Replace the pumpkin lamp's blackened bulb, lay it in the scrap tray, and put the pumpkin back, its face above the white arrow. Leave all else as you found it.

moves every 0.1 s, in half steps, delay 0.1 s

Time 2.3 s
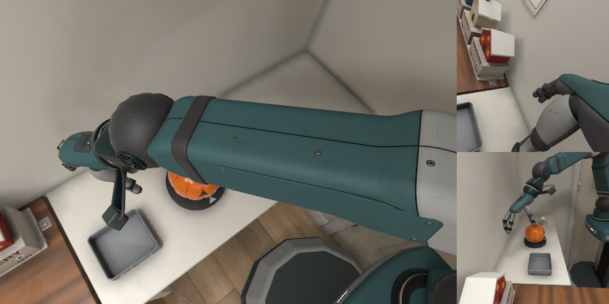C564 R459617292500600500407500536096t515488623i521606624m504606625e567541254

hold
R519498505500502500500
R548498517500506500500
R579496527500510500500
R602498535500514500500
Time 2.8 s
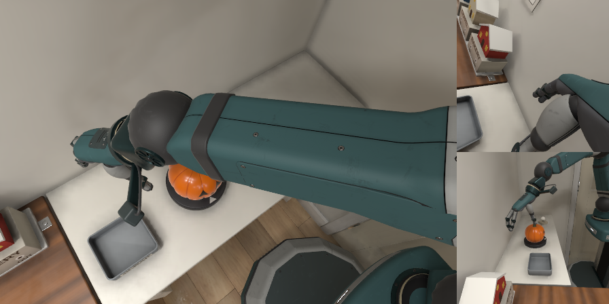C564 R466617294500600500408500539096t515488623i521606624m504606625e571539254

R608498538500516500500
R605496538499516498500
R589498533499514498500
R568500528499512498500
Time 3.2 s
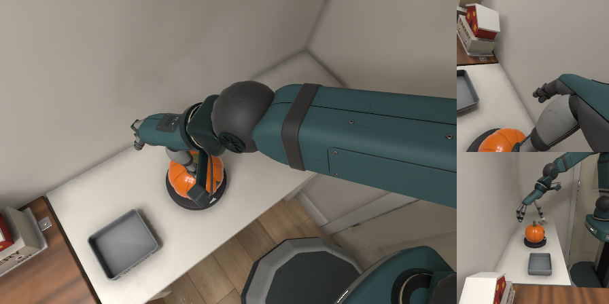C564 R488616301499600500413499549096t515488623i521606624m504606625e586533250

R544500521
R520500512501502497500
hold
R501500502500500500500
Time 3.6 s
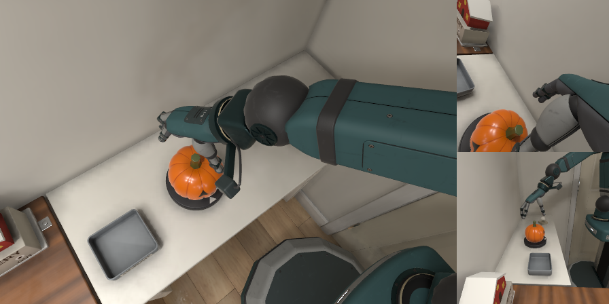C564 R495616304500600500415500553096t515488623i521606624m504606625e591532248

R501500502
hold
Rm500498500
Ri498500500m500481499
Ri496500500m500456485
Ri495500500m501445462
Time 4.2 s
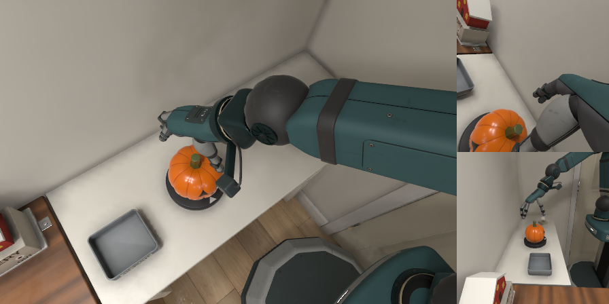C564 R495616304500600500415500553096t515488623i521606624m504605625e591532248

Rm502459456
Ri498500500m502482469
Rm501496487
Rm500499493
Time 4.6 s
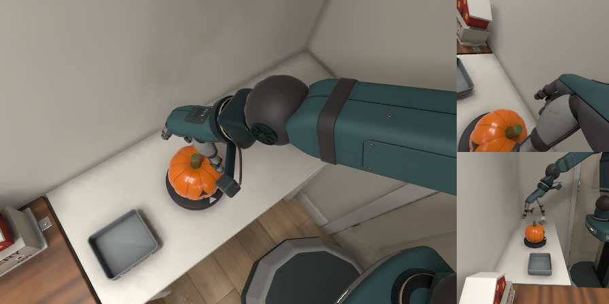C564 R495616304500600500415500553071t515488623i516604624m506544582e591532248

Rt500501500i499499500m500500495
R501512502t500511501i500489501
R504528503500502500500t500514501i500489501
R506542506t500515501i500486501
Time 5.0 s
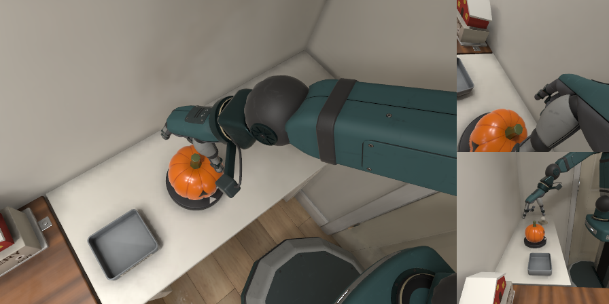C564 R495617304500600500415500553070t515489623i515604624m506544575e591532248

R506546506t500513500i500487500
R505542504500502500500t500513500i500487500
R503532505t500513500i500488500
R502520503t500512500i500489500
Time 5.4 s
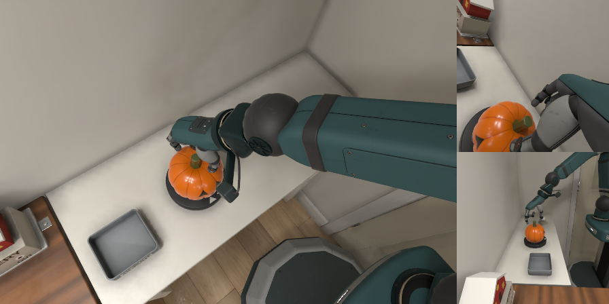C564 R496626305500600500416500554040t515509624i515584625m506544574e588533250

Rt500503500i500496500
Rt501512498i501486498m500500498
Rt500502500i500497500m500499500
Rt499500500m500500501
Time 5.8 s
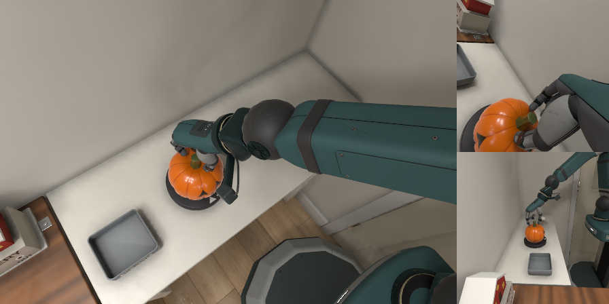C564 R497629306500600500416500555024t515520624i516573625m506544574e587533251

Rt499497501i499502501m500500501
Rt500503500i500496500
R501498497t500505500
Rt500506500i500495500
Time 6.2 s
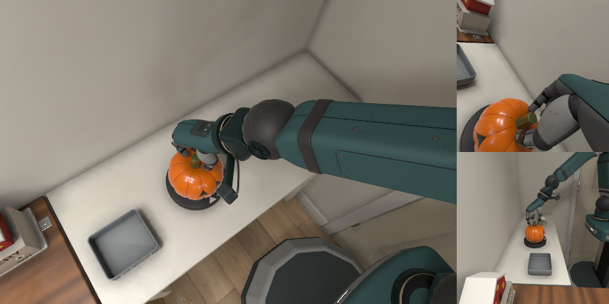C564 R497629306500600500416500555021t515521624i515570625m506543574e587533251

Rt500505500i500496500
Rt500504500i500496500
Rt500504500i500495500
Rt500504500i500495500
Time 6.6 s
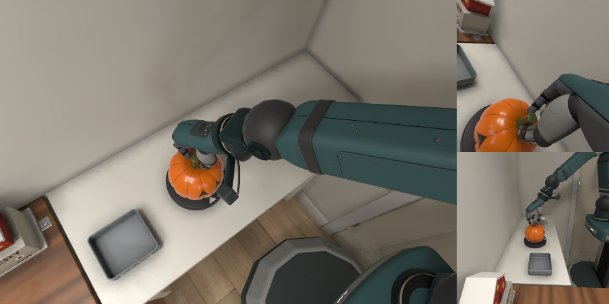C564 R497629306500600500416500555011t515528624i516564625m506543574e588533251

Rt500504500i500495500
Rt500499500i500495500
Rt500504499i500496499
Rt501511497i502490496m500500497
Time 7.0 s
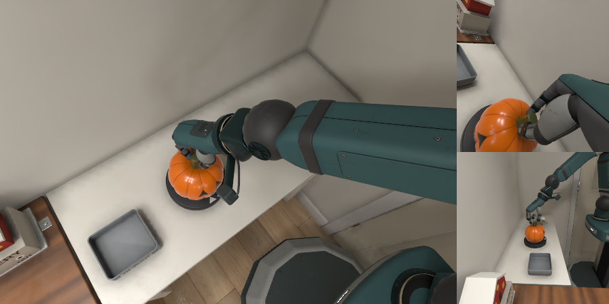C564 R497629306500600500416500555007t515529625i515560626m506544574e588533251

Rt502518495i503485494
Ri503485494m500500497
Rt501517494i502484494m500500497
Rm500500497
R500484500m500500497
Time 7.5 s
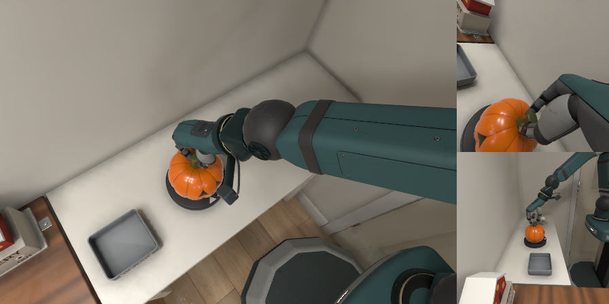C564 R497629306500600500416500555005t515532624i516559625m506544570e588533251

R503460501t502517495m500500497
R501430502
R499406503m500500497
R513408523500506500500
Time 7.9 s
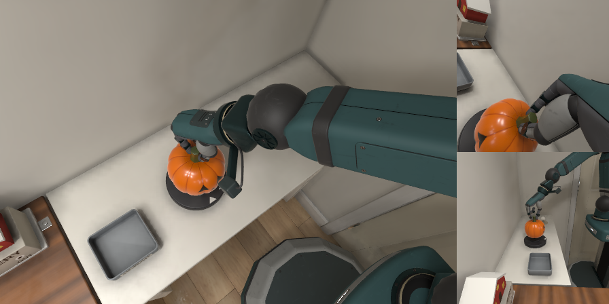C564 R497618306500600500416500555005t515532624i516559625m506544567e591532249

R534428552500514500500m500500497
R551456579500520500500
R562478596500524500500
R568498602500526500500m500501499
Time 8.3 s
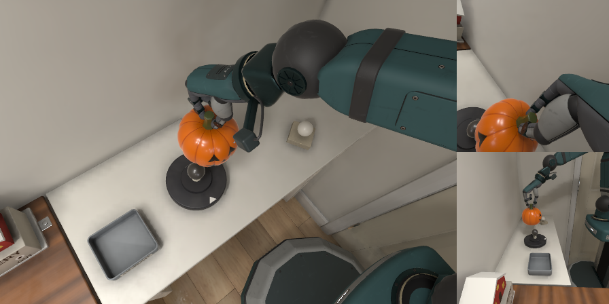C564 R504605318500600500423500564005t515532624i516559625m506544564e595531248

R571512603500526500500
R564536595502522499500
R554566582502518499500
R540588560500514500500
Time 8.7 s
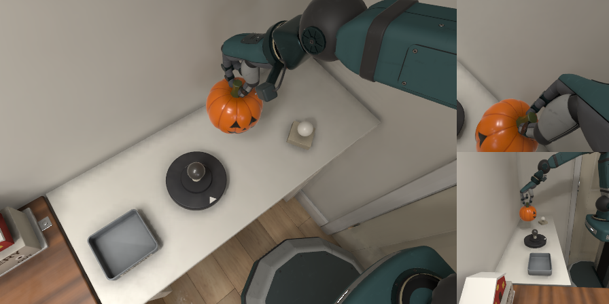C564 R517610338500600500435500576005t515532624i516559625m507545563e594532253

R523598533
R512586514502502499500
R505566504
R503544501
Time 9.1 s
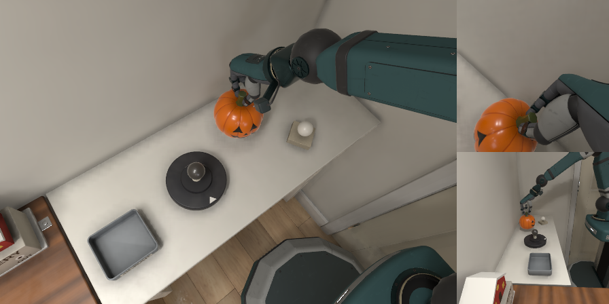C564 R521629344500600500439500579005t515532624i516559625m507545563e589535261

R502528499
R502514499
hold
hold
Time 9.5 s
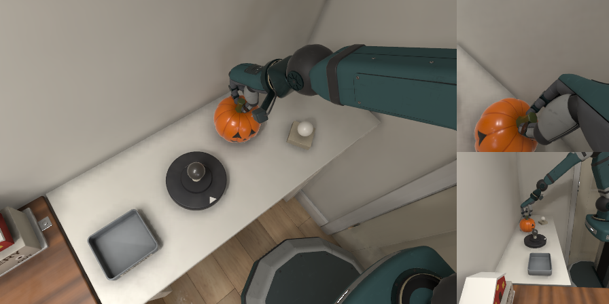C564 R521634344500600500439500579005t515532624i516559625m507545563e587536263

Rt501512496i502488496
R502500499t500503499i500497499
R502496499t500499500i500501500
R502488499t500497500i500503500
R500462500t500495500i500506500m500500501
R500438500497504502500t500482500i500519500m500501503
R498444492486520508500t500483500i500520499m500499507
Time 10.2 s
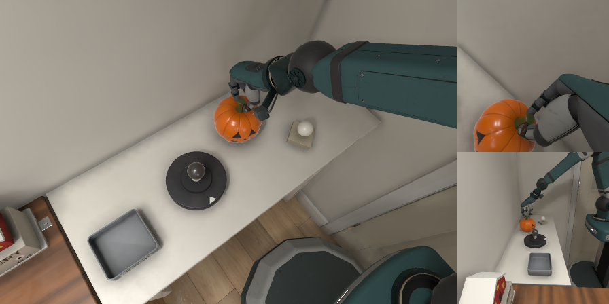C564 R521632344500600500439500579009t515529624i516562626m507545563e589535262

R493464483475538516500i500513500m500500506
R485488474462556523500t500495500m500500506
R483504466455570525500t500499500m500499505
R482514460452580524500
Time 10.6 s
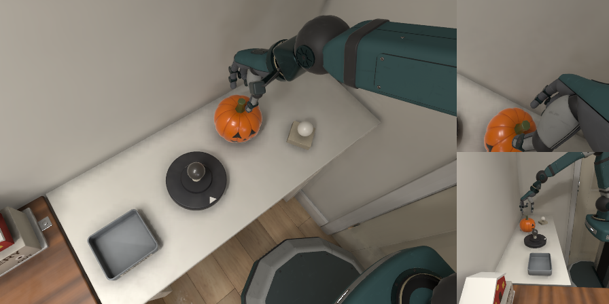C564 R519622340487598485461509592036t515512624i515582626m507545570e591534259

R482516455452586524500
R480518452452588520500
R479518450454590516500
R477518446456592511500
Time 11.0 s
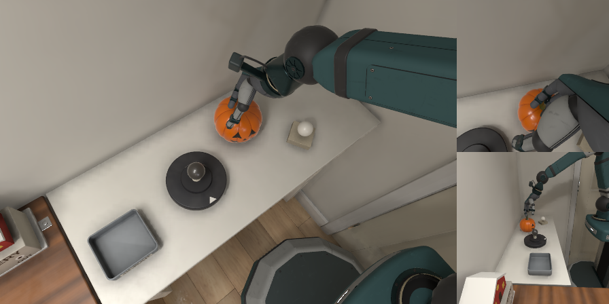C564 R514625329456584469515541590035t515512624i515581626m507543574e589534258

R477516442458594507500
R474516441460596502500
R471514439464596497500
R466512439470594491500
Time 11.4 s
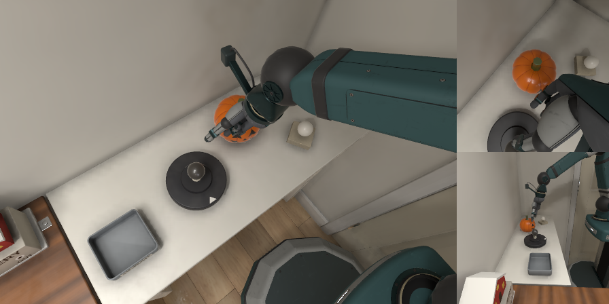C564 R509628319435574481557563552035t515512624i515581626m507543574e587534256

R467512441475588489500
R472510449482574487500
R476506461489556488500
R486504478493532492500
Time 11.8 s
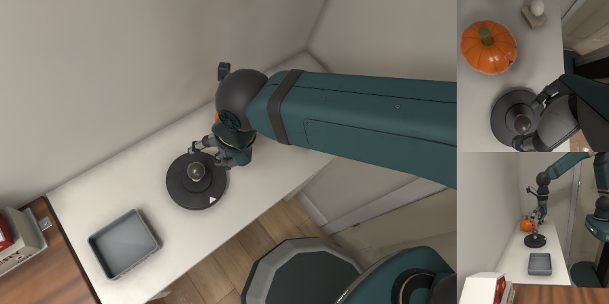C564 R502631307438578513576563487035t515512624i515581626m507543574e580536256

hold
hold
hold
R500518500t500501500
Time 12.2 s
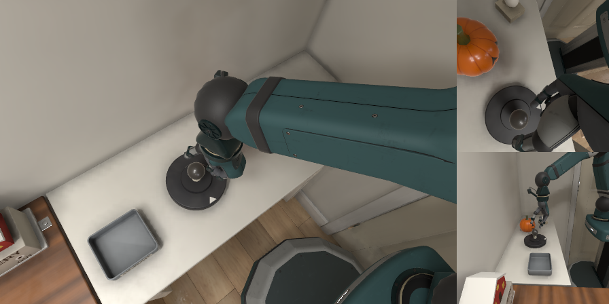C564 R501632304443580519576560474035t515512624i515581626m507543574e577537256

R498534501t500505500i500495500
R495542503t500501500i500500499
R490538503t500506499i500495499
R490532503t500499500i500501500
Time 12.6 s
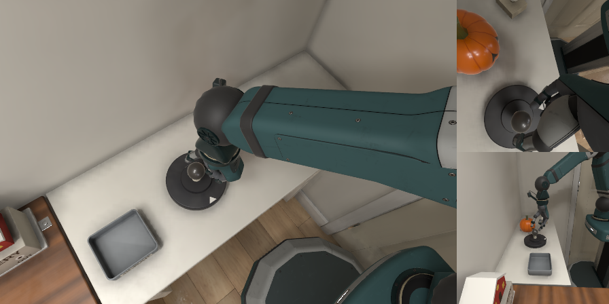C564 R500637305443580519576560474031t515515624i515579626m507543574e575538258

R490522503
R495512503
hold
hold
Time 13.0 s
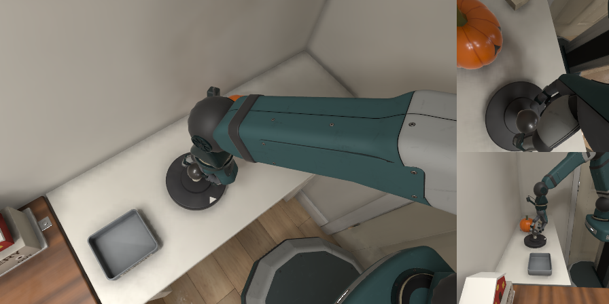C564 R498643305443580519576560474032t515515624i515579625m507543574e571540259

R500500500
Rt500506500i500494500
Rt500512500i500488500
R499500498t500512500i500488500
Rt500501500i500498500
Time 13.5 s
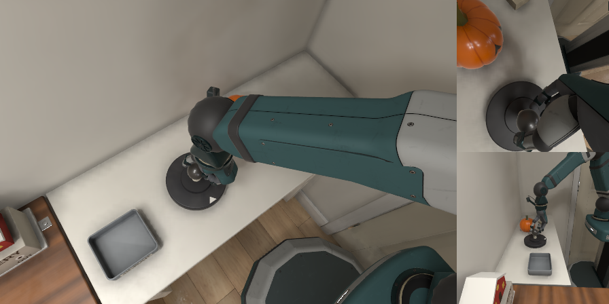C564 R498643305443580519576560474024t515519624i515574626m507543574e571540260

Rt500505499i500495499m500500499
Rt501512497i502488497m500500497
Rt501517495i502484495
R502500499500498500500t501516496m500500497
R503500501500492500500t501519495i502482495m500500497
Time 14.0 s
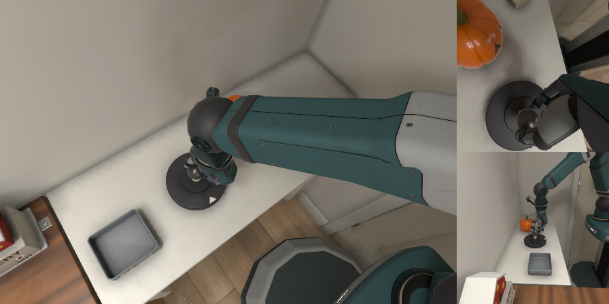C564 R498643305443580519576560474018t516523624i516569625m507543571e571540260

R503500501500484500500m500500497
R502500503500472500500m500500497
R502498503500460500500m500500497
R501498506500444500500
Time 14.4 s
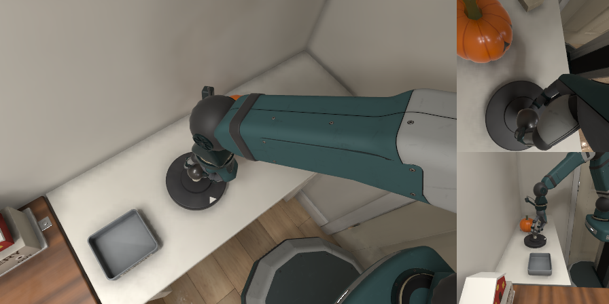C564 R498643305441580510579560487018t518523624i515568625m507544567e572540260

R501500511500430500500t497519495m500500497
R498498513501410502500
R496498514501392502500t495518495m500501498
R493498513500384500500
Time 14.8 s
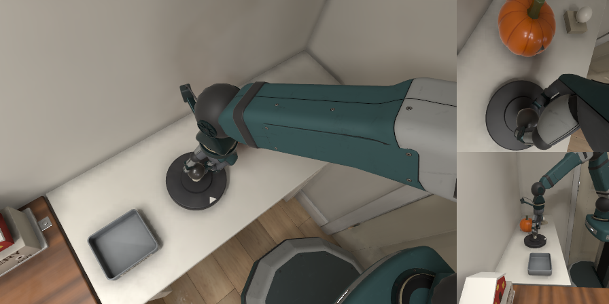C564 R498643306445580476573560532017t517524624i515569625m507544564e572541262

R490498510500382500500
R489498509501384502500
R487498505501384502500
R486498503500384500500
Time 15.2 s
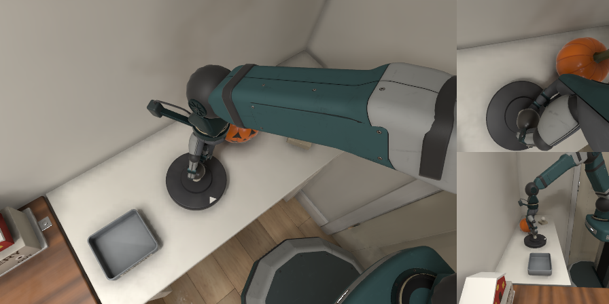C564 R497643306483580442523560576018t515523624i516569625m507545564e568544266

R487498501500384500500
R487498498501384502500t501518496m500501499
R488498495501382502500
R489498492500382500500
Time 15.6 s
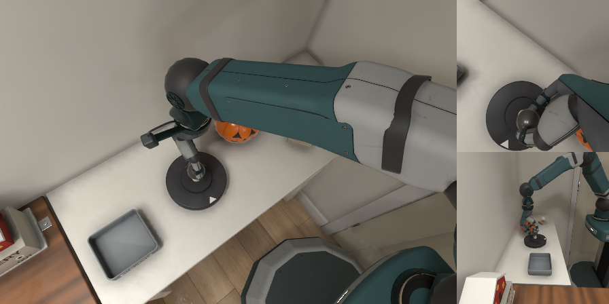C564 R496643306532580449457560567019t515523624i516568625m507545563e563548269

R490498490500384500500
R494498490500384500500
R496496489500382500500
R499496487500384500500
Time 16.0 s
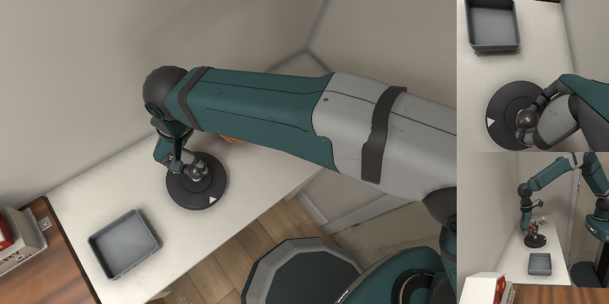C564 R496643305560580492421560511019t516523624i516568625m507546563e559551268

R502496487500384500500
R505498488500384500500
R508498489500384500500
R510498492500384500500
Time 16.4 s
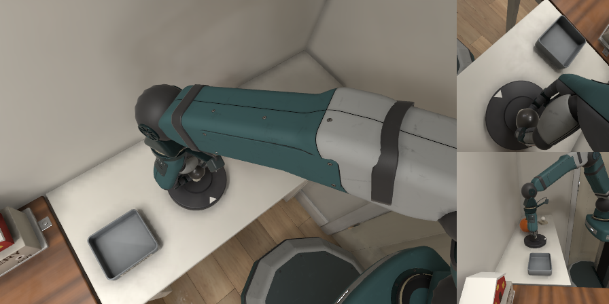C564 R496643305545580540440560447019t516523624i516568625m507546563e559549264

R510498494500382500500
R511498496500382500500
R513498499500384500500
R513498502499384498500
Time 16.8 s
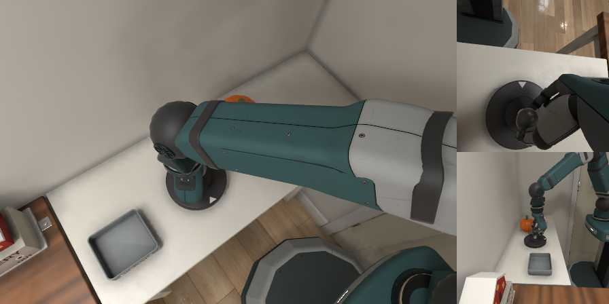C564 R497642304498580560501560420018t516524624i516569625m507546563e564544260

R512498505499388498500
R509498504500408500500
R506498503500434500500
R503498501500464500500
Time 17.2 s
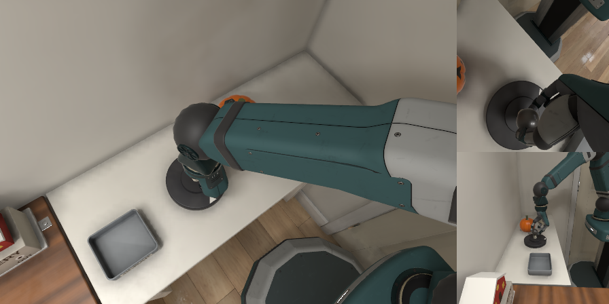C564 R498642305459580544555560442018t515524624i516569625m507546563e569541259

R502498499
hold
hold
R501500497t500509498i501491498
R501500497500504500500t500501500i500500501
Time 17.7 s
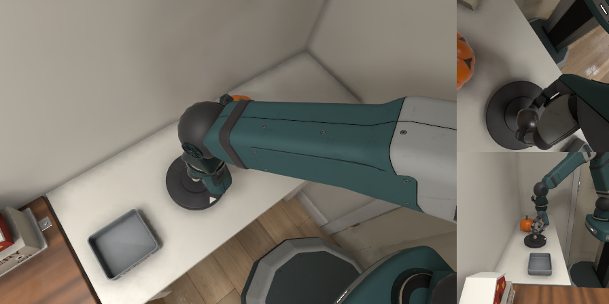C564 R498642305454580539561560448018t515524624i516569625m507546563e570541259

R499500498500510500500t500498500i500502500
R498500497500518500500t500496500i500504500
R496500497500538500500t500492499i500509499m500499503
R495500496500560500500t500492500i500509500m500499506
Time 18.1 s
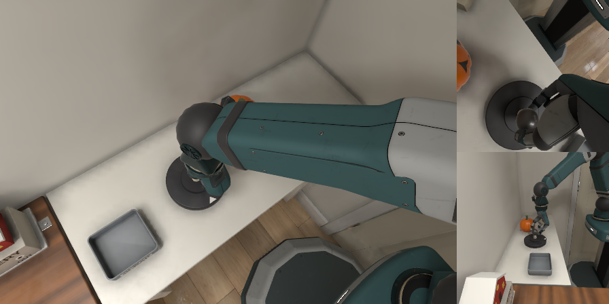C564 R498642304457580542557560443023t516520624i516571626m507546563e570541259

R491500496500586500500t500495500
R486500496500608500500i499502500m500500506
R486502499500618500500t500501500m500500505
R485502502500620500500t500501500m500499505
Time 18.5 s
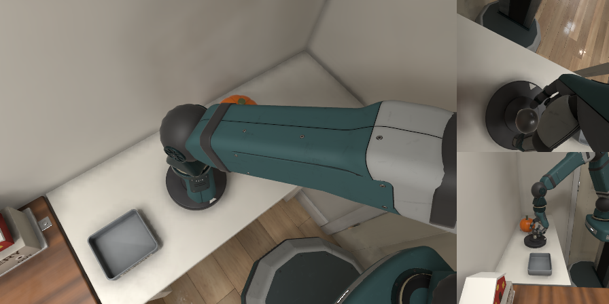C564 R497642304489580559514560421033t515513624i516580626m507544569e566543259

R487500505500620500500
R489498509500622500500
R492498511500620500500
R493500513501620502500
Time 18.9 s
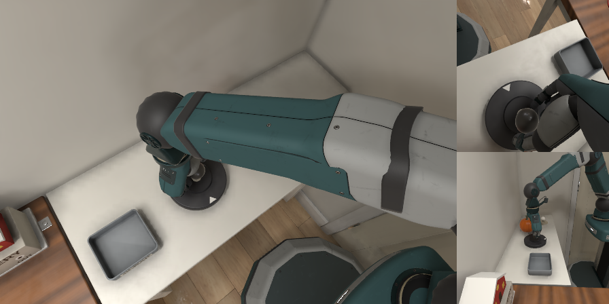C564 R496642305540580545448560440032t515514624i515579625m507543574e560548263

R496500514501620502500
R498500513500620500500
R501500513500620500500
R503500514501620502500
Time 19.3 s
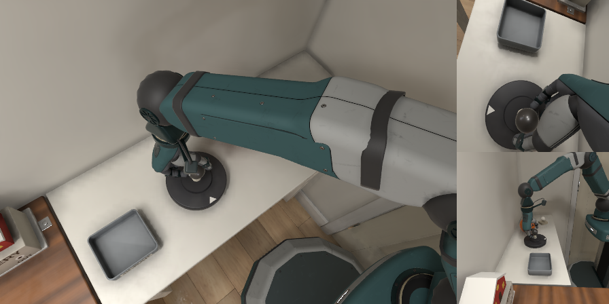C564 R496642305560580505420560494032t515514624i515579625m507543574e558551267

R509498511501620502500
R510498510500620500500
R512500509500620500500
R513500507500620500500
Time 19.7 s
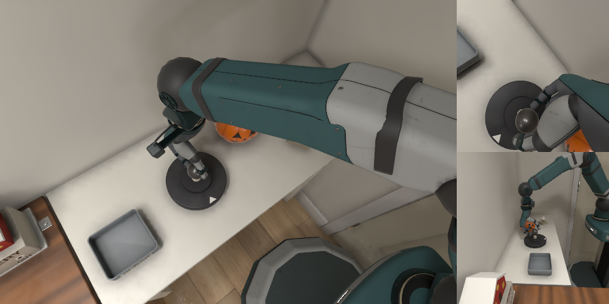C564 R496642306541580456445560558032t515514624i515579625m507543574e562549269

R514500501500620500500
R515500498500620500500
R513500495500620500500
R512500493500620500500
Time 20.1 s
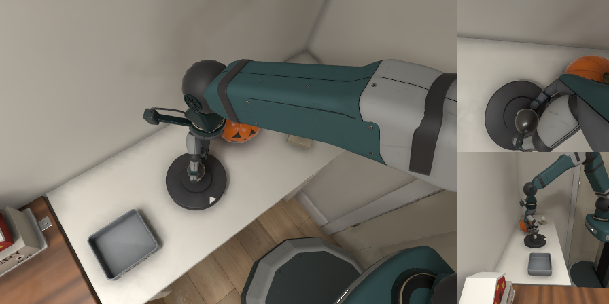C564 R497642306492580440511560579032t515514624i515579625m507543574e568545267

R510500490500620500500
R508500489500622500500
R506500485500622500500
R501500486500616500500
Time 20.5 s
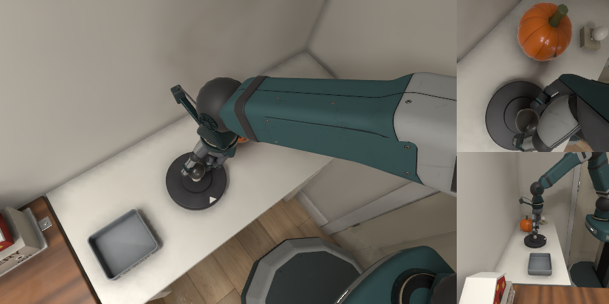C564 R498642306445580475573560533032t515514624i515579625m507543574e572541262

R500500488499594498500
R499500494499566498500
R499500498500534500500
R499500498500512500500
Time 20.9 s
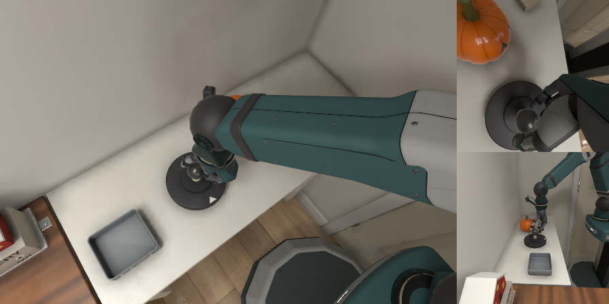C564 R498642305442580516577560478032t515514624i515579625m507543574e572540259

hold
hold
R501498502500498500500t500506500i500494500
R501498502500496500500t500512500i500488500
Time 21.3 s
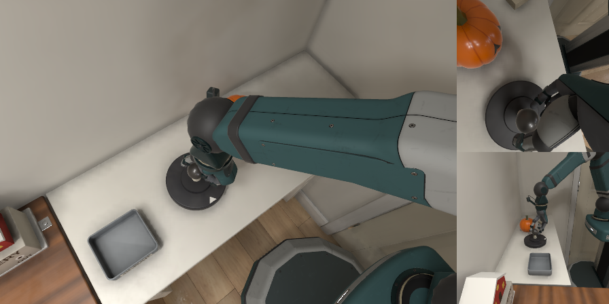C564 R498643305443580519576560474032t515514624i515579625m507543574e572540259

R500500500500494500500i500488500
R500500500500492500500t500501500i501498500
R501500502500486500500t500505499i501495499m500500499
R502500503500474500500t501512497i502489497m500500497
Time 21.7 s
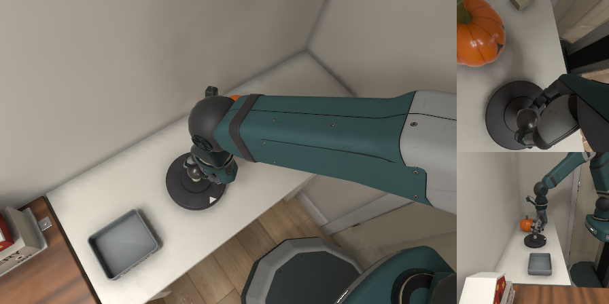C564 R498642305442580516577560478021t516521625i515571626m507543574e572540259

R501500506500454500500t501517496i502484496
R500500509500436500500m500500497
R500498512500412500500t501518495i502483495m500500497
R496498514500392500500m500500497
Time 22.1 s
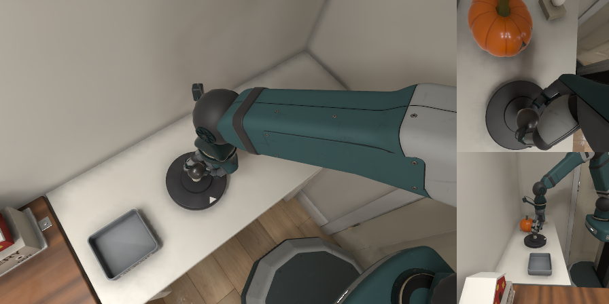C564 R498642305440580498580560503018t516523624i516569625m507543571e572540260

R494498515501382502500t501518496m500500497
R491498512501382502500m500500497
R490498510500382500500
R487498510500382500500m500500497
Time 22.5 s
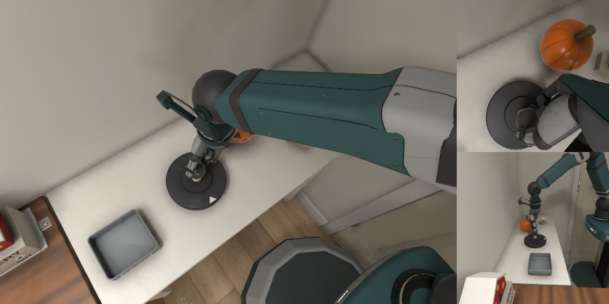C564 R497642306467580450545560566018t516524624i516569625m507544566e570543264

R487498505501382502500
R485498502501380502500
R486498499501380502500m500501498
R486498496500382500500
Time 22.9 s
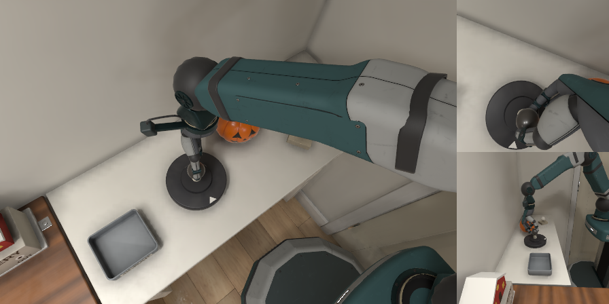C564 R497642306518580442477560576018t516523624i516568625m507544564e565547268

R489498492500382500500
R490498490500382500500
R491498489501382502500
R495498487500380500500
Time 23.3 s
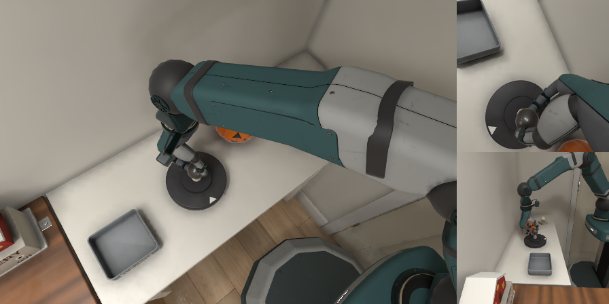C564 R496642306553580470431560539018t517523624i516569625m507545563e560550269

R498498485500380500500
R501498486500380500500
R506498485500382500500
R508500486500382500500
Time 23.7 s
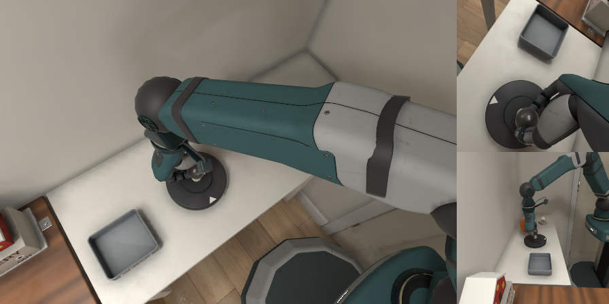C564 R496642305553580528429560463018t517524624i516569625m507545563e559550265

R510498490500380500500
R513498490499380498500
R515498494499382498500
R515498498500382500500
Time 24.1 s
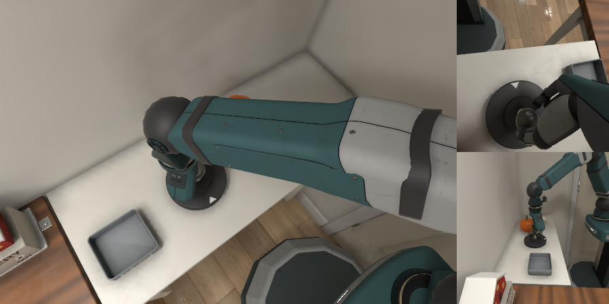C564 R497642304512580559483560422018t516524624i516569625m507545563e562546261

R514498501500382500500
R514498504499386498500
R509498504499406498500
R506498503500434500500
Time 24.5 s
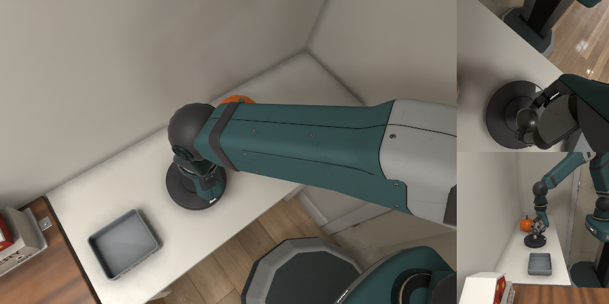C564 R497642304469580551541560432018t516524624i516569625m507545563e568542259

R505498502500464500500
hold
hold
hold
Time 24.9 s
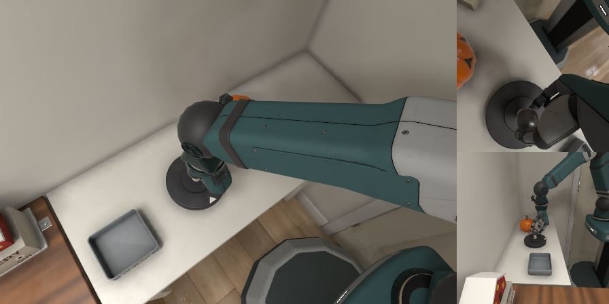C564 R498642305454580539561560448018t516524624i516569625m507545563e570541259

R502500499500502500500t500509498i501491498
R502500499500506500500t500499500i500499500
R499500498500512500500t500498500i500502500
R499500498500518500500t500497500i500504500
R496500497500538500500t500492500i500509500m500499503
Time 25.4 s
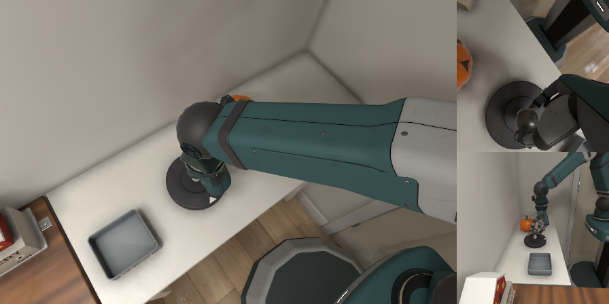C564 R498642304457580542558560445022t516521625i516570625m507545563e570541259

R494500497500560500500t500492500i500509500m500499506
R491500496500586500500t500495500i500506500
R486500496500608500500m500500506
R486500499500618500500m499500506
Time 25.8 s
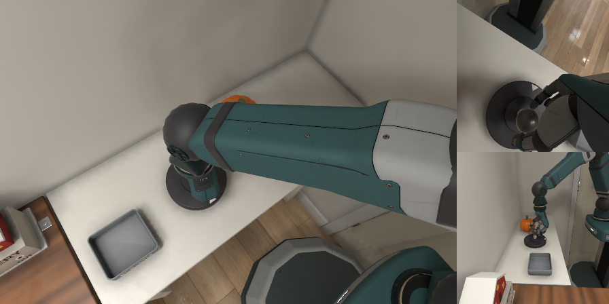C564 R497642304477580555531560426032t516514625i516579625m507543568e567542259

R487500501500620500500t499501500
R487500505500620500500
R488500507500620500500m500500501
R490500510501620502500
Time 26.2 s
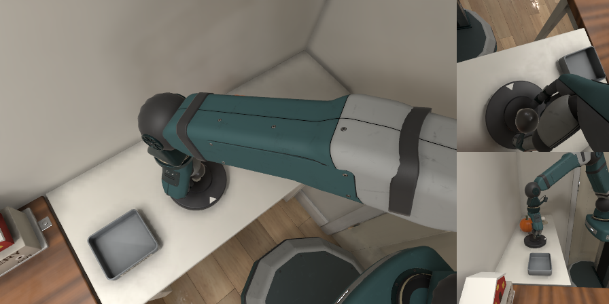C564 R496642304534580549455560434032t515514625i516579625m506543573e561547262

R494500510501620502500
R496500514500622500500
R499500514500620500500
R502500515500620500500
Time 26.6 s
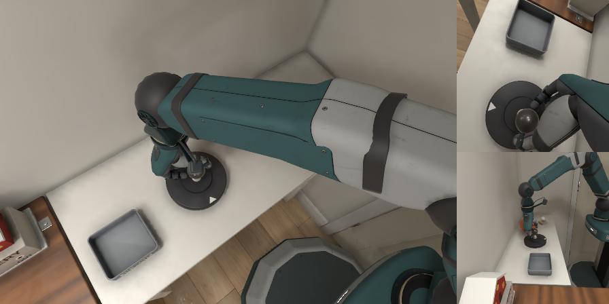C564 R496642305559580511422560485032t515514625i516579625m506543574e558550266

R505498513501620502500
R507500512501620502500
R510500510500620500500
R514500508500620500500
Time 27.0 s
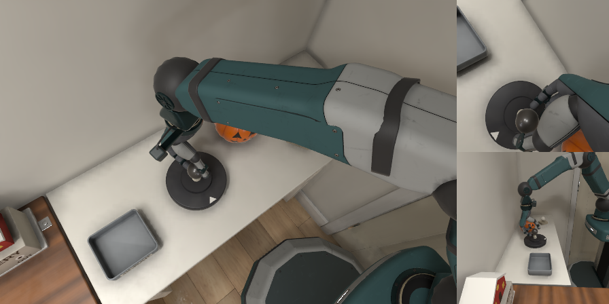C564 R496642306541580456445560558032t515515625i516579625m506543574e561550269

R515500506500620500500
R514500501500620500500
R513500499501620502500
R513500495500620500500
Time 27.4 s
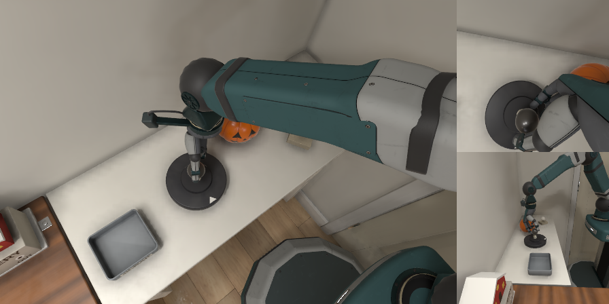C564 R497642306499580440502560580032t515515625i516579625m506543574e566546268

R512498493500620500500
R509500491500620500500
R508500489500620500500
R506500485499620498500
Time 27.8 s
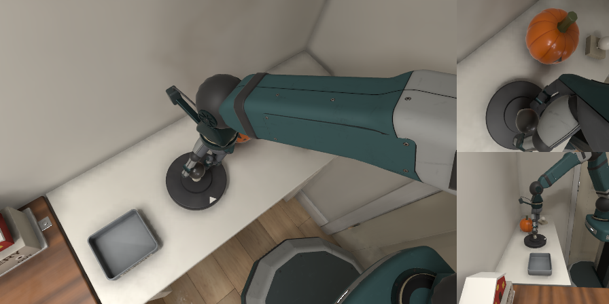C564 R498642306448580469568560541032t515515625i516579625m506543574e571541263

R501500486499616498500
R500500488500596500500
R499500494500568500500
R501500497500534500500
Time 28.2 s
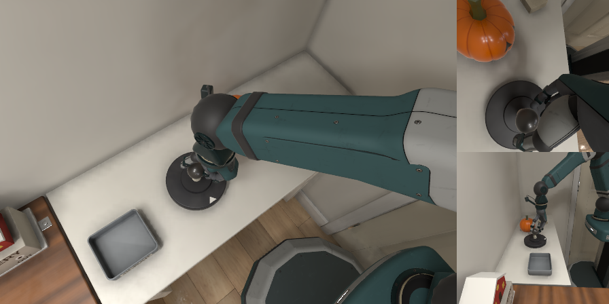C564 R498642305441580514578560482032t515515625i516579625m506543574e572540259

R499500498500510500500
hold
hold
Rt500506500i499494500
R501500502500498500500t500512500i499488500
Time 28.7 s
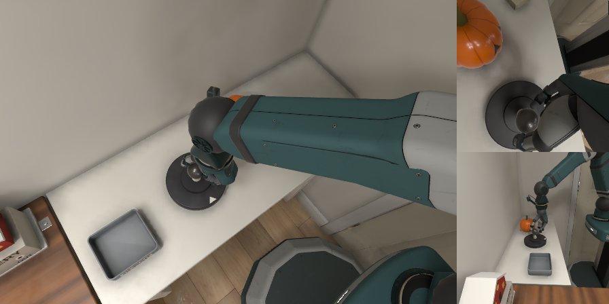C564 R498642305443580519576560475032t515515625i516579625m506543574e572540259

R501500502500496500500t500512500i500488500
R501500502500492500500t500502500i500498500
R501500502500484500500t501506498i501496499m500500499
R502500503500474500500t502513496i502489497m500500497
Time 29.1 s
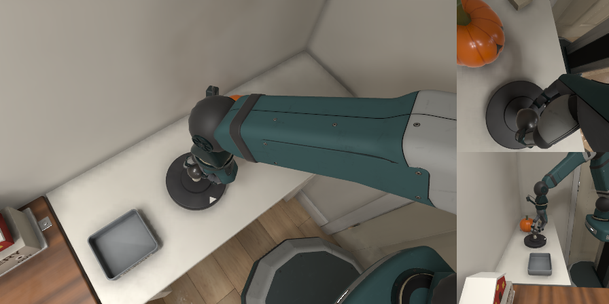C564 R498642305442580517576560477020t515522625i515570626m506543574e572540259

R501500506500456500500t501517496i502485496
R502500508500436500500m500500497
R502498512500410500500t501518496i502484496m500500497
R499496514500392500500m500500497
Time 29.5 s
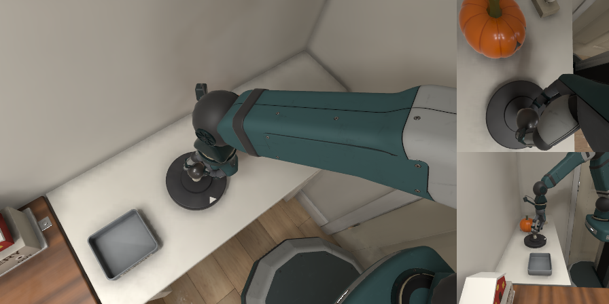C564 R498642305440580498580560503018t516523624i516569625m506543571e572540260

R494498515500384500500m500500497
R492498514500382500500m500500497
R490498510500380500500
R486498508501380502500m500500497
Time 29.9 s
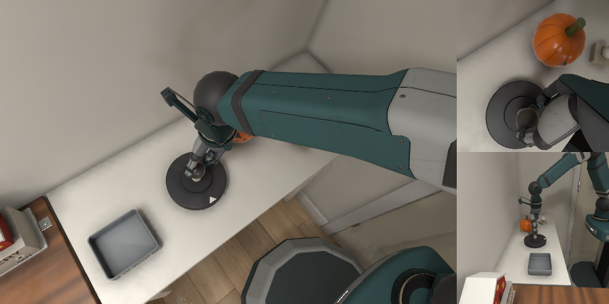C564 R497642306461580454552560560017t515523624i516569625m506543567e570542264

R485498506501380502500
R485498502501382502500
R486498499500382500500m500501499
R486498496500382500500
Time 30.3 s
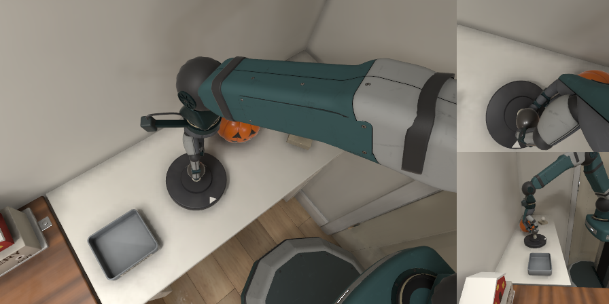C564 R497642306511580441486560579018t515523624i516569625m506543564e565547268

R488498491500382500500
R490498490501380502500
R493498488500380500500t500515497i501486497m500501499
R495498487500382500500t501517496i502485496
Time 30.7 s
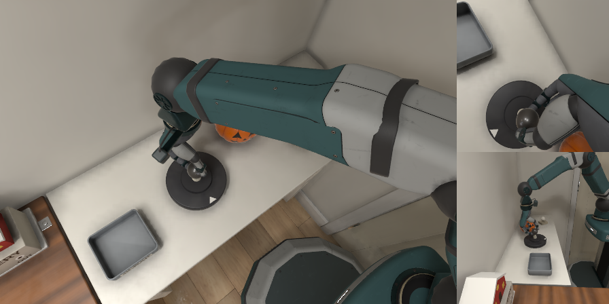C564 R496642306552580471430560539018t516523624i516569625m506544563e560550268

R499498487500382500500i502483495
R501498486500380500500t500516496i502485496
R504498486500380500500t500517495i502483495
R508498489500382500500
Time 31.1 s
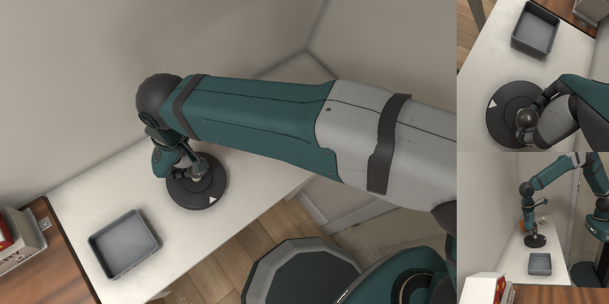C564 R496641305556580522425560471018t516523624i515569625m506545562e559549265

R510498490499382498500
R512498493499382498500
R514498497500382500500
R515498498500382500500
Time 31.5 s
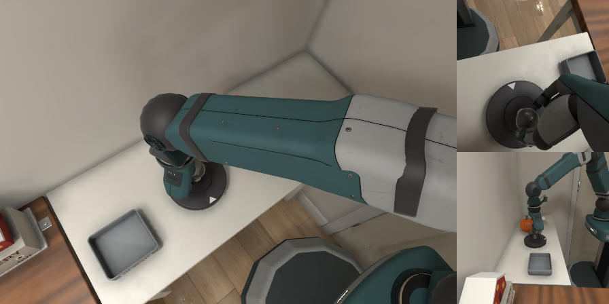C564 R496641304525580555466560427018t516524624i515569625m506545562e563546261

R514498501500382500500
R515498506499384498500
R510498506499406498500
R507498505500434500500
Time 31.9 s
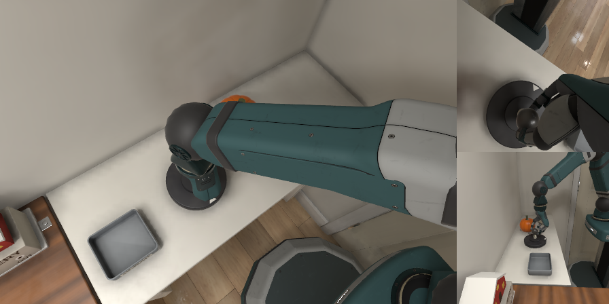C564 R497641305469580551542560432018t515524624i515569625m506545562e569541259

R504498503500466500500
R502498499500488500500
hold
Rt500514497i502486496
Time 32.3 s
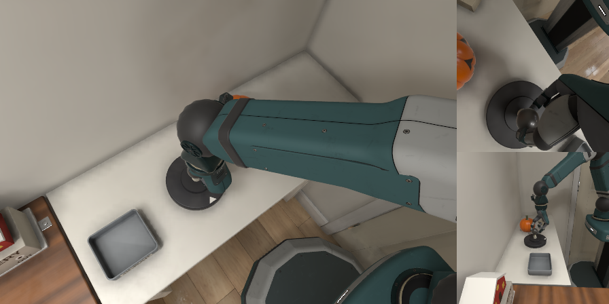C564 R498641305455580539561560448018t515524624i515569625m506545562e570541259

Rt500512498i502489498
R502500499500502500500t500504499i501496499
R500500500500504500500t500499500i500501500
R500500500500510500500t500497500i499503500
R499500498500518500500t500496500i499505500
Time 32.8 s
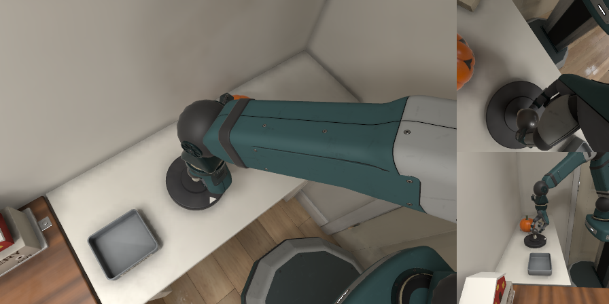C564 R498641305455580539560560447020t515522624i515569625m506545562e570541259

R498500497500538500500t500492500i500509500m500499505
R495500496500558500500m500498507
R491500496500576500500t501496500m500499508
R489500497500588500500t500499500m500500506
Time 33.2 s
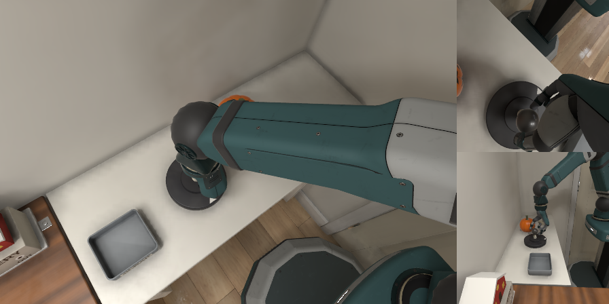C564 R498641304467580550544560433031t515515624i515578625m506544567e569541259

R489500497500596500500m500500505
R488500500500596500500
R489500501500596500500
R489500504500596500500
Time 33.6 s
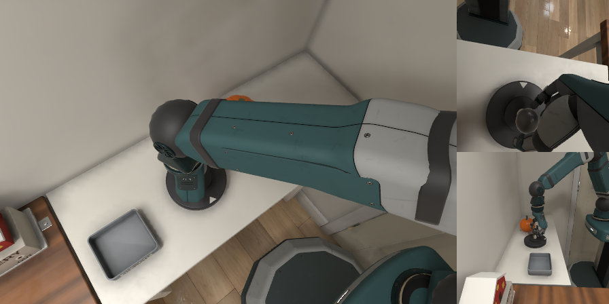C564 R497641304507580560492560420032t515514624i515580625m506543574e564545260

R490500506501596502500
R490500508501594502500
R494500506500580500500
R497500506500560500500
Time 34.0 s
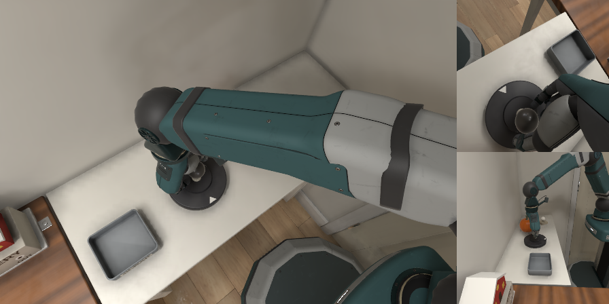C564 R496641305544580541442560445032t515514624i515580625m506543574e560548263

R498500505500534500500
hold
hold
Rt500506500i500494500
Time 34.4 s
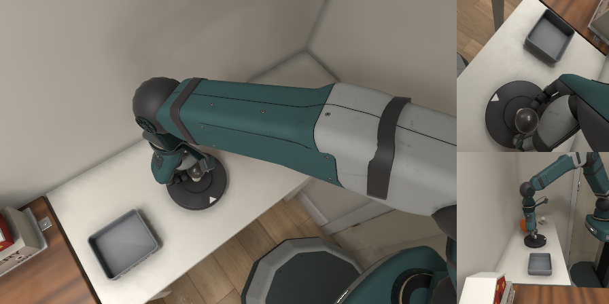C564 R496641305554580527429560464032t515514624i515580625m506543574e559549265

R502500499500496500500t500512500i500488500
R501500497500494500500t500512500i500488500
R501500497501492502500t501500500i500499500
R499500498501486502500t501503499i501498499m500500499
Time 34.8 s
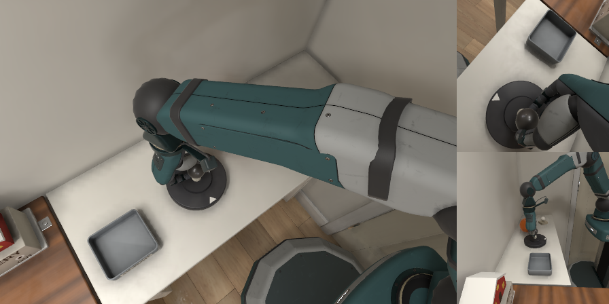C564 R496641305553580528430560462020t515522625i515570625m506543574e559549265

R501498497500474500500t501511498i501491498m500500497
R504498495499456498500t501518496i502484496
R506498494500438500500m500500497
R508496493500422500500t501519495i502483495m500500497
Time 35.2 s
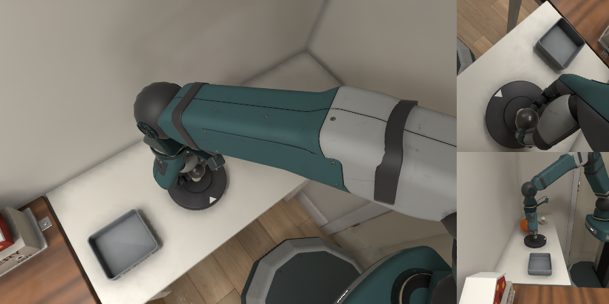C564 R496641305548580536436560453019t516522624i515569625m506543572e560548264

R510496492500414500500m500500497
R509496495500410500500m500500497
R510494497500408500500m500500497
R511496499500408500500
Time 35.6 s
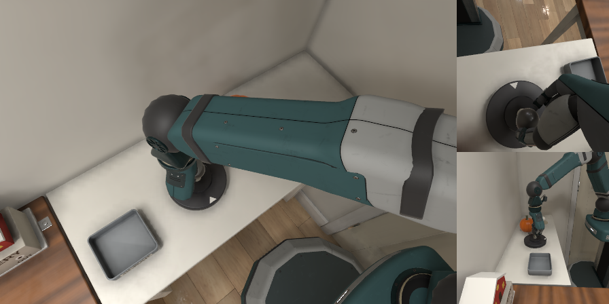C564 R497641304520580557472560425018t516523624i515569625m506543568e563545261

R512496500500410500500t501517496m500500497
R513496502499410498500
R511496503499412498500
R509496504500424500500t500517496m500501498
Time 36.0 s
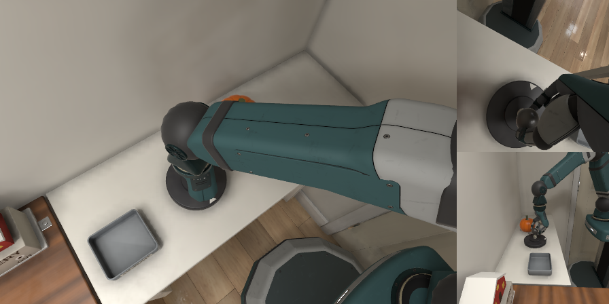C564 R497641304480580557525560424017t516524624i514569625m506544565e568542259

R507496505500440500500
R504500503500466500500
R501502502500488500500
R500500500
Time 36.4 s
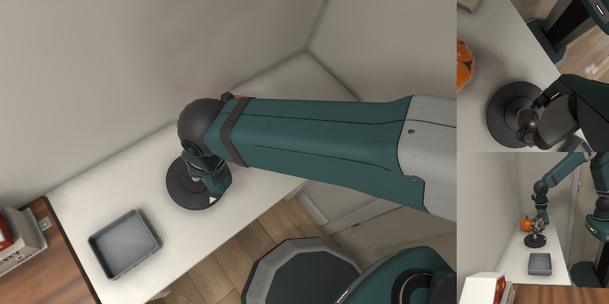C564 R498640305455580540560560447018t515524624i515569625m506544563e571540258

hold
R500496500
R501476497
R500458496501502502500
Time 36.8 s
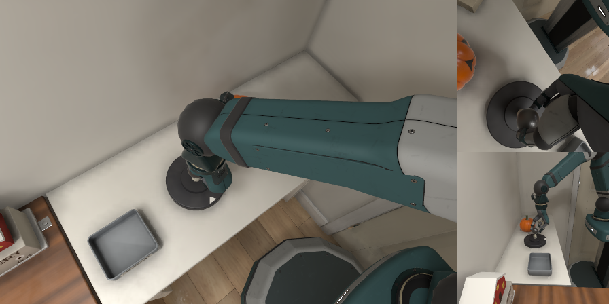C564 R498640305454580539561560448018t515524624i515569625m506545563e571540258

R491454489503516505500
R480466481504536511500
R466486468504556520500
R456506458504572528500
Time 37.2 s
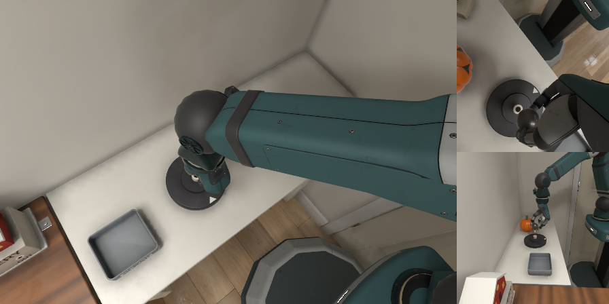C564 R496632303456577546551564442018t515524624i515569625m506545563e574538255

R451516452498582533500
R448518451492588539500
R447516449484588541500
R445512450478586542500
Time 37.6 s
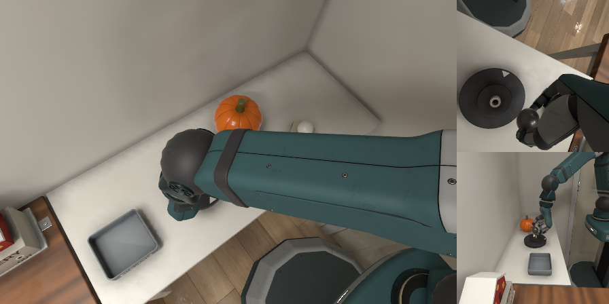C564 R487634295473570567495568427018t515524624i515569625m506545563e573538252

R447510454473584542500
R452510458467584543500
R454508459463582545500
R455506461459578546500
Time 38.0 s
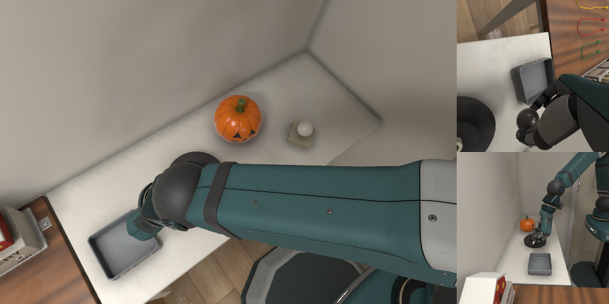C564 R477636286494578563433543440018t515524624i515569625m506545563e571539250

R456508462454574546500
R458510466450570546500
R462510468447566545500
R467508470448558542500
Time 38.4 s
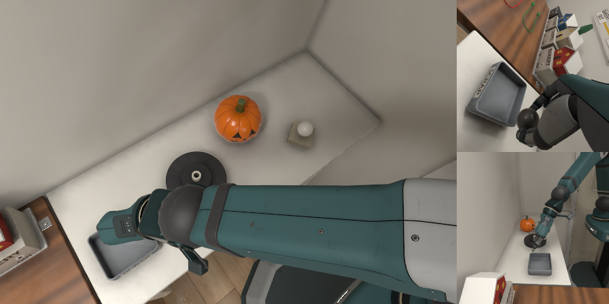C564 R469638279495591540404507474018t515524624i515569625m506545563e569539249

R474510473454546537500
R482508480464534527500
R490504490479518516500
hold
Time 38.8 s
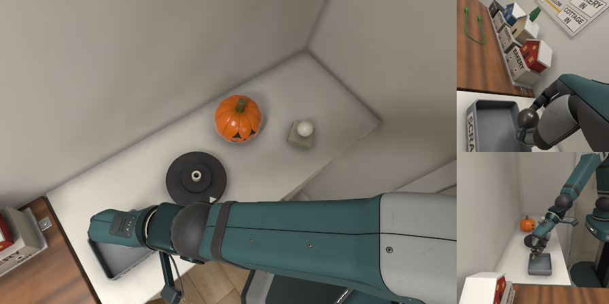C564 R461641271477597509405476520018t514524624i515569625m506545563e567540249

hold
hold
R499518498
R496534497
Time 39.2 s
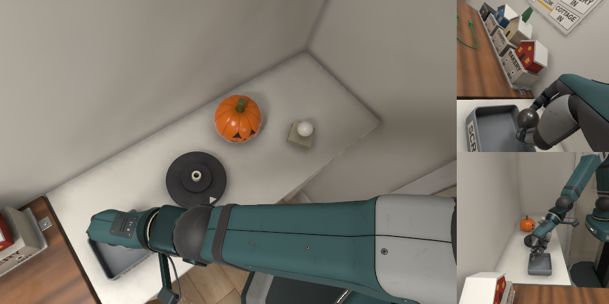C564 R461641271475597506406474523018t514524624i515569625m506545563e567540249

R496542497
R496538497
R499532498
R499524498
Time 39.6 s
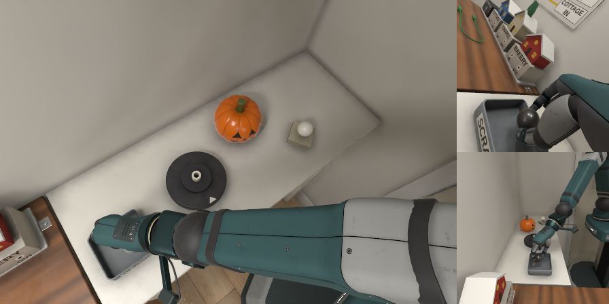C564 R460649270475597506406474523018t514524624i515569625m506545563e562543250

R501514497
hold
R502500499500500500500
hold
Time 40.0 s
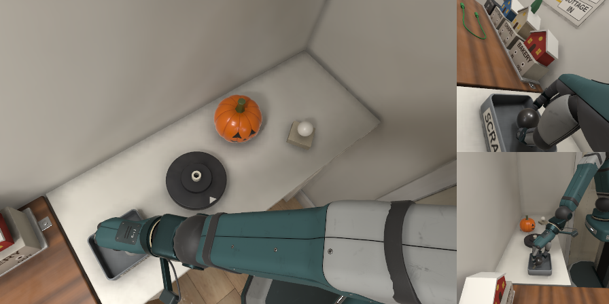C564 R460652270475597506406474522018t514524624i515569625m506545563e560545250

Rt501513497i502487497
R500498500t501504499i501495499
Rt500499500i500501500
R501494502t500497500i500503500
R501488502t500496500i500505500
R500462500
R504434503i500502500
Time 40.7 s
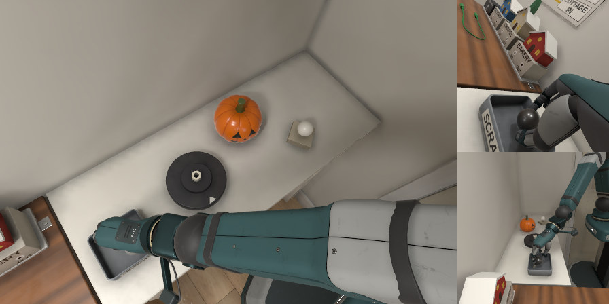C564 R460651270475597506406474522022t514521624i515572625m506545563e561544250

R530430518501504497500t500498500i500501500m500499505
R560442538500508496500i500501500m500499506
R584468556502514495500m500500506
R599490567501516493500t501499500m500500506
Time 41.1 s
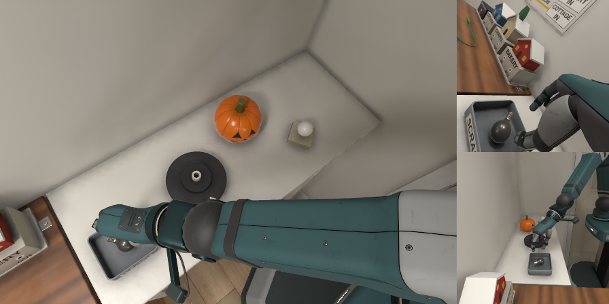C564 R466638274476597507406475525026t514518624i515575625m506543567e572538248

R605500570501518493500i501501500m500500506
R606502572501520493500
R606502576501522493500
R605502579501524493500
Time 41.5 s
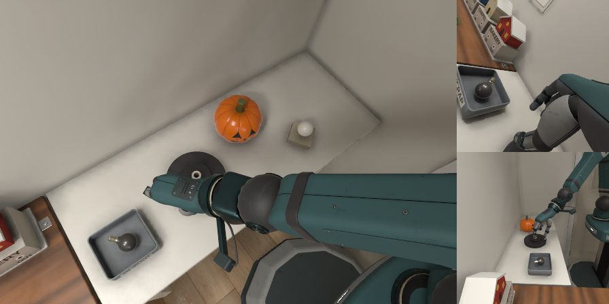C564 R488636287481598510410479537027t515517624i515576625m506543574e586533248

R608502580500526491500
R612502578500526491500
R612502578500528491500
R613502579500528491500
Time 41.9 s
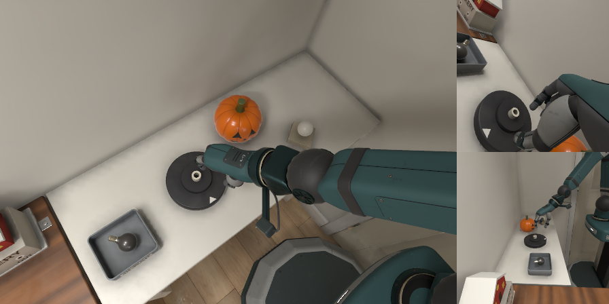C564 R510636303488598513417483553028t515517624i516576625m506544574e596531246

R613502579500530491500
R613502579499530494500
R613502579498532492500
R614500581498532492500
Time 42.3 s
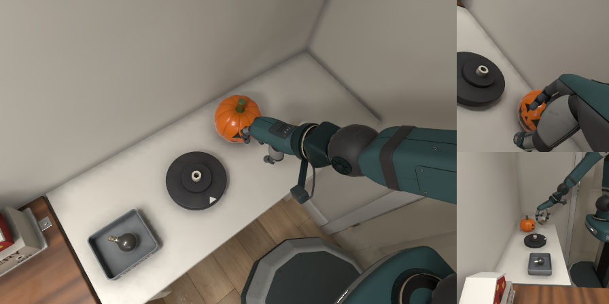C564 R532637318495599513429487570028t515517624i516576625m506544574e602530244

R612502578498530492500
R606504572499528494500
R588502559499522494500
R567500543500516496500
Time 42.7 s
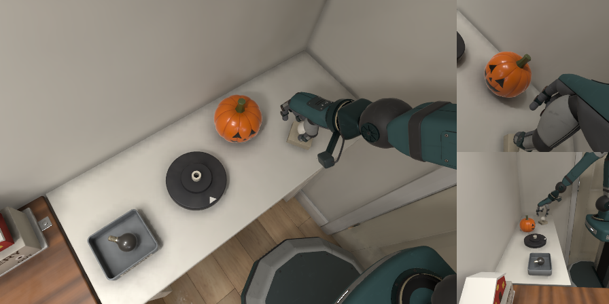C564 R554637333502599511446492584028t515517624i516576625m506544574e603531245

R540500523499510498500
hold
hold
hold
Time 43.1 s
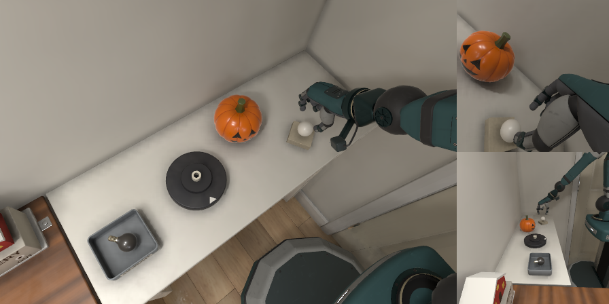C564 R562637338505599510452494588028t515517624i516576625m506544574e603531246

hold
hold
R501500502
R502500503
hold
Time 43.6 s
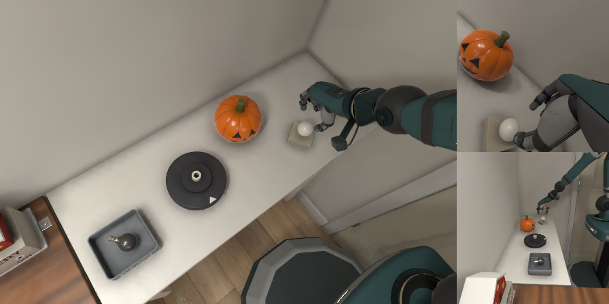C564 R563637339505599510452493588028t515517624i516576625m506544574e603531247

hold
hold
R501518497t500496500i500504500
R503536496500500500500
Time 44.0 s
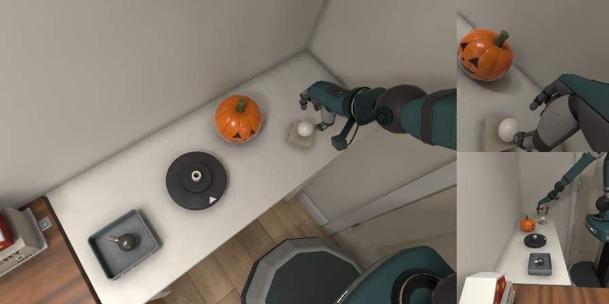C564 R563637339505599510453493588028t515517624i516576625m506544574e603531247

R503544496
R503544496
R501536497
R501528497
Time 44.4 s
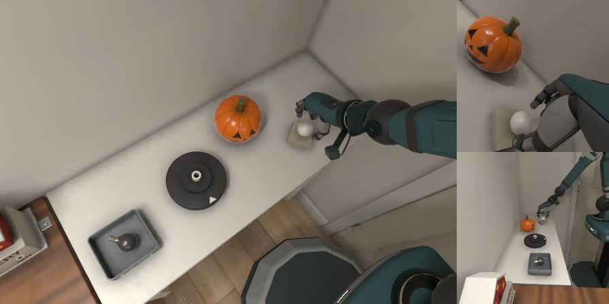C564 R563647338505599510453494588033t515513624i516580625m506544574e601531252

R501514497
R500504500
hold
R500500500
hold
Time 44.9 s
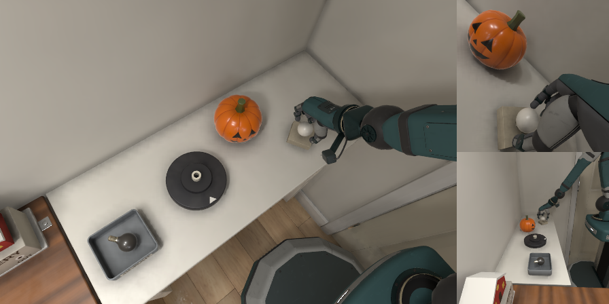C564 R563649338505599510453494588033t515513624i516580625m506544574e599532255

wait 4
Rt500513500i500488500
R498500501
Rt500512500i500489500
Rt500501500i500499500
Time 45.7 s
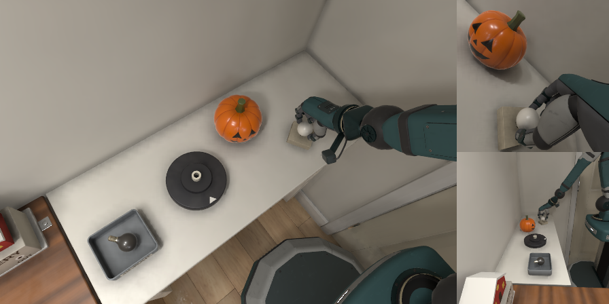C564 R563649338505599510453493588019t515523624i515571625m506544574e599532255

Rt501505499i501494499m500500498
Rt501511497i501488497m500500497
Rt501514497i501487497m500500497
Rt501515496i502485496m500500497
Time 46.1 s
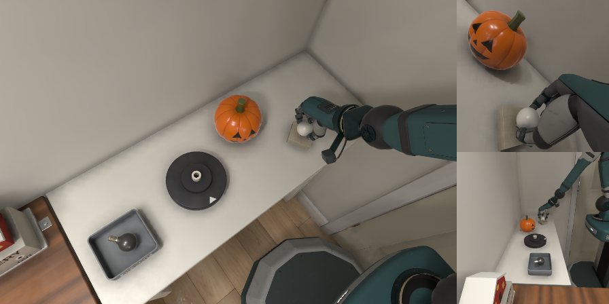C564 R563649338505599510453494588017t515524624i515569625m506544572e599532255

Rm500500497
Rm500500497
Rm500500497
R500492500
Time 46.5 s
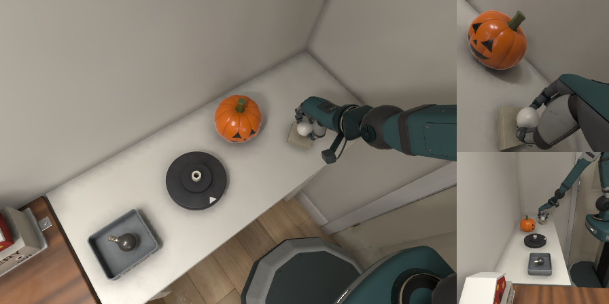C564 R563649338505599510453494588016t515525624i516569625m506544568e599532255

R500478500m500500497
R500456500
R499434498m500500497
R475430489500492500500
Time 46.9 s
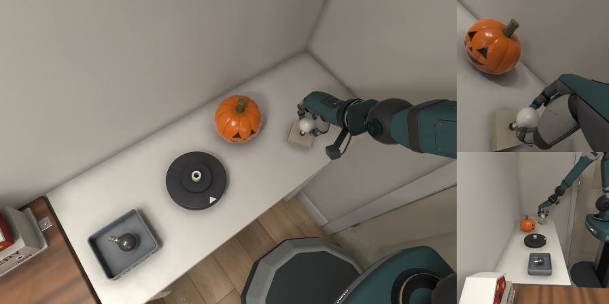C564 R563643338505599510453493588016t515525624i516569625m506544565e601531251

R434446468500480500500
R402470451500472500500m500501499
R386486442500468500500
R378496440498466501500
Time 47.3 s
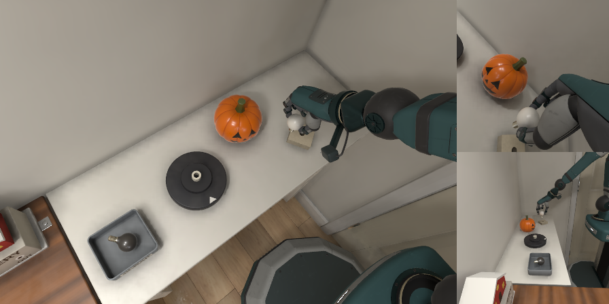C564 R552633332504599511442493581017t515525624i516569625m507544563e604530243

R373502440498466501500
R370504439500466500500
R372504434498466501500
R374504433499470503500
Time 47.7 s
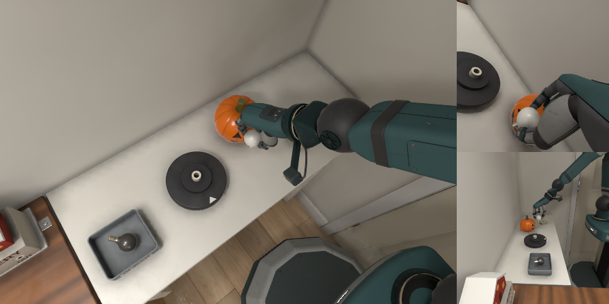C564 R524633319502599511422494562017t515525624i516569625m506545563e599531246

R378502437499472503500
R395502446499476503500
R421502457501482502500
R450502471499490503500
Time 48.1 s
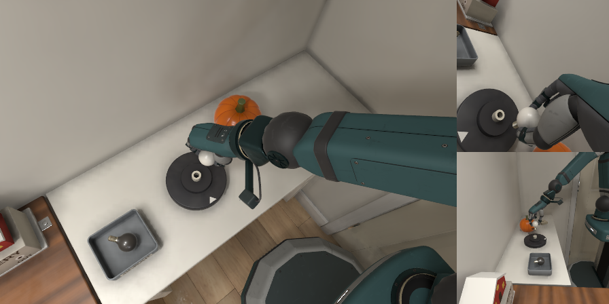C564 R503633309499599511412494548017t515525624i516569625m506545563e590533250

R475502484498496501500
hold
hold
hold
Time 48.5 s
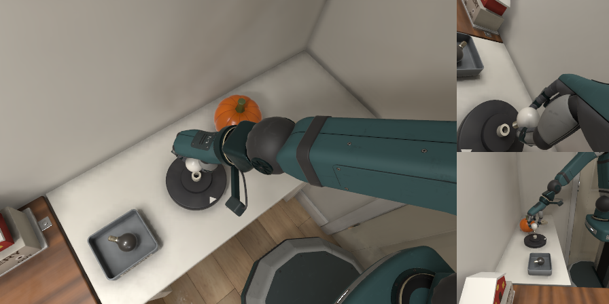C564 R497633306499599511410494544017t515525624i516569625m506545563e587533251

hold
hold
R502504499
R503508498
R503512498
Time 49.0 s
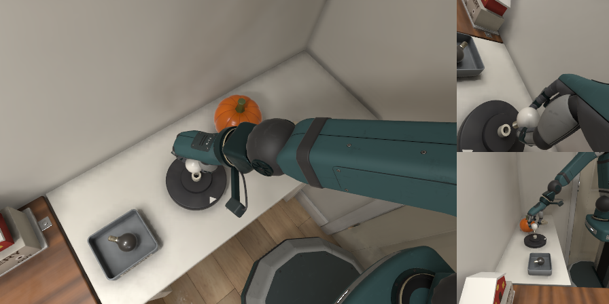C564 R497634305498599511410494544017t515525624i516569625m506545563e587533251

R502512499
R502510499
R502510499t502514497i501485496
R502512499
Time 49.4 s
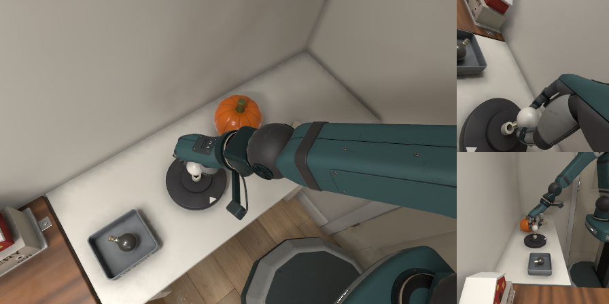C564 R497636305498599511410494544017t515525624i516569625m506545563e586534252

R502514499
R501512502
R501512502
R500512500
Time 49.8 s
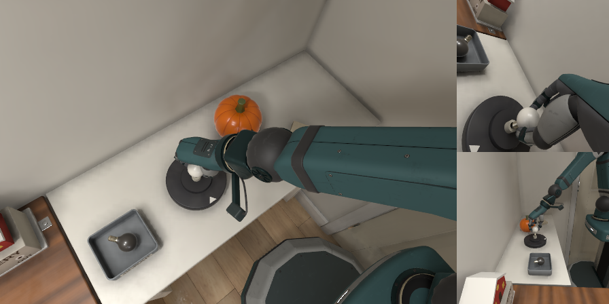C564 R497639305498599511410494544017t516525624i515569625m506545563e585534252

R500510500
R500506500
R500506500
R500506500
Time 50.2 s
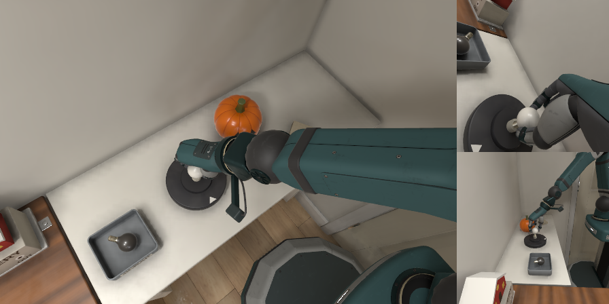C564 R497641305498599511410494544017t516525624i515569625m506545563e584534253

hold
R502498499
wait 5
R500500500502498499500t500509498i501490498
R500500500503496498500t500502500i500498500
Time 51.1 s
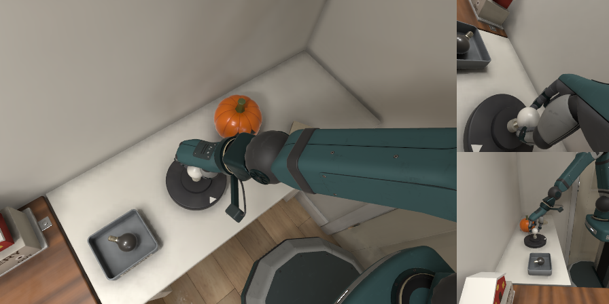C564 R497641305498599511410494544017t516525624i515570625m506545563e583535253

R499500498504492495500t500498500i500502500
R499500498508484489500t500497500i500503500
R496500497513470479500t500493500i500506500m500500501
R494498494519454469500t500489500i501510500m500499505
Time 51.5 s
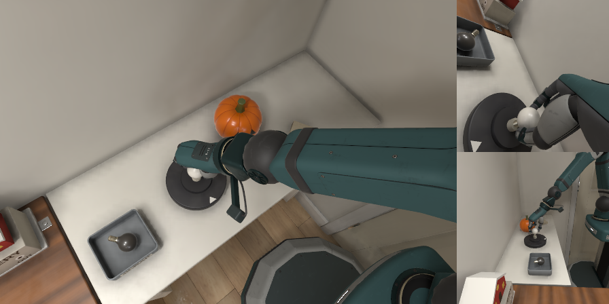C564 R497641305502599514407496537020t516523624i515572625m506545563e583535254

R493498492524432457500t499492500i500507500m500498507
R492500490528414448500m500499507
R495502491527404446500m500500506
R500504491522402449500t500499500m500501504
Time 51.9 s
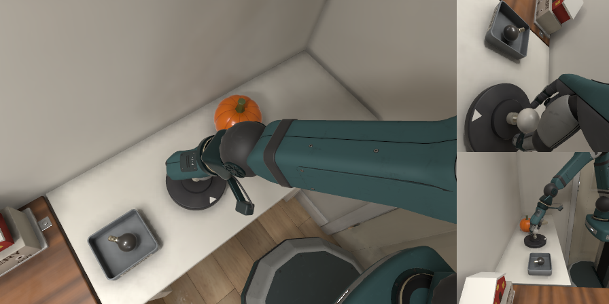C564 R497641304518591537403523492033t515514624i515580625m506543570e578536255

R502502492518400454500
R504502495514398456500m500500502
R507502496509398458500
R509502500504398461500
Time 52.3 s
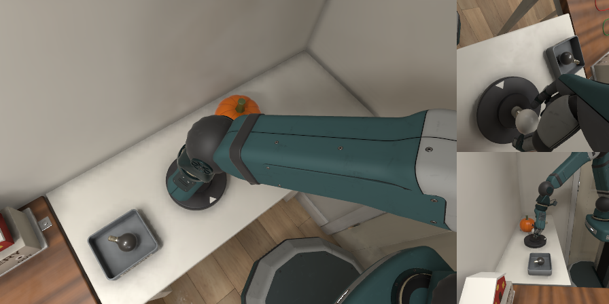C564 R497641304511578562445557438034t515513624i515580625m506544574e572539256

R508500502498398464500
R507498505494400469500
R510500506495402478500
R511500508497406490500
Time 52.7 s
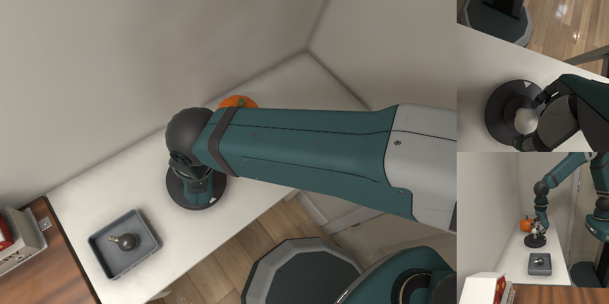C564 R497641304483578560517562423034t515513624i515580625m506543575e568541258

R508498507499420498500
R505498504500442500500
R501500502500468500500
hold
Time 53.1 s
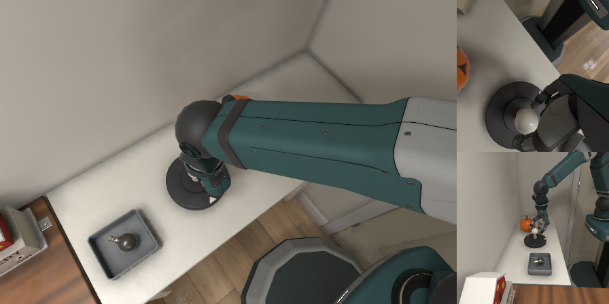C564 R498641304456580541559560445034t515513624i515580625m506543575e570541258

hold
hold
R501500502500502500500t500512500i500488500
R499502503500504500500
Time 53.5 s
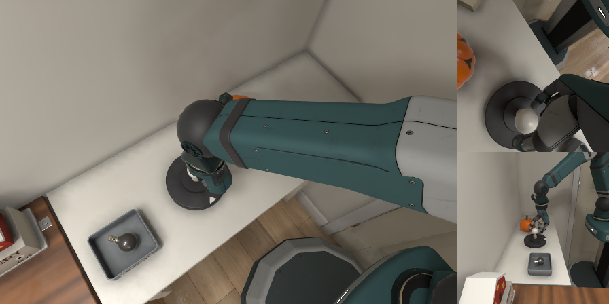C564 R498641304454580538561560448033t515513624i515580625m506543575e571540258

R499502503500506500500t500511500i500488500
R500502500500508500500t500498500i500495500
R501500497500514500500t501502499i501496499m500500499
R499500498500526500500t502510498i502490498m500500497
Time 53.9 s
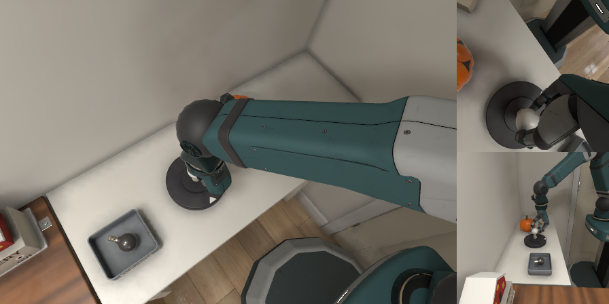C564 R498641304456580541559560445021t514520625i515570626m507543575e570541259

R496500497500546500500t502519496i502485496
R494500497500564500500t502519496i502484496m500500497
R491500496500588500500t502519495i502482495m500500497
R489500497500608500500m500500497
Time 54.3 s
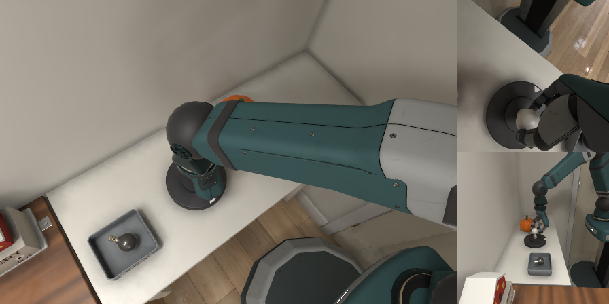C564 R497641304475580554534560427018t514523624i515569625m507543571e568542259

R486502499500618500500m500500497
R486502503500620500500t503518496m500500497
R488500507501618502500
R489500509501618502500m500500497
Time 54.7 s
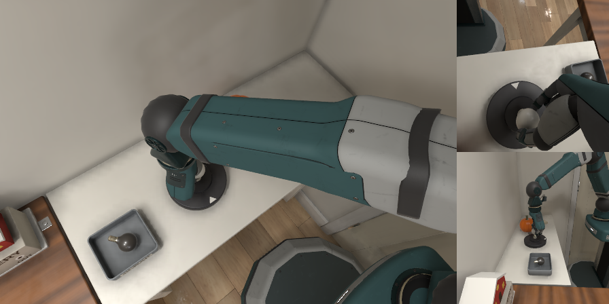C564 R496641304526580554467560427018t515523624i515569625m507544567e562546261

R492502511501618502500
R493502513501618502500
R496502514501618502500m500501498
R502502515501620502500
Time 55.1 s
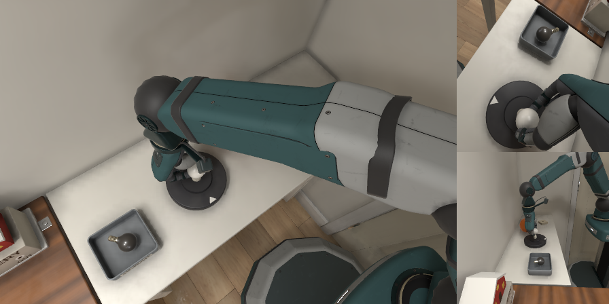C564 R496641305558580516423560479018t516523624i515568625m507544565e559549265

R503500514500620500500
R505502513500618500500
R509502511501618502500
R512500509501618502500
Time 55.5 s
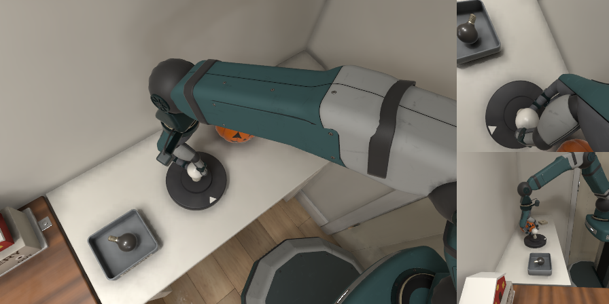C564 R496642306552580470431560539019t516523624i515568625m507545563e560550269

R514500508500618500500
R514500504500618500500
R514500501500620500500t500519495
R513500499500620500500
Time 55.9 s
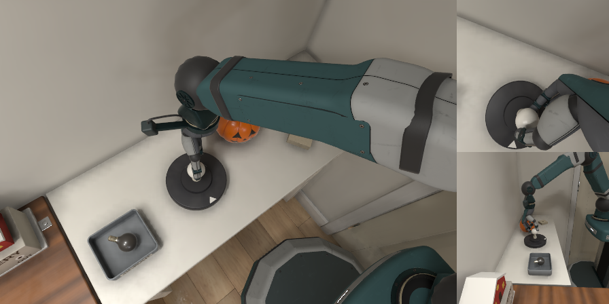C564 R497642306504580440494560580019t516523624i515568625m507545563e565546268

R512500498500618500500
R512500493500618500500
R511500491499618498500
R510500490499618498500
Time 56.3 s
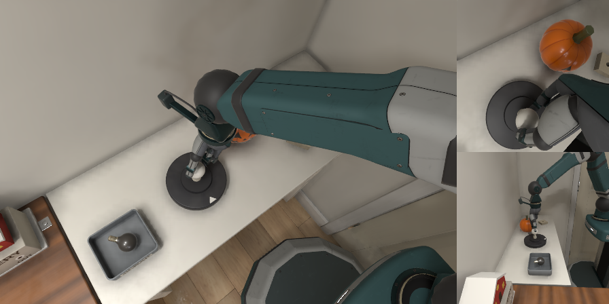C564 R498642306456580459558560555019t515523624i515568625m507545563e571542264

R507500487499618498500
R504500486499616498500
R500500488500594500500
R500500491500566500500
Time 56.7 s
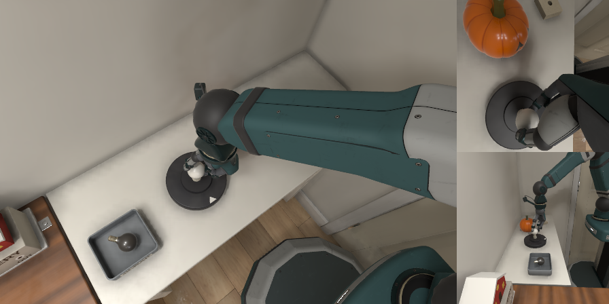C564 R498642305440580505580560493019t515523624i515568625m507545563e572540260

R500500496499534498500
R502500499499512498500
hold
hold
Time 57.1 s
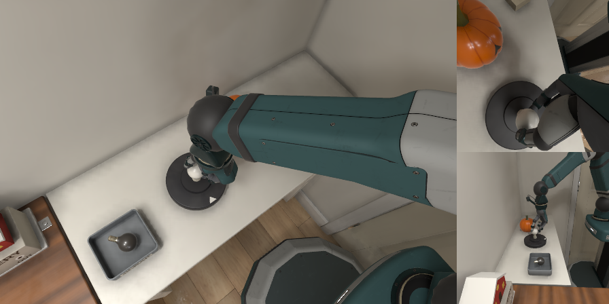C564 R498642305443580519576560475019t515522624i515568625m507545563e572540259

R503498501500498500500t501514497i502487497
R503498501500496500500t500505499i500496499
R503500501500490500500t500499500i500501500
R504500503500480500500t500497500i500503500
R503498505500460500500t500496500i500505500
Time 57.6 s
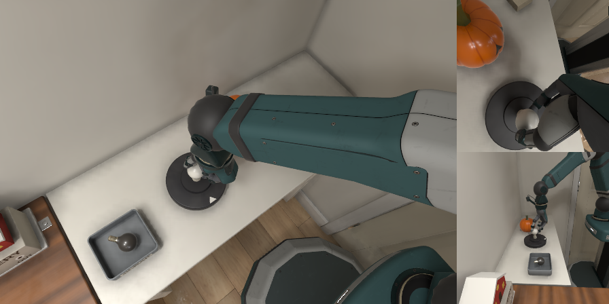C564 R498642305443580517577560477021t515521624i515569625m507545563e572540259

R499498507501440502500t500492500i500510500m500499505
R499498510501414502500m500500506
R496500514500392500500t500497500m500500506
R494500515500382500500t500501500m500500506
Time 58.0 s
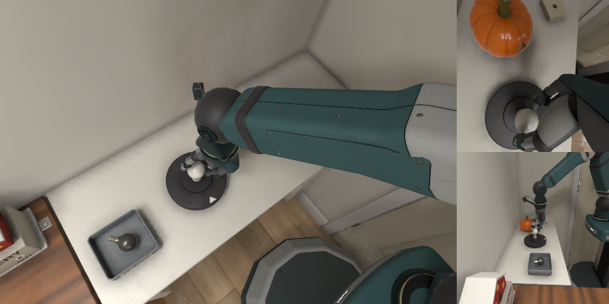C564 R498642305441580491579560512032t515513624i515577625m507544567e573540261

R491502512501380502500
R489500509501378502500m499500504
R488498507501380502500
R486498503500380500500m500500501
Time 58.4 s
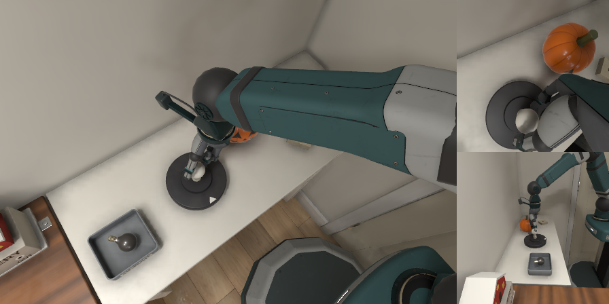C564 R498642306469580448541560569032t515514624i515579625m506544573e570543265

R486500499500380500500
R486502496501380502500
R488502495501380502500
R491500491500380500500
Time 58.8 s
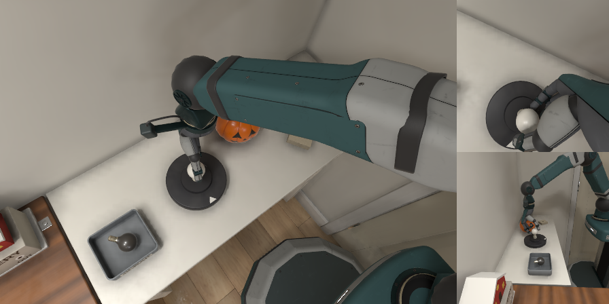C564 R497642306514580442481560578032t515514624i515579625m506544574e564547268

R491500489500380500500
R495500487500380500500
R497500486500380500500
R499500487500378500500
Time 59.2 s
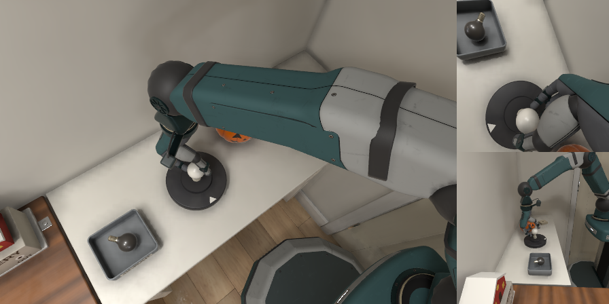C564 R496642305557580481424560526032t515514624i515579625m506544574e560550268

R503498485499380498500
R506500485499380498500
R508500489500380500500
R511500491500380500500
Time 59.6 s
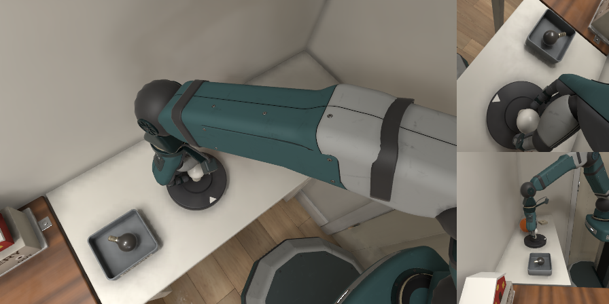C564 R496642304550580533433560457032t515514624i515579625m506544574e559549264

R514500492499380498500
R513500495499380498500
R513498499499380498500
R514498504500380500500
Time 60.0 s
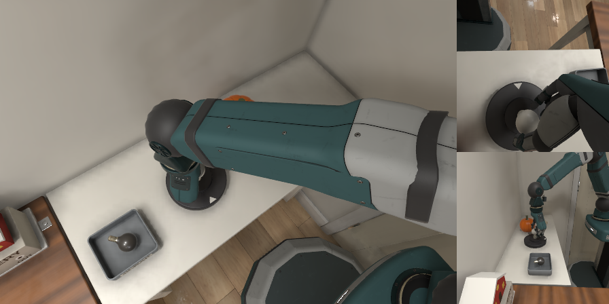C564 R497642304507580560492560420032t515514624i515579625m506544574e564544260

R513500507500384500500
R511500508500406500500
R506500506500434500500
R502500503499464498500
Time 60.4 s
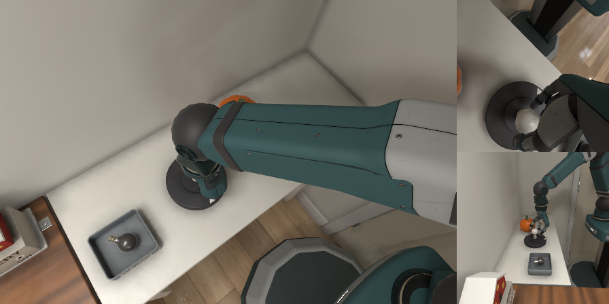C564 R498642304461580546552560439032t515514624i515579625m506544574e570541259

hold
hold
hold
Rt500512500i500488500
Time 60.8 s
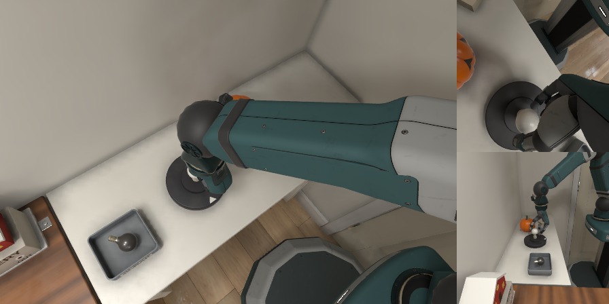C564 R498642304455580538561559448032t515514624i515579625m506544574e570541259

R500500500500502500500
R500500500500504500500t500512500i500488500
R502500499500508500500t501501499i501499499
R502500499500516500500t501507498i502493498m500500498
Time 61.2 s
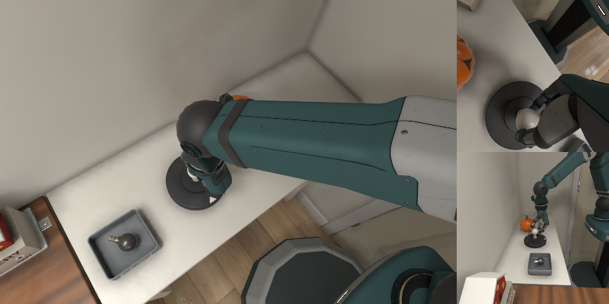C564 R498642305456580539560559447019t515522625i514569626m507544574e570541259

R499500498500526500500t502515496i502487496m500500497
R496500497500546500500t503518496i502486496m500500497
R495500496500566500500t503519496i502484496m500500497
R493500495500588500500m500500497
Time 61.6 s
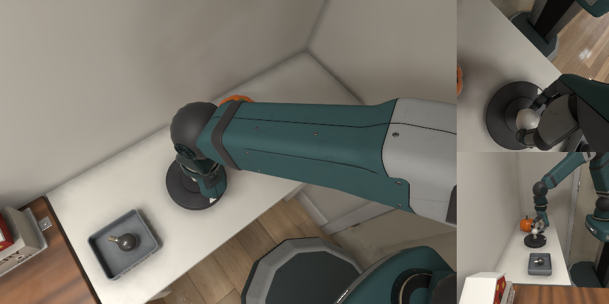C564 R498642304468580550544559433018t514523624i516568625m507544571e569541259

R489500497500608500500m500500497
R487500498500618500500m500500497
R488500502501620502500
R487500505501620502500m500500497
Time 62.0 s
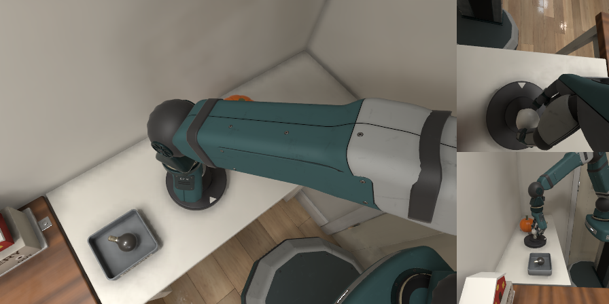C564 R497642304513580559484560422018t514523624i516568625m507544567e564545260

R489500509500620500500
R490500510500620500500m500500497
R493500513501618502500
R496500514501618502500
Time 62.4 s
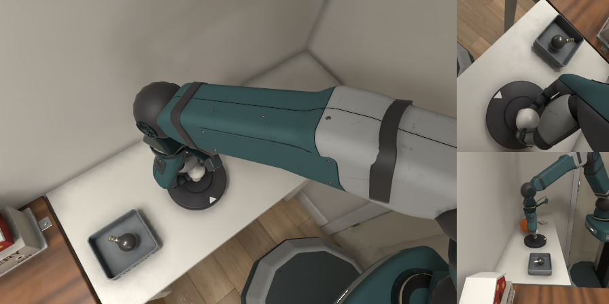C564 R496642305551580533434560456018t515523624i516568625m507544565e559549264

R499500514501618502500i502483495m500501499
R502500515501618502500
R505500513501618502500
R508500514500620500500
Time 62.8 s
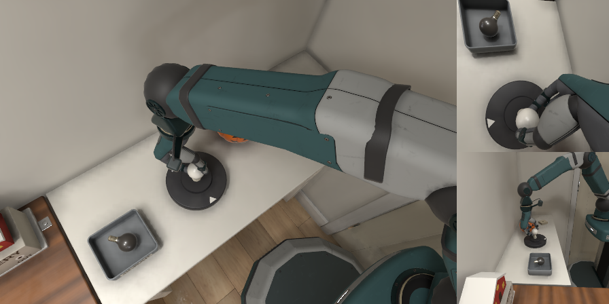C564 R496642306558580483423560523018t515523624i516568625m507545563e559550268

R510500510500620500500
R512500509501618502500
R515500506501618502500
R515502503500618500500
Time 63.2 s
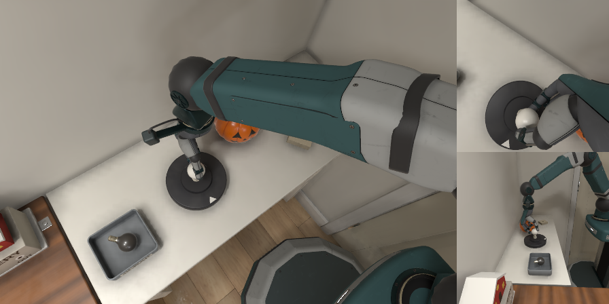C564 R497642306516580443477560577018t516523624i516568625m507545563e564547269

R513502499497618499500
R512500498500618500500
R512500493500620500500
R511502491499620498500
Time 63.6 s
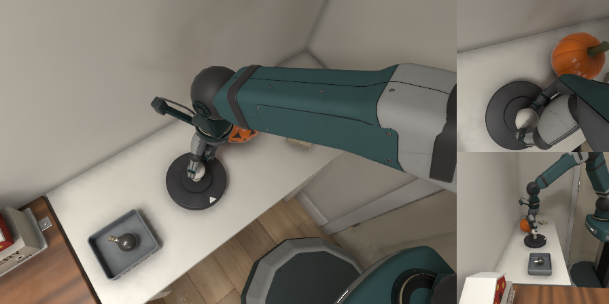C564 R498642306472580447537560571018t516523625i516568625m507545563e569543265

R509502488499618498500
R507500487499618498500
R502500487499614498500t503519495i501485496
R500502488499594498500
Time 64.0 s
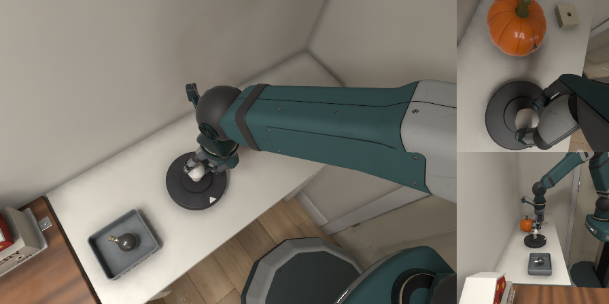C564 R498642305440580494579560508019t515522625i516568625m507545563e572540261

R500500491500566500500
R500500496500536500500
hold
hold
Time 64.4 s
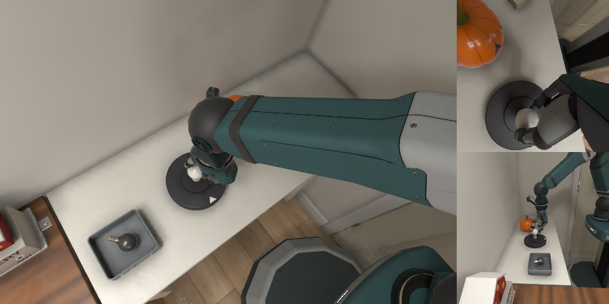C564 R498642305443580519576560475019t516523624i515568625m507545563e572540259

hold
R502500499500498500500t500510498i501492498
R503500501500496500500t499500500i500499500
R501500502500490500500t500498500i500502500
R501498502500480500500t500497500i500504500
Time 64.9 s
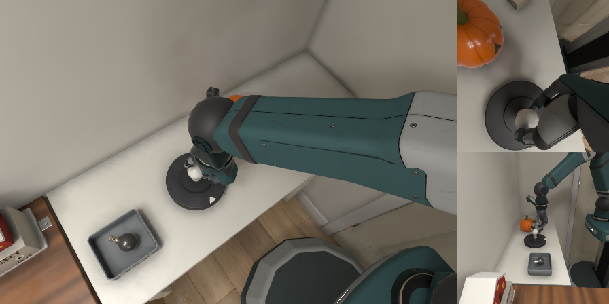C564 R498642305443580518576560476020t516521625i515568625m507545563e572540259

R500498504500462500500t500492500i500510500m500499503
R500498509500442500500t499492499i500510500m500499506
R500500512500414500500t499496500i500507501
R498500513500392500500m500500506
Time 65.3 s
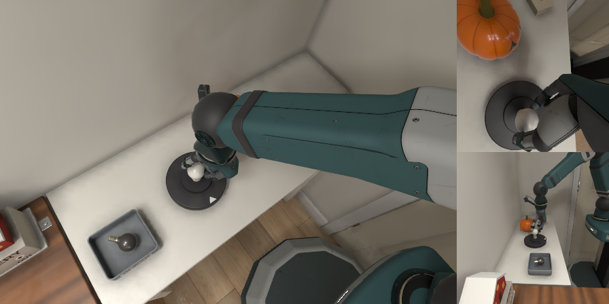C564 R498642305440580502580560497031t516514625i515577625m507544566e572540260

R495500512501382502500m500500506
R493500513501380502500
R490500510501378502500
R488500507500378500500
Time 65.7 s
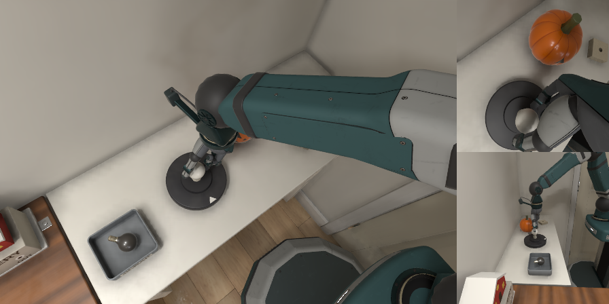C564 R498642306458580457555560558033t515514625i515580626m507544573e571542264

R486500503500380500500
R487500501501380502500
R486500496501380502500
R487500493500380500500
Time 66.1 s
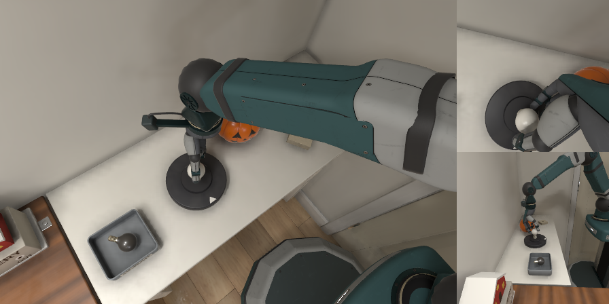C564 R497642306508580441489560579033t515514625i515580626m507544574e565546268

R488500491500380500500
R490500490500380500500
R493500488500380500500
R497500486500378500500
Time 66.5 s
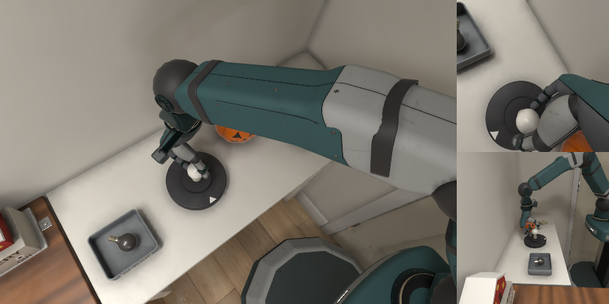C564 R496642306551580469432560542033t515514625i515580626m507544574e560550269

R499500487500380500500
R504498486500380500500
R507500487499380498500
R509500488499380498500
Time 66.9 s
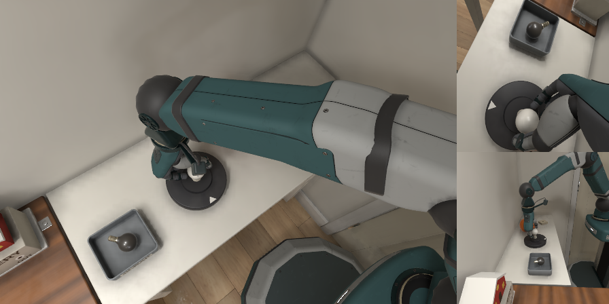C564 R496642305556580521425560473033t515514625i515580626m507544574e559549265

R511500491499380498500
R514498492500380500500
R514498497500380500500
R515500498499380498500
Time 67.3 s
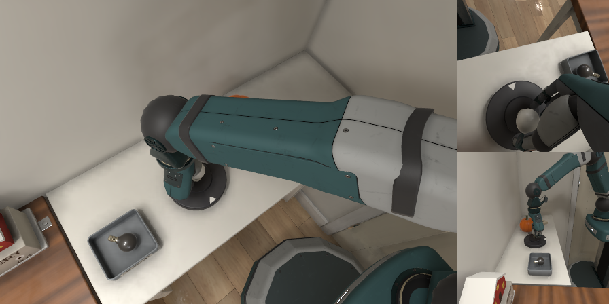C564 R497642304519580557474560424033t515514625i515580626m507544574e562546261

R514500504499380498500
R513498507500384500500
R510498506500406500500
R506500503500432500500
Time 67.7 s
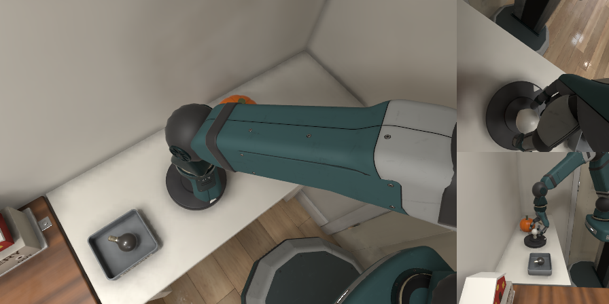C564 R498642304469580551542560432033t515514625i515580626m507544574e568542259

R502500503500464500500
R501500502
hold
hold
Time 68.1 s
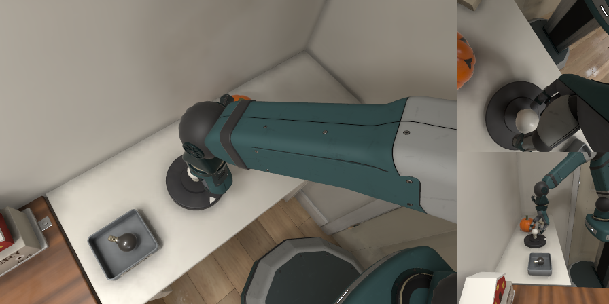C564 R498642305454580539561560448033t515514625i515580626m507544574e570541259

Rt500512500i501487500
R500500500500502500500
R500500500500506500500t500512499i501492499
R500500500499508498500t500501499i500497499
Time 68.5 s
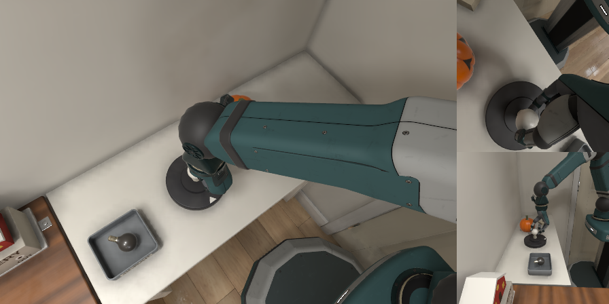C564 R498642305455580539560560448020t515522625i515570626m507544574e570541259

R499500498499514498500t501507498i501490498m500500499
R498500497500526500500t501514497i501484496m500500497
R495500496501546502500t502519496i502481495
R494500497500564500500m500500497
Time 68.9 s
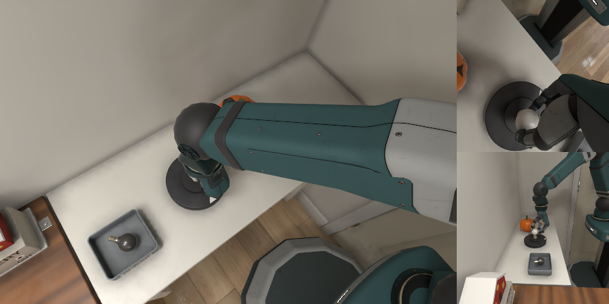C564 R498642304462580546552560439019t515522624i515568625m507544572e569541259

R491500496500588500500t502519495i503481494m500500497
R487500498500608500500m500500497
R487500501500618500500m500500497
R486500503500620500500
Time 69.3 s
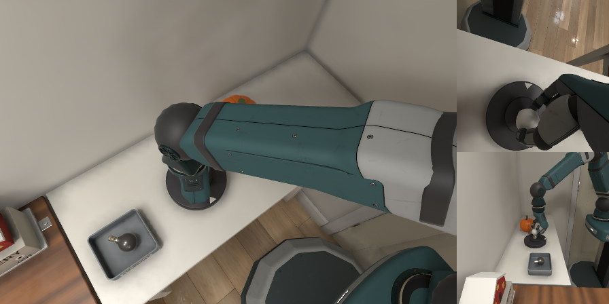C564 R497642304500580560501560420018t515523624i515568625m507544568e565544260

R488500507501618502500m500500497
R489500509501618502500
R491500512501620502500m500500497
R493500513501620502500
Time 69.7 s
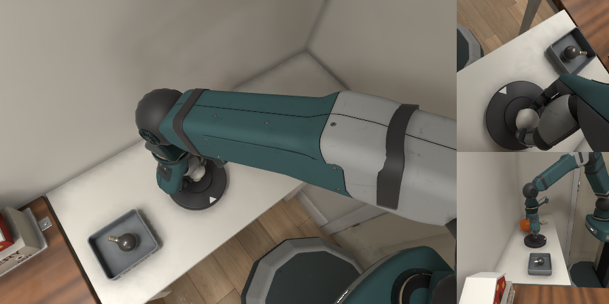C564 R496642304542580543445560442018t515523624i515568625m507544565e560548263

R497500515501618502500
R500500516501618502500m500501499
R502500515500618500500
R506500515500618500500
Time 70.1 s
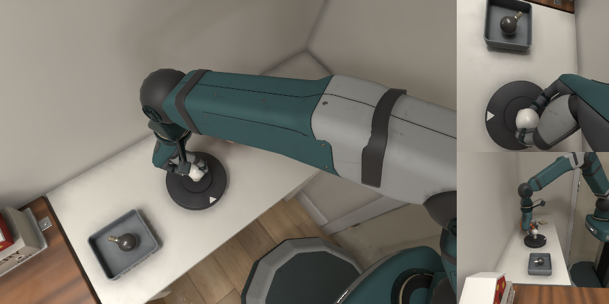C564 R496643305559580489421560515018t516523624i515568625m507544563e559550267

R510500513501620502500
R510500510501618502500
R514500508500618500500
R515500506500618500500
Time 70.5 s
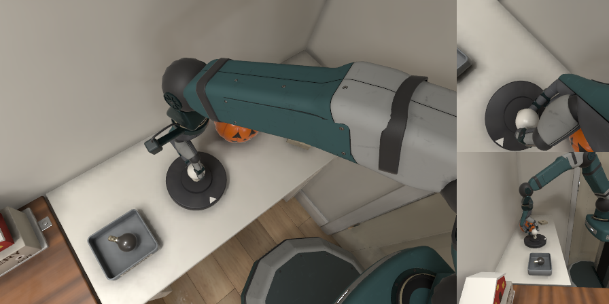C564 R496643306534580451454560565018t516523624i515568625m507545563e562549269

R515500503500618500500
R516500500500620500500
R516500496500620500500
R514500492500618500500
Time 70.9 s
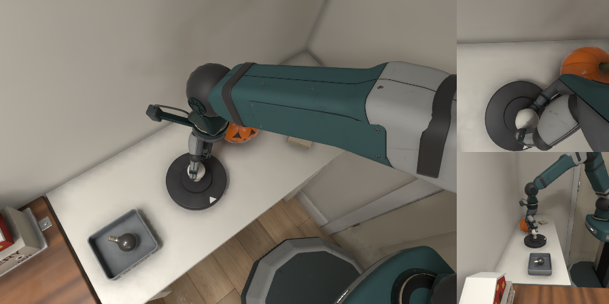C564 R497643306478580444529560575019t516522624i515567625m507545563e568544267

R511500491499618498500
R508500489499618498500
R505500488499618498500
R504500486500614500500
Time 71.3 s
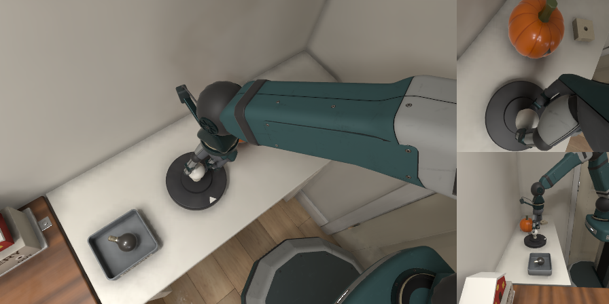C564 R498643306445580475573560533019t515522624i515567625m507545563e572541262

R500500488500594500500
R500498491499566498500
R500498496499536498500
hold
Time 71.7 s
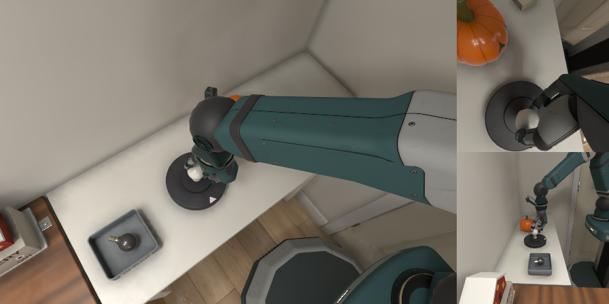C564 R498643305443580517577560477019t515522624i515567625m507545563e572540260

hold
hold
Rt501510498i501491498
R501498502500496500500t499500500i500499500
R501500502500490500500t500498500i500502500
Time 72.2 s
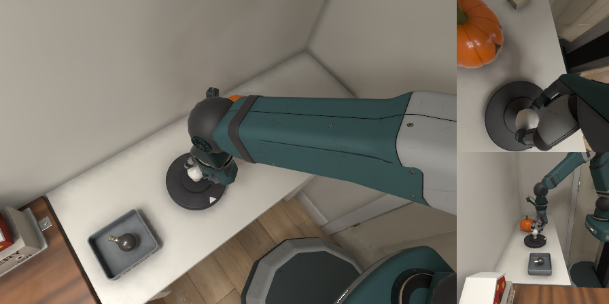C564 R498643305443580518576560475019t515522624i515568625m507545563e571540259

R501500502500482500500t500496500i500504500
R502500503500462500500t500491500i500510500m500499503
R502498508500440500500i500510500m500499506
R501498511501416502500t500496500i500507500
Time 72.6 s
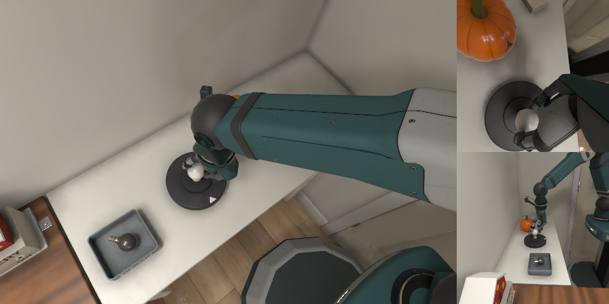C564 R498643305441580505580560492029t515515624i515575625m507544565e572540260

R498500513501398502500i500502500m499500506
R493500513500388500500t500501500m499500506
R492500514500386500500t500501500
R490500510501386502500
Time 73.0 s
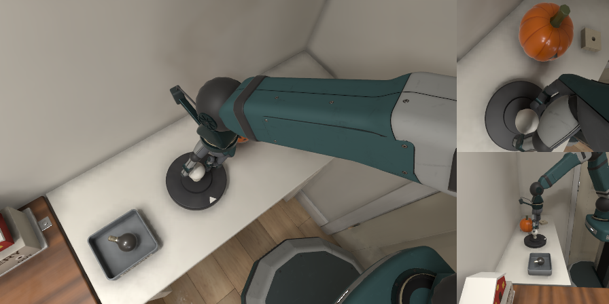C564 R498643306453580463563560549033t515513624i515579625m506544573e571541263

R490500506501384502500
R489500504501386502500
R488500502500390500500
R488500500500410500500
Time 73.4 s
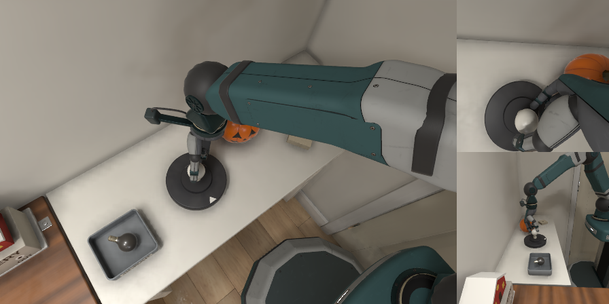C564 R497643307496580440505560580032t515514624i515579625m506544574e567545267

R492500498501434502500
R496500497500464500500
R500498500500488500500
hold
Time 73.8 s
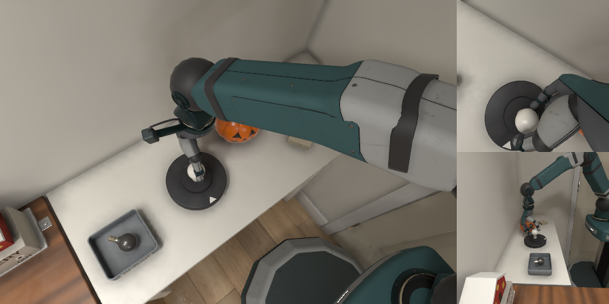C564 R497643306521580444472560575032t515514624i515579625m506544574e564548269

hold
R500500500500502500500t500506500i500494500
R500500500500504500500t500512500i500488500
R502500499500506500500t500512500i500488500
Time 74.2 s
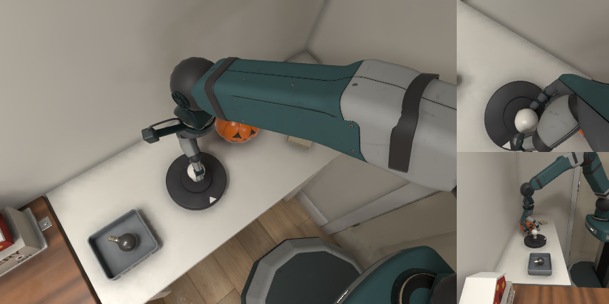C564 R497643307520580444473560575028t515517624i515576626m506544574e564548269

R502500499500508500500t500501500i500498500
R501500502500514500500t501503499i501497499m500500499
R503502501500526500500t501510498i502490497m500500497
R505500502500544500500t502517496i502484495
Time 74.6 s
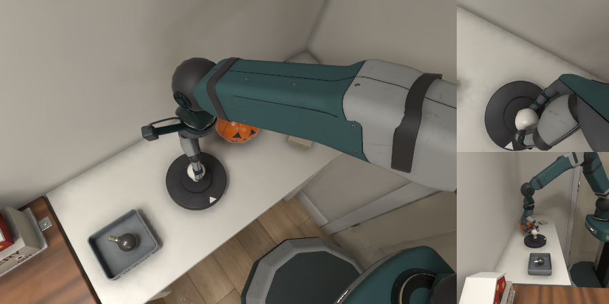C564 R497643306515580442480560578021t515521624i516570625m506544573e564547269

R507500501500558500500m500500497
R509500500500572500500t502518496i501484496m500500497
R509500500500580500500m500500497
R510502497500584500500m500500497
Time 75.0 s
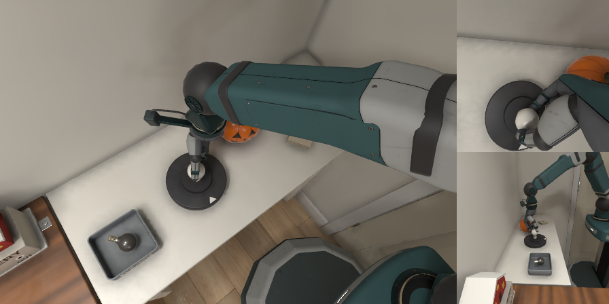C564 R497643306487580441517560578018t515523624i516568625m506544569e567545267

R510502497500582500500m500500497
R509500495500576500500
R506500494499568498500m500500497
R504500495499560498500
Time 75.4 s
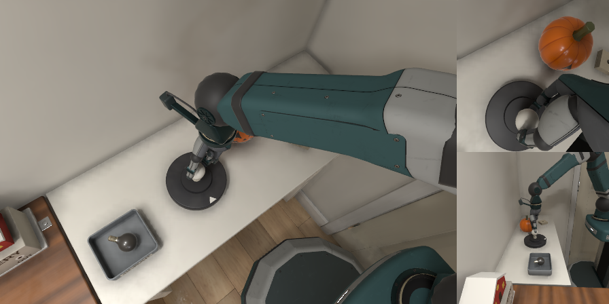C564 R498643306459580456553560560018t514522624i515568625m506544566e570542264

R504500495499550498500
R504500495500540500500t506518496m500501498
R503500496500534500500
R503500496499532498500
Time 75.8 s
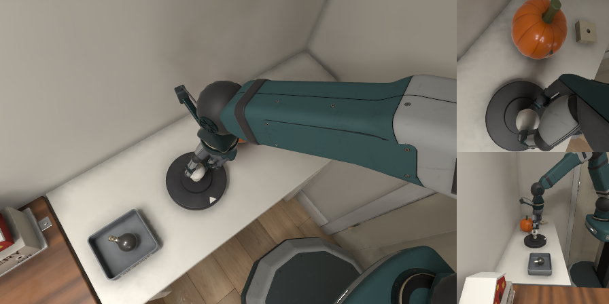C564 R498643306445580475572560533018t511523624i516567625m506544563e572541262

R503500496499530498500t508518496
R503500496500522500500
R502500499500516500500
R500500500500500500500
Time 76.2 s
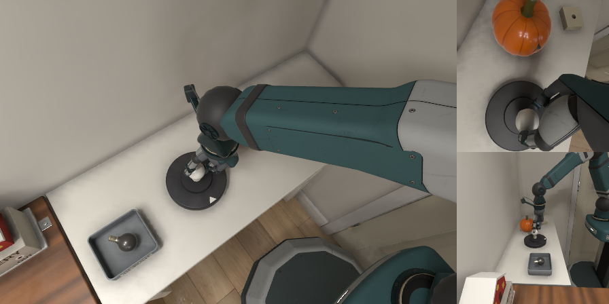C564 R498643306441580485577560520018t510523624i516567625m506545563e572541261

Rt511518496
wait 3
Ri501486496
Rt505509499i500493499
R503498501t500499500i500501500
R504496503t500497500i500502500
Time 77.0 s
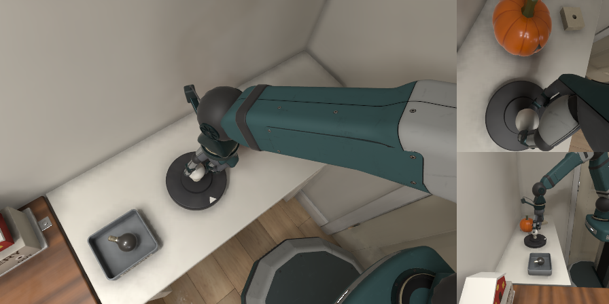C564 R498643305441580485577561521019t511522624i516568625m506545563e572540261

R506490503t500496500i500504500
R511466503500502500500t502490500i500511500m500499503
R515444506500500500500t504491500i500512500m500499506
R518438515505486504500t503495500i499508500m500500507
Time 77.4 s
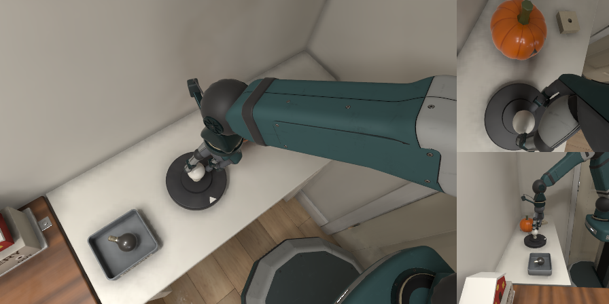C564 R499640306441580485577560520027t511517624i516573625m506545563e574539260

R518446529508466510500t502499500m500500506
R525462545516444512500m500500506
R529478557523426512500
R534486566531416510500
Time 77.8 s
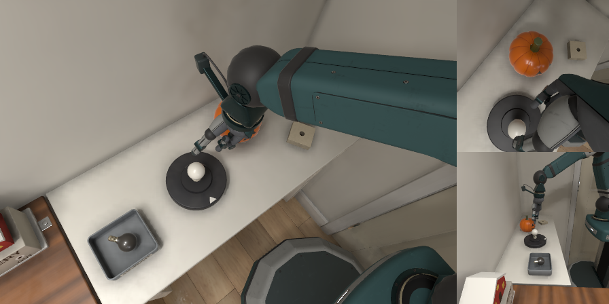C564 R504628313442577474562563547036t514512624i515581625m506544573e582536258

R533488568538412506500t501500500
R532488567542412502500
R530488563545414495500
R528488560548414492500
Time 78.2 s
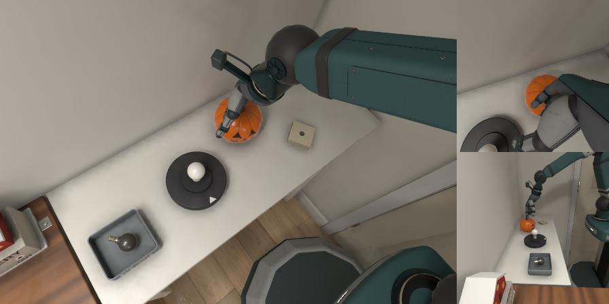C564 R511626325458583464521548585036t515512624i515581625m506544574e587535259

R527486556551416488500
R525488550550422484500
R525490545548430480500
R520492537542442481500
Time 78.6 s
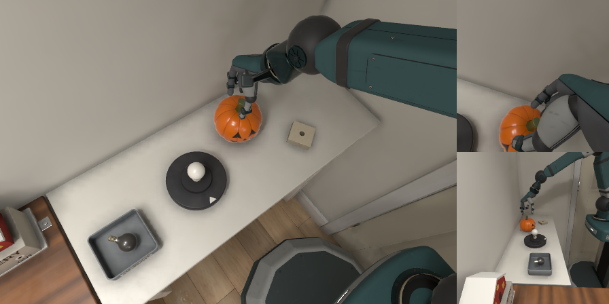C564 R518623339488598482462512592036t515512624i515581625m506544574e589534260

R517494527532458484500
R510498515517478490500
R503500505507492496500
R501500502
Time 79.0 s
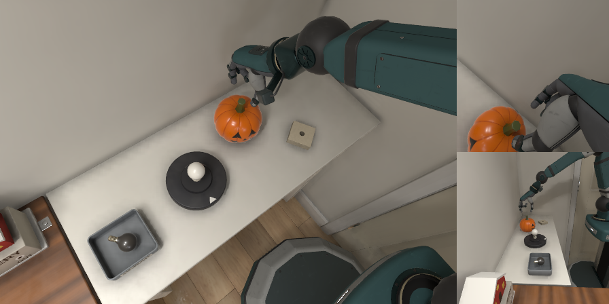C564 R521623344500600500440500580036t515512624i515581625m506544574e591534259

hold
R500502500t500505500i500495500
R497516499
R497534499t500505500i500495500
R500542500t500504500i500495500
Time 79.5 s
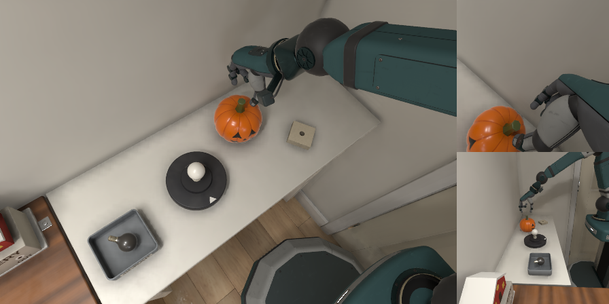C564 R521623344500600500439500579032t515514624i515579625m506544574e590534260

R502542499t500504500i500495500
R502536499
R501528497
R500516500t500507499i501492499m500500499
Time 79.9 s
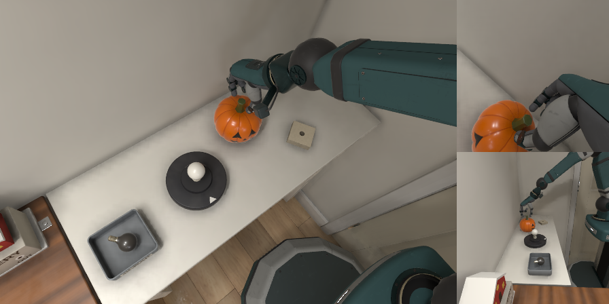C564 R521632344500600500439500579024t515519624i515573625m506544574e588536263

R500504500t500501500i501497500m500500501
Rt500506499i501494499m500500499
Rt500498500i500504500m500500501
Rt500503500i499497500
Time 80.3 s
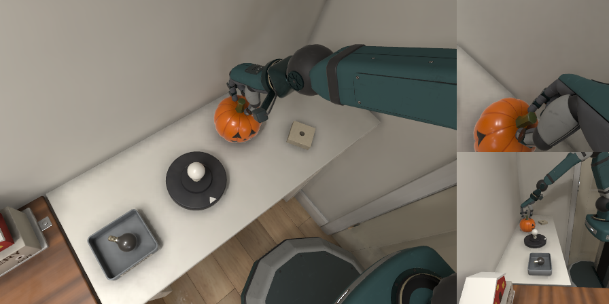C564 R521634344500600500439500579016t515524624i516567625m506544573e587536263

R499500498t500502501
R497500499500500500500i500497501
Rt500504500i500496500
Rt499505500i500495500
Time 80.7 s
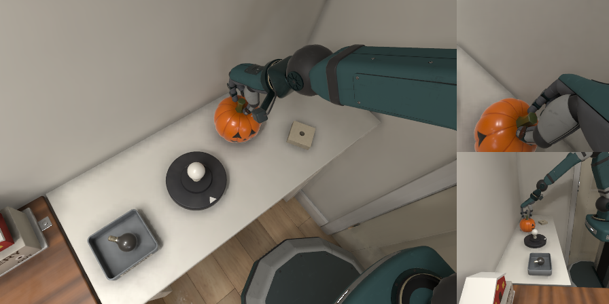C564 R521634344500600500439500579014t516526624i515566626m506544574e587536263

Ri500494500
Rt499504500i500495500
Rt500499500i500494500
R500500500t500502499i500497499
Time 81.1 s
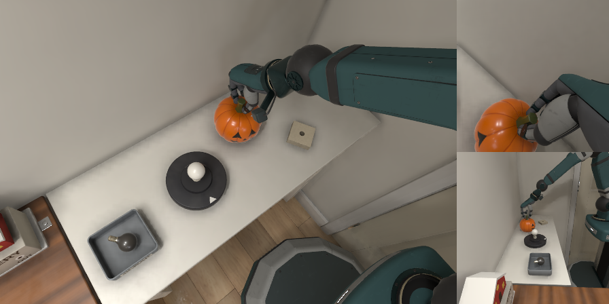C564 R521634344500600500439500579008t515529625i515560626m506544574e587536263

Rt501509497i501492497m500500498
Rt501516496i502487495m500500497
Rt502518495i503485494
Ri503485494m500500497
Ri503484494m500500497
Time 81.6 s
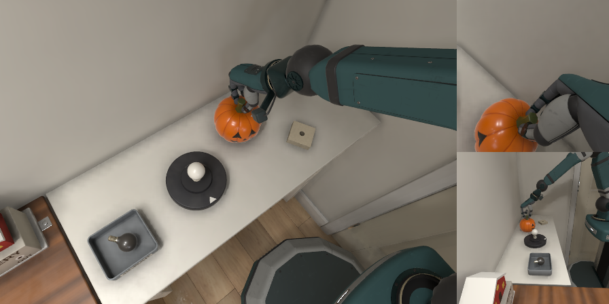C564 R521635344500600500439500579005t515531624i516558625m506544572e587536263

Rm500500497
R500494500m500500497
R500476500
R500450500m500500497
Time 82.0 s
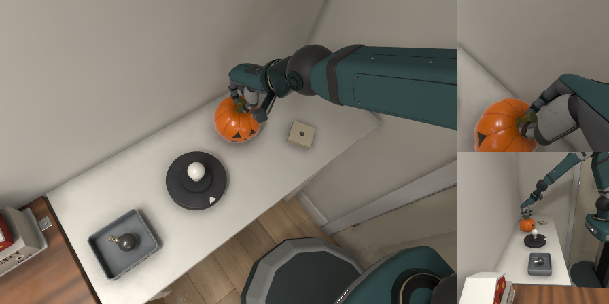C564 R521634344500600500439500579005t515531624i517558625m506544568e587536263

R499422498
R493402492500498500500m500500497
R479398470500494500500
R467408445500488500500
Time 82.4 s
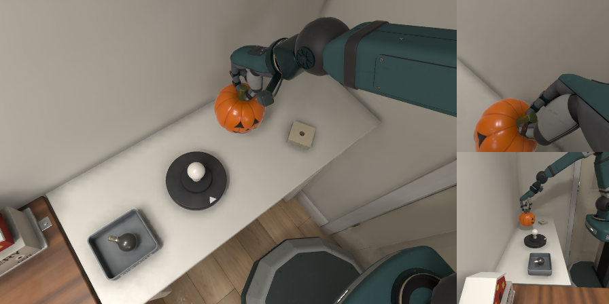C564 R520620343500600500439500579005t515531624i517559625m506544565e591534258

R454436420500482500500m500501498
R443464406500478500500
R435484399500474500500
R430496399499474498500
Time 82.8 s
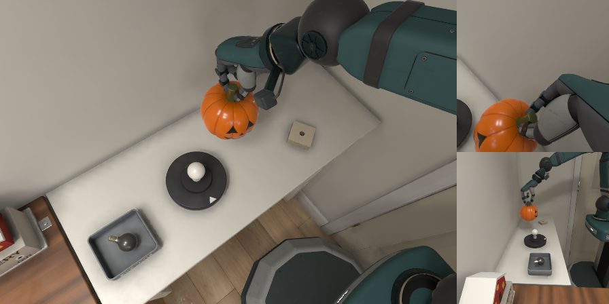C564 R511605328499600501429499571005t515531624i517558625m506545563e596532250

R434510402497476499500
R441528409498478501500
R462556439500486500500
R482580471500494500500
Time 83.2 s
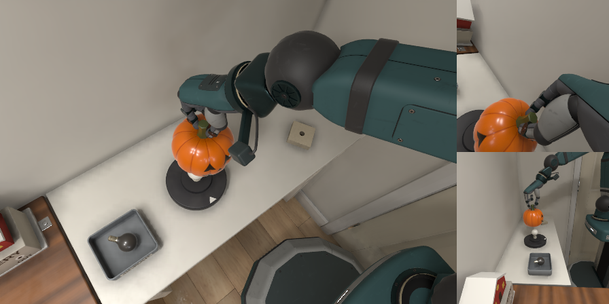C564 R499607309500600500418500557006t515531624i517558625m506545563e595531247

R493576492
R500554496
R500528496
hold
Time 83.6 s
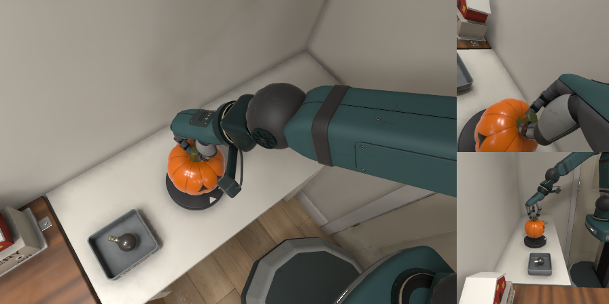C564 R497622306500600500416500555006t515531624i517558625m506545563e590532249

hold
hold
R503508501
R502520503
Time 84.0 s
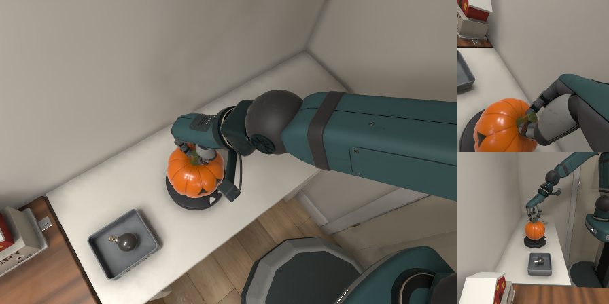C564 R497623305500600500416500555006t515531624i517558625m506545563e590532250

R502522503
R501518502
R500512500
R498510501
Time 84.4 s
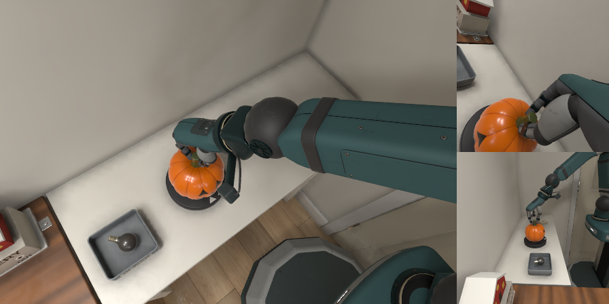C564 R497628306500600500416500555006t515531624i517558625m506545563e588533251

Rt503517495
R500502500
hold
hold
Rt501509498i500492498
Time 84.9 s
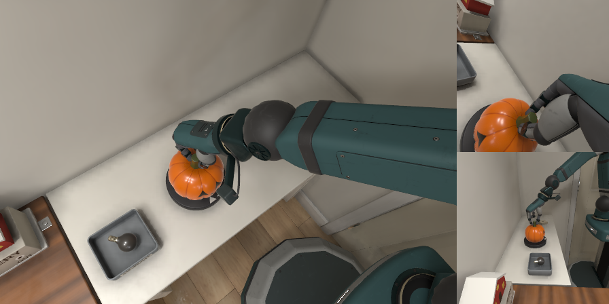C564 R497629306500600500416500555006t515530624i516559626m506545563e587533251

Rt500501500i500499500
R501498502t500498500i500502500
R501492502t500496500i500504500
R501474502t500490500i500512500m500500502
R502456499t500480499i499522499m500497504
R509440495t500486500i499518500m500500505
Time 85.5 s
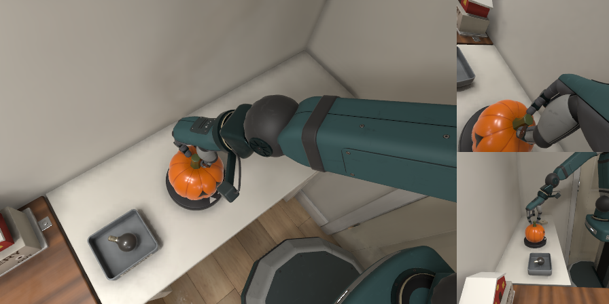C564 R497625306500600500416500555018t515523625i516567626m506545564e588533250

R519430489t500492500i499510500m500500506
R531432481t500499500m500500506
R537442475m500500506
R535456476m500500504
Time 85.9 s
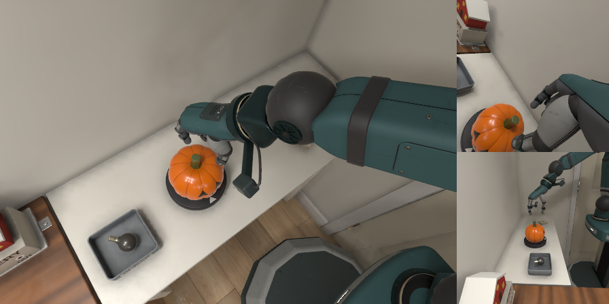C564 R501613304500600500416499555036t515512624i515581626m506544570e597531245

R527468483
R514484492
R505494497
R500500500
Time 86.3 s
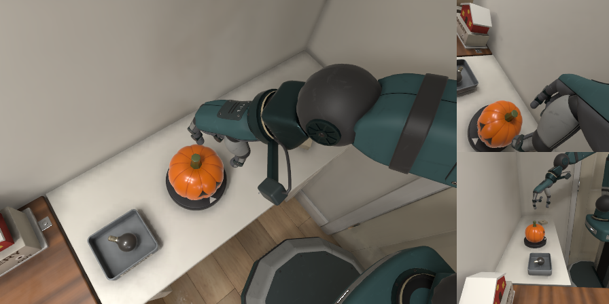C564 R506606300500600500416500555035t515512624i515581626m506544574e604530240

hold
hold
hold
hold
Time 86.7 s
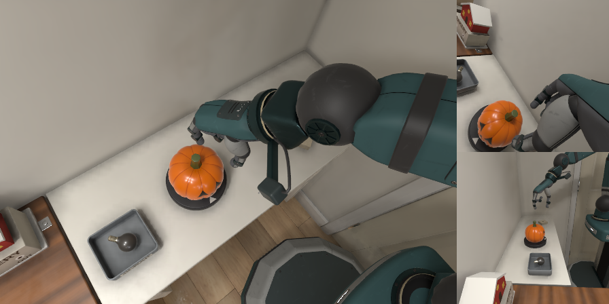C564 R506606300500600500416500555035t515512624i515581626m506544574e604530240

hold
hold
hold
hold
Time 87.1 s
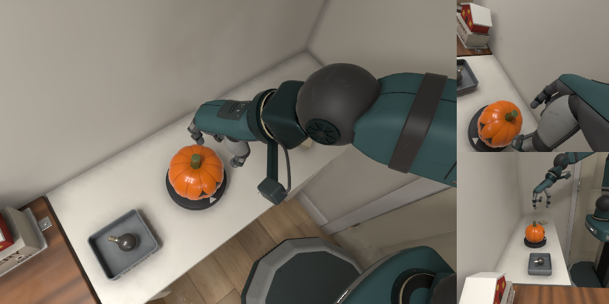C564 R506606300500600500416500555035t515512624i515581626m506544574e604530240

done
